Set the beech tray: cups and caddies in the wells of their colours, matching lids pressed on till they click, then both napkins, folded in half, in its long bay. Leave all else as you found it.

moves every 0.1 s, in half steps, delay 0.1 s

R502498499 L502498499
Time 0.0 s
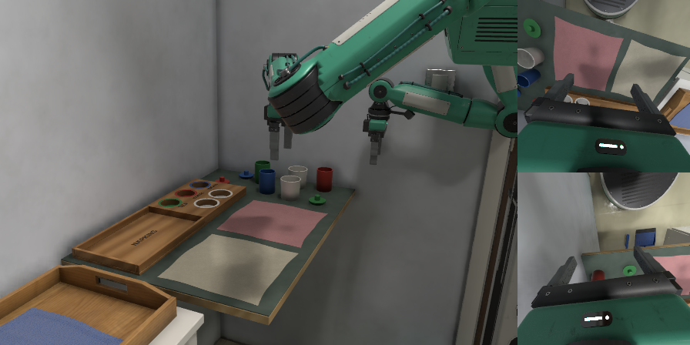C518 R596602602500600499467499405110e683560570 L518581541500600501467501406110e523530447

B502503500
B506510498
B512520496
R496498493 B517530495
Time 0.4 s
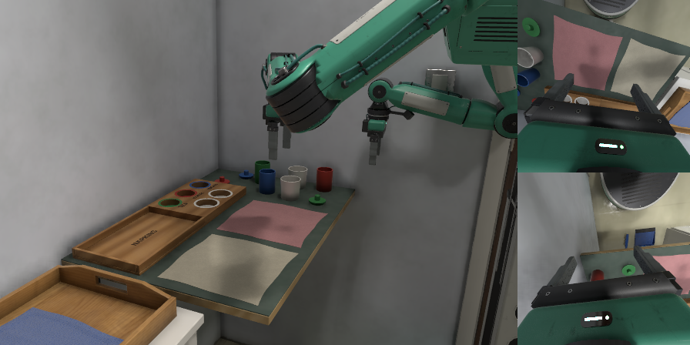C518 R595602601500600499467499406110e681560569 L517580540499600500467500406110e521530446

B522538494
B527545493
B530551492
B532554491
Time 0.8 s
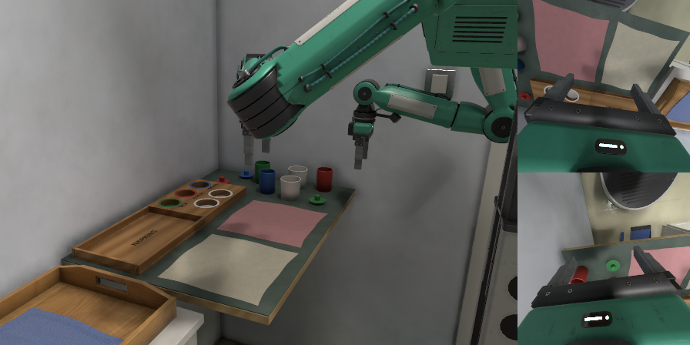C518 R580602588500600499465499406110e668561556 L501581528500600501465501406110e506530436

B532555491
B532555491
L503498497 B531553491
B529549492
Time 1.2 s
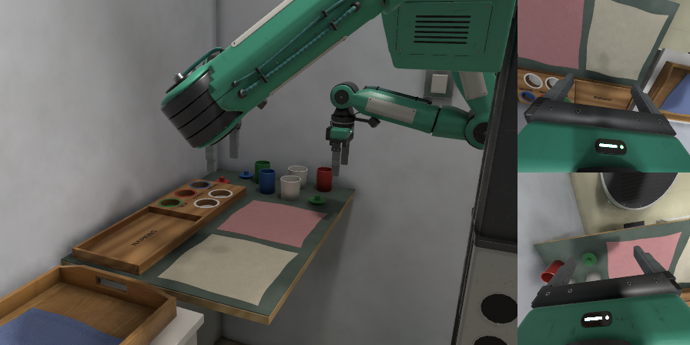C518 R561602571500600499463499407110e648560537 L480581514500600501462501407110e483530422

B525543493
B520535494
B515526496
B510517498
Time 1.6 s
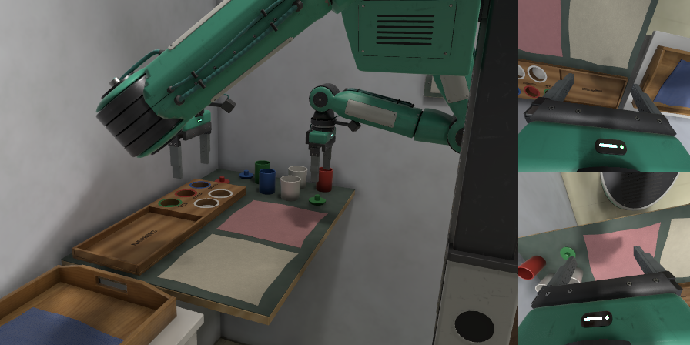C518 R546602559500600499461499408110e632560523 L464581503500600501460501408110e464530411

hold
hold
hold
hold
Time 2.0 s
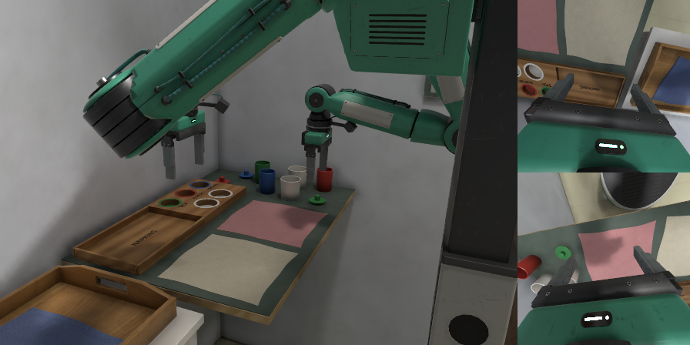C518 R545602558500600499460499408110e629560519 L462581502500600501460501408110e460530409

hold
hold
hold
hold
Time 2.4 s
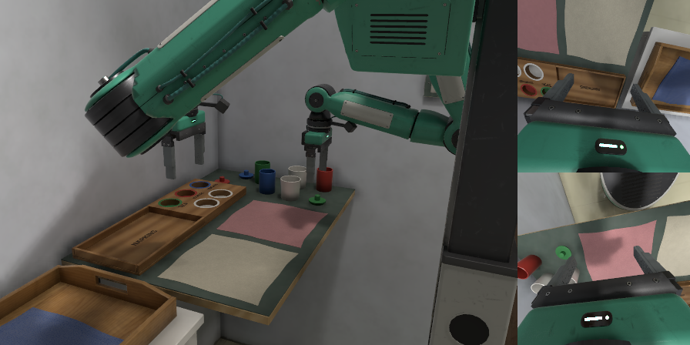C518 R544602558500600499461499408110e628560520 L462581502500600501460501408110e460530409

hold
R496500514501502502472
R486504531501506504500
R475508559504512505500
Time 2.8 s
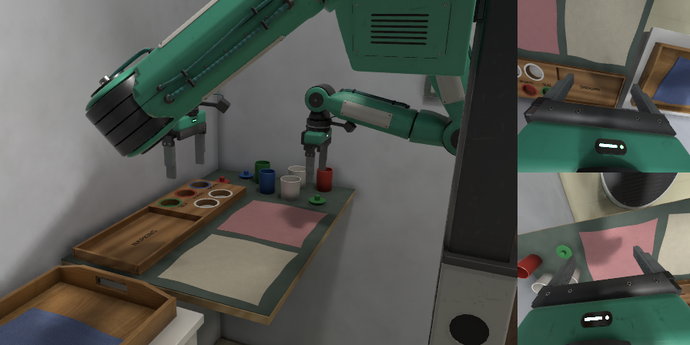C518 R543602560499600499459499409098e628561520 L462581502500600501460501408110e460530409

R466510585504516507500
R460512601505520509500
R456514610507522509500
R455514613507522509500
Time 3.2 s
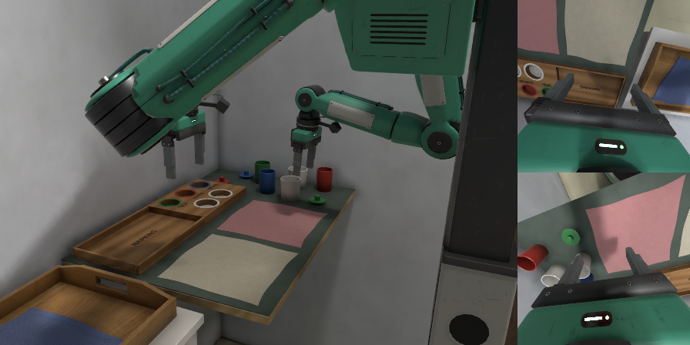C518 R535605579494600502448499415082e619564528 L462581502500600501460501408110e460530409

R454512611509520510500
R457512612509520510500
R457512612508522508500
R455512613508522508500
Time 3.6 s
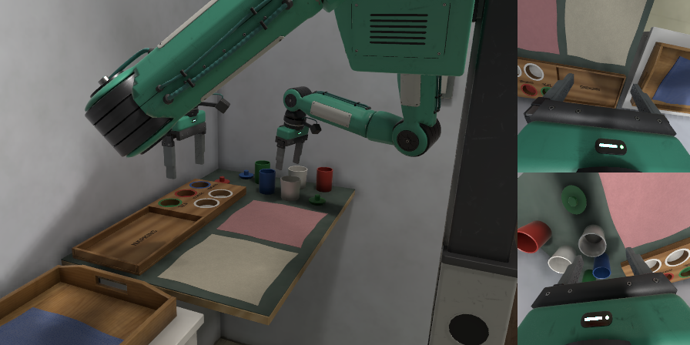C518 R525609604488599509435499424082e605566539 L462581502500600501460501408110e460530409

R455512613510522507500
R456514610510522507500
R456512610510520507500
R459510605510520507500
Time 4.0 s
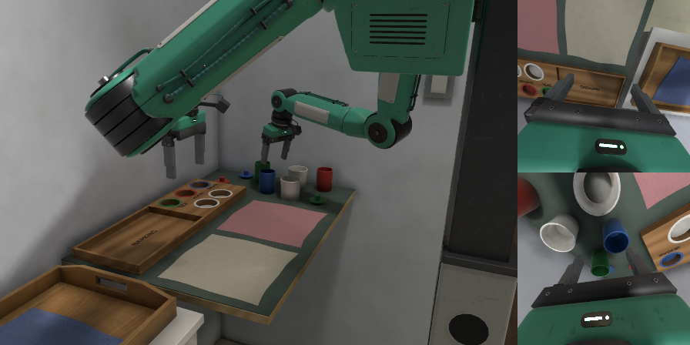C518 R515613629485597517423499436082e591564552 L462581503500600501460500408110e460530409

R464508593510518506500
R473506568507514504500
R485502542505508503500
R494498516
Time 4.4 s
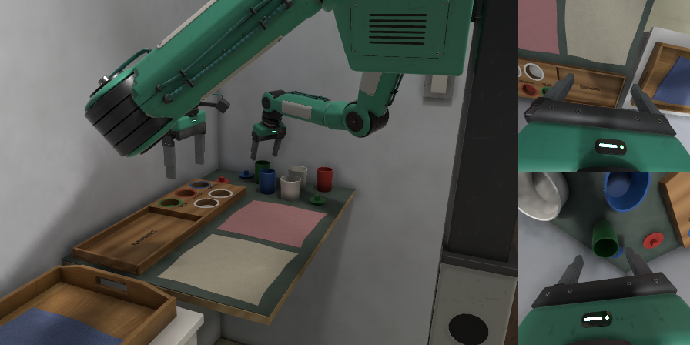C518 R507615648484596524416499446082e578560563 L462581503500600501460500408110e460530409

hold
hold
R501498498
R501500498
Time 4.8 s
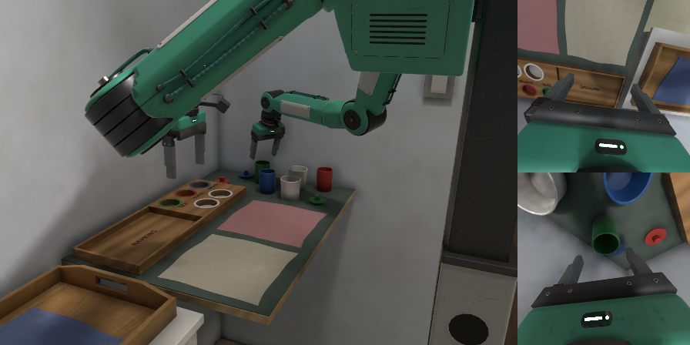C518 R507615649484596524416500446082e576559565 L462581502500600501460500408110e460530409

R498510494502502499500
R497522488
R496538487
R497548490
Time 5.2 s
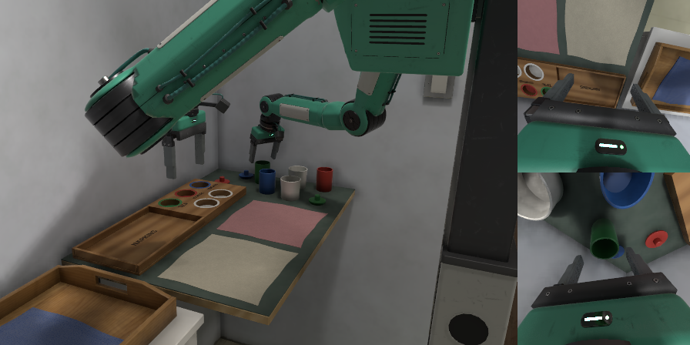C518 R506619648484596525415500447082e576559564 L462581503500600501460500408110e460530409

R500542494
R501530496
R501518498
R501506498502500501460
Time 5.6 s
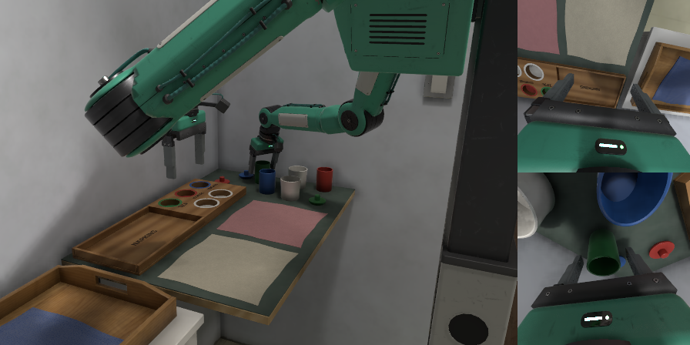C518 R506628647484596525415500447082e574559563 L462581503500600501460500408110e460530409

R501498498502500499460
R501496498500500500460
R501498498500500500469
R501496498
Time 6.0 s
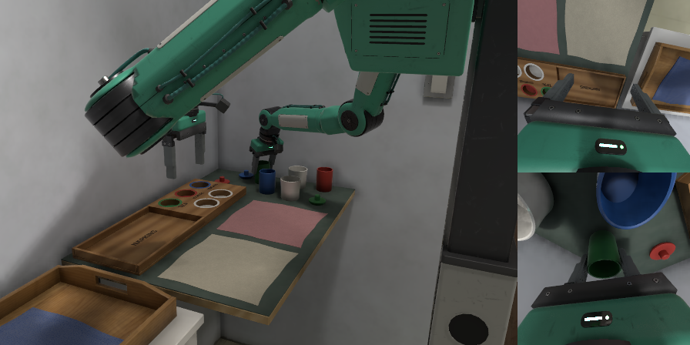C518 R506628647484595526415500447056e574559563 L462581502500600501460500408110e460530409

R496482493500498500500
R487468485500496500500
R461460459500490500500
R435460431500482500500
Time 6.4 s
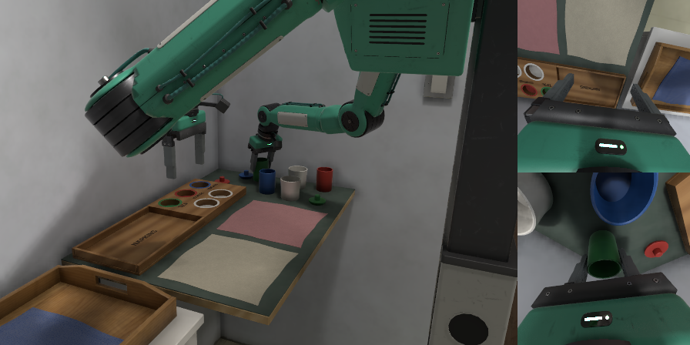C518 R503624645484595525417501445055e575560562 L462581503500600501460500408110e460530409

R416468416500476500500
R408478410500474500500
R407484406500474500500
R407486408501474502500e451500466
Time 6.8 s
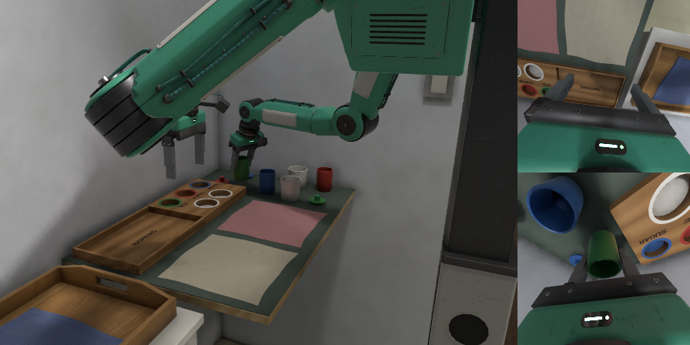C518 R485619627480595522428501431055e569561556 L462581502500600501460500408110e460530409

R409486407499474502500
R409488405498474501500
R409488407500474500500
R409488405500474500500
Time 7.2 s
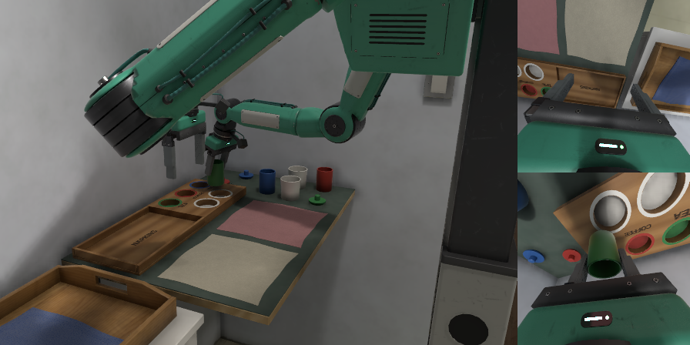C518 R464616606476595517443500418055e560561549 L462581502500600501460500408110e460530409

R409488405500474500500
R410490409500474500500
R415498414499476502500
R426506421499478502500
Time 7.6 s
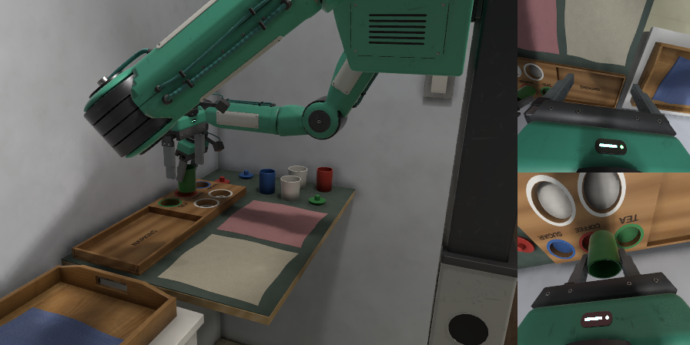C518 R444615586473595512460501408055e547557544 L462581502500600501460501408110e460530409

R452516447500484500500
R478522473500492500500
R495514489
R501502496
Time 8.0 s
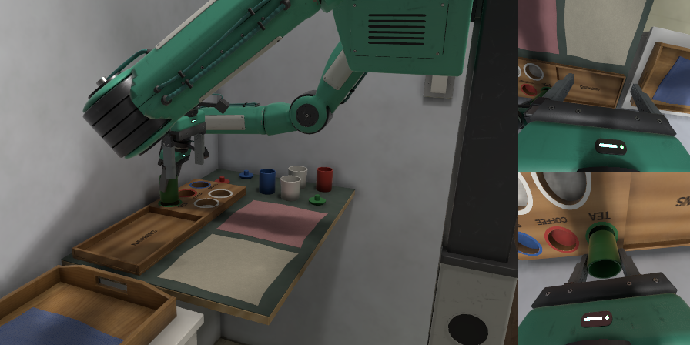C518 R434619576472595509470501405055e538553541 L462581502500600501460501408110e460530409

hold
hold
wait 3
R504496499
hold
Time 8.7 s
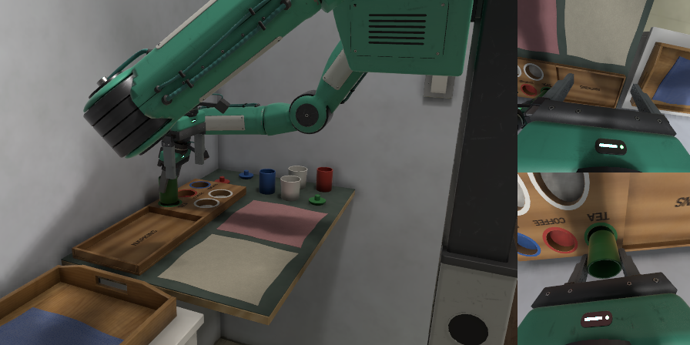C518 R434619576472595509470500405055e538553541 L462581502500600501460501408110e460530409

R504496499
hold
hold
R502500499
R504504501
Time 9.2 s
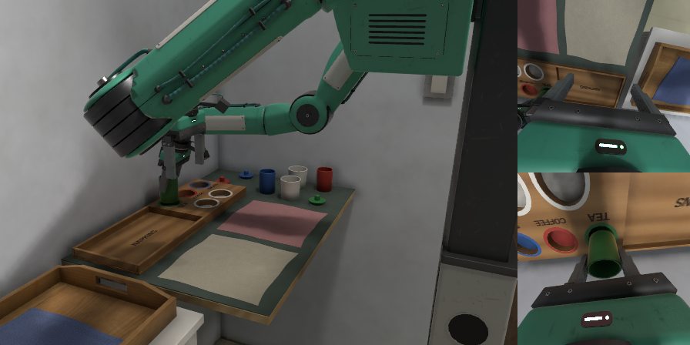C518 R435619576472595509470500405055e538553541 L462581502500600501460501408110e460530409

R504506501
R504508499
R504508499
R502506499
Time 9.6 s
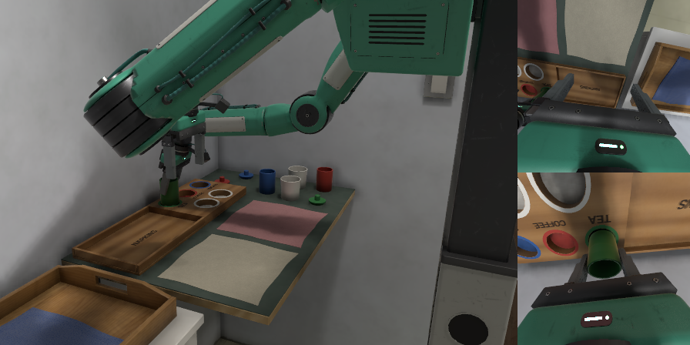C518 R435621576472595509469500405055e538553541 L462581502500600501460501408110e460530409

R502508499
R501508498
R501508498
R502506499
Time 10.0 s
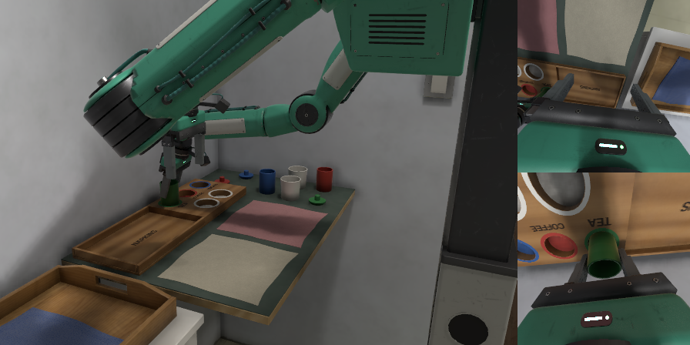C518 R435623576472595509469500405055e538553541 L462581502500600501460501408110e460530409

R504508499
R502508499
R502506499
R502504499
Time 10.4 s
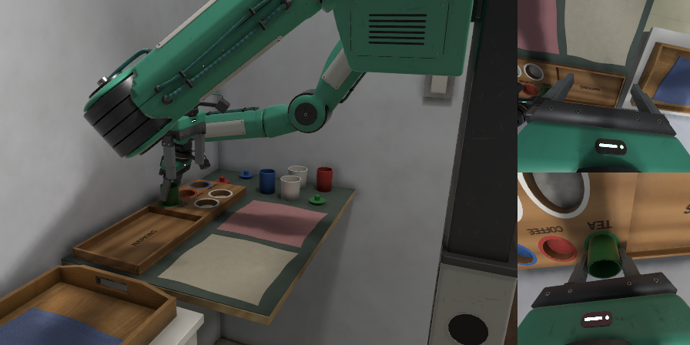C518 R435626577471595509469500405055e537553542 L462581502500600501460501408110e460530409

R504504499
R504496499
hold
hold
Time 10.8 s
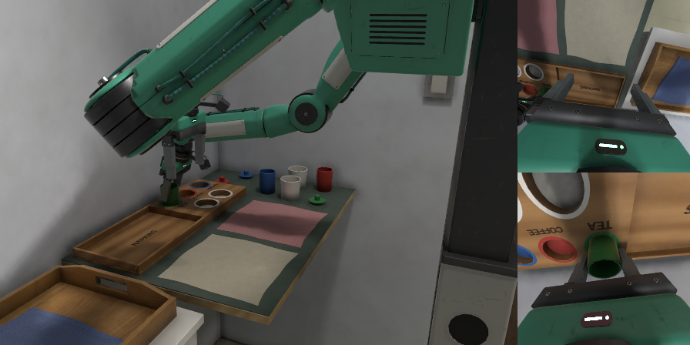C518 R435626576471595509469500405055e538553542 L462581502500600501460501408110e460530409

hold
hold
hold
R501498498500500500517
hold
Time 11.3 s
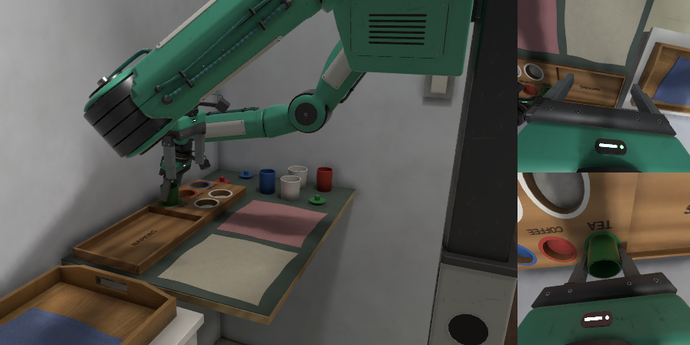C518 R435626576472595509469500405056e538553542 L462581502500600501460501408110e460530409

hold
hold
R502488499500500500509
R502472499
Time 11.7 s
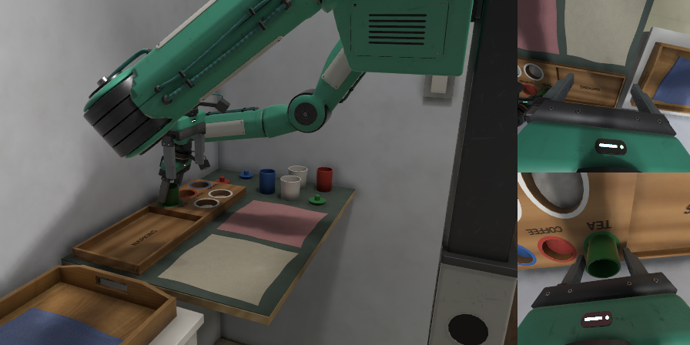C518 R435626576472595509469500405081e537552542 L462581502500600501460501408110e460530409

R502444501
R504412501
R527416515500508500500
R570454541500520500500
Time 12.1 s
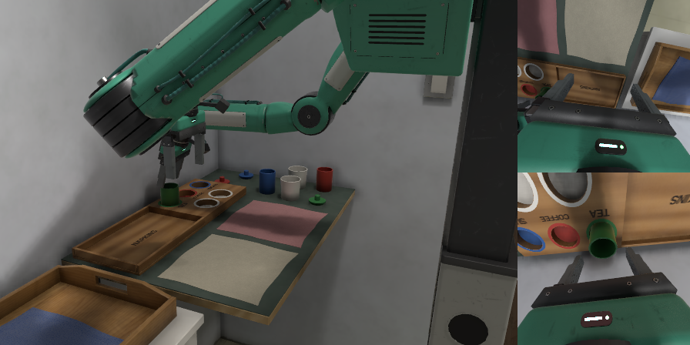C518 R435611577471595510469500405081e539554541 L462581502500600501460501408110e460530409

R603488562500530500500
R613504570500534500500
R615510569500534500500
R615512569500534500500
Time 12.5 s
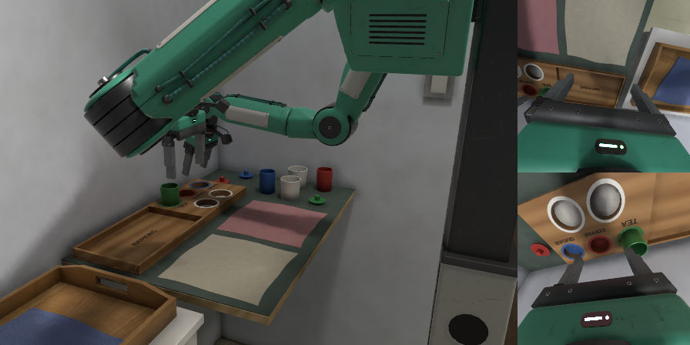C518 R457609590474595515449500414081e554561541 L462581502500600501460501408110e460530409

R613510568500534500500
R613510568499534498500
R613510568501534498500
R615510567502534499500
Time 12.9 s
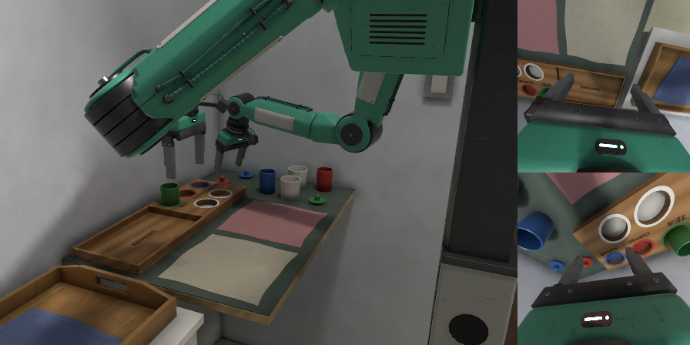C518 R481612605479596521428500430081e569565541 L462581502500600501460501408110e460530409

R612508564500532500500
R604508560500532500500
R584506549502526499500
R557504532502518499500
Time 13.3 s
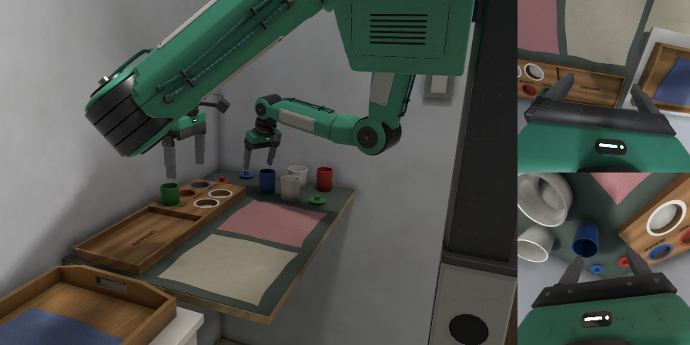C518 R504614619485595525414499450081e581567542 L462581502500600501460501408110e460530409

R532500518500510500500
R514498506
hold
hold
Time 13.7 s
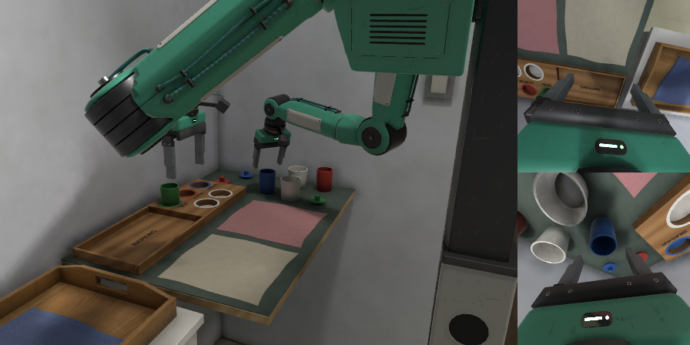C518 R510615623486595526411499455081e584567542 L462581502500600501460501408110e460530409

hold
hold
R501498496
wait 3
R499512498
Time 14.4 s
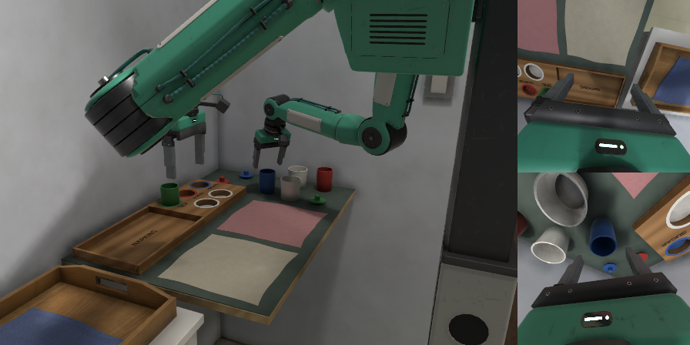C518 R510615622486595526411500455081e584567542 L462581502500600501460501408110e460530409

R499526498
R499540496
R499550496
R499544498
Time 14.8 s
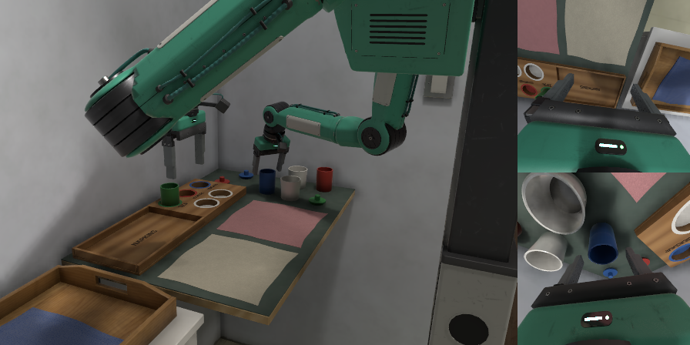C518 R510622622486595526411500455081e584567542 L462581502500600501460501408110e460530409

R501530498
R501516498
R501506498500500500460
R501500498500500500460
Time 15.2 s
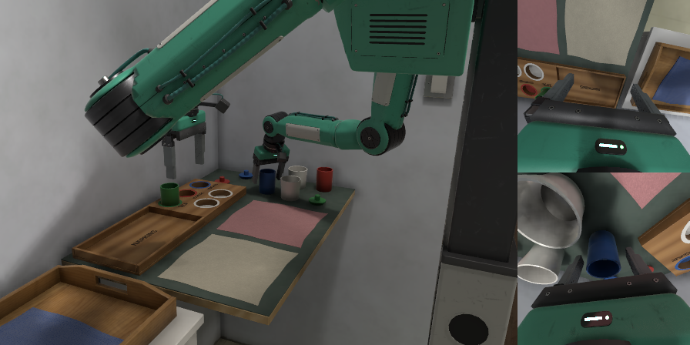C518 R510628622486595526411500455081e583567542 L462581502500600501460501408110e460530409

R502498499500500500460
R502498499500500500466
R501496498
R499484498
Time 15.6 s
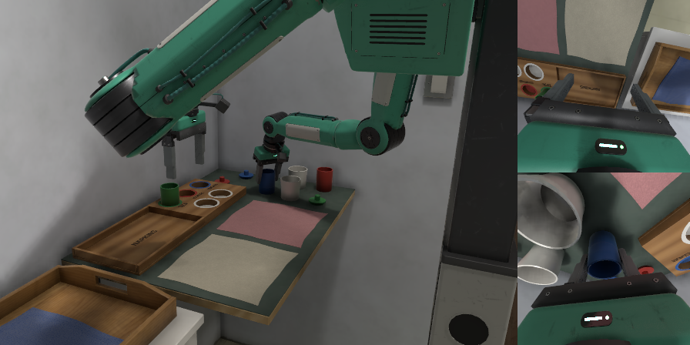C518 R510629622486596526411500455056e583567542 L462581502500600501460501408110e460530409

R496468499
R477450498502496499500
R451440495500490500500
R419454494500484500500
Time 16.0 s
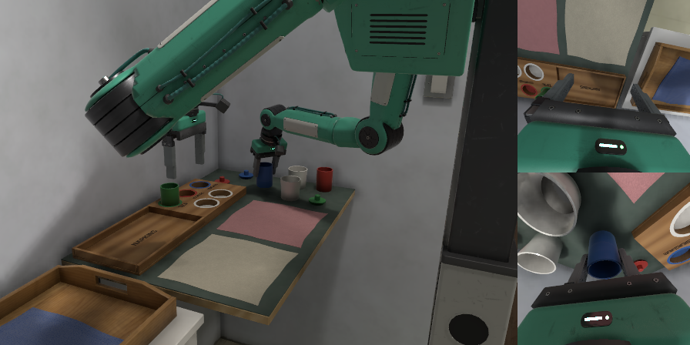C518 R506621622486595526412500453056e582567542 L462581502500600501460500408110e460530409

R398480492500478500500
R387492490500476500500
R385492491500476500500
R387492488501478502500
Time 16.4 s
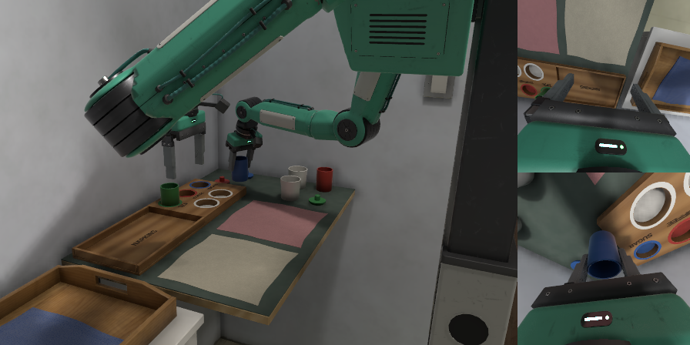C518 R483617621482596523421500439056e569563548 L462581503500600501460501408110e460530409

R388492488501478502500
R397496490501478502500
R410500490500480500500
R440506492500486500500
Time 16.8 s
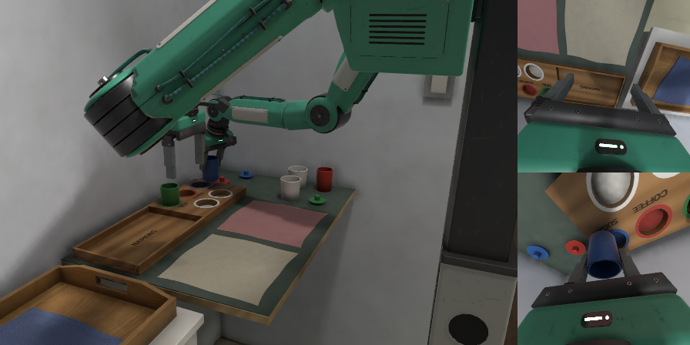C518 R460616619479596521432500427056e551556555 L462581502500600501460501408110e460530409

R469510494
R491508496499498502500
hold
hold
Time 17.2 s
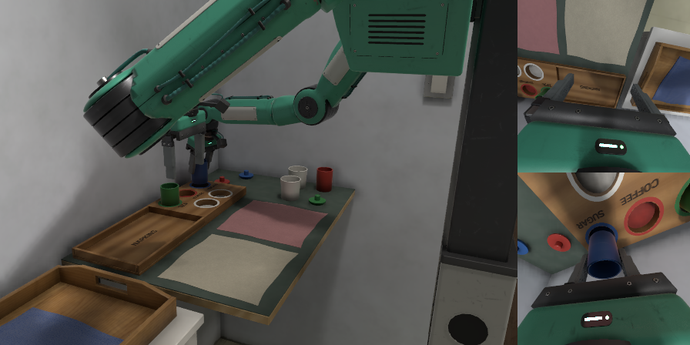C518 R453619618477596519435500424056e543551557 L462581502500600501460501408110e460530409

hold
R501498498
R501502498
R503504495
R503506495
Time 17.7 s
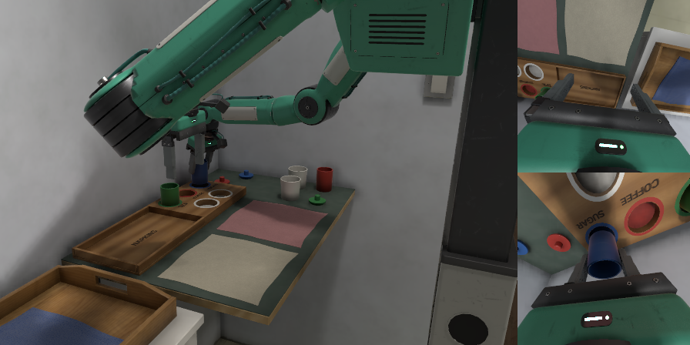C518 R453619618477596519435500424056e543551557 L462581502500600501460501408110e460530409

R503506497
R501506498
R502506499
R502508499
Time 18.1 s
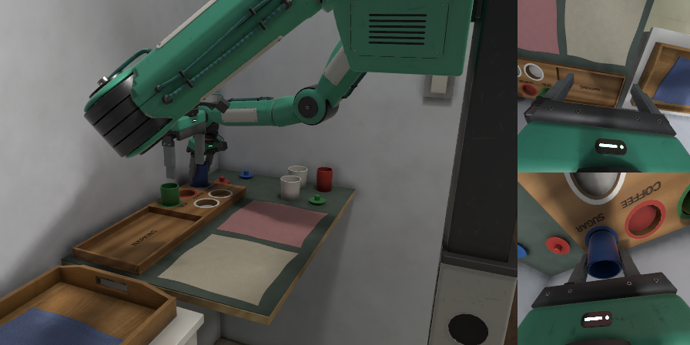C518 R453621618477596519435500424056e543551557 L462581502500600501460501408110e460530409

R501508498
R501506498
R501506498
R501506498
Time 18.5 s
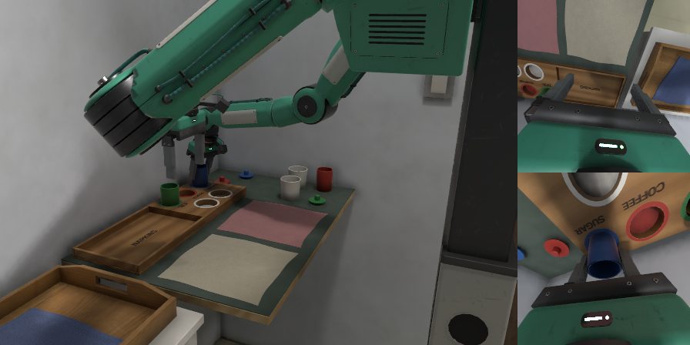C518 R453623618477596519435500424056e542550557 L462581502500600501460501408110e460530409

R501506498
R501506498
R503506497
R503506497
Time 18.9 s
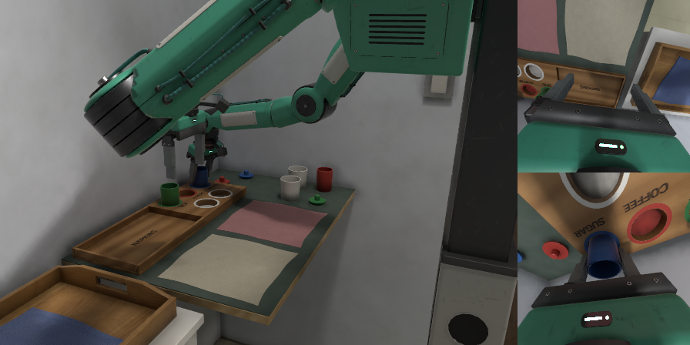C518 R453626618477595519435500424056e542550558 L462581502500600501460501408110e460530409

R501504498
R501496498
hold
hold
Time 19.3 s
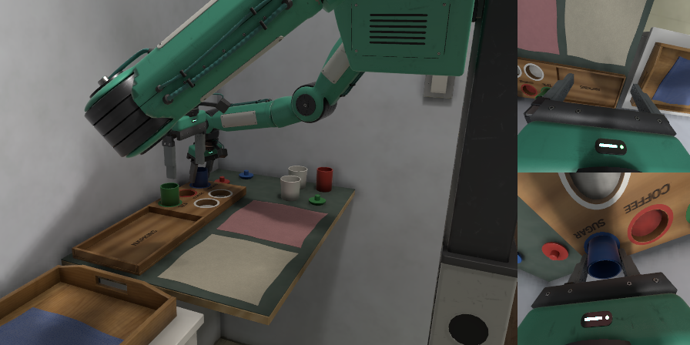C518 R453626618477595519435500424056e541550558 L462581502500600501460501408110e460530409

hold
hold
hold
R501498498500500500516
hold
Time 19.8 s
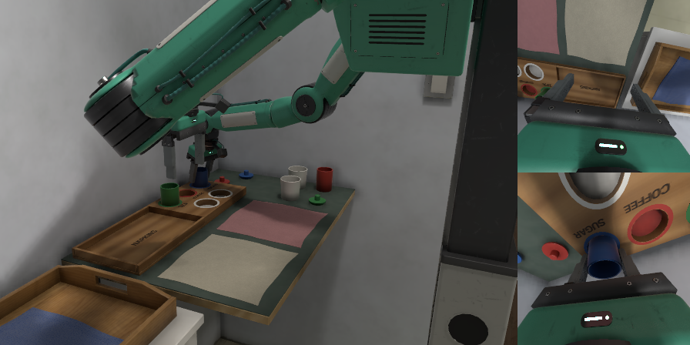C518 R453626618477595519435500424056e542550558 L462581502500600501460501408110e460530409

hold
hold
R504496499500500500510
R504484499
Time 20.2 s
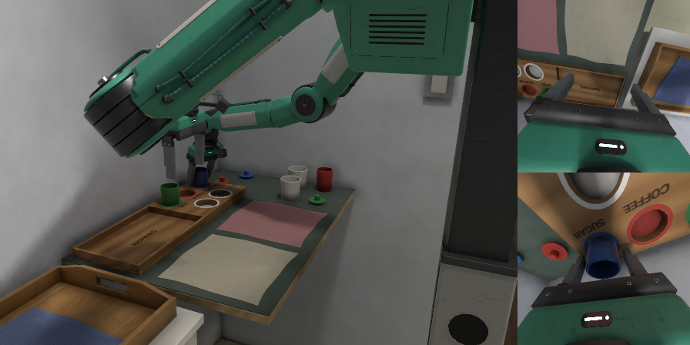C518 R453626618477596519435500424072e541550558 L462581502500600501460501408110e460530409

R504468499
R501438498
R504414499500502500500
R537424504500518500500
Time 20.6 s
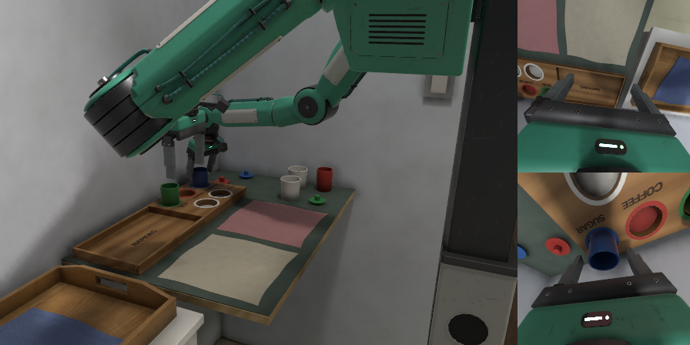C518 R453619618477595519435500424082e543551557 L462581502500600501460501408110e460530409

R579454509500538500500
R610484513500550500500
R623500515500556500500
R629506515502560499500
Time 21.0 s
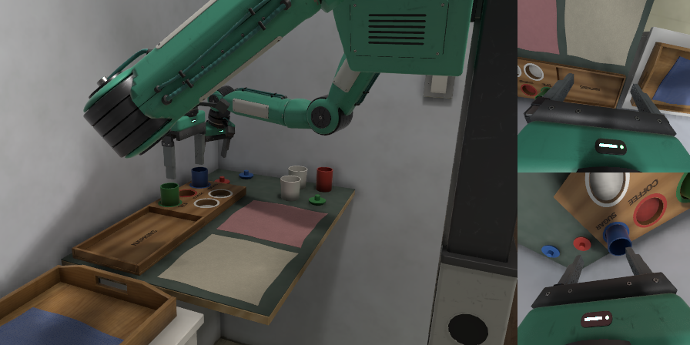C518 R467608620482595524419499441082e554558552 L462581502500600501460501408110e460530409

R629508513501560498500
R627508514499560498500
R627508514500560500500
R629508513502560499500
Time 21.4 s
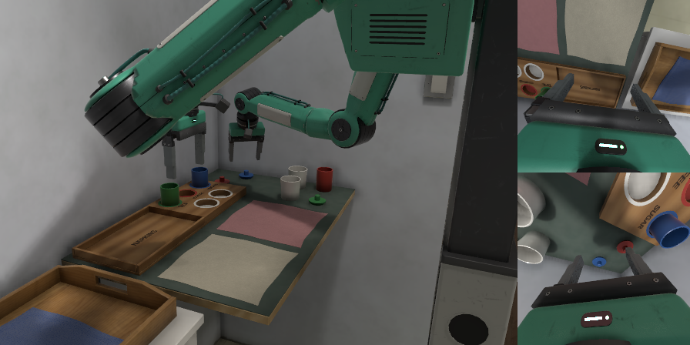C518 R494610623494596529402500482082e566564543 L462581502500600501460501408110e460530409

R630508511501560498500
R629508509499560498500
R630508511500560500500
R627508510500560500500
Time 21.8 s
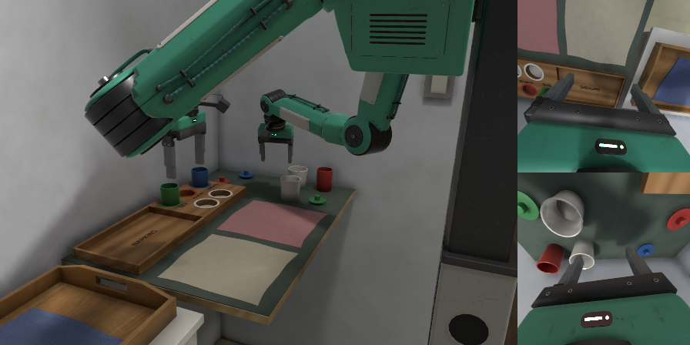C518 R522612626507596528404500526082e574567536 L462581502500600501460501408110e460530409

R627506508501560498500
R621506507501558498500
R610506508499552498500
R585504505499540498500
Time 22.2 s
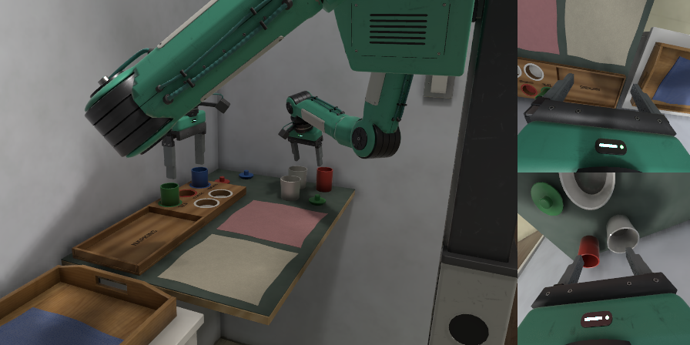C518 R549614629519596523425499566082e578568532 L462581502500600501460501408110e460530409

R555502503500526500500
R527500499500512500500
R510498497
R503498497
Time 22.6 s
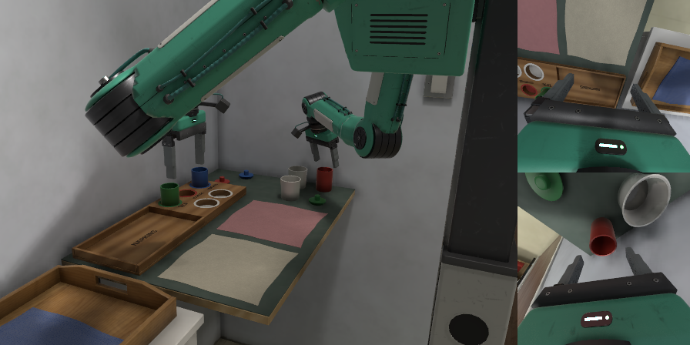C518 R561615630523596517440500580082e579568532 L462581503500600501460500408110e460530409

hold
hold
R500508500
R499522502
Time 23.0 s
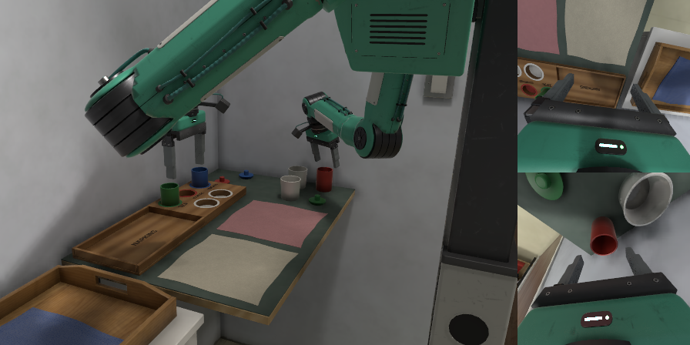C518 R562615630524596517440500580082e579568532 L462581502500600501460501408110e460530409

R499538502
R501550502
R502546499e506500507
R501534498
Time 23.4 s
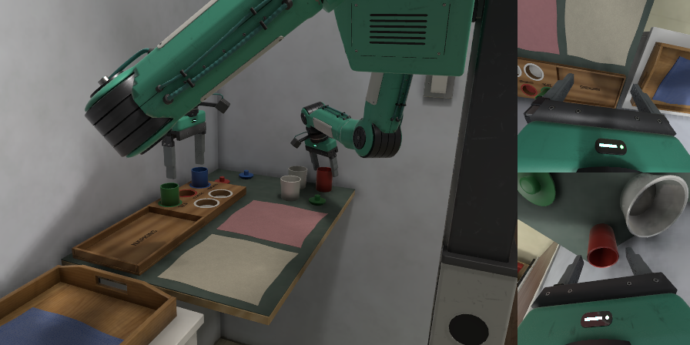C518 R561624630524596517440501580082e579568533 L462581502500600501460501408110e460530409

R501520498
R499508498502500499460
R500500500502500499460
R501498498500500500460
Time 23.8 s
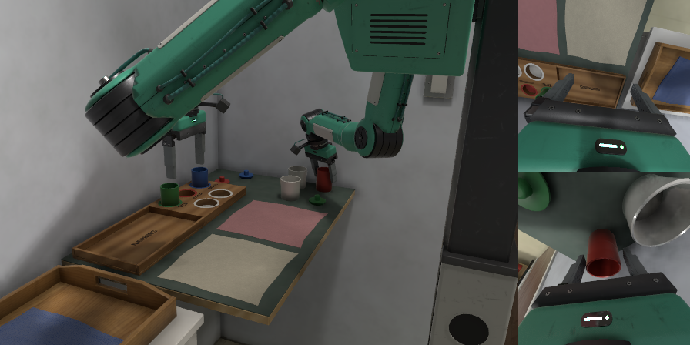C518 R561629630524595518440500580061e580568533 L462581502500600501460501408110e460530409

R502498499501500502490
R502496499501500502490
R501484498500500500490
R499468498
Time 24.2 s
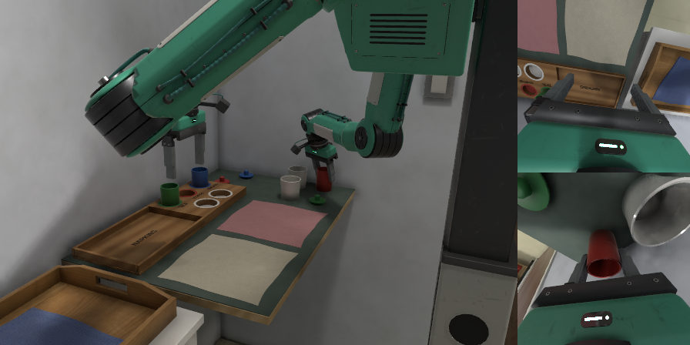C518 R562628630524596518440500580055e580568533 L462581502500600501460500408110e460530409

R499436498
R497406497
R473398491500490500500
R441410483500476500500
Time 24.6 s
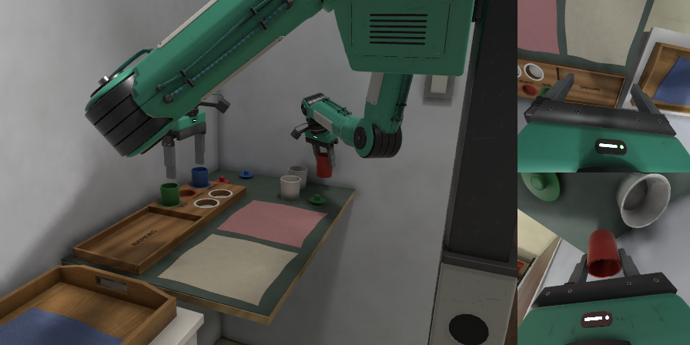C518 R560613630523596518439500579055e579568532 L462581502500600501460500408110e460530409

R412444475499466498500e484498501
R389484469499458498500
R381506467498452501500
R378512466499452502500
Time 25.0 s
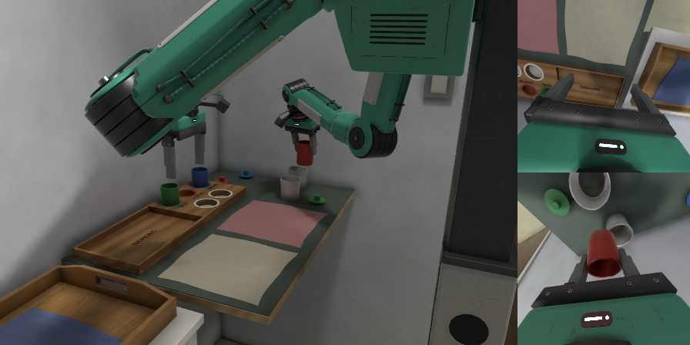C518 R540604625518595524420501559055e575567532 L462581502500600501460500408110e460530409

R379512468501452502500
R378514466501452502500
R378514466500452500500
R380514465500452500500
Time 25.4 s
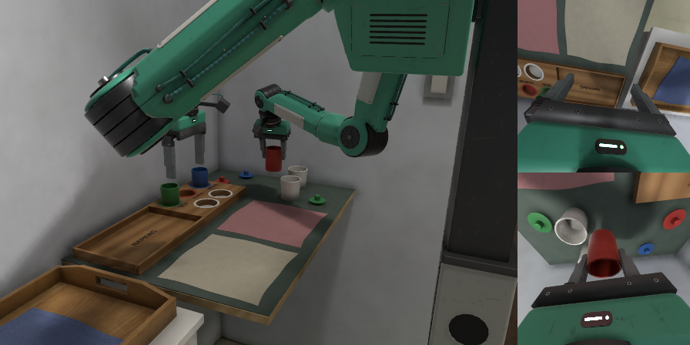C518 R513607618508595529404500527055e569566531 L462581502500600501460501408110e460530409

R378512466499452502500
R378512466499452502500
R379512463499452502500
R379512463501452502500
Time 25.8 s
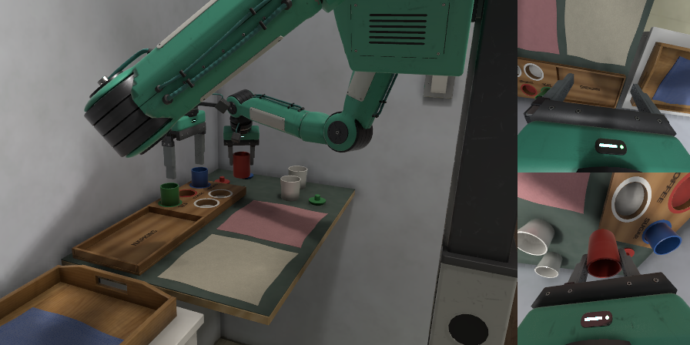C518 R486610610498596529400501490055e561564534 L462581502500600501460501408110e460530409

R378512464501452502500
R378512464498452501500
R384514466498454501500
R395516467499458502500
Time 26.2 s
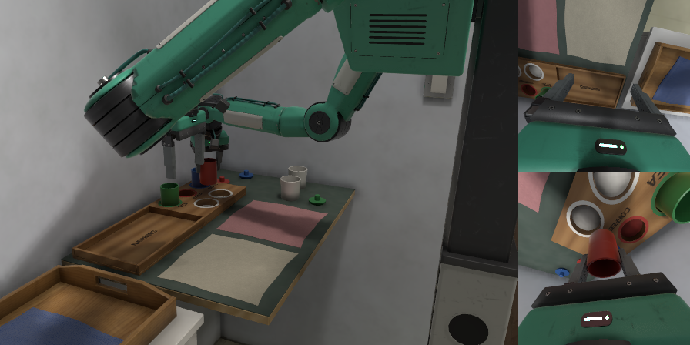C518 R459614602488596527410501456055e548559539 L462581502500600501460501408110e460530409

R425518476499468502500
R456518485501482502500
R483512492501492502500
hold
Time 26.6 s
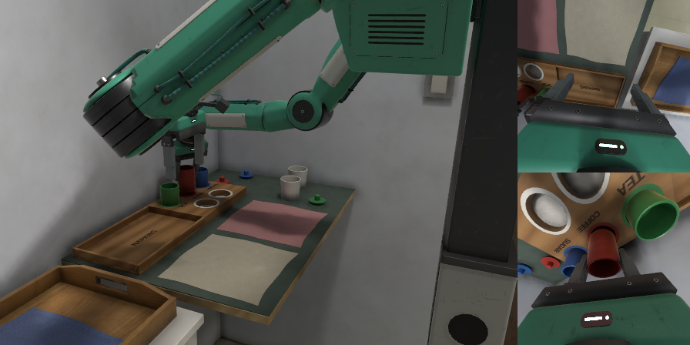C518 R444618598482596524421501439055e538552543 L462581502500600501460501408110e460530409

hold
hold
hold
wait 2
R502496501
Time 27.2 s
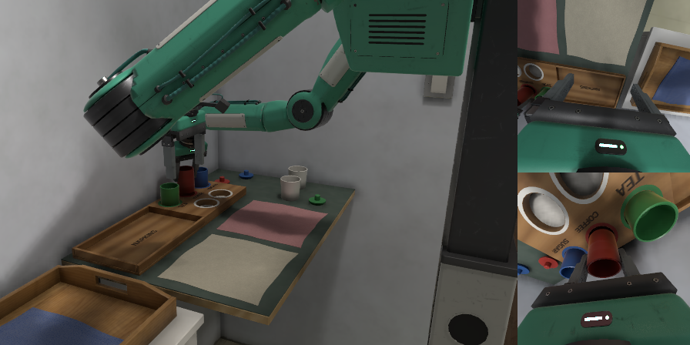C518 R444618598482595523421500438055e537552544 L462581502500600501460501408110e460530409

hold
hold
hold
R502500499
R502504499
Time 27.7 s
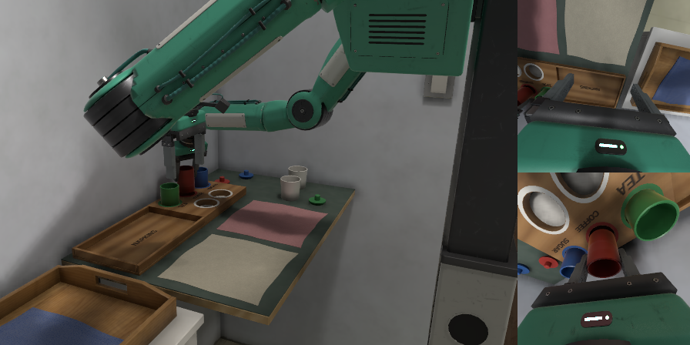C518 R444618598482595523421500438055e537552544 L462581502500600501460501408110e460530409

R502506501
R502508499
R502508499
R502508499
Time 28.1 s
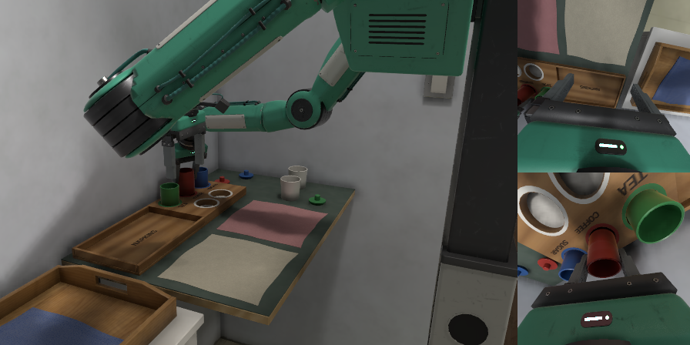C518 R444621599482595523421500438055e537552544 L462581502500600501460501408110e460530409

R502508499
R501506498
R501506498
R502508499
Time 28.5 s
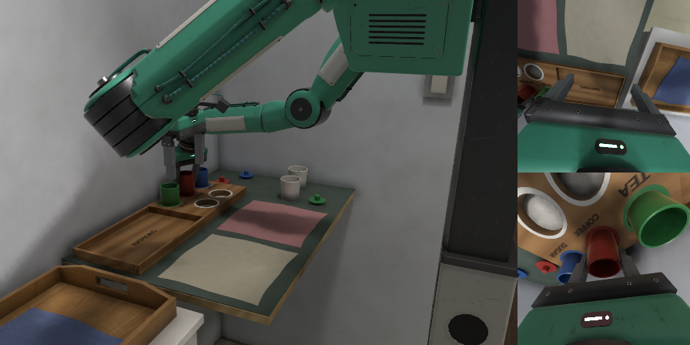C518 R444623599482595524421500438055e536551545 L462581502500600501460501408110e460530409

R502508499
R502508499
R503508497
R504506499
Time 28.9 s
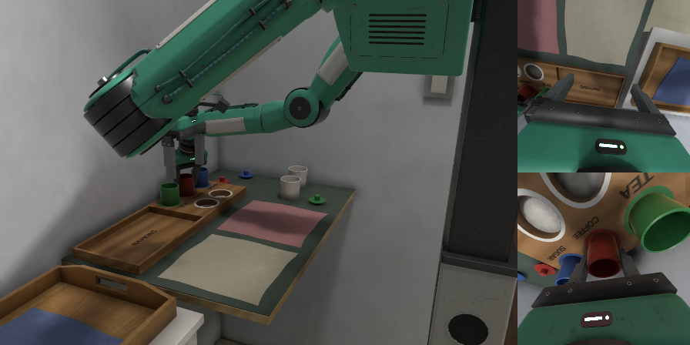C518 R444626599482595523421500438055e536551545 L462581502500600501460501408110e460530409

R502504499
R502496499
hold
hold
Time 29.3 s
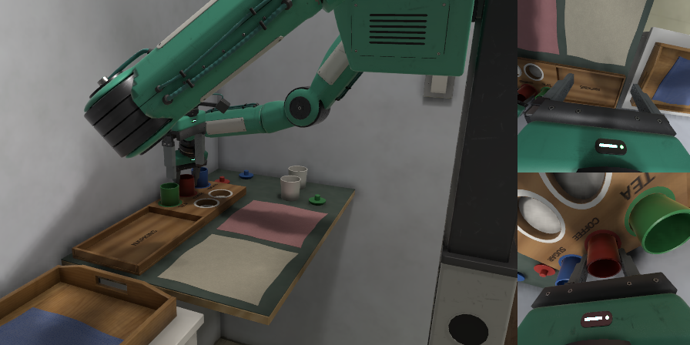C518 R444626599482595524421500438055e536550545 L462581502500600501460501408110e460530409

hold
R503496497
hold
R504498499500500500517
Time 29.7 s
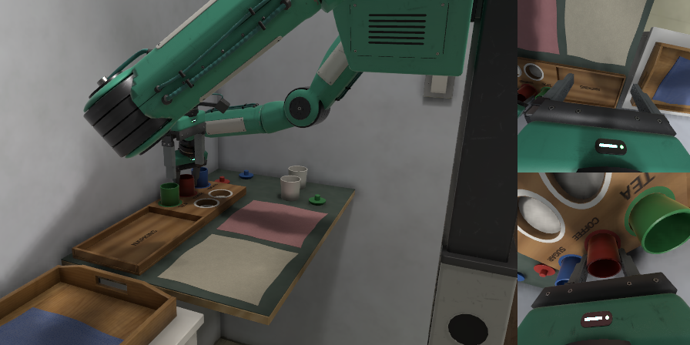C518 R444626599482595523421500438055e536551545 L462581502500600501460501408110e460530409

R502498499
hold
hold
R502492499
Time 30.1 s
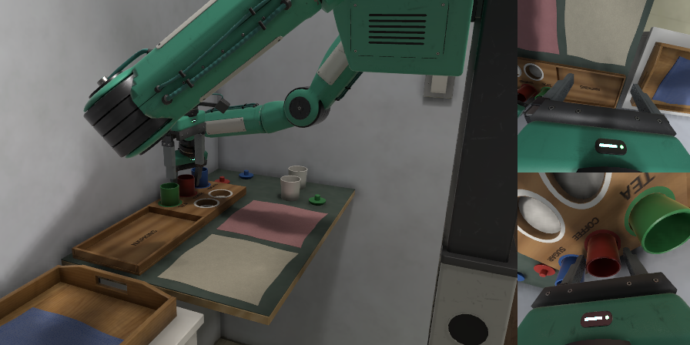C518 R444626599482596523421500438072e536550545 L462581502500600501460501408110e460530409

R504476499
R504452499
R502418499
R521410500500504500521
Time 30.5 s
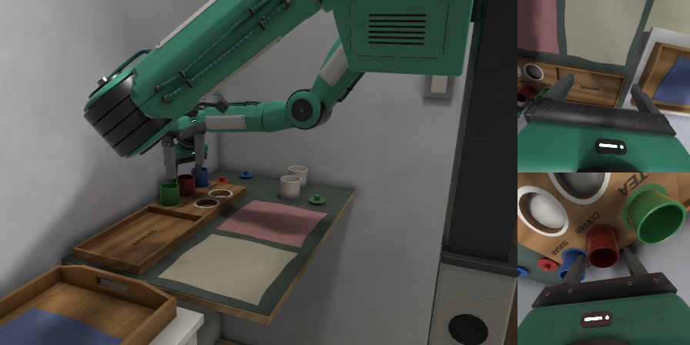C518 R444618599482595523421500438072e537552544 L462581502500600501460501408110e460530409

R568444506500516500500
R610482513500526500500
R627502516500528500500
R631508515499530498500
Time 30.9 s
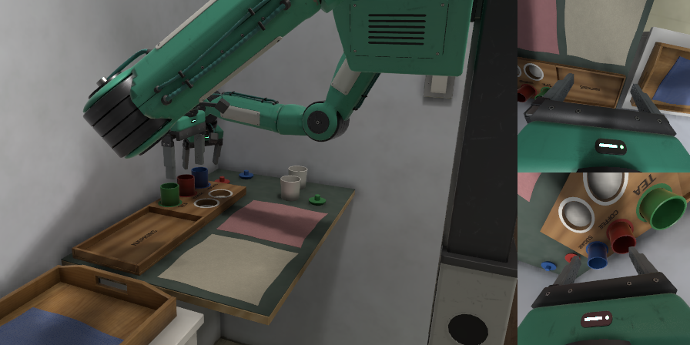C518 R460608600484595525414499449093e547558540 L462581502500600501460501408110e460530409

R631512515499530498500
R630512513500530500500
R630512513502532499500
R630512513501532498500
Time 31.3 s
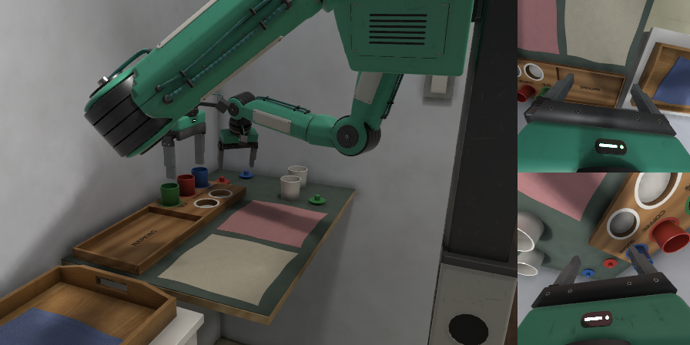C518 R488611604490596528405499469093e566566532 L462581502500600501460501408110e460530409

R630512513499530498500
R626510512500528500500
R620508512500528500500
R605508510499524498500
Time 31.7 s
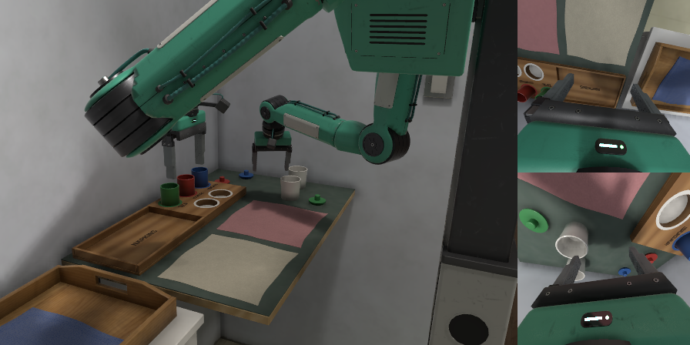C518 R516613607497596529400499492093e581568525 L462581502500600501460501408110e460530409

R573506506501518498500
R542502503502510499500
R519500501500504500500
hold
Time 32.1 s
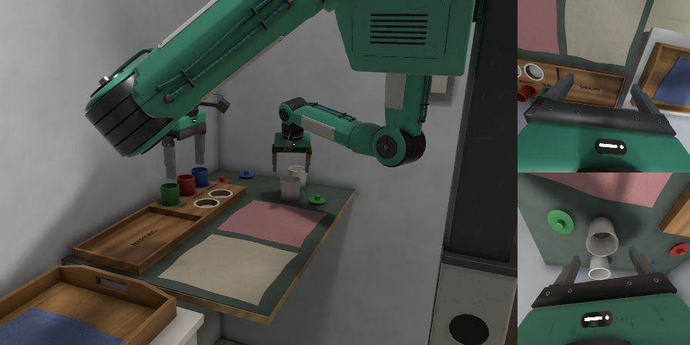C518 R530615608500596530400499503093e589569520 L462581502500600501460501408110e460530409

hold
R500512500
R500530500
R500546500
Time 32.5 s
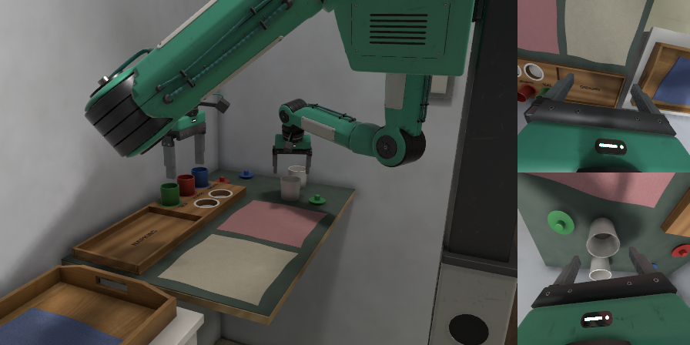C518 R530617608501596529400500503093e589569521 L462581502500600501460501408110e460530409

R500556500
R502550499
R502536499
R502518499
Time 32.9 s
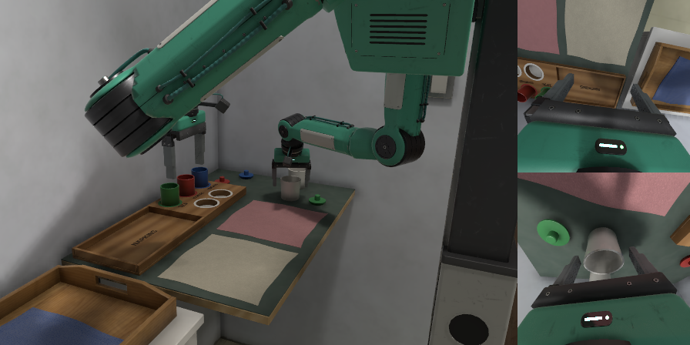C518 R529628609501596529400500503093e589569521 L462581502500600501460501408110e460530409

R502506499500500500460
R501500498500500500460
R501498498500500500460
R501498498500500500471
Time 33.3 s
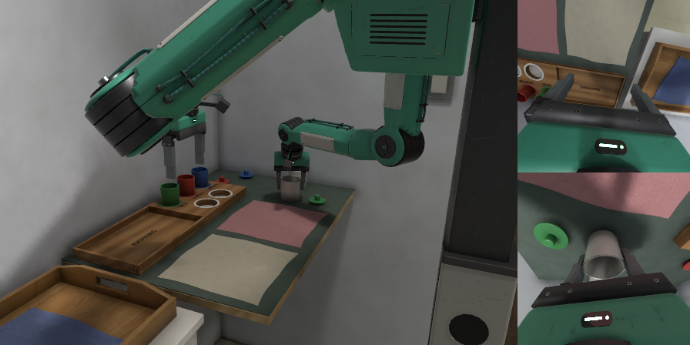C518 R529630609501596529400500503066e589569521 L462581502500600501460501408110e460530409

R502496499
R502484499
R497470497500498500500
R471462485500492500500e495500504
R442460471500482500500
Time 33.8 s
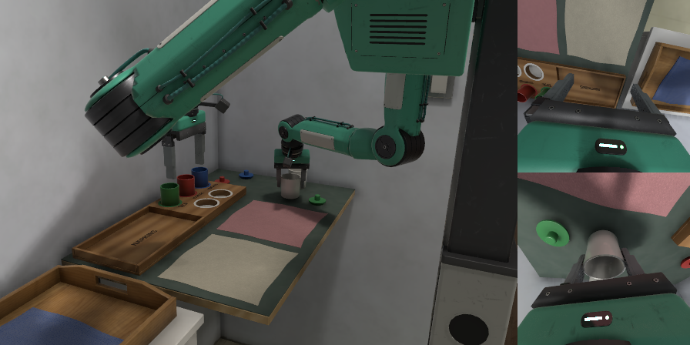C518 R529627609501596529400500503066e589569521 L462581502500600501460500408110e460530409

R416470461500474500500
R400484454500470500500
R394490449500468500500
R394490447501468502500
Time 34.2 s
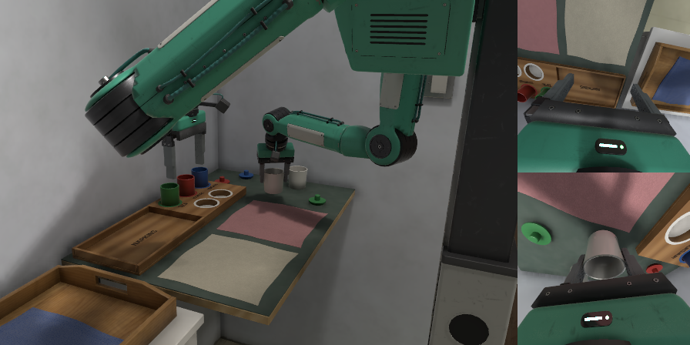C518 R512621601496596529401501485066e583569522 L462581502500600501460501408110e460530409

R394488449501468502500
R394488449498468501500
R394488449498468501500
R396490448501468502500
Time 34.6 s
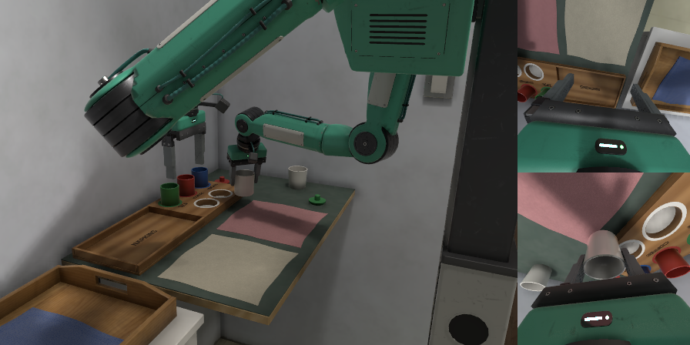C518 R488619590489596527408500461066e572567523 L462581502500600501460501408110e460530409

R403490453501470502500
R415492457498472501500
R444504470498482501500
R473514485501492502500
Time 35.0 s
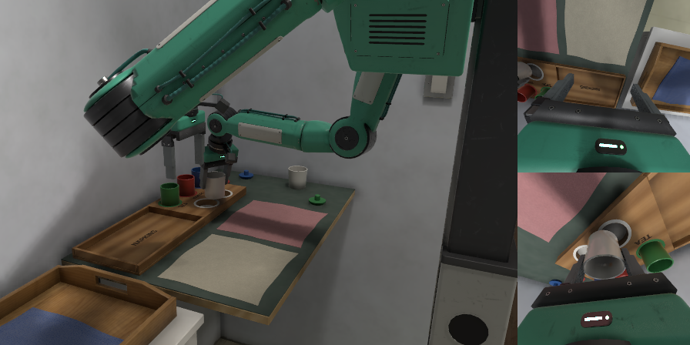C518 R467618580483596524419500441066e561565525 L462581502500600501460501408110e460530409

R493510496501496502500
hold
hold
hold
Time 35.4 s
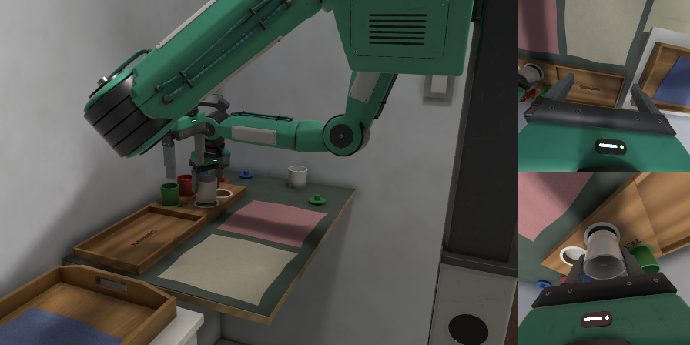C518 R463620578481595523422500438066e558564526 L462581502500600501460501408110e460530409

hold
R504502499
R504506499
R504508499
R502508499
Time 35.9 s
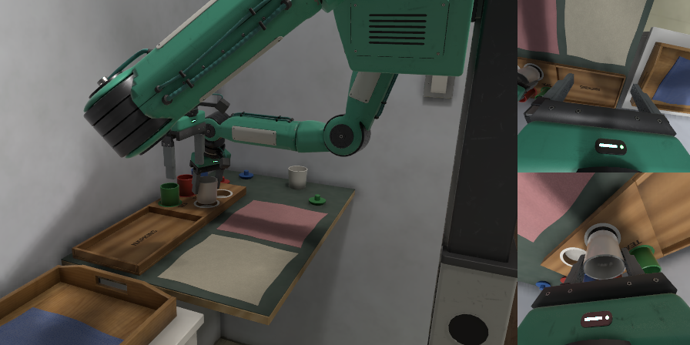C518 R463621578481596523422500438066e559564526 L462581502500600501460501408110e460530409

R502510499
R502508499
R502508499
R502510499
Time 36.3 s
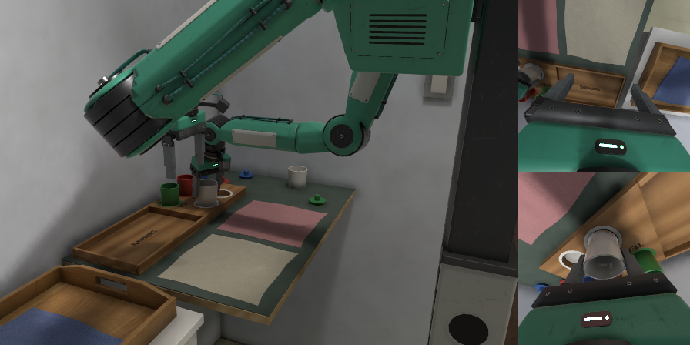C518 R463624578481596523422500438066e559564526 L462581502500600501460501408110e460530409

R502508499
R502508499
R502508499
R502508499
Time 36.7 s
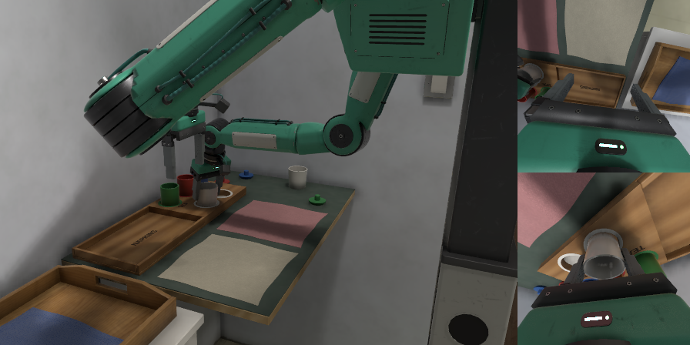C518 R463626578481596523422500438066e558564526 L462581502500600501460501408110e460530409

R501508498
R501506498
R502498499
hold
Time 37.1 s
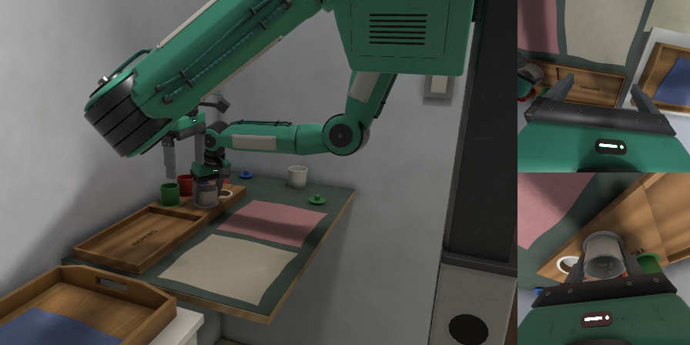C518 R463628578482595524422500438066e558564526 L462581502500600501460501408110e460530409

hold
hold
hold
hold
R502498499500500500517
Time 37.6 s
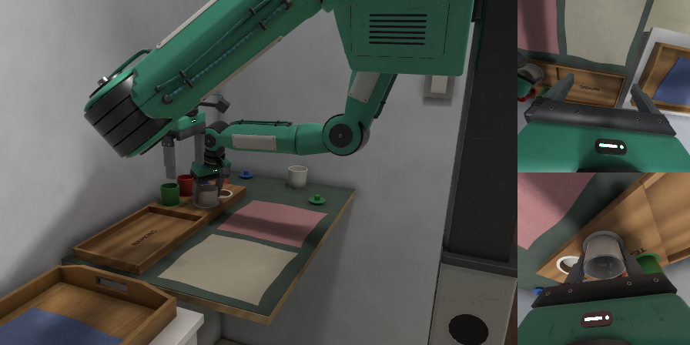C518 R463628578481595523422500438066e558564526 L462581502500600501460501408110e460530409

hold
hold
hold
R501496498500500500510
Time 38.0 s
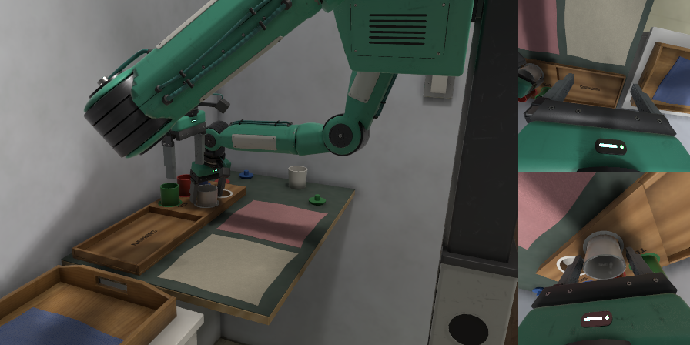C518 R463628578482596523422500438083e558564526 L462581502500600501460501408110e460530409

R501484498
R502466499
R502436499
R507414502500502500500
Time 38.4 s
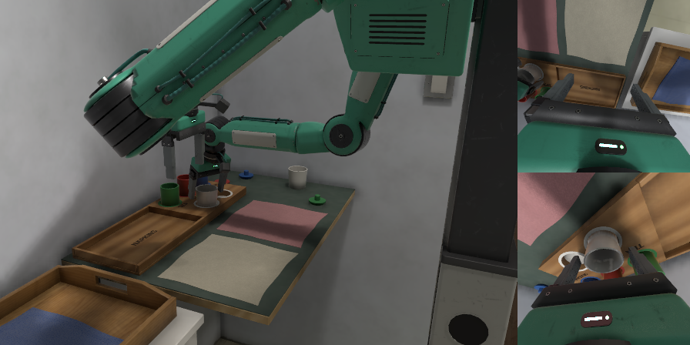C518 R463623578482596523422500438093e558564526 L462581502500600501460501408110e460530409

R534428524498510499500
R567458552497520497500
R590486570497526497500
R598502574495530497500
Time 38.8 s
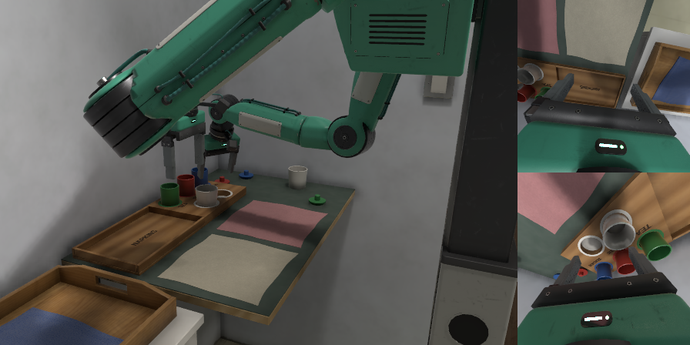C518 R473610585485596523416500446093e561565526 L462581502500600501460501408110e460530409

R600506576495530497500
R598506574495530497500
R598506574495530497500
R598506574495530497500
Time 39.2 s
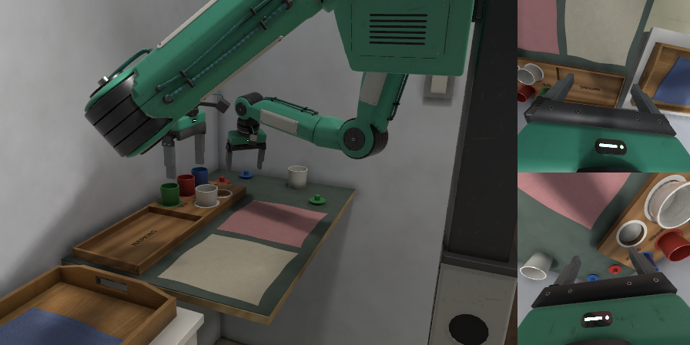C518 R494611602492597522406500467093e569567530 L462581502500600501460501408110e460530409

R598504574495530497500
R600504574495530497500
R599506572496530499500
R597506570496530499500
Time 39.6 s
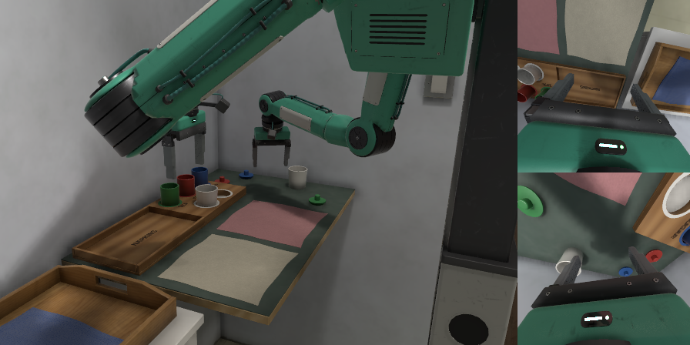C518 R515613619498598519401500489093e575567536 L462581502500600501460501408110e460530409

R592504568496528499500
R582504562496526499500
R561502545498520501500
R539500528498512501500
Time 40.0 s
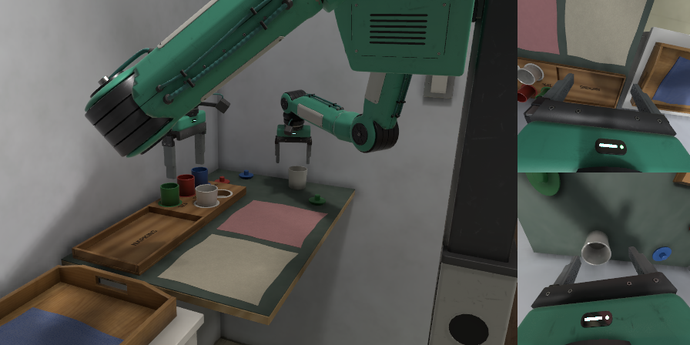C518 R534615633501599515400500510093e579566543 L462581502500600501460501408110e460530409

R520498511
hold
hold
R501498498
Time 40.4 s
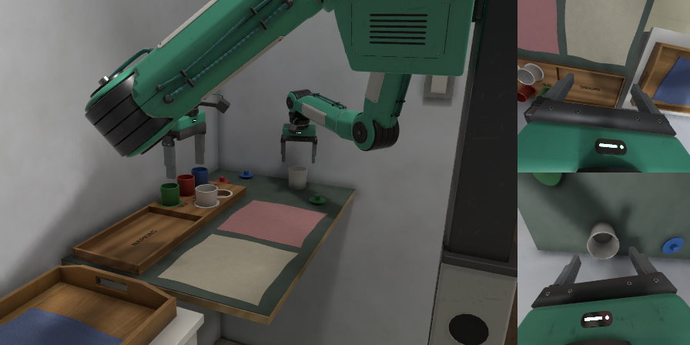C518 R538615636502599514401500513093e580566546 L462581502500600501460500408110e460530409

hold
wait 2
R501498496
hold
hold
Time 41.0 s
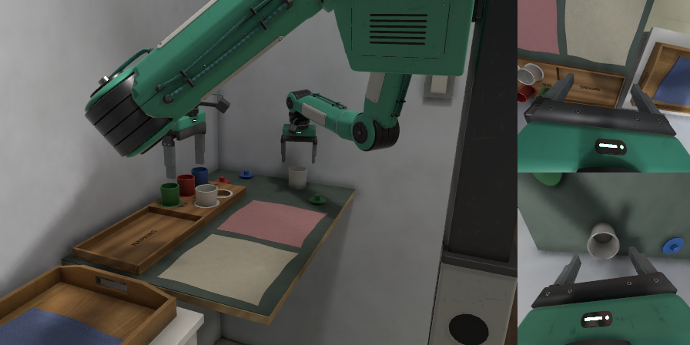C518 R538615636502599514401500513093e581566546 L462581503500600501460500408110e460530409

hold
R501512498
R501530498
R500546500
R500554500
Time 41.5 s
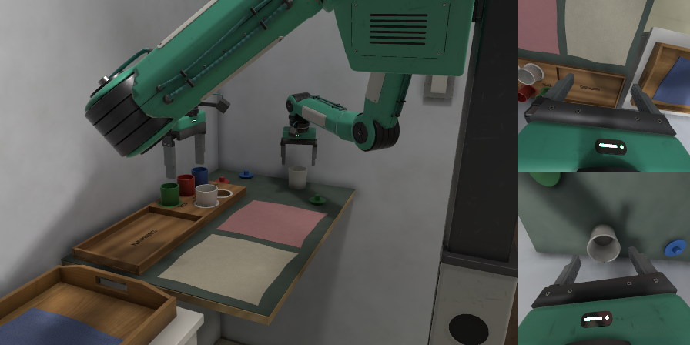C518 R538619636502599514401500513093e581566545 L462581502500600501460501408110e460530409

R501548498
R501536498
R501520498
R501506498502500499460
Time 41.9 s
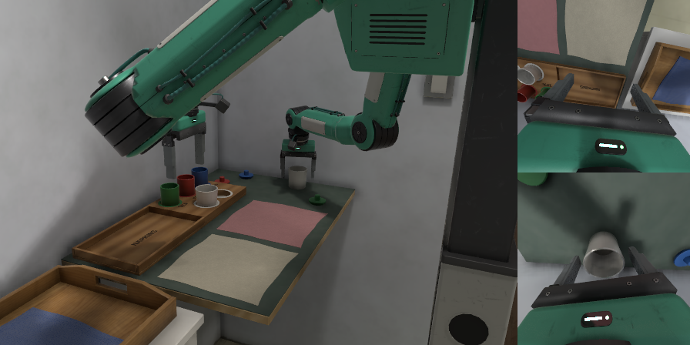C518 R537629636502599514401500513093e580566546 L462581503500600501460500408110e460530409

R501500498502500499460
R501498498500500500460
R499496498500500500470
R499494498
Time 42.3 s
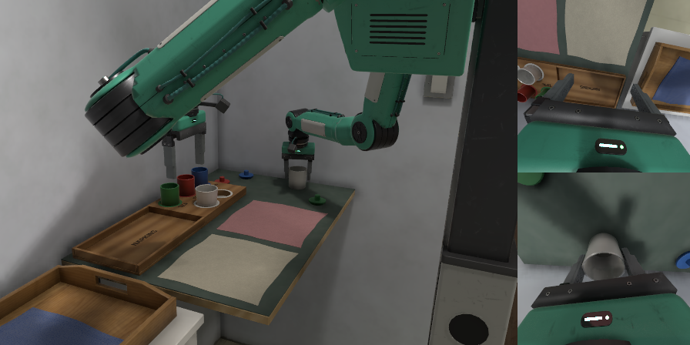C518 R538631636502599514401500513067e580566546 L462581502500600501460501408110e460530409

R499484496
R494470493500498500500
R467460478500492500500
R437458462500484500500
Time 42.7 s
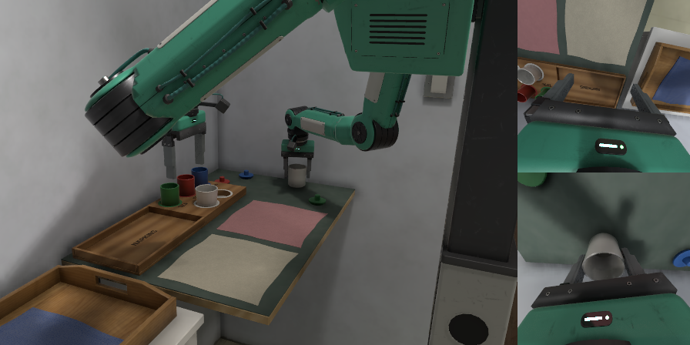C518 R537628635502599514401500512067e580566545 L462581503500600501460500408110e460530409

R415470449500478500500
R405482442500474500500
R400488439500474500500
R399490437500474500500
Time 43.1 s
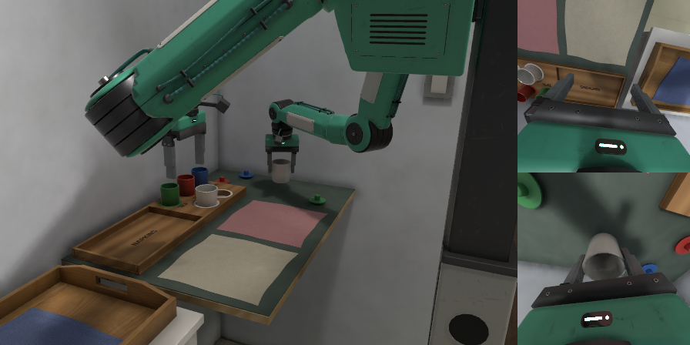C518 R520621626500599515400500497067e574566541 L462581502500600501460500408110e460530409

R398488440499472502500
R400488439499472502500
R400488439500474500500
R402490438500474500500
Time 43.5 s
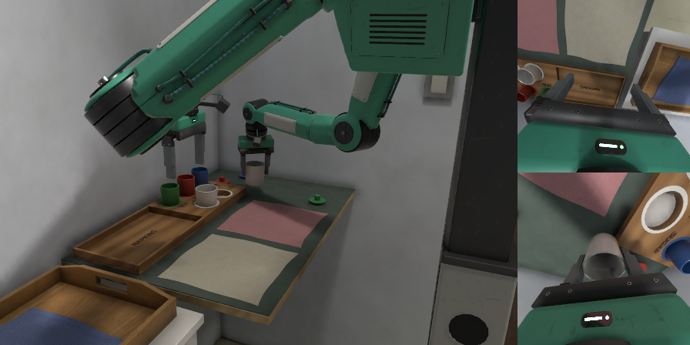C518 R497619612497599514403500476067e565565538 L462581502500600501460500408110e460530409

R407492443500474500500
R417496451500478500500
R445504466501486502500
R471510479499492502500
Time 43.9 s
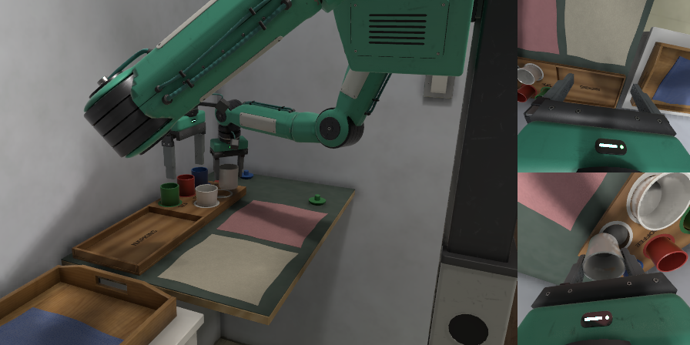C518 R476619600495599514409501459067e554562536 L462581502500600501460501408110e460530409

R492508492
R499500498
hold
hold
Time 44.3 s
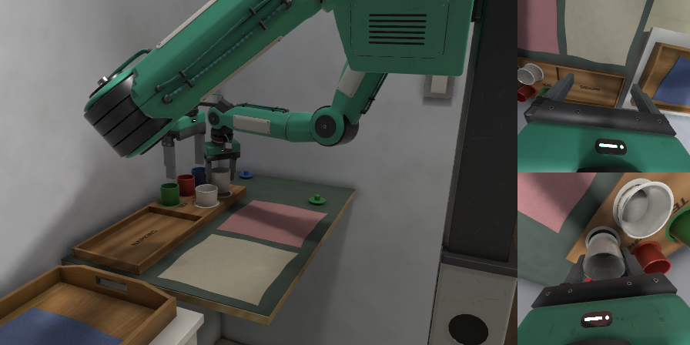C518 R472620598493599513411500455067e552561536 L462581502500600501460501408110e460530409

hold
R502502499
R502506499
R502506499
R502506499
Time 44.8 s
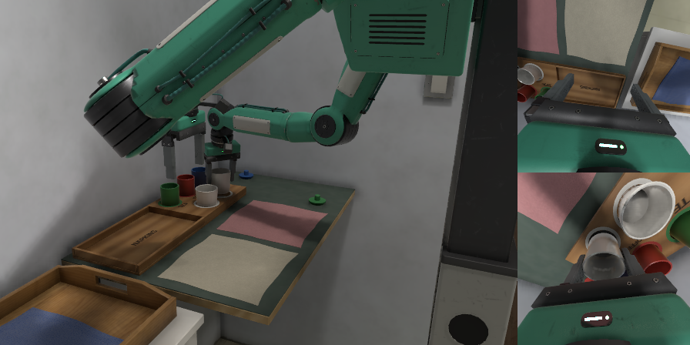C518 R472621598494599513410500455067e552561536 L462581502500600501460501408110e460530409

R502506499
R502508499
R502508499
R501506498
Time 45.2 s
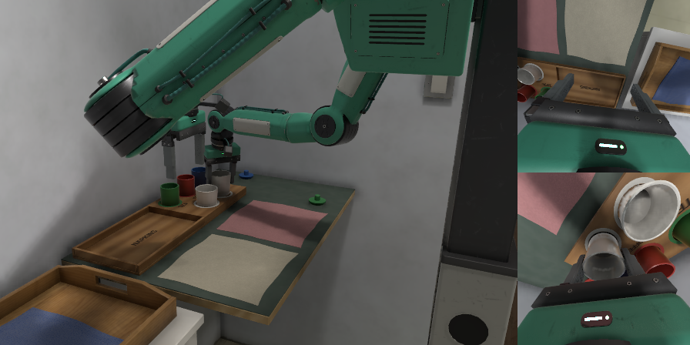C518 R472624598494599513410500455067e552561537 L462581502500600501460501408110e460530409

R501506498
R501508498
R502508499
R502508499
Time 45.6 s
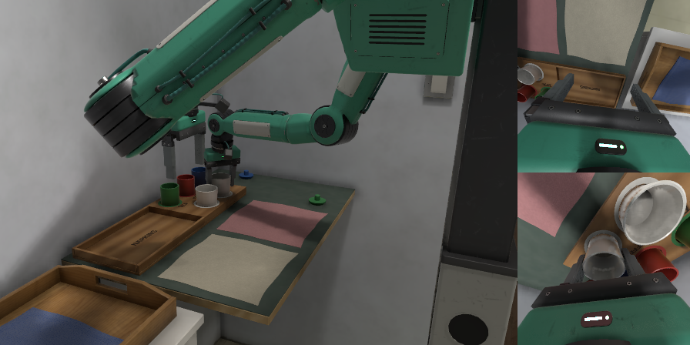C518 R472626598494599513410500455067e552561537 L462581502500600501460501408110e460530409

R502506499
R502506499
R501506498
R501504498
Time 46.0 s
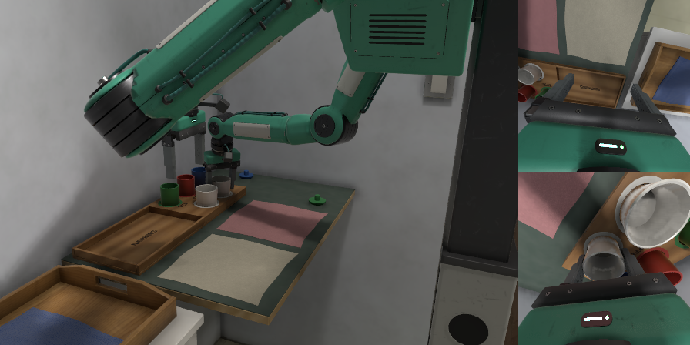C518 R472628598494599513410500455067e552561537 L462581502500600501460501408110e460530409

R502496499
hold
R502498499
hold
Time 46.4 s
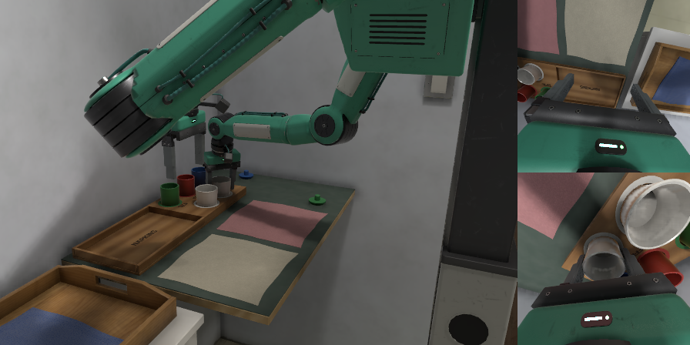C518 R472628598494599513410500455067e552561537 L462581502500600501460501408110e460530409

hold
hold
R501498498500500500517
hold
hold
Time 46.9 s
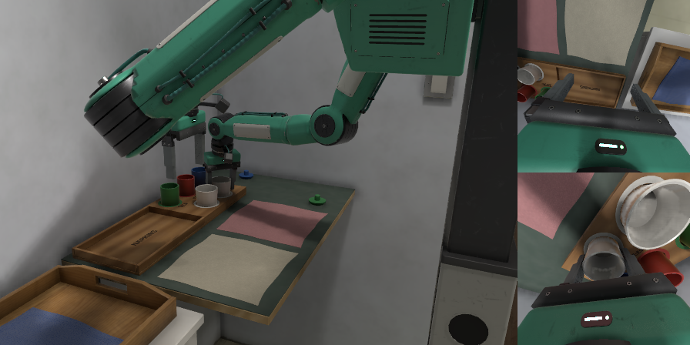C518 R472628598494599513410500455076e552561537 L462581502500600501460501408110e460530409

hold
R502494499
R502482499
R502464499
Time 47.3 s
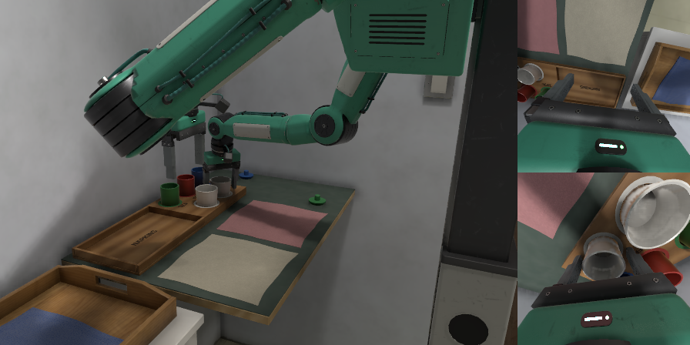C518 R472628598494599513410500455084e552561537 L462581502500600501460501408110e460530409

R501434498
R508414498
R546436500502500501500
R587474500504502501500
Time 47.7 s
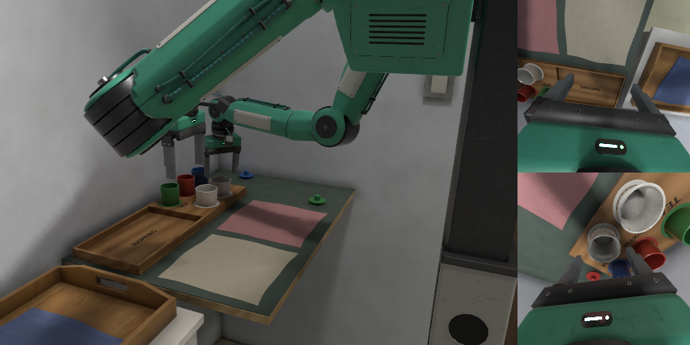C518 R474613598493599513411500455084e553561536 L462581502500600501460501408110e460530409

R612504499506504500500
R618518500507504502464
R620524499507504502500
R620524499505504503500
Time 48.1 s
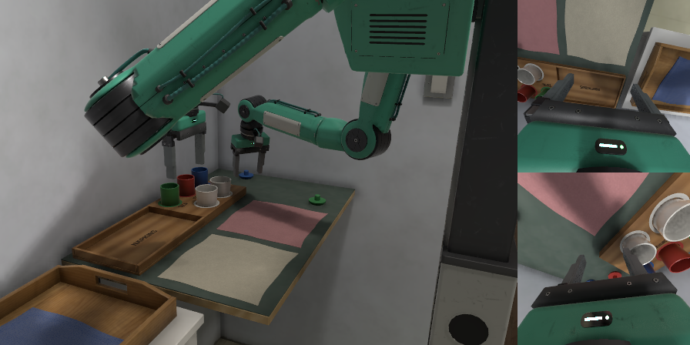C518 R498615598492598518409500458061e571567529 L462581502500600501460501408110e460530409

R620524499505504503500
R620524499507504502500
R620524497507504502500
R616522498507504502500
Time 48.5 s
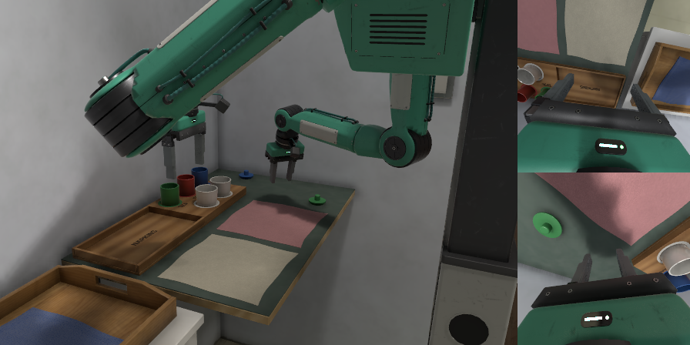C518 R524620598490597522408500460048e593569520 L462581502500600501460501408110e460530409

R612522499507504502500
R601520498506504500500
R574514498
R546508500502502501500
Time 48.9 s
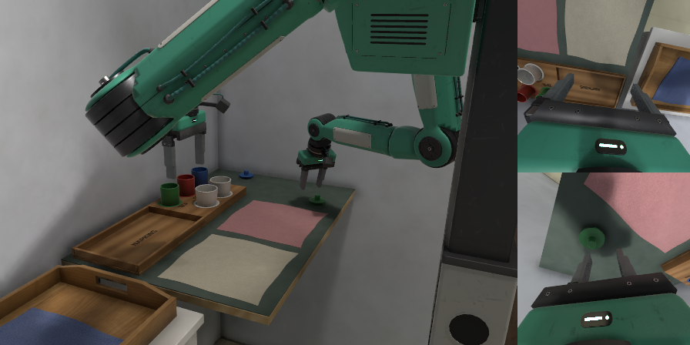C518 R547625598490596527407500463048e611566513 L462581502500600501460501408110e460530409

R521502500
R506500498
hold
hold
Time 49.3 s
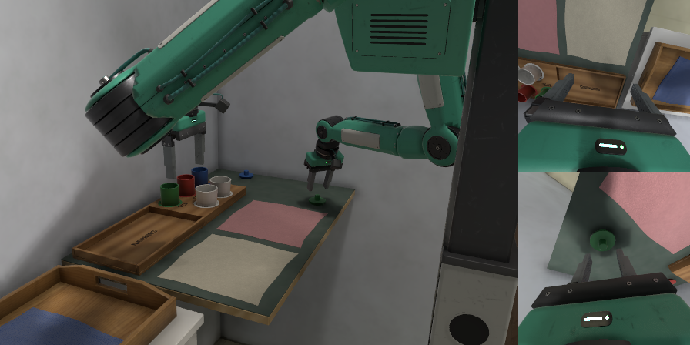C518 R550626598489596528407500464048e615564511 L462581502500600501460501408110e460530409

R503512495
R503526495
R501530496
R501528498
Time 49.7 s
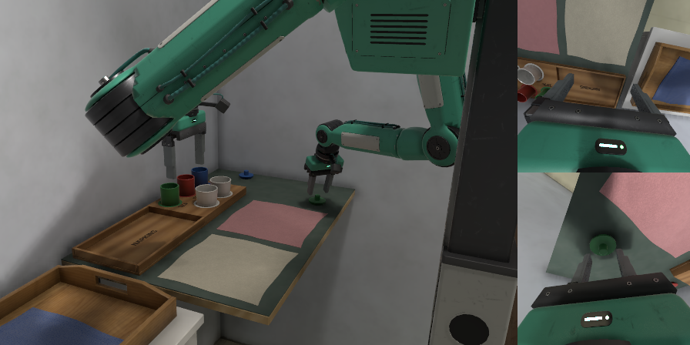C518 R551630597489596528407500464048e615564510 L462581502500600501460501408110e460530409

R501518498
R502506499500500500460
R502500499500500500460
R502498499500500500460
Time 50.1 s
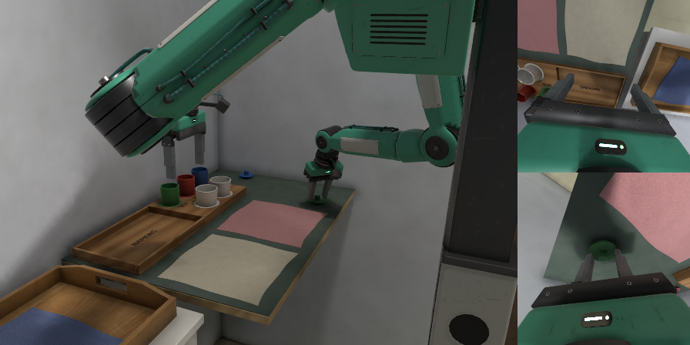C518 R551634597489596527407500464029e614565511 L462581502500600501460501408110e460530409

hold
R499496498
R498484499
R491468496500498500500
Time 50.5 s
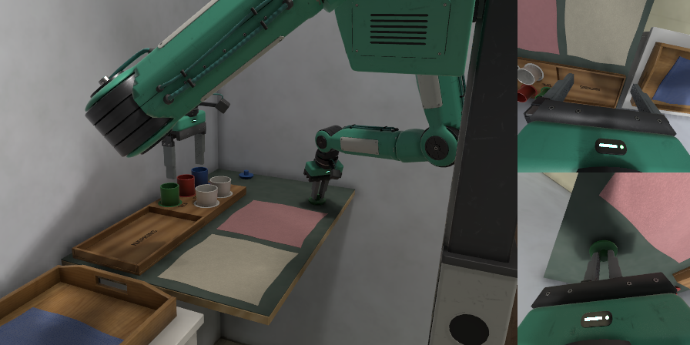C518 R550633597490596527407500464016e614565511 L462581502500600501460501408110e460530409

R464450491500492500500
R434440487500484500500
R406448483500478500500
R388462480500476500500
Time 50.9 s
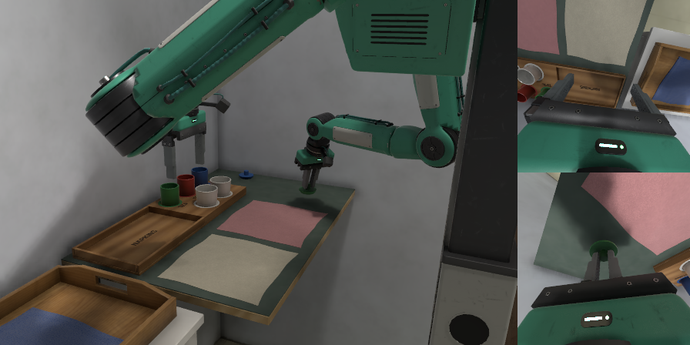C518 R540622595487596527410500456016e612565512 L462581502500600501460501408110e460530409

R382470479500474500500
R381474477500472500500
R381478477500474500500
R381478477499474502500
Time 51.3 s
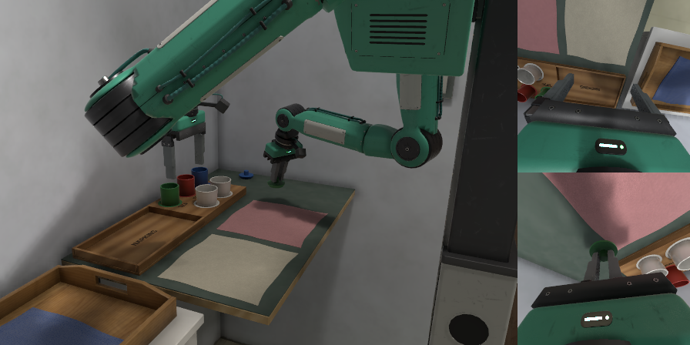C518 R514616591483596524421501439016e599568519 L462581502500600501460501408110e460530409

R381478477499472502500
R381478477500472500500
R381478477500474500500
R381478477499474502500
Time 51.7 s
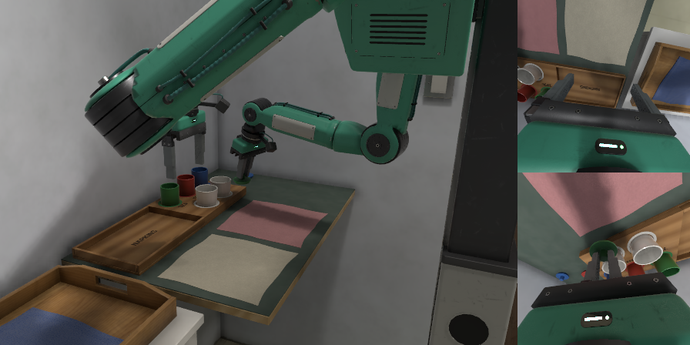C518 R487612586478596519435501424016e582568527 L462581502500600501460501408110e460530409

R381478476499472502500
R381478476500472500500
R381478477500474500500
R383482477501474502500
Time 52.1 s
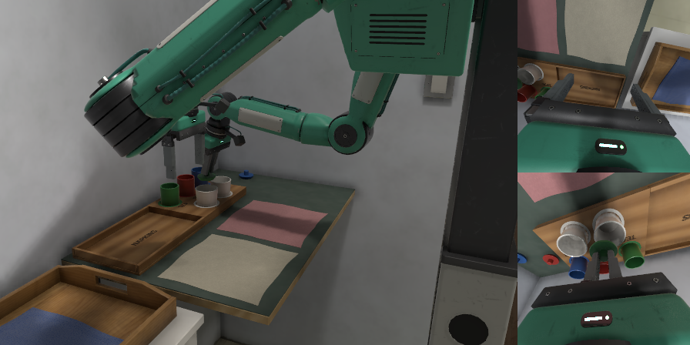C518 R460608581475596514452501412016e562565534 L462581502500600501460501408110e460530409

R392490479501474502500
R405498481499478502500
R438510486499486502500
R471518492500492500500
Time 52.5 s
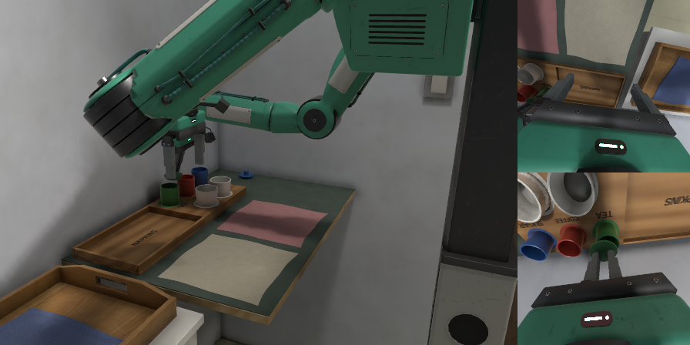C518 R438607577472596509468500405016e543556540 L462581502500600501460501408110e460530409

R493514496
hold
hold
hold
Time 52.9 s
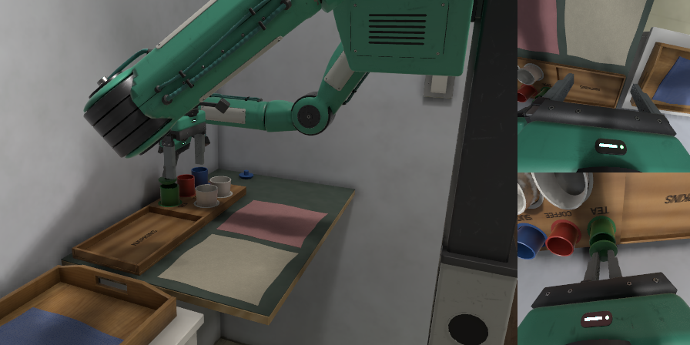C518 R435609576472596509470500404016e539554540 L462581502500600501460501408110e460530409

hold
hold
hold
R502498501
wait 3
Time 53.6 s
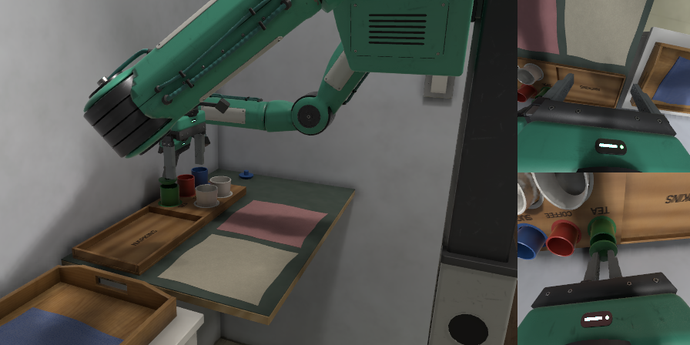C518 R435610577472596509470500405016e539554541 L462581502500600501460501408110e460530409

R506504498
R510512497
R508516498
R503516497
R501514498
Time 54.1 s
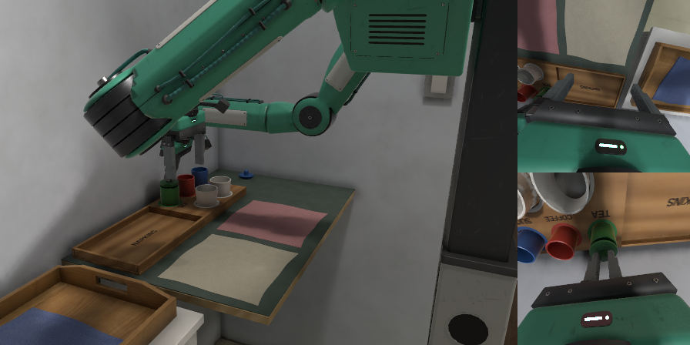C518 R436612576472596509470500405016e540554540 L462581502500600501460501408110e460530409

R502514499
R502516499
R504520499500500500500
R502520499
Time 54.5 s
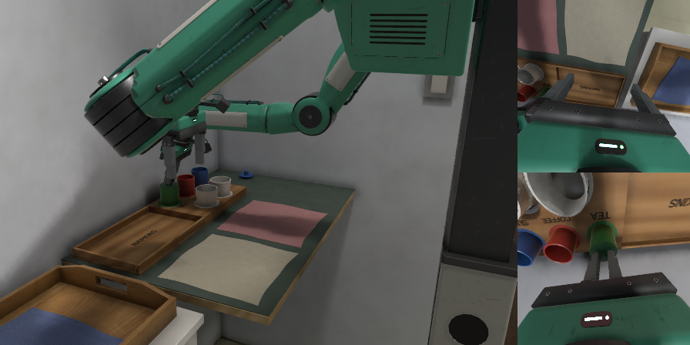C518 R436614576472595509470500405016e540554540 L462580502500600501460501408110e460530409

hold
hold
R504518499
R504516499
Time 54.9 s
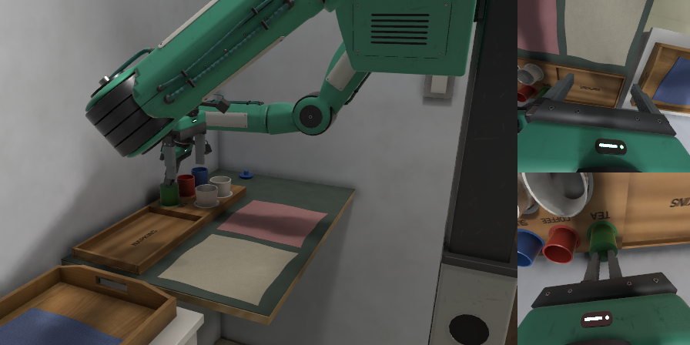C518 R436615576471595509470500405016e540554541 L462581502500600501460501408110e460530409

R504510499
R504504499499500498520
R504502499
hold
hold
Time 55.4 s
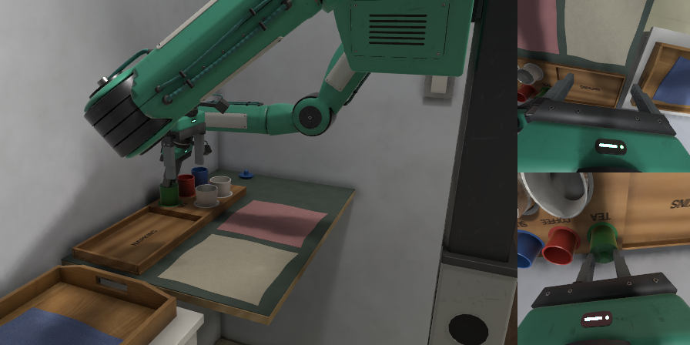C518 R436615576472596509470500405036e540554540 L462581502500600501460501408110e460530409

R504492499500500500512
R502480499
R502464499
R502434501
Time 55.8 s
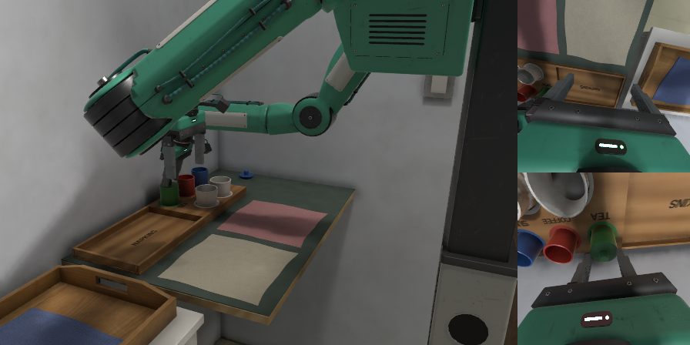C518 R436613576472596509470500405048e540554540 L462581502500600501460501408110e460530409

R507414510500502500500
R526440547500510500500
R546484583500518500500
R558514602500524500500
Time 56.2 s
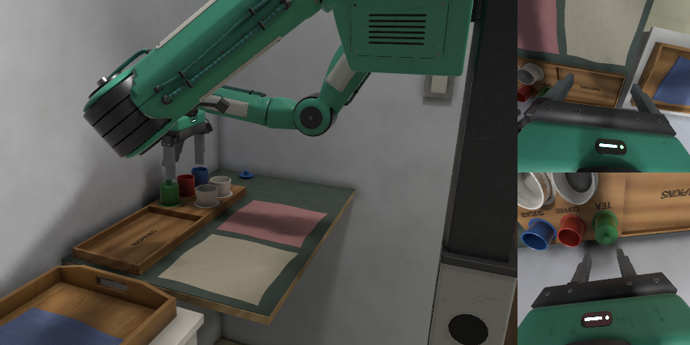C518 R438599580472595510467500406048e541555542 L462581502500600501460501408110e460530409

R559528606500524500500
R559532606500524500500
R559530604500524500500
R558528602500524500500
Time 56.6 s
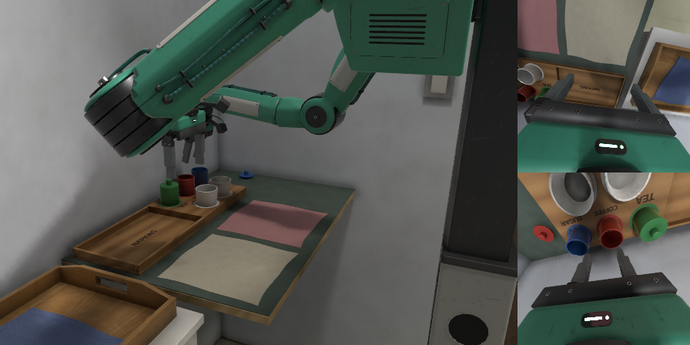C518 R451605604474596514451500413048e547555551 L462581502500600501460501408110e460530409

R558530602502524499500
R559530604502522499500
R557532600500522500500
R548544580501520502500
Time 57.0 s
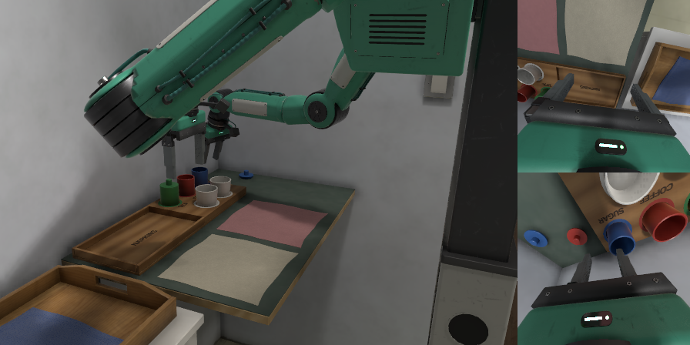C518 R463612627478596519436500423048e550553561 L462581502500600501460501408110e460530409

R534556553502514501500
R517552524502506499500
R505536505
R501518496
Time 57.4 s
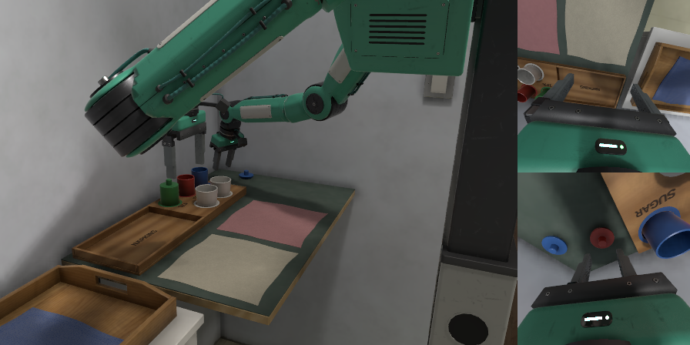C518 R470624640479596521428500430048e549549568 L462581503500600501460500408110e460530409

hold
hold
hold
hold
hold
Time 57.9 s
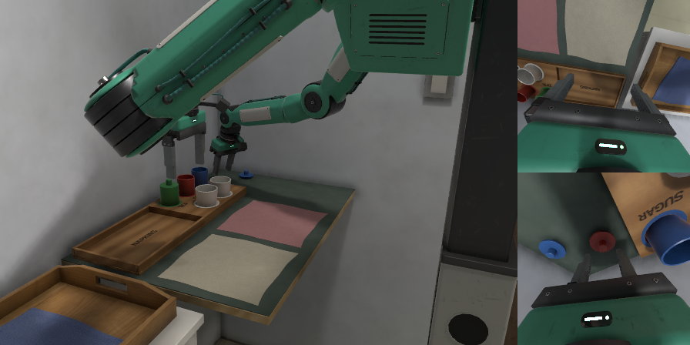C518 R470626640480596521428500430048e549549568 L462581502500600501460500408110e460530409

hold
R501496496
hold
R501496498
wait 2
R501510498
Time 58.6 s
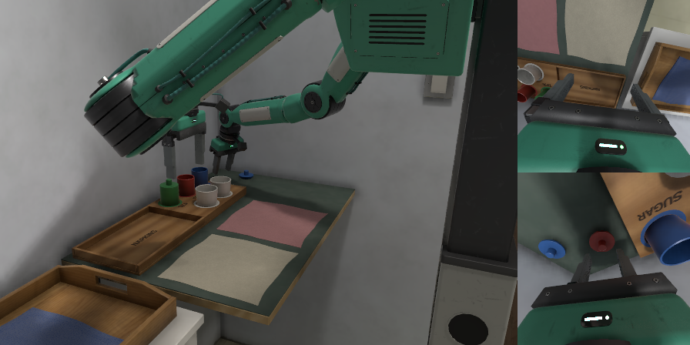C518 R470626640480596521428500430048e549549568 L462581502500600501460501408110e460530409

R503522497
R503526497
R501524498
R501516498
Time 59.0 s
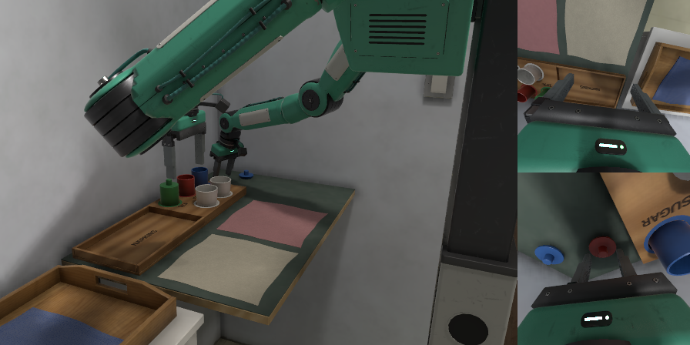C518 R470631640480596521428500430048e547548569 L462581502500600501460500408110e460530409

R501506498500500500460
R501498498500500500460
R503496497500500500462
hold
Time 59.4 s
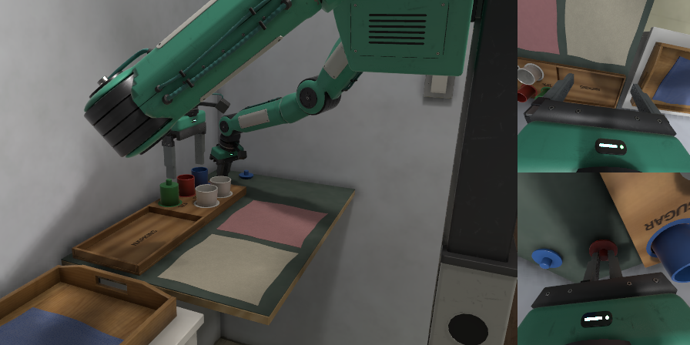C518 R470633640480596521428500430016e546546569 L462581502500600501460501408110e460530409

R501494496
R501482496
R501464496
R498432492
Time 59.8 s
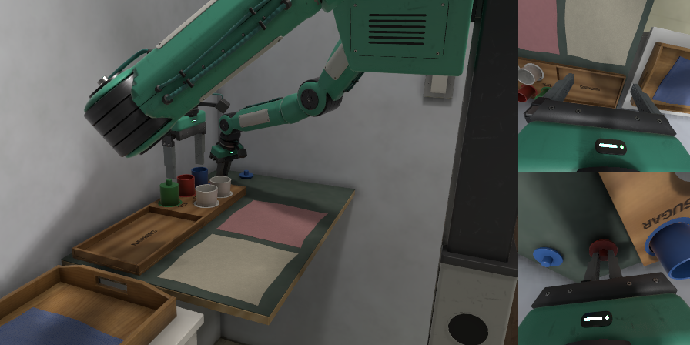C518 R470631640480596521428500430016e547547569 L462581503500600501460500408110e460530409

R493408481500496500500
R478402460500492500500
R464410438500488500500
R451432416500484500500
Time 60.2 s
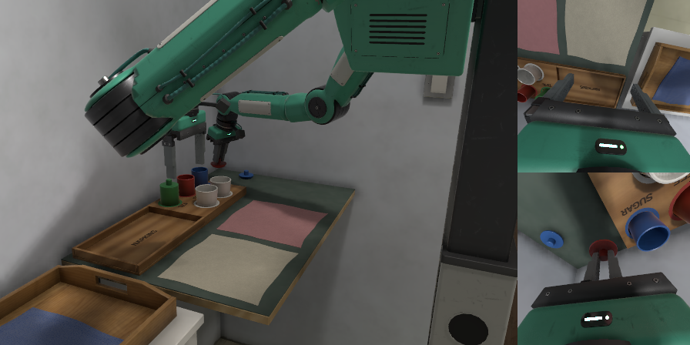C518 R467612634478595521431500427016e551552564 L462581502500600501460500408110e460530409

R442456404500482500500e473506456
R437478395500480500500
R438492393500478500500
R444504399500480500500
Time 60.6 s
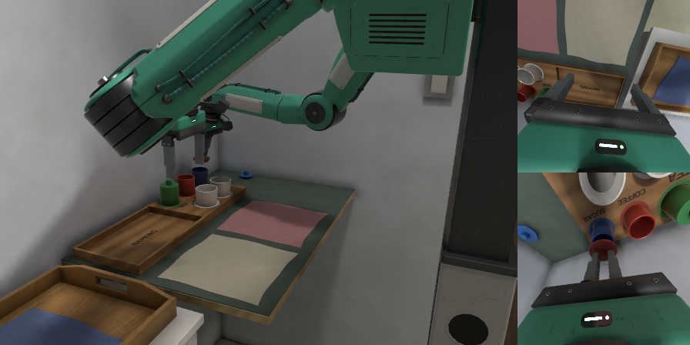C518 R454604613476595517443500418016e548554555 L462581502500600501460501408110e460530409

R451512414500484500500
R468520445498488501500
R486522473
R497514490
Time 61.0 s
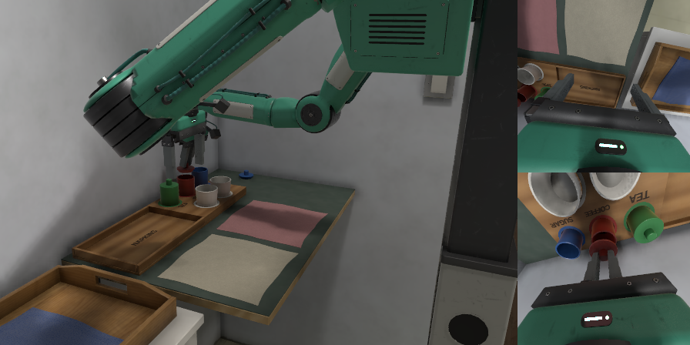C518 R445608597474596514452500412016e543554548 L462581502500600501460501408110e460530409

hold
hold
hold
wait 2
R502498501
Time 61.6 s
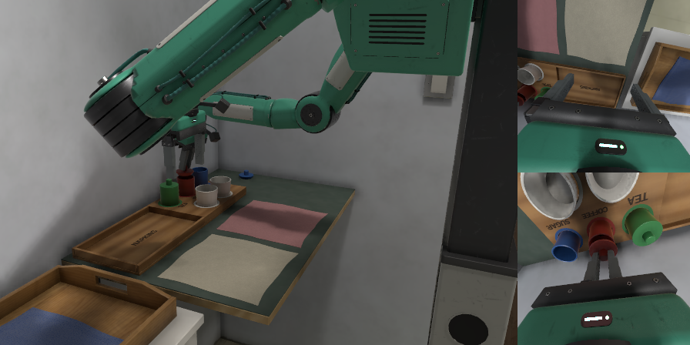C518 R444610597474596514452500412016e543554547 L462581502500600501460501408110e460530409

hold
hold
hold
R502504499
R504512499
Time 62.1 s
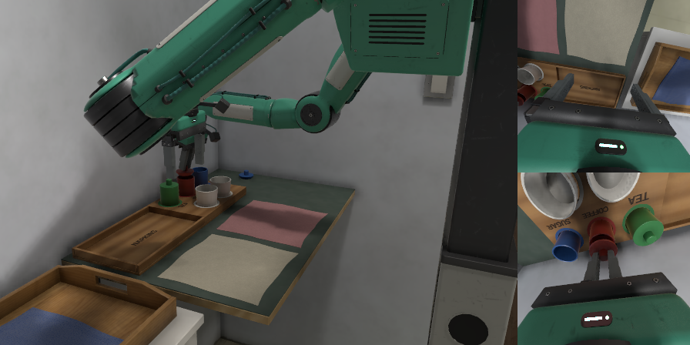C518 R444610597474596514452500412016e543554547 L462581502500600501460501408110e460530409

R504514499
R502516499
R502516499
R501514498
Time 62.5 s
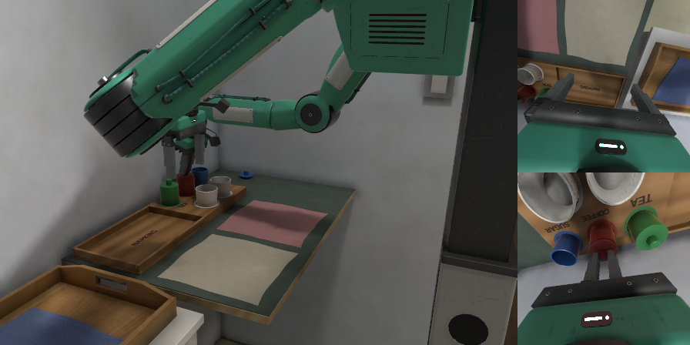C518 R444614597474596514452500412016e543554548 L462581502500600501460501408110e460530409

R503514497
R503520497
hold
hold
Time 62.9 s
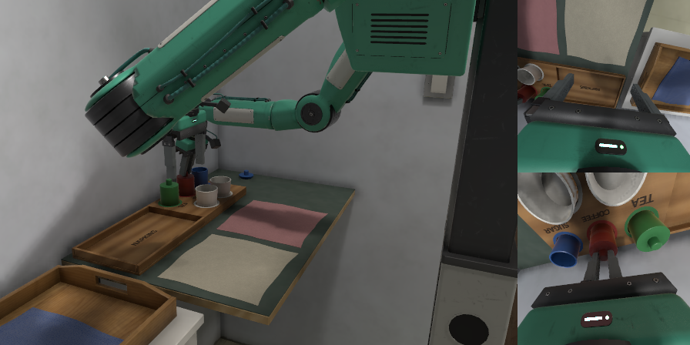C518 R445614597473595515452500412016e543554548 L463580502500600501460501408110e460530409

R503512497
R503506497499498498520
hold
hold
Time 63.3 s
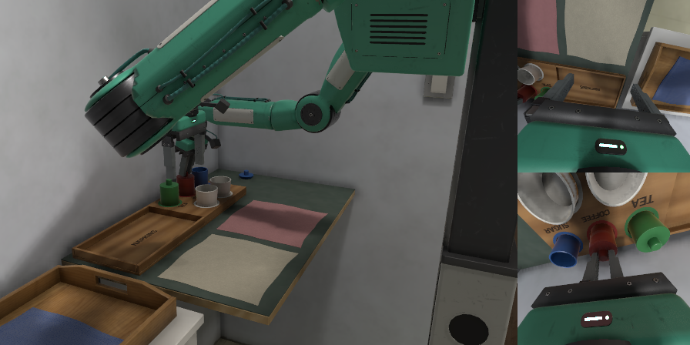C518 R445615597474595514452500412030e543554548 L462581502500600501460501408110e460530409

hold
R504494499500500500512
R502482499
R502466499
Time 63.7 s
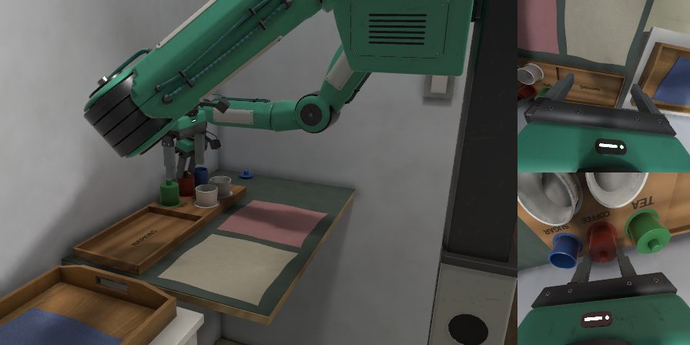C518 R445615597474596514452500412048e543554548 L462581502500600501460501408110e460530409

R505438503500502500500
R512424513500506500500
R533458545500518500500
R559508575500528500500
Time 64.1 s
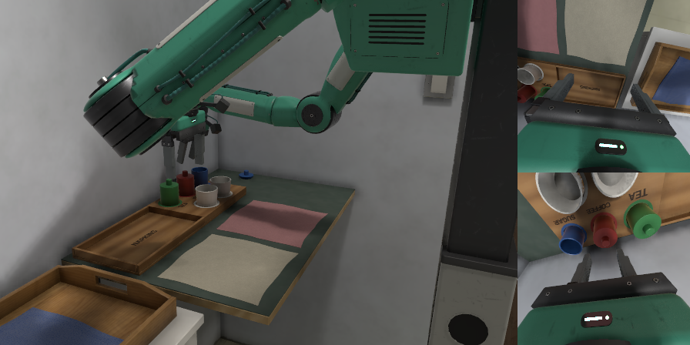C518 R446602599474595515449500414048e544554548 L462581502500600501460501408110e460530409

R571534590500532500500
R572536592500534500500
R571534590500534500500
R571534588502532499500
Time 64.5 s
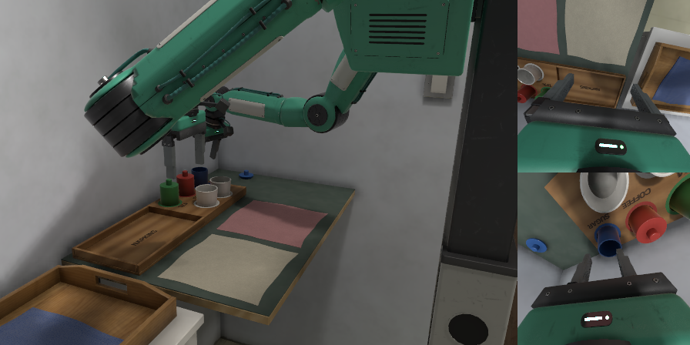C518 R461609619479596520429500429048e549555553 L462581502500600501460501408110e460530409

R570534586502532499500
R571534588500534500500
R569534589500534500500
R568534587502532499500
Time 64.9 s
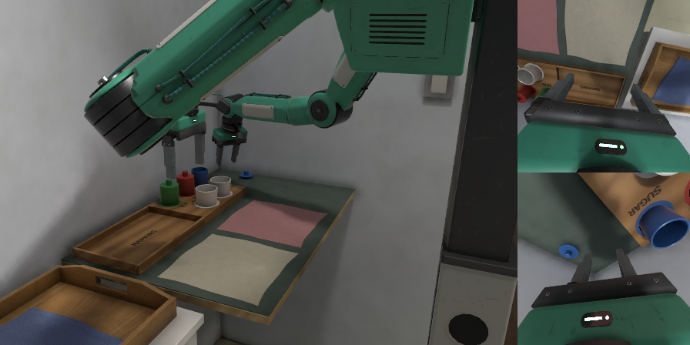C518 R476618639485596525414500449048e553554561 L462581502500600501460501408110e460530409

R567530581502530499500
R558526573501528502500
R543518550501520502500
R527508528502512499500
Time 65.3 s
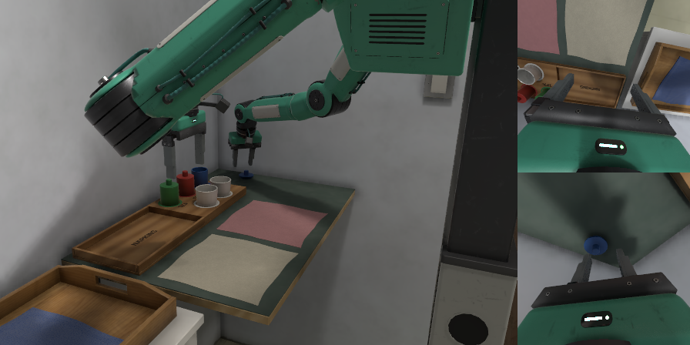C518 R489625657491596528405500469048e553548572 L462581503500600501460500408110e460530409

R513502511502506499500
hold
hold
hold
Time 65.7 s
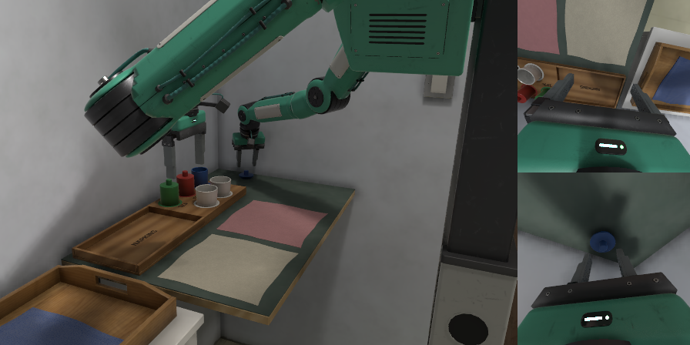C518 R492626660492596529404500473048e553547574 L462581502500600501460501408110e460530409

hold
hold
hold
R501496496
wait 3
R501508498
R501522498
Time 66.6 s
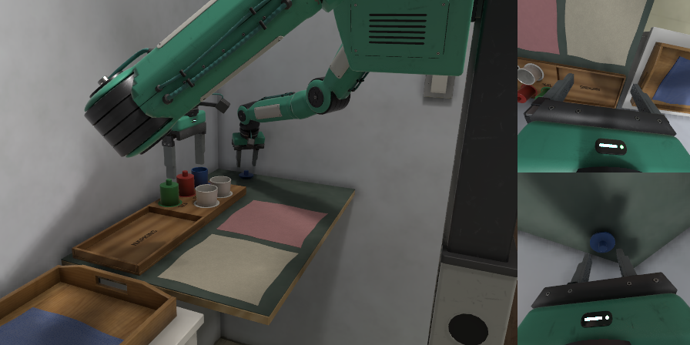C518 R491626660492595529404500473048e553547574 L462581503500600501460500408110e460530409

R499526498
R499524498500500500500
R501516498
R501504498500500500460
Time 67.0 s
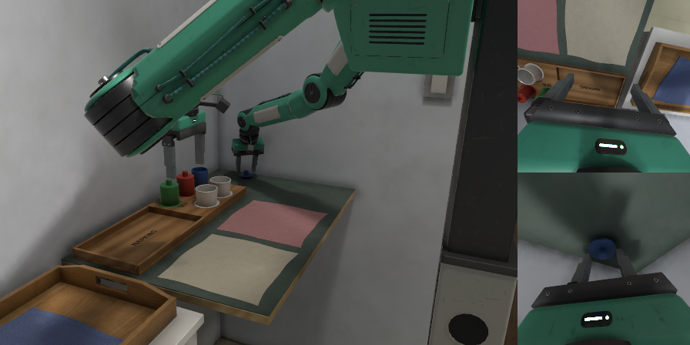C518 R491632660492596528404500473048e550544577 L462581503500600501460500408110e460530409

R503498497500500500460
R503496497500500500460
R503496495500500500477
hold
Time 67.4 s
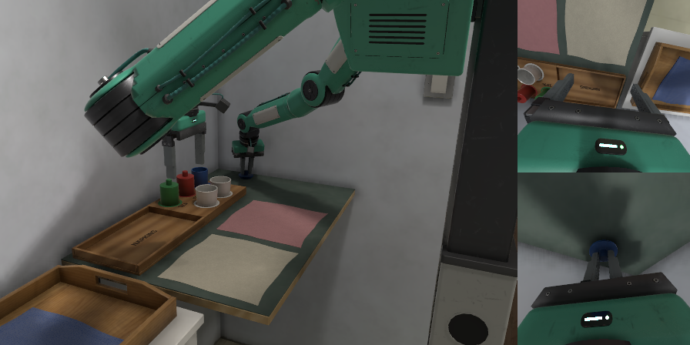C518 R491634660492596528404500473016e549543578 L462581503500600501460500408110e460530409

hold
R501494498
R501482496
R495466491500498500500
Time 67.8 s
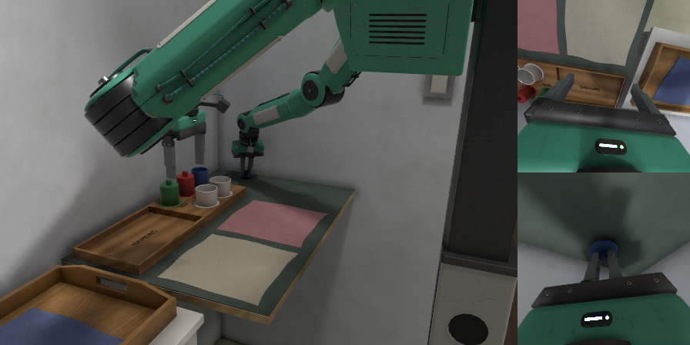C518 R491633660492596528404500473016e549543577 L462581503500600501460500408110e460530409

R480450472500494500500
R459440451500488500500
R443442431502482499500
R432448422502480499500
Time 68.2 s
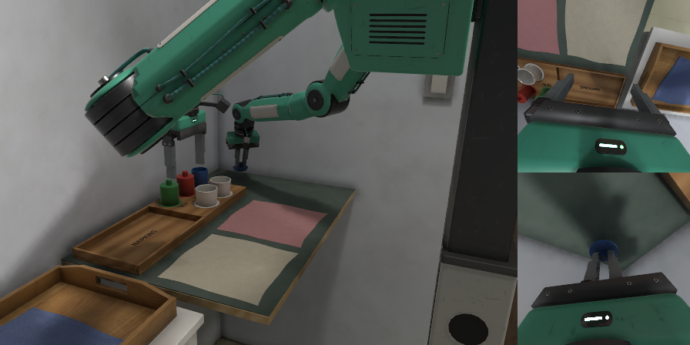C518 R485622653490596528406500467016e552548571 L462581503500600501460500408110e460530409

R427454419500478500500
R427454419498478501500
R427454417500478500500
R429458416500478500500
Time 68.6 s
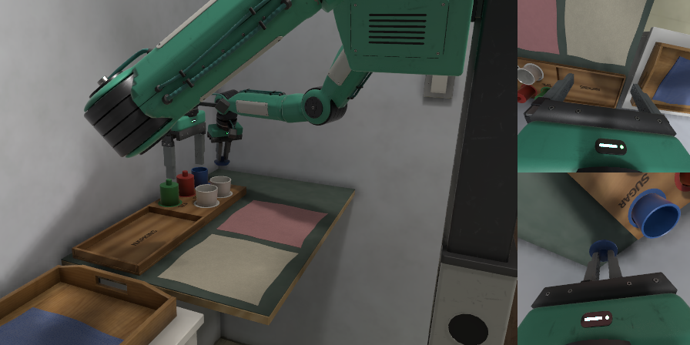C518 R469612635486596526412500452016e549552561 L462581502500600501460500408110e460530409

R432468422500478500500
R439480432500480500500
R460500453498488501500
R483516478
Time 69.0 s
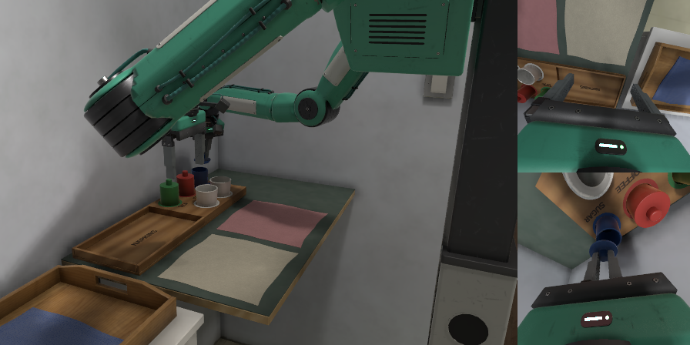C518 R454607619482596524421501439016e543552554 L462581502500600501460501408110e460530409

R498514492501498502500
hold
R504498499
hold
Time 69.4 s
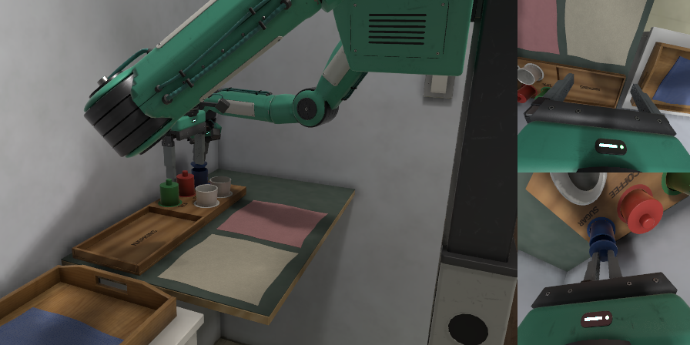C518 R453610618481595523422500438016e542552553 L462581502500600501460501408110e460530409

hold
hold
R502498499
hold
R502498499
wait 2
R503504497
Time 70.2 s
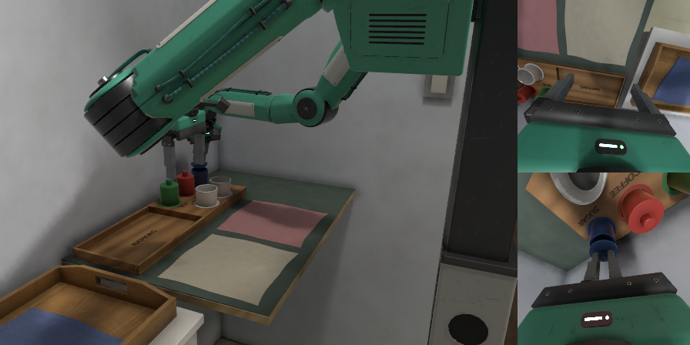C518 R453610618482595523422500438016e542552554 L462581502500600501460501408110e460530409

R503510495
R503514495
R501514498500500500500
R501514498
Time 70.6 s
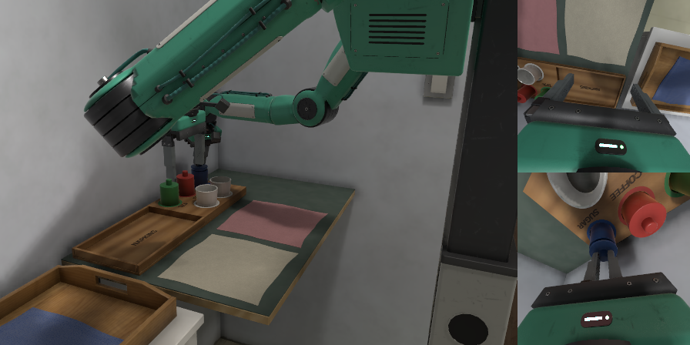C518 R453613617482595523422500438016e542552553 L462581502500600501460501408110e460530409

R501514498
R501512498
R501516498
R501518498
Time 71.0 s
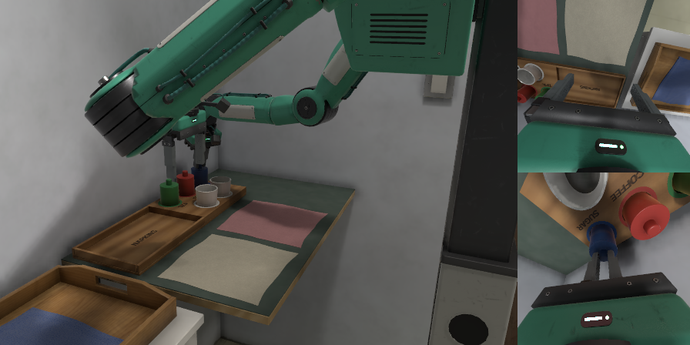C518 R453614618481595524422500438016e542551554 L462580502500600501460501408110e460530409

hold
hold
R503508497
R503504497498500499520
R503502497
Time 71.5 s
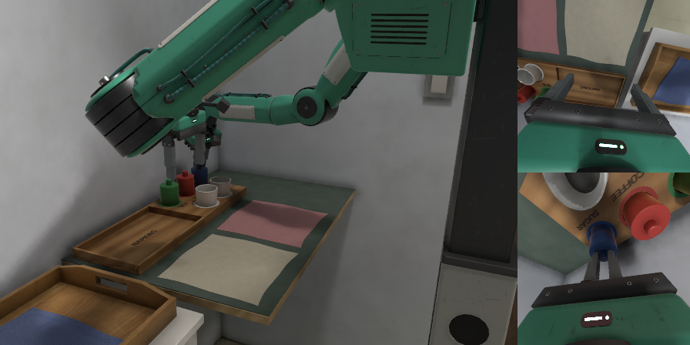C518 R453614618481595524422500438016e542551554 L462581502500600501460501408110e460530409

R501498498
hold
R503492497
R503480497
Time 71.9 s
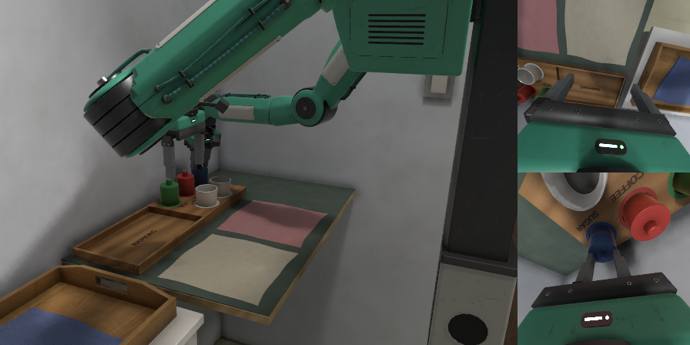C518 R453615617482596523422500438036e541551554 L462581502500600501460501408110e460530409

R503462497500498500500 L502500499
R509434495500494500500 L507502502500506500500
R521418492499484498504 L515508508500514500460
R546446479496462495500 L529518521500528500460
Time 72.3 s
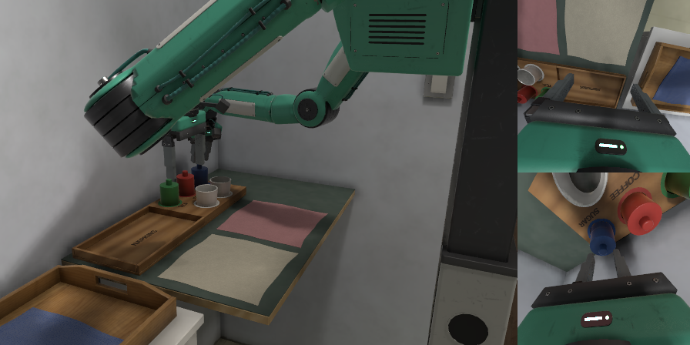C518 R454607617481596523423500436036e543553553 L463581503500600501458501409110e460530409

R571488465494442493500 L545530533500542500460
R583510462493434491500 L551536542500550500464
R585516461493430491500 L551536542500552500500
R587518461495430491500e581518514 L551536540500552500500
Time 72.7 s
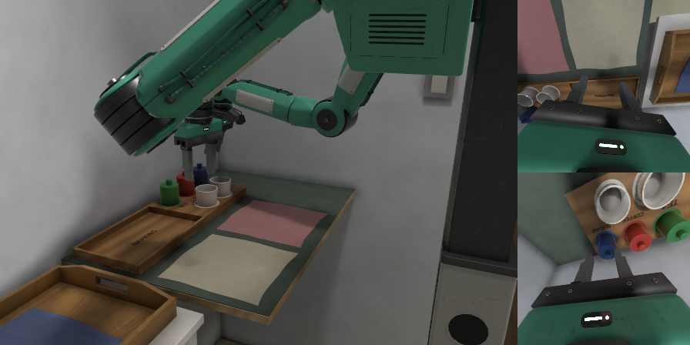C518 R467601611479597512452501412040e558559554 L471587509500600500434500425049e462532416

R586518459497430488500e579514515 L550536538502552499500
R586516459499430488500 L550534538502552499500
R586516459499430490500 L550534538500550500500
R587516461501430489500 L551534540500550500500e516498556
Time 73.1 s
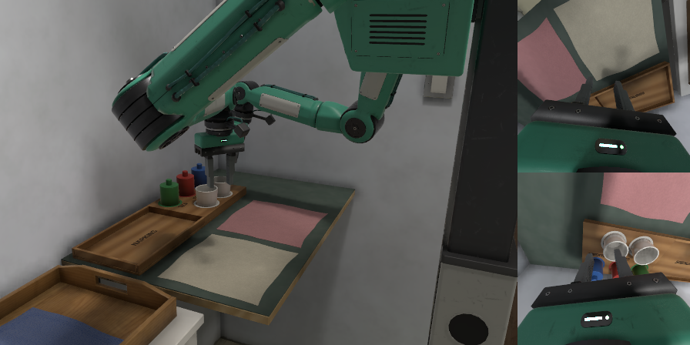C518 R486605602484599500503501400040e577562557 L482596518500600500410500457040e464533427

R587516463503432489500 L551536540502552499500e515496554
R587516463504432491500 L548536538502552499500
R587516463504430491500 L548536538500552500500
R585518463506430490500 L550538538500552500500
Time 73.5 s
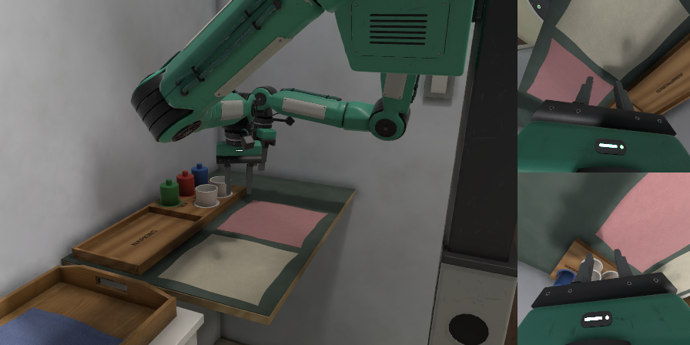C518 R505609594492600496553501415040e596560563 L493604528500600500400500495040e468533439

R584526466506434492500 L550544536502550499500
R572550469505442495500e563478511 L542566530502542499500
R556570476505454496500e544488500 L532582524500532500500
R531564485504474499500 L518572512500520500500
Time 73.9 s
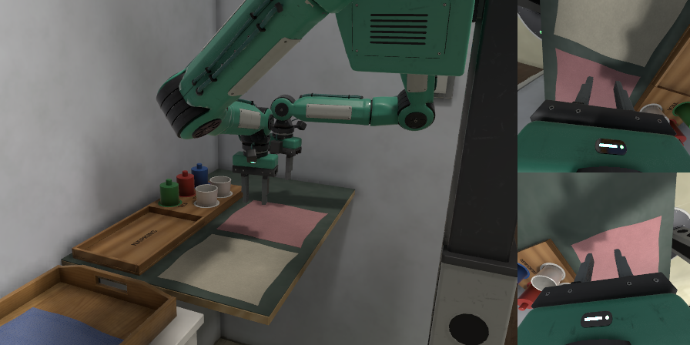C518 R523617588499600498587500451040e614555568 L503616536500600500405500531040e476535450

R511544495 L505548503
R501520498 L501522498
R501504498
R501498498
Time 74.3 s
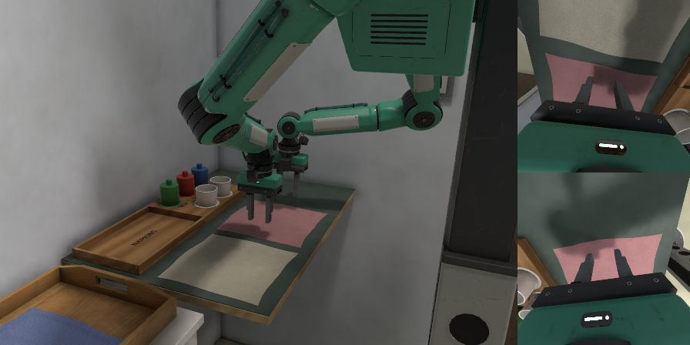C518 R526627586500600500592500461040e616554567 L505627538500600499408500540040e483538454

L501498498
hold
hold
L501498496
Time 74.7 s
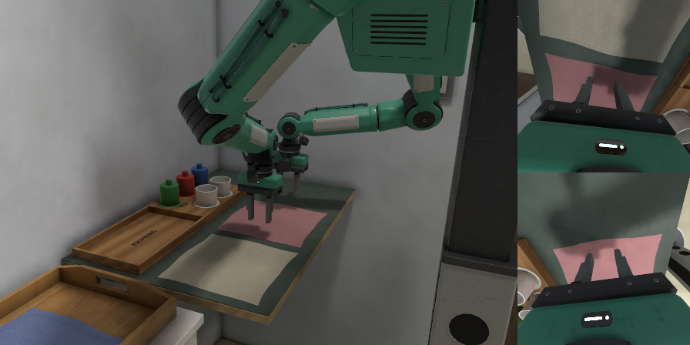C518 R526627586500600500592500461040e617554567 L505627538500600500408500540040e483538454

R499498496 L503496495
hold
hold
hold
R503510495 L499510498
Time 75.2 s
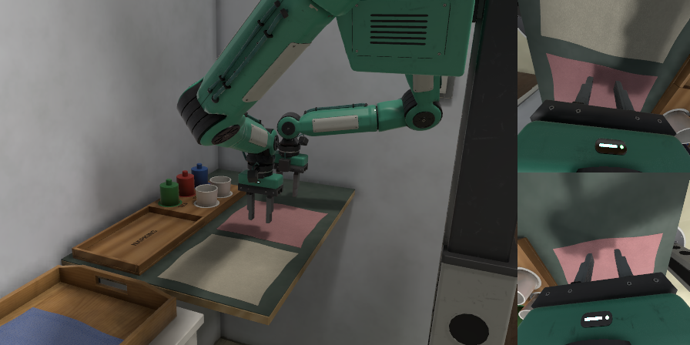C518 R526627586500600500592500461040e616555567 L505627538500600500408500539040e483538454

R502524493 L499524498502500501500
R504534493 L499536496
R504538493 L499540496
R502534493 L499534498
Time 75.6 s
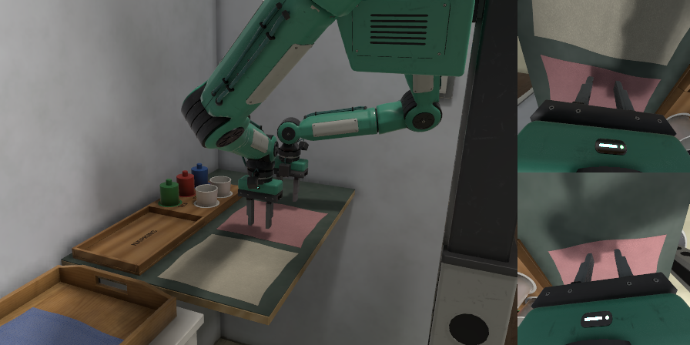C518 R527632585500600500592500461040e616555566 L505632538500600500408500539040e485540454

R501524498 L501524498
R499516498 L499516498
R499510498 L501510498e507498510
R499508498500498500500 L501510498
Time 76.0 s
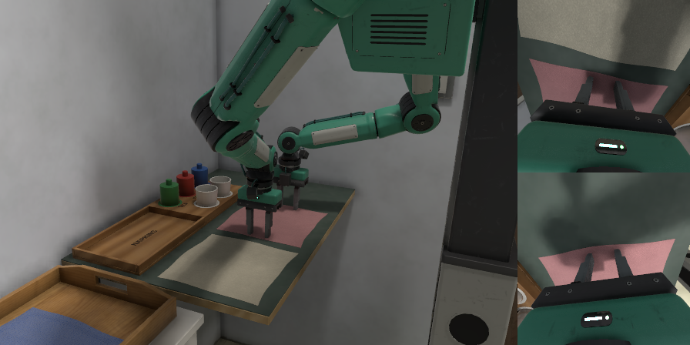C518 R527638585500600500592500461040e614556564 L505638538500600500408500540040e489541456

hold
hold
R499506498500500500500 L501506498
R499504498500500500490 L501504498499500498490
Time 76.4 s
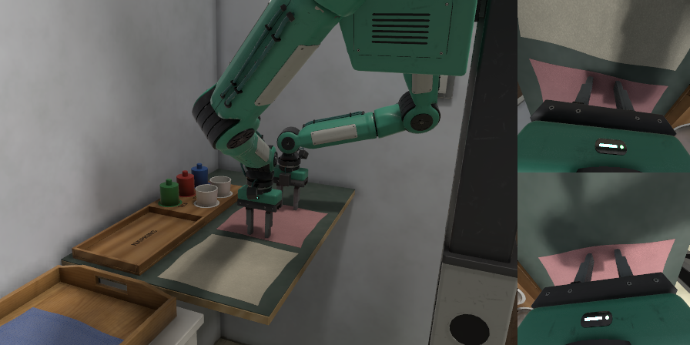C518 R527638585501600500592500461040e613556565 L505638538500600500408500539040e489541456

R499504496500500500490 L501504498499500498490
R501504496500500500490 L503504497500500500490
R503504495500500500490 L503504497500500500490
R505504496500500500490 L503504497499500498490
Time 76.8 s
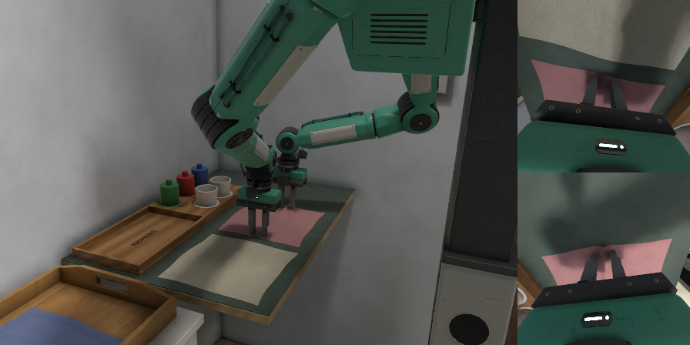C518 R526638585501600500592500461022e613556565 L505638538500600500408500539023e489541456

R503504497500500500490 L503504497501500498490
R503504497500500500492 L503504495502500499492
R501504498500500500493 L503504495500500500493
hold
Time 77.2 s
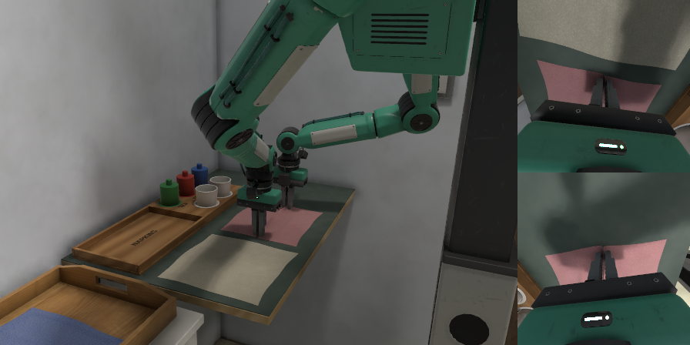C518 R527638585500600500592500461005e613556564 L505638538500600501408500539005e489541456

hold
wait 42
R501492498 L501492496
R501476498e504500501 L501476496
R501450498500500500495e510494506 L499452498500500500495
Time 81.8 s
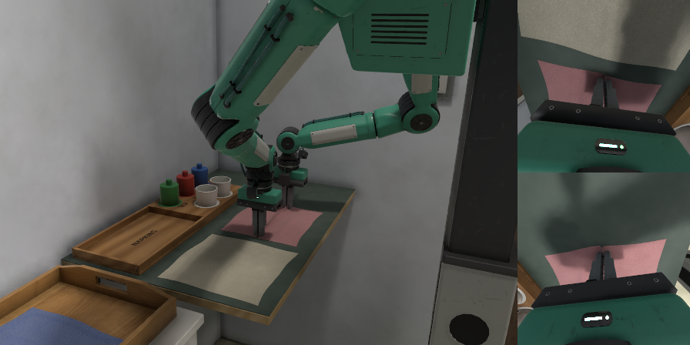C518 R527638585501600500592499461003e614556565 L505637538500600500408500539004e488541456

R501432498e514490513 L501434498
R501426498e511488516 L501426498
R501426496e509488516 L501424498
R501426498e507488519 L501426498
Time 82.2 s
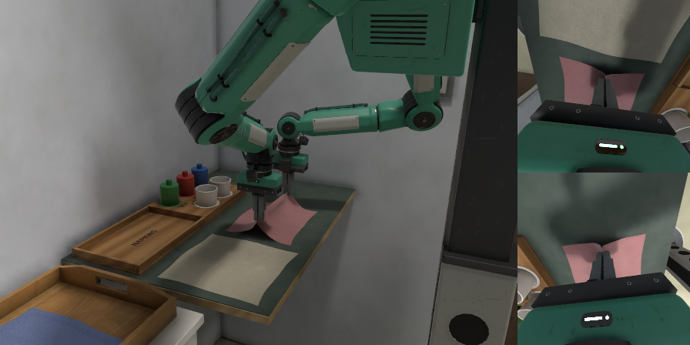C518 R527625585500600500592500461002e617554567 L505625538500600500408500539002e481537454

R499426498e503490518 L501428496
R493428491 L493428491
R484432482 L484434482
R466452460 L468454459
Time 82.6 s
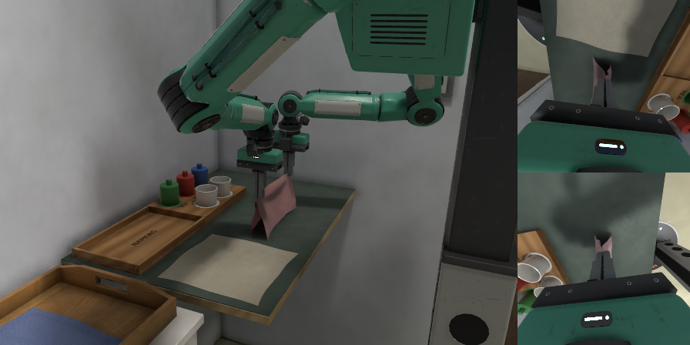C518 R526609584500600500592500461002e618552570 L504608537500600500408500539002e474532451

R448476440 L448474440e453480443
R434490429 L438492428e454482432
R431498424 L433500425
R433500423e429530462 L435502425
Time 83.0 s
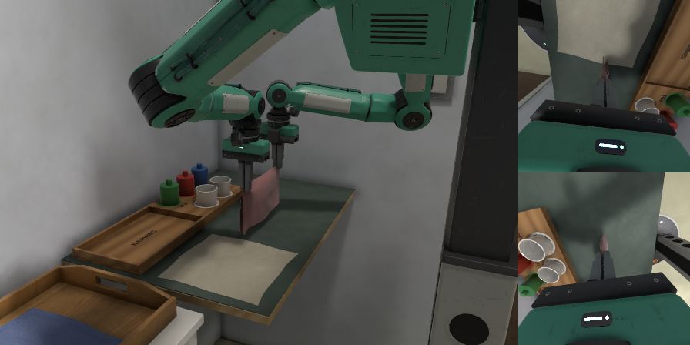C518 R516602573501600500592499461002e608556568 L494602526500600501408500539002e464527440

R435500425499500502500e430528459 L436500427
R436500427e428522460 L435500425
R434500427 L435502425
R431500426 L435502425
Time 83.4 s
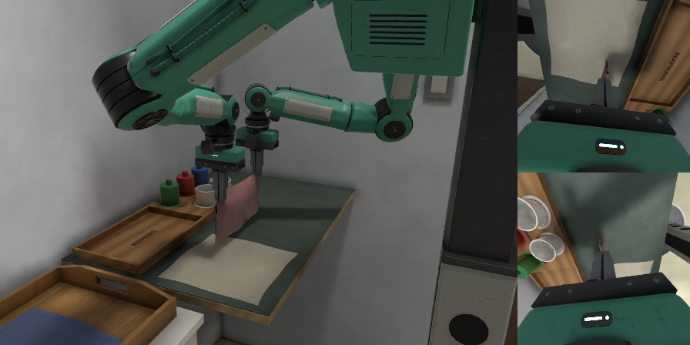C518 R501602557500600500592500461002e593562559 L479602510500600500408500539002e457524422

R433502425 L435502425
R436500429 L439502430
R445500437 L445500439
R460500455 L460500455e491480461
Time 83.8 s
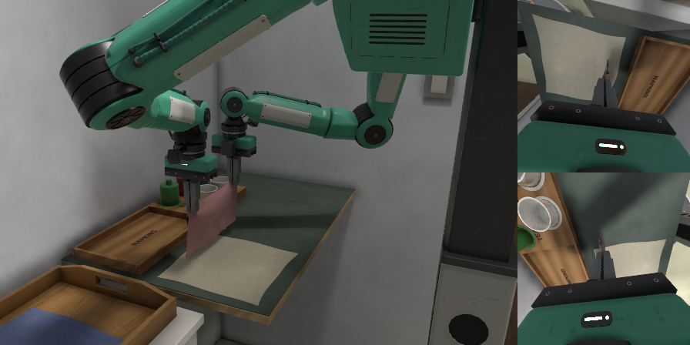C518 R486603541501600500592499461002e577564551 L465603494500600500408500539002e453520406

R478498473 L478500473
R491498490 L493498490
L499498498
hold
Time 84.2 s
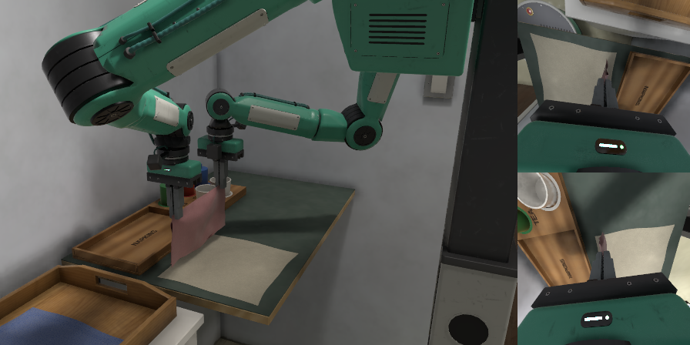C518 R479603534500600500592500461002e571564547 L458603487500600500408500539002e452517399

hold
hold
hold
R504498499
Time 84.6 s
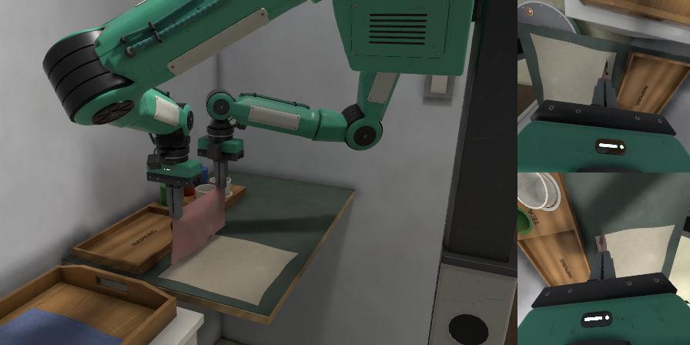C518 R479603534500600500592500461002e571564547 L458603487500600500408500539002e452517399

R504500501 L504498501
R504500501
hold
hold
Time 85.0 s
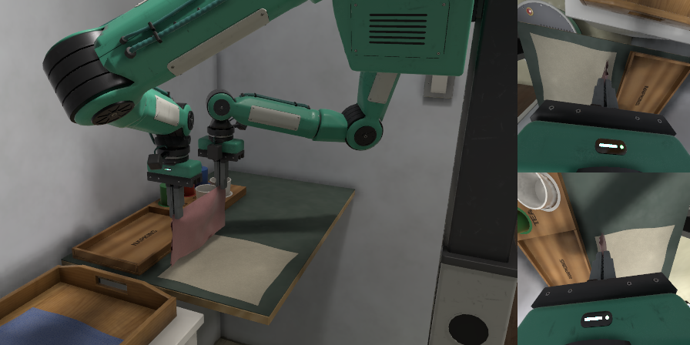C518 R480603534500600500592500461002e571564547 L458603487500600500408500539002e452517400

hold
R491498505501500502500 L491500505501500504500
R480498510502500506500 L480500510504500505500
R463500517505500509500e475496499 L463500517504500507500
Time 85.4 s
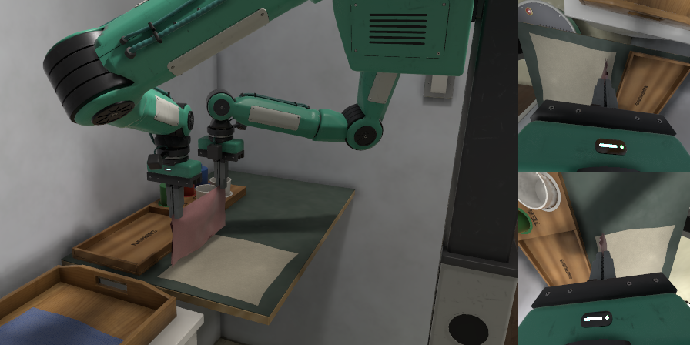C518 R479603535500600500592500461002e571564547 L458603488499600501408499539002e452517400

R448504523505500511500 L448502523505500511500
R443508525505500511500 L443508525506500513500
R443512525505500511500 L443512525505500511500
R444518524503500510500 L444518524503500510500
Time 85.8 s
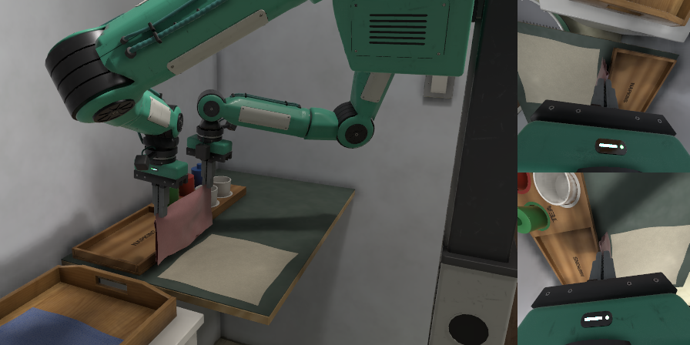C518 R468605539493600503592508461002e565563548 L447604492492600504409491539002e452517403

R448522523503500510500 L446524523502500508500
R450528522504500507500 L450528522504500507500
R452532522504500505500 L452530520
R452532520502500506500 L454532519502500506500e506508542
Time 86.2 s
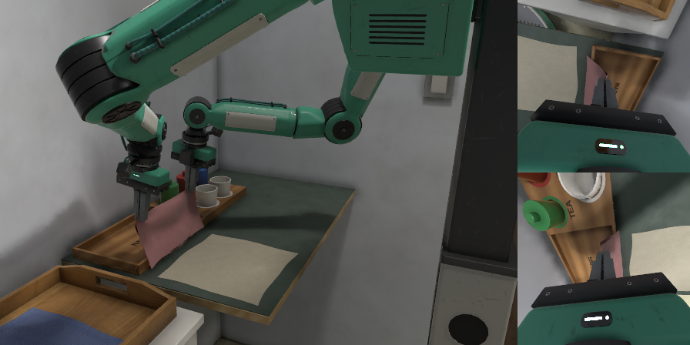C518 R456610545487599506591514461002e556560549 L435610498487599506409485539002e452519409

R454532519502500506500 L452534522502500506500
R454532521 L452532520502500506500
R454534521501500504500 L455532519504500505500
R457532516502500506500 L457532518
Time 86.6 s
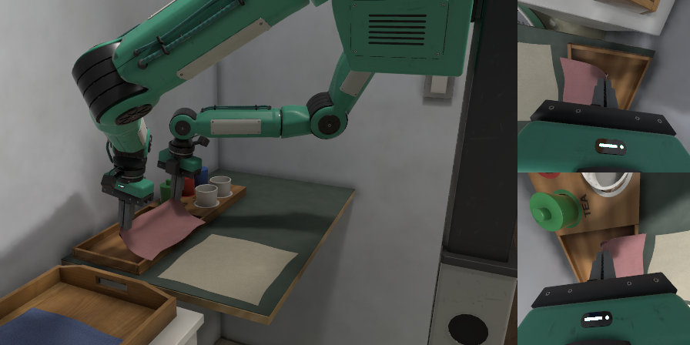C518 R445618549484599507591517462002e547556548 L423618502484598507410482539002e454521418

R465532514 L463534517
R470532513 L468532513
R472532512 L472532512
R474532511 L474532511501500504500
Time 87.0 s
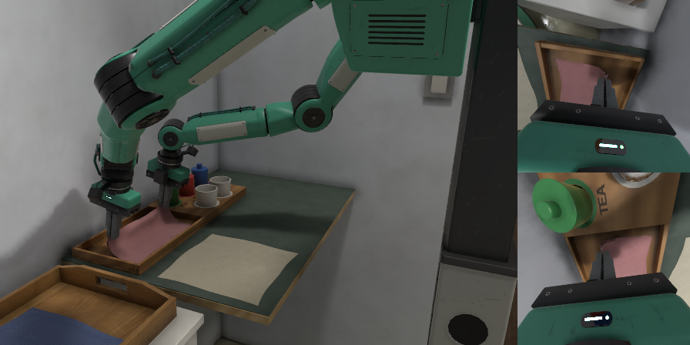C518 R436626553482598508590519462002e537551547 L415626506483598508410481539002e459525428

R476532511 L476530511
R482526509 L481524507
R487516504 L489516505
R496506501 L496506501
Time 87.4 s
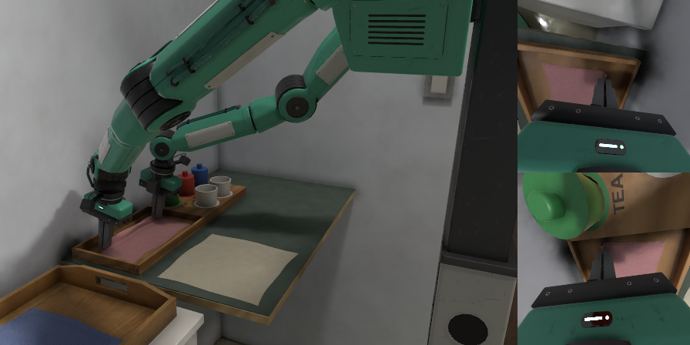C518 R430633556482598508590519462002e527545544 L409633509482598509410480539002e465528440

hold
L505502496
hold
hold
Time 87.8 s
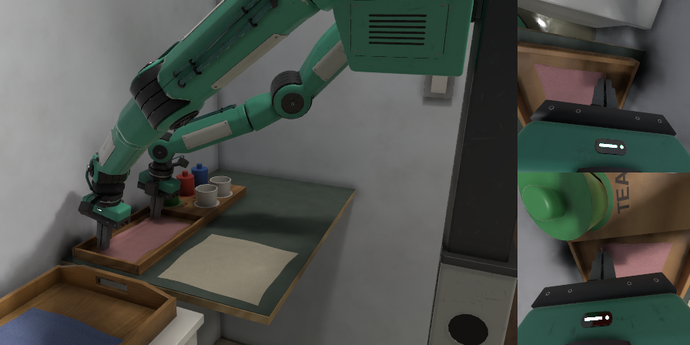C518 R429634556482598508590520462002e525543543 L408634509481598509410479539002e467529443

hold
R504494501 L505494496
L505492496
R504496499
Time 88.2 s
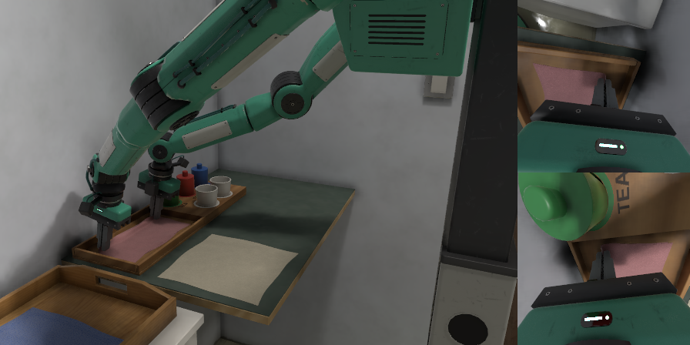C518 R429634556482598508590520461002e525543544 L408634509481598509410479539002e467529443

hold
R504496499
hold
R504496499500498500524 L504496499500500500524
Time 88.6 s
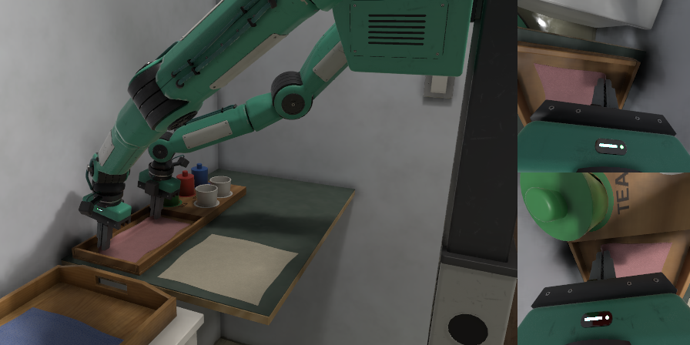C518 R429634556482598508590520461002e525543544 L408634509481598509410479539002e466529442

hold
hold
hold
R502488499 L503488497
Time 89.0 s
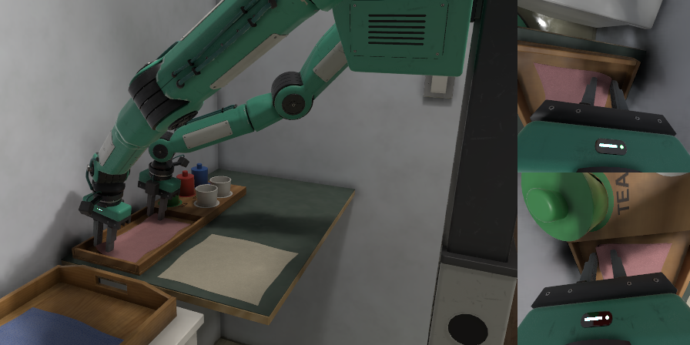C518 R429634556482598508591519462026e525543544 L408634509482598509410480539026e466529442

R502470499 L503470497
R509450495 L509450495
R524432489 L521432488499500498500e456466440
R552440477499502496514 L553438473498500494514
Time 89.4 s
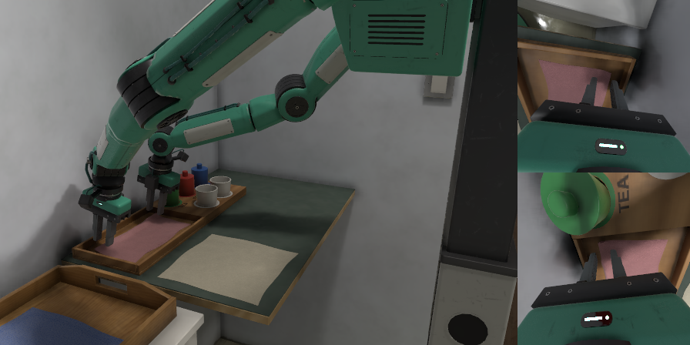C518 R429628556482598508591520462026e529546546 L408628509481598509410479539026e462526436

R586468459498502492500 L585466455496500493500
R609494446495500491500 L608494442495500491500
R619508441495500491500e594548486 L618506440495500491500e498508426
R619514441495500491500e592542480 L620514439495500491500e502510435
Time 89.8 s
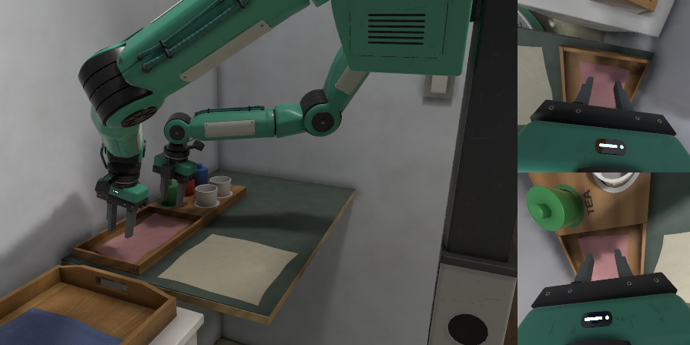C518 R446620548486599506591515462040e547556547 L425620500485599507409484539040e455523417

R618516440495500491500 L620516439497500488500e508514442
R619516441497500490500 L619516437495500489500e513516444
R619516441497500490500 L620516439495500491500e517518449
R617516442495500489500 L616516440495500491500e518518453
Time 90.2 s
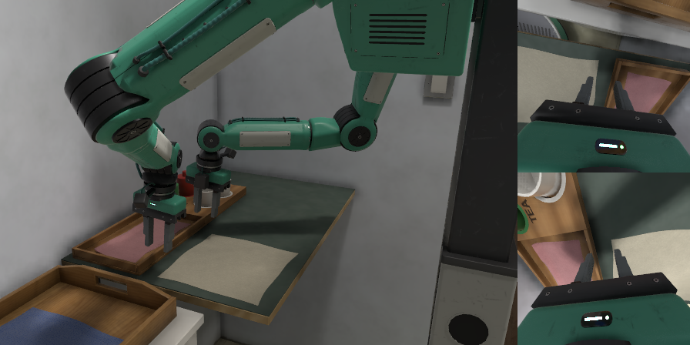C518 R471623535492600503592509461040e569565543 L450623487492600504408491539040e457525403

R611514446495500491500 L611514444497500490500e519518457
R591512454496500493500 L591510454497500490500
R564508467498500494500 L562506468
R535504484499500496500 L533504484497500497500
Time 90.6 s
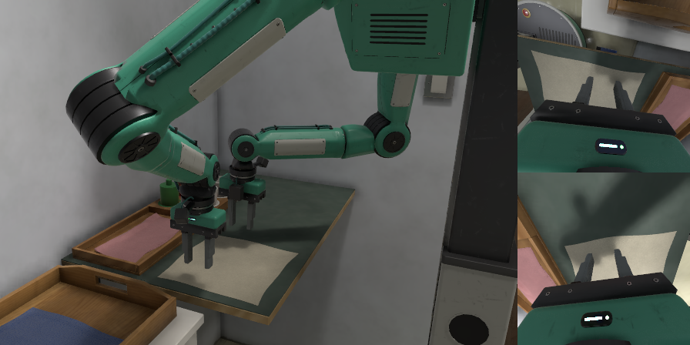C518 R495626523498600500592502461040e588567540 L473626475498600502408498539040e461529393

L513502494
hold
hold
hold
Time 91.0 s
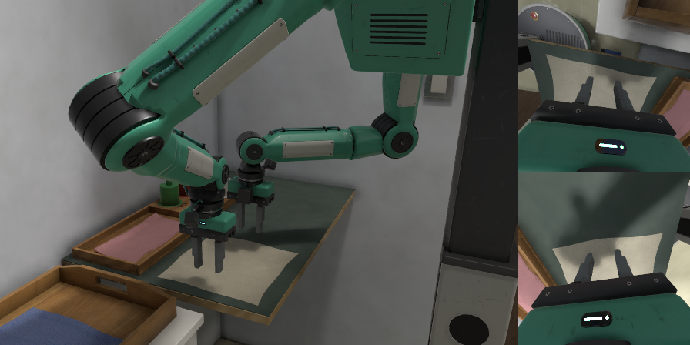C518 R499627521500600500592500461040e591567539 L477627473500600500408500539040e462530392

L504498499
hold
R502500499 L502502501
R500502500
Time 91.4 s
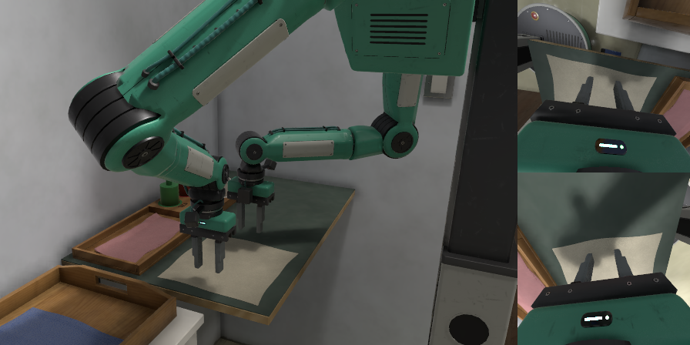C518 R499627521500600500592500461040e591567539 L477627473500600500408500539040e462530392

hold
R502498499
hold
R502500499 L502500499
R503510497 L500508500
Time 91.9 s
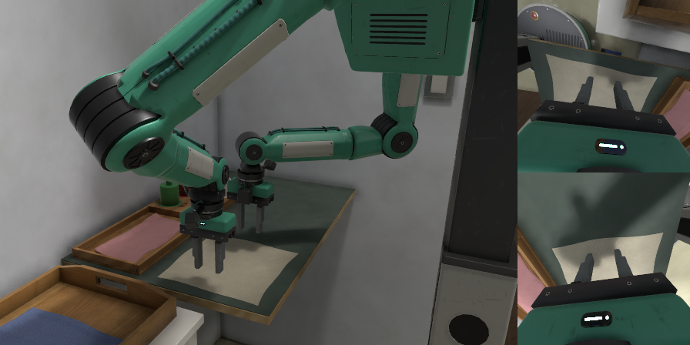C518 R499627521500600500592500461040e591567539 L477627473500600500408500539040e462530392

R505522496 L501520502
R507534496 L502530501
R505538496 L502536501
R504532499 L502532499
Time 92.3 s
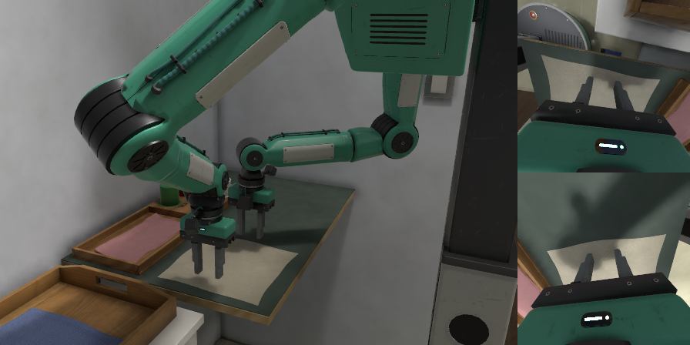C518 R499632521500600500592500461040e591567539 L477632473500600500408500539040e463532393

R502524501 L502522499
R502516499 L502514499
R502510499 L502510499
R502506499 L502506499
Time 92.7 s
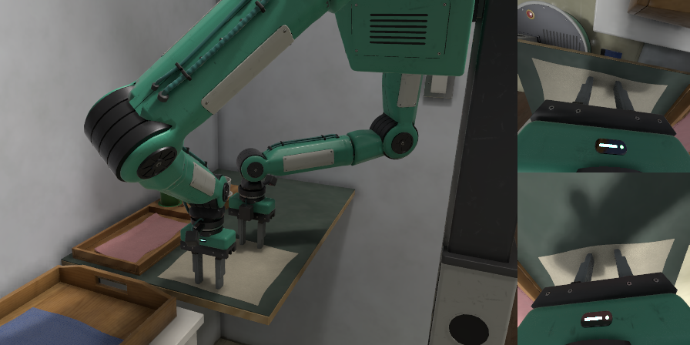C518 R499638520500600500592500461040e590567538 L477637474500600500408500539040e465534395

hold
hold
R502506499499500498500 L500504500501500502500
R502506499499500498490 L502504499501500504490
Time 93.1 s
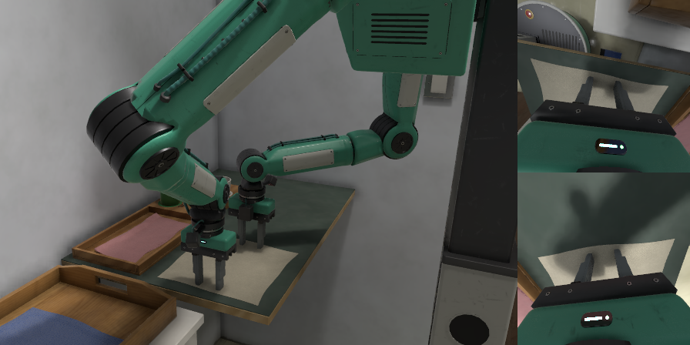C518 R499638520500600500592500461040e590567538 L477638474500600500408500539040e465535395

R502506499498500499490 L502504499502500501490
R502506499498500499490 L500504500502500499490
R504506499499500498490 L496504501501500502490
R506506498499500498490 L498504501501500502490
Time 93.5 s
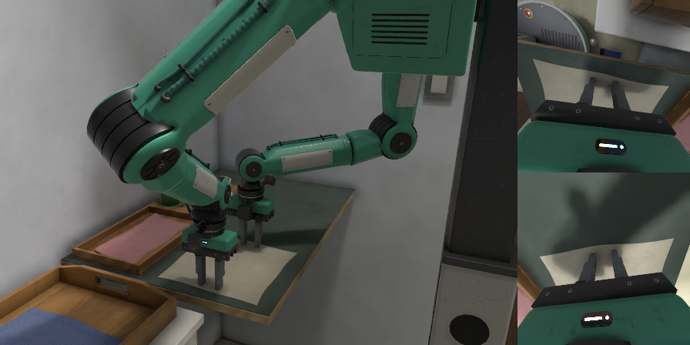C518 R499638521501600500592499461028e589567538 L478638473499600501408499539029e465535394

R506506498499500498490 L500504500501500502490
R506506498499500498490 L498504501501500502490
R506506498499500498493 L498504501501500502493
R506506498499500498494 L498504501501500502494
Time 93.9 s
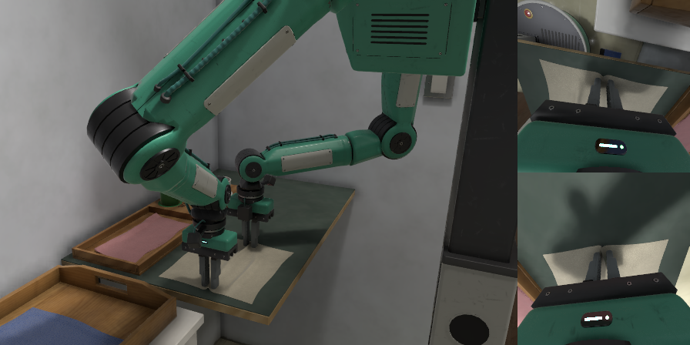C518 R499638520501600500592499461012e589568538 L478638474499600501408499539012e465535395

hold
hold
hold
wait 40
R504494501 L498492499
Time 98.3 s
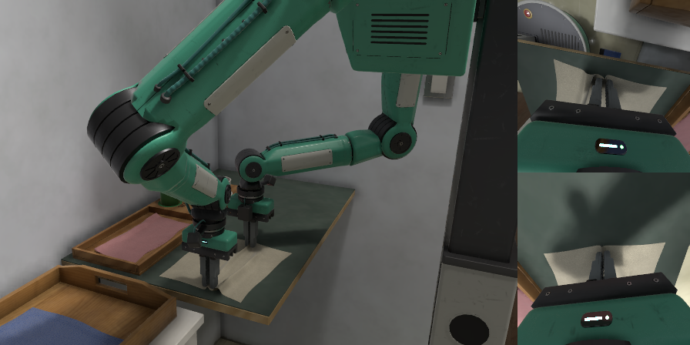C518 R499638520501600500592499461003e589568538 L478638474499600501408499539008e465535395

R504480501 L498478499
R502454501 L499456498e483478490
R502434499 L502434499500500500495
R502428499 L504426501
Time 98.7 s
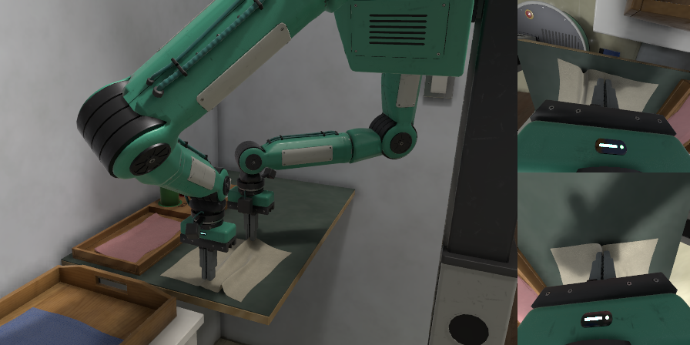C518 R499631520502600500592498461002e590568539 L477631474498600501408498539002e463532393

R502518499 L502518499
hold
hold
L498496501501500502500
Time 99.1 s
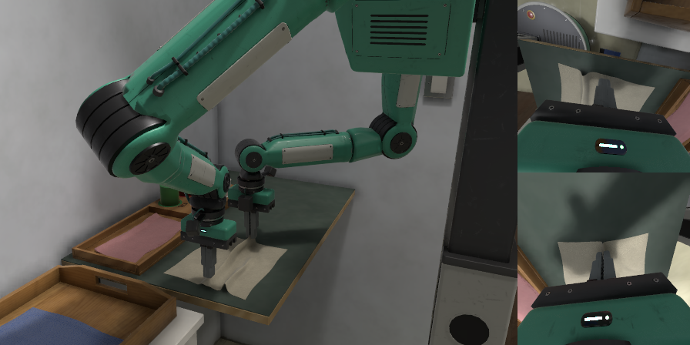C518 R499631520502600500592498461002e590568539 L477631474499600501408498539000e463532393

R504500499 L504500499
L504502501500500500535
L507506502
L507508504
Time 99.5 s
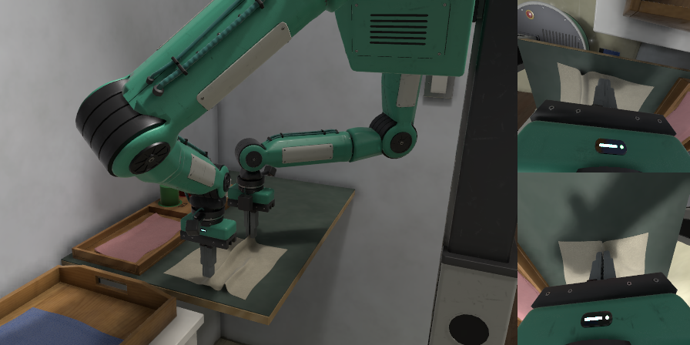C518 R499631520502600500592498461002e590567539 L477631474498600501408498539010e463532393

L508510508
L510512507
L510516506
L505516503
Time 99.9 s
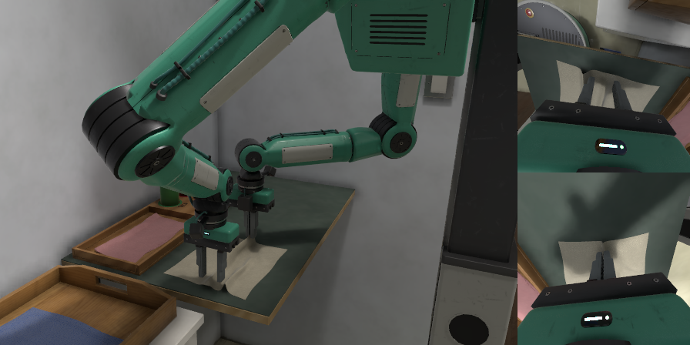C518 R499631520502600500592498461002e590567539 L479634475499600501408498539035e464534395

L502516501
L502516499
L502512499
L502508499
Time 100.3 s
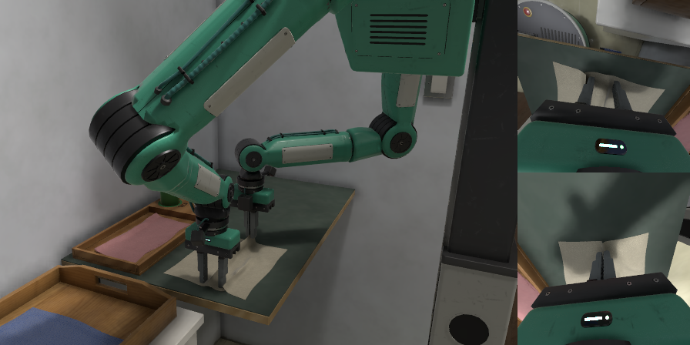C518 R499631520502600500592498461002e590567539 L479638476499600501408498539035e466536396

hold
L502508499500500500500
hold
hold
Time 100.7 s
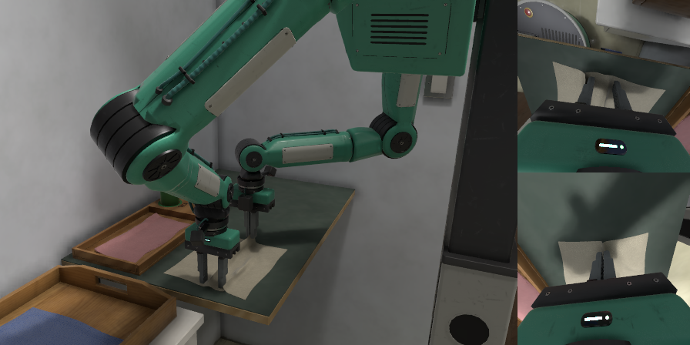C518 R500631520502600500592498461002e590567539 L479638475499600500408499539035e466536396

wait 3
R501498502
hold
hold
L502506499
L502504499500500500500
hold
hold
L502504499500500500490
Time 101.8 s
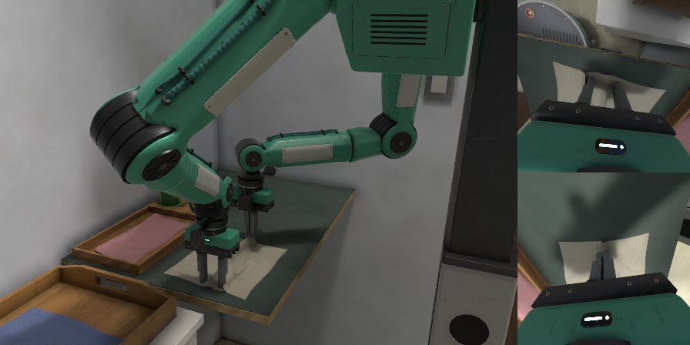C518 R499631521502600500592498461002e590567539 L479638476499600500408500539035e466536397

L502504499500500500490
L502504499500500500490
L502504499500500500490
L502504499500500500490
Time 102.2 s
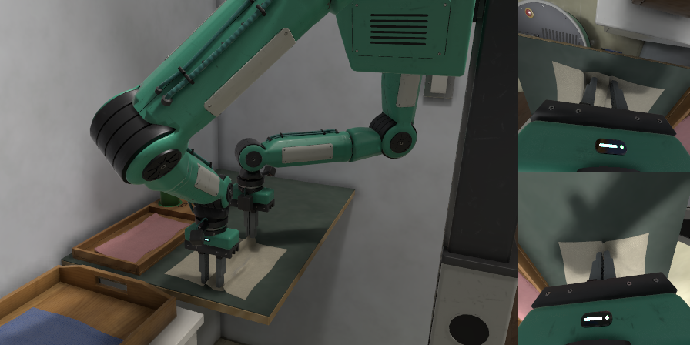C518 R499631521502600500592498461002e590567539 L479638476499600500408499539021e466536397

L503504497500500500491
L503504497500500500494
hold
hold
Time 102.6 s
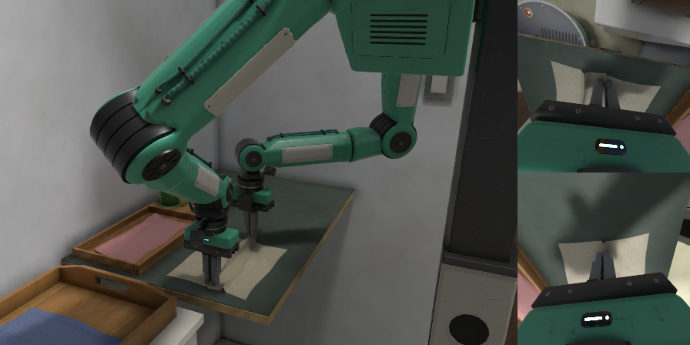C518 R499631521502600500592498461002e590567539 L479638476499600500408499539006e466536397

hold
hold
L505504496500500500490
hold
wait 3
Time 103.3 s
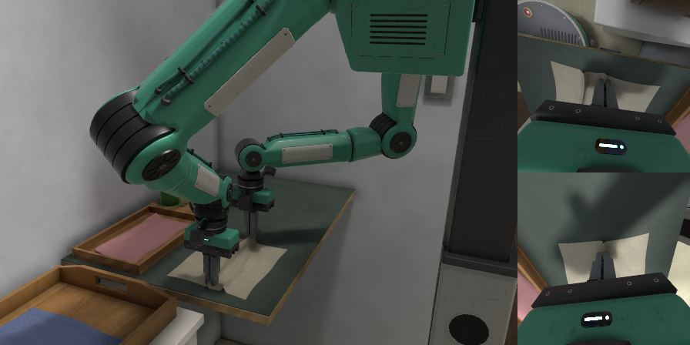C518 R499631521502600500592498461002e590567539 L479638476499600500408499539002e466536397

hold
R502504499500500500497
R502510499
hold
hold
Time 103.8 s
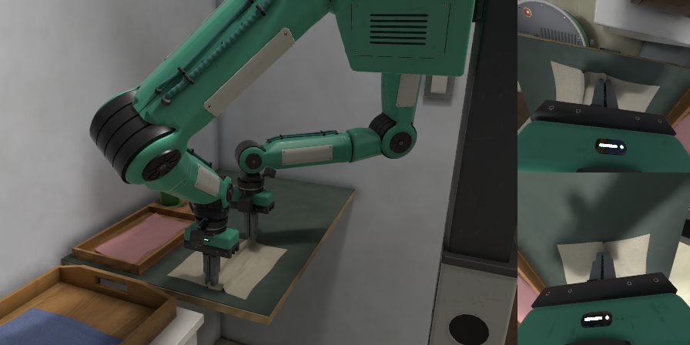C518 R499633521502600500592498461002e590567539 L479638476499600500408499539002e466536397

hold
R502490499 L505492496
R502476499 L505478496e489486497
R502460499 L501454498
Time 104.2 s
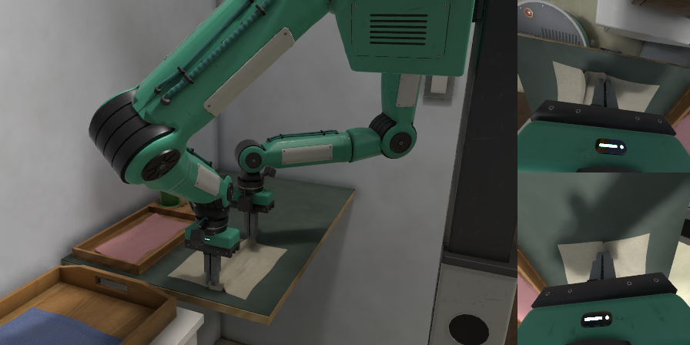C518 R499631521502600500592498461002e590567539 L479637475499600500408499539002e465536396

R502446499 L501436498
R502440499 L501428498
R500438500 L499426498
R500438500e493502498 L499426498
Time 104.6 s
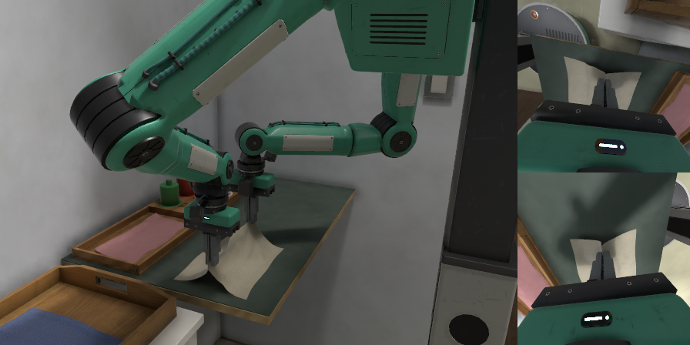C518 R499620521502600500592498461002e590567541 L479623475499600500408499539002e462530393

R500440500 L499428498
R495440504 L494430502
R485444513 L484434509
R462462527501500502500 L461454525e478472519
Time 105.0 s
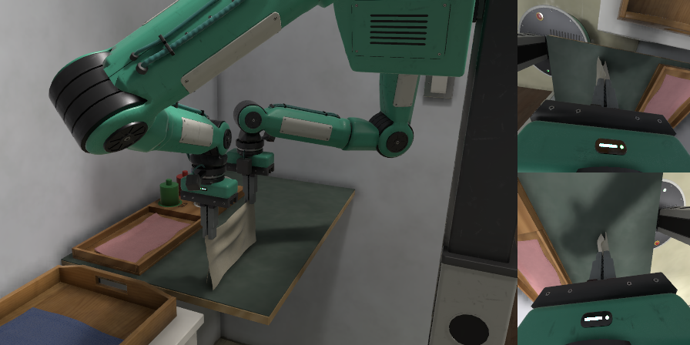C518 R498606521502600500592499461002e588567541 L478607475499600500408499539002e458524389

R442480544 L439476542e479476535
R433494550 L431492549e484486540
R436502547501502502500 L436500545e490492538
R453502534 L455502531e494496529
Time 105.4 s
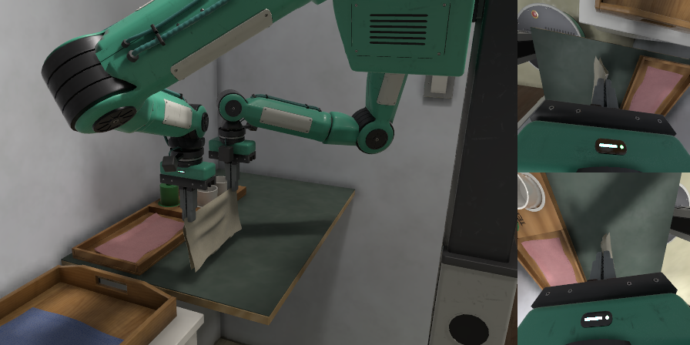C518 R485603531501600500592499461002e577566544 L464603484500600500408500539002e453519395

R474500520 L474500518
R492498508 L490498507
hold
L502498499500500500500
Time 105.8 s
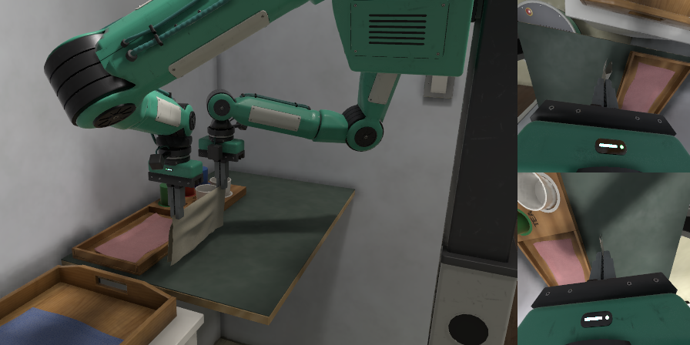C518 R480603534500600500592500460002e571564546 L459603488499600500408499540002e452518399

hold
hold
hold
hold
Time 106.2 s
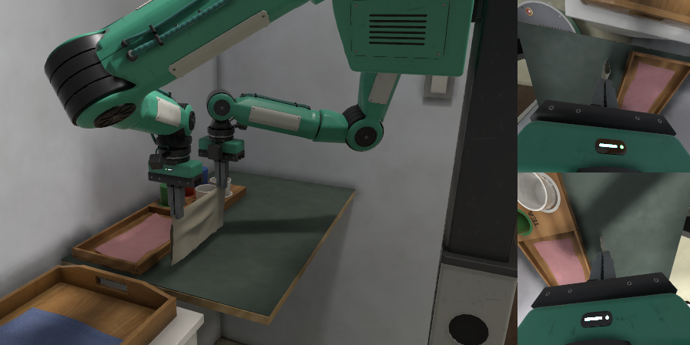C518 R480603535500600500592500460002e571564546 L459603488499600500408499540002e452518400

hold
hold
hold
hold
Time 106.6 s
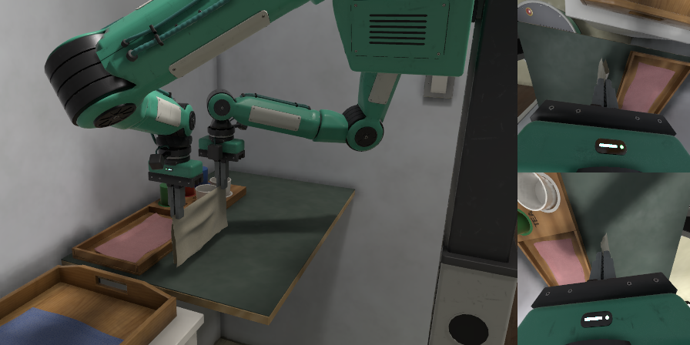C518 R480603534500600500592500460002e571564546 L459603488499600500408499540002e452518400

hold
hold
hold
hold
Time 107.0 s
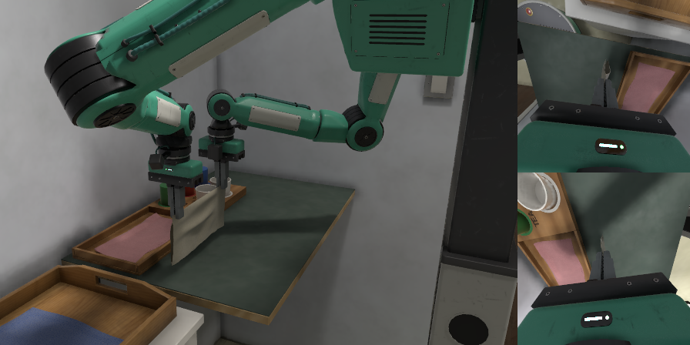C518 R480603534500600500592500460002e571564546 L459603488499600500408499540002e452518400

hold
hold
hold
hold
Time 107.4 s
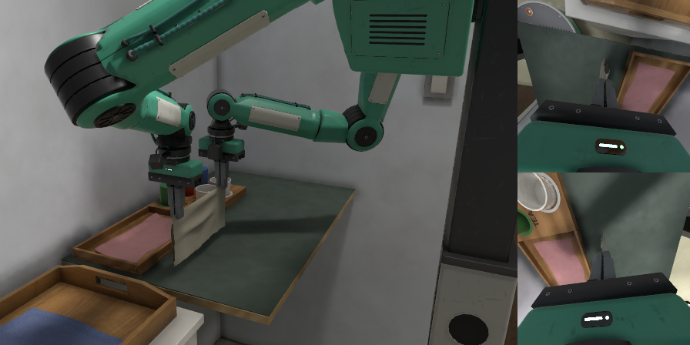C518 R480603534500600500592500460002e571564546 L459603488499600500408499540002e452518400

hold
hold
hold
hold
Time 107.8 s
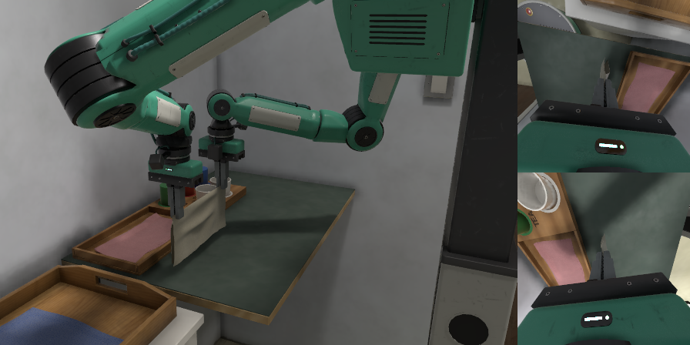C518 R480603534500600500592500460002e571564546 L459603488499600500408499540002e452518400

hold
hold
hold
hold
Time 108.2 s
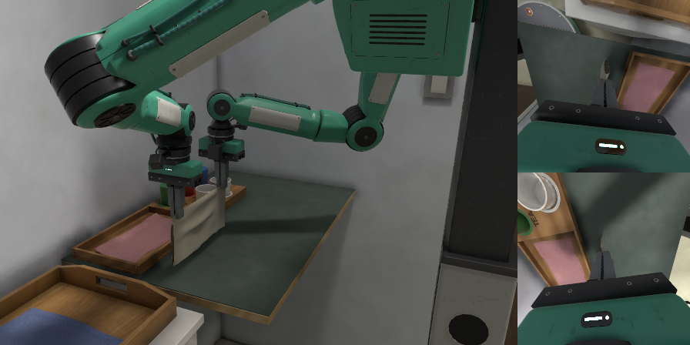C518 R480603534500600500592500460002e571564546 L459603488499600500408499540002e452518400

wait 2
R493498504501500502500 L492500502501500502500
R479500508502500506500 L479500508502500506500
R463502517503500510500 L463500517505500509500
R450504522505500511500 L450502522505500511500
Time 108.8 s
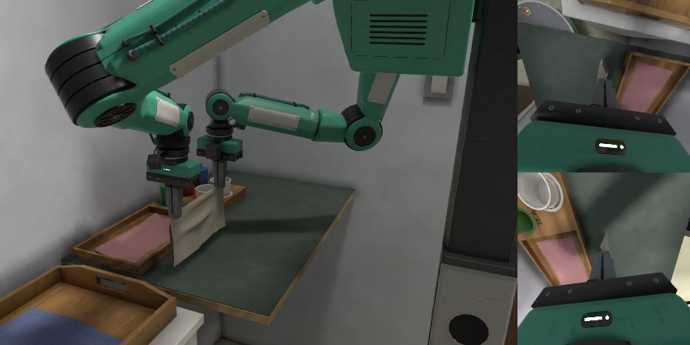C518 R477603535498600501592502460002e570564547 L457603488498600501408498539002e452518400

R443506527505500511500 L444508524505500511500
R444512524505498511500 L443512525503500512500
R446516523505500509500 L444518524503500510500
R448522523504500507500 L448522521504500507500
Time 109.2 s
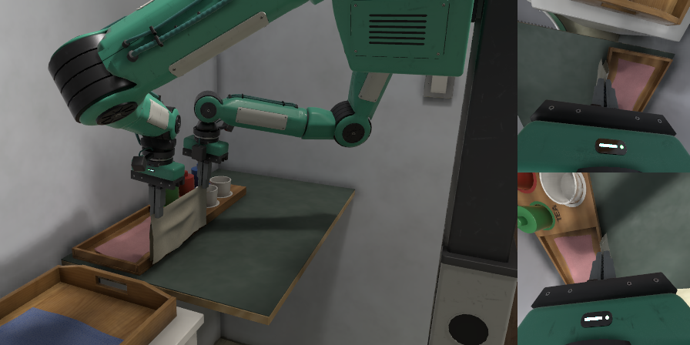C518 R465605541491599504592510461002e563562549 L444605494490599504409489539002e452518404

R450528522502500508500 L452528520504500507500e502504530
R454530521502500506500 L452530520
R454532521502500506500 L452530520502500506500
R454532519502500506500 L454532519
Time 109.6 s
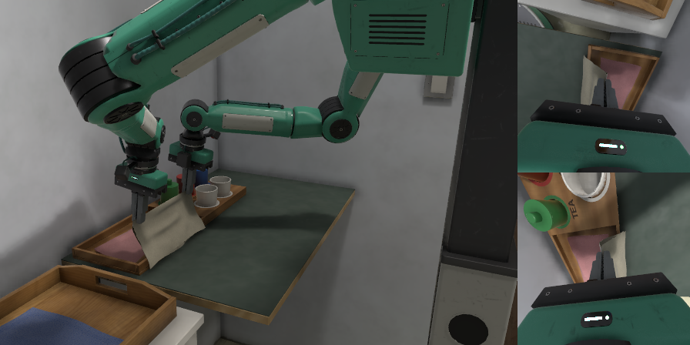C518 R454612546486599506591515461002e555559549 L433612499486599506409485539002e453519411

R454532519504500505500 L454534519502500506500
R456532521 L455532519504500505500
R459532518501500504500 L457532518
R461532517501500504500 L461532515501500504500
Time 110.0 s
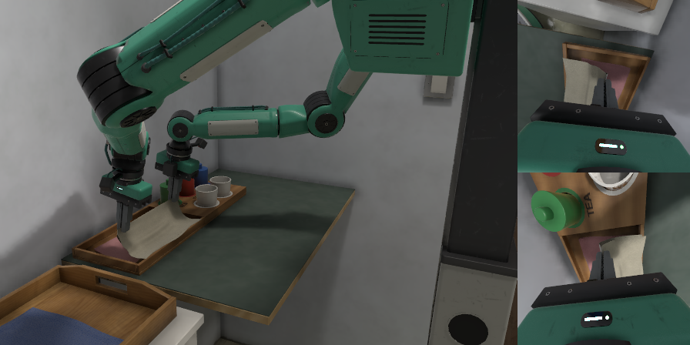C518 R443619550484598507590518461002e545555548 L422619503483598507410481539002e455523419

R467532516 L466532514
R472530512 L470530513
R474530511501500502500 L472528512
R474528511 L474528511
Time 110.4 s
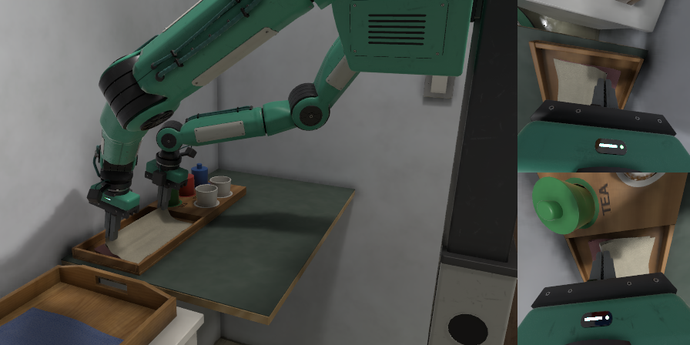C518 R434627554482598508590519461002e536550546 L413627507482598508410480539002e460526430

R480524510 L480524510
R487516506 L487516506
R494506502
L501498498
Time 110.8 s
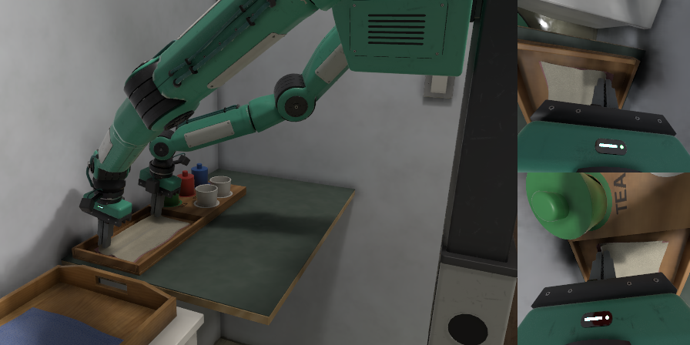C518 R429633556482598508590520461002e527544544 L408633509482598508410480539002e466528442

hold
R504498499
hold
hold
hold
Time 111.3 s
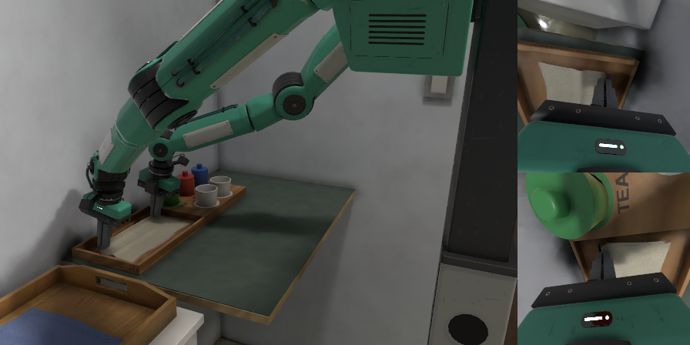C518 R429633556482598508590520461002e526544544 L408633509482598508410480539002e466528442

L503494497
hold
hold
hold
hold
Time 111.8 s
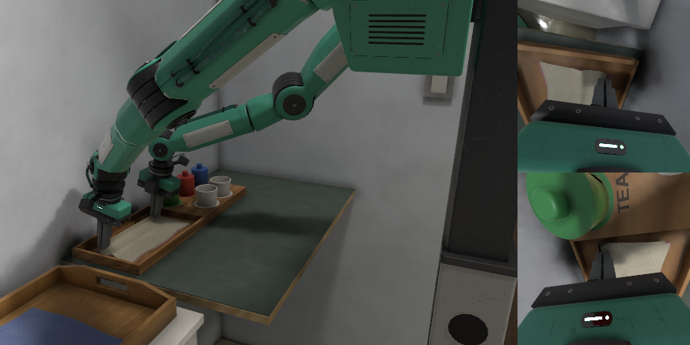C518 R429633556482598508590520461002e526544544 L408633509482598508410480539002e466528442

R504498499500500500524 L502496499500500500524
hold
L504496499
hold
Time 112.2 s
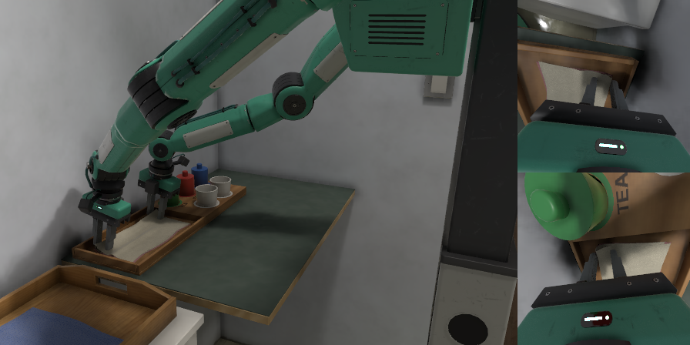C518 R429633556482598508590520461026e526544544 L408633509482598508410480539026e466528442

R502486499 L503488497
R502472499 L503474497
R504452499 L505452496
R508432498 L507430496e458464454
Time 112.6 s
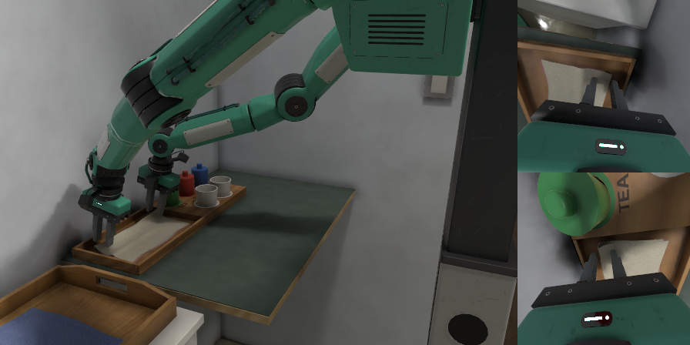C518 R429629556482598508590520461026e527545545 L408629509481598508410480539026e464527440

R519420493 L518418491e455460442
R537420485 L537420483e461466434
R560432477499500498540e556534507 L561432474499500498540e470474432
R580448467499500496540 L581446464499500496540e478480431
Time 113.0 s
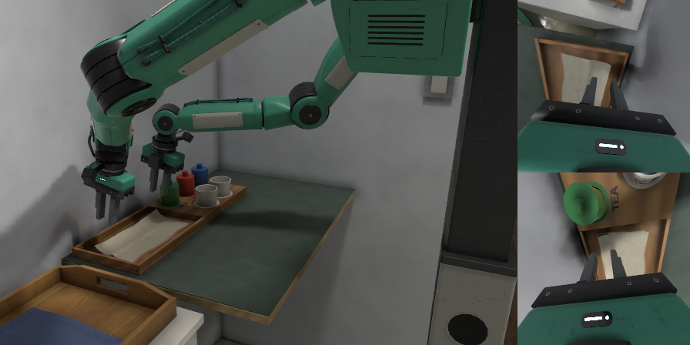C518 R435613554482598508590520461026e537550549 L413613507481598508410480539026e454520425

R590458460499500496540 L592458459498500494540
R597464460499500496523 L596464458499500496521
R595468461497500497500 L597468460499500496500
R593470461496500495500 L595470461496500495500
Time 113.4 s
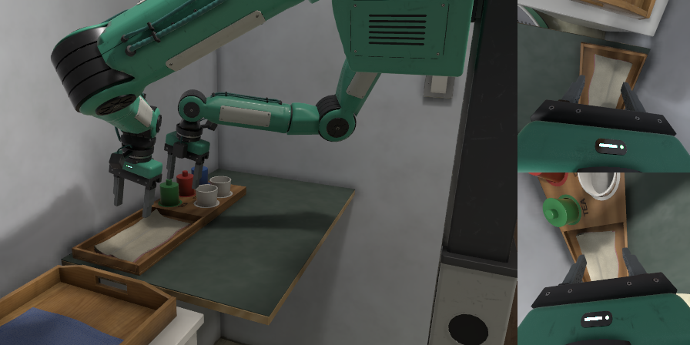C518 R454604545483598507590518461070e554559549 L433603498483598508410482539070e451516409

R578476467 L578476467
R554484477 L556484478e499496482
R530490487 L532490489
R513496494499500498500 L513496496499500498500
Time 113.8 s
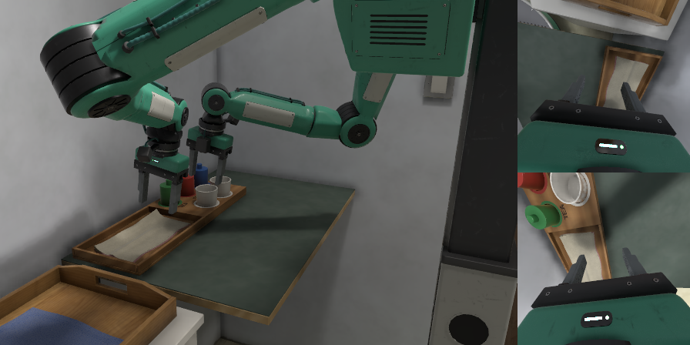C518 R469599539485599506591516461070e567563549 L448599492485599506410483539070e451515401

L504500499
hold
hold
hold
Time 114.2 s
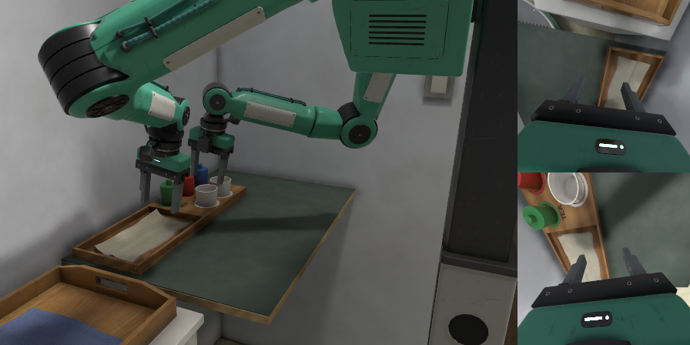C518 R469599539486599506591515461070e568563549 L448599492486599506409484539070e451515400

hold
R502498499
hold
hold
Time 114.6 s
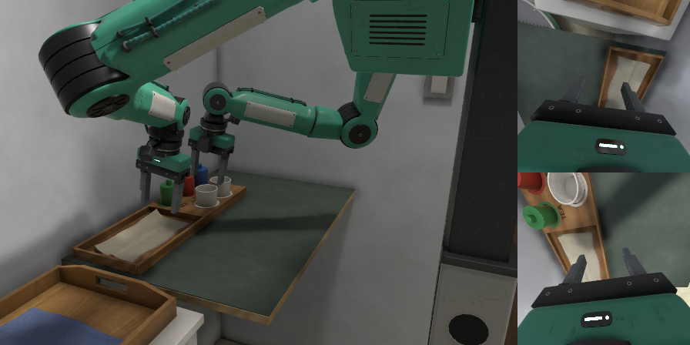C518 R469599539486599506591515461070e568563549 L448599492486599506409484539070e451515400

hold
hold
hold
hold
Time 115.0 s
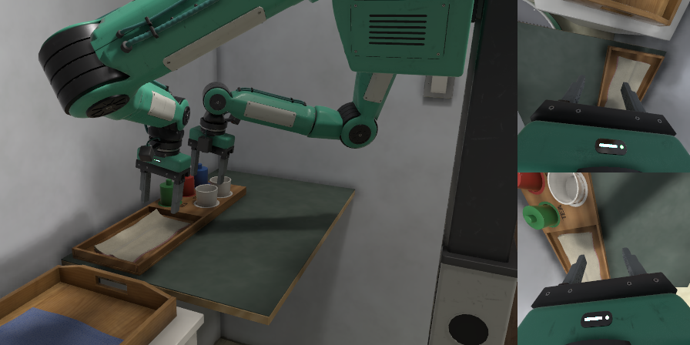C518 R469599539486599506591515461070e568563549 L448599492486599506409484539070e451515400

done
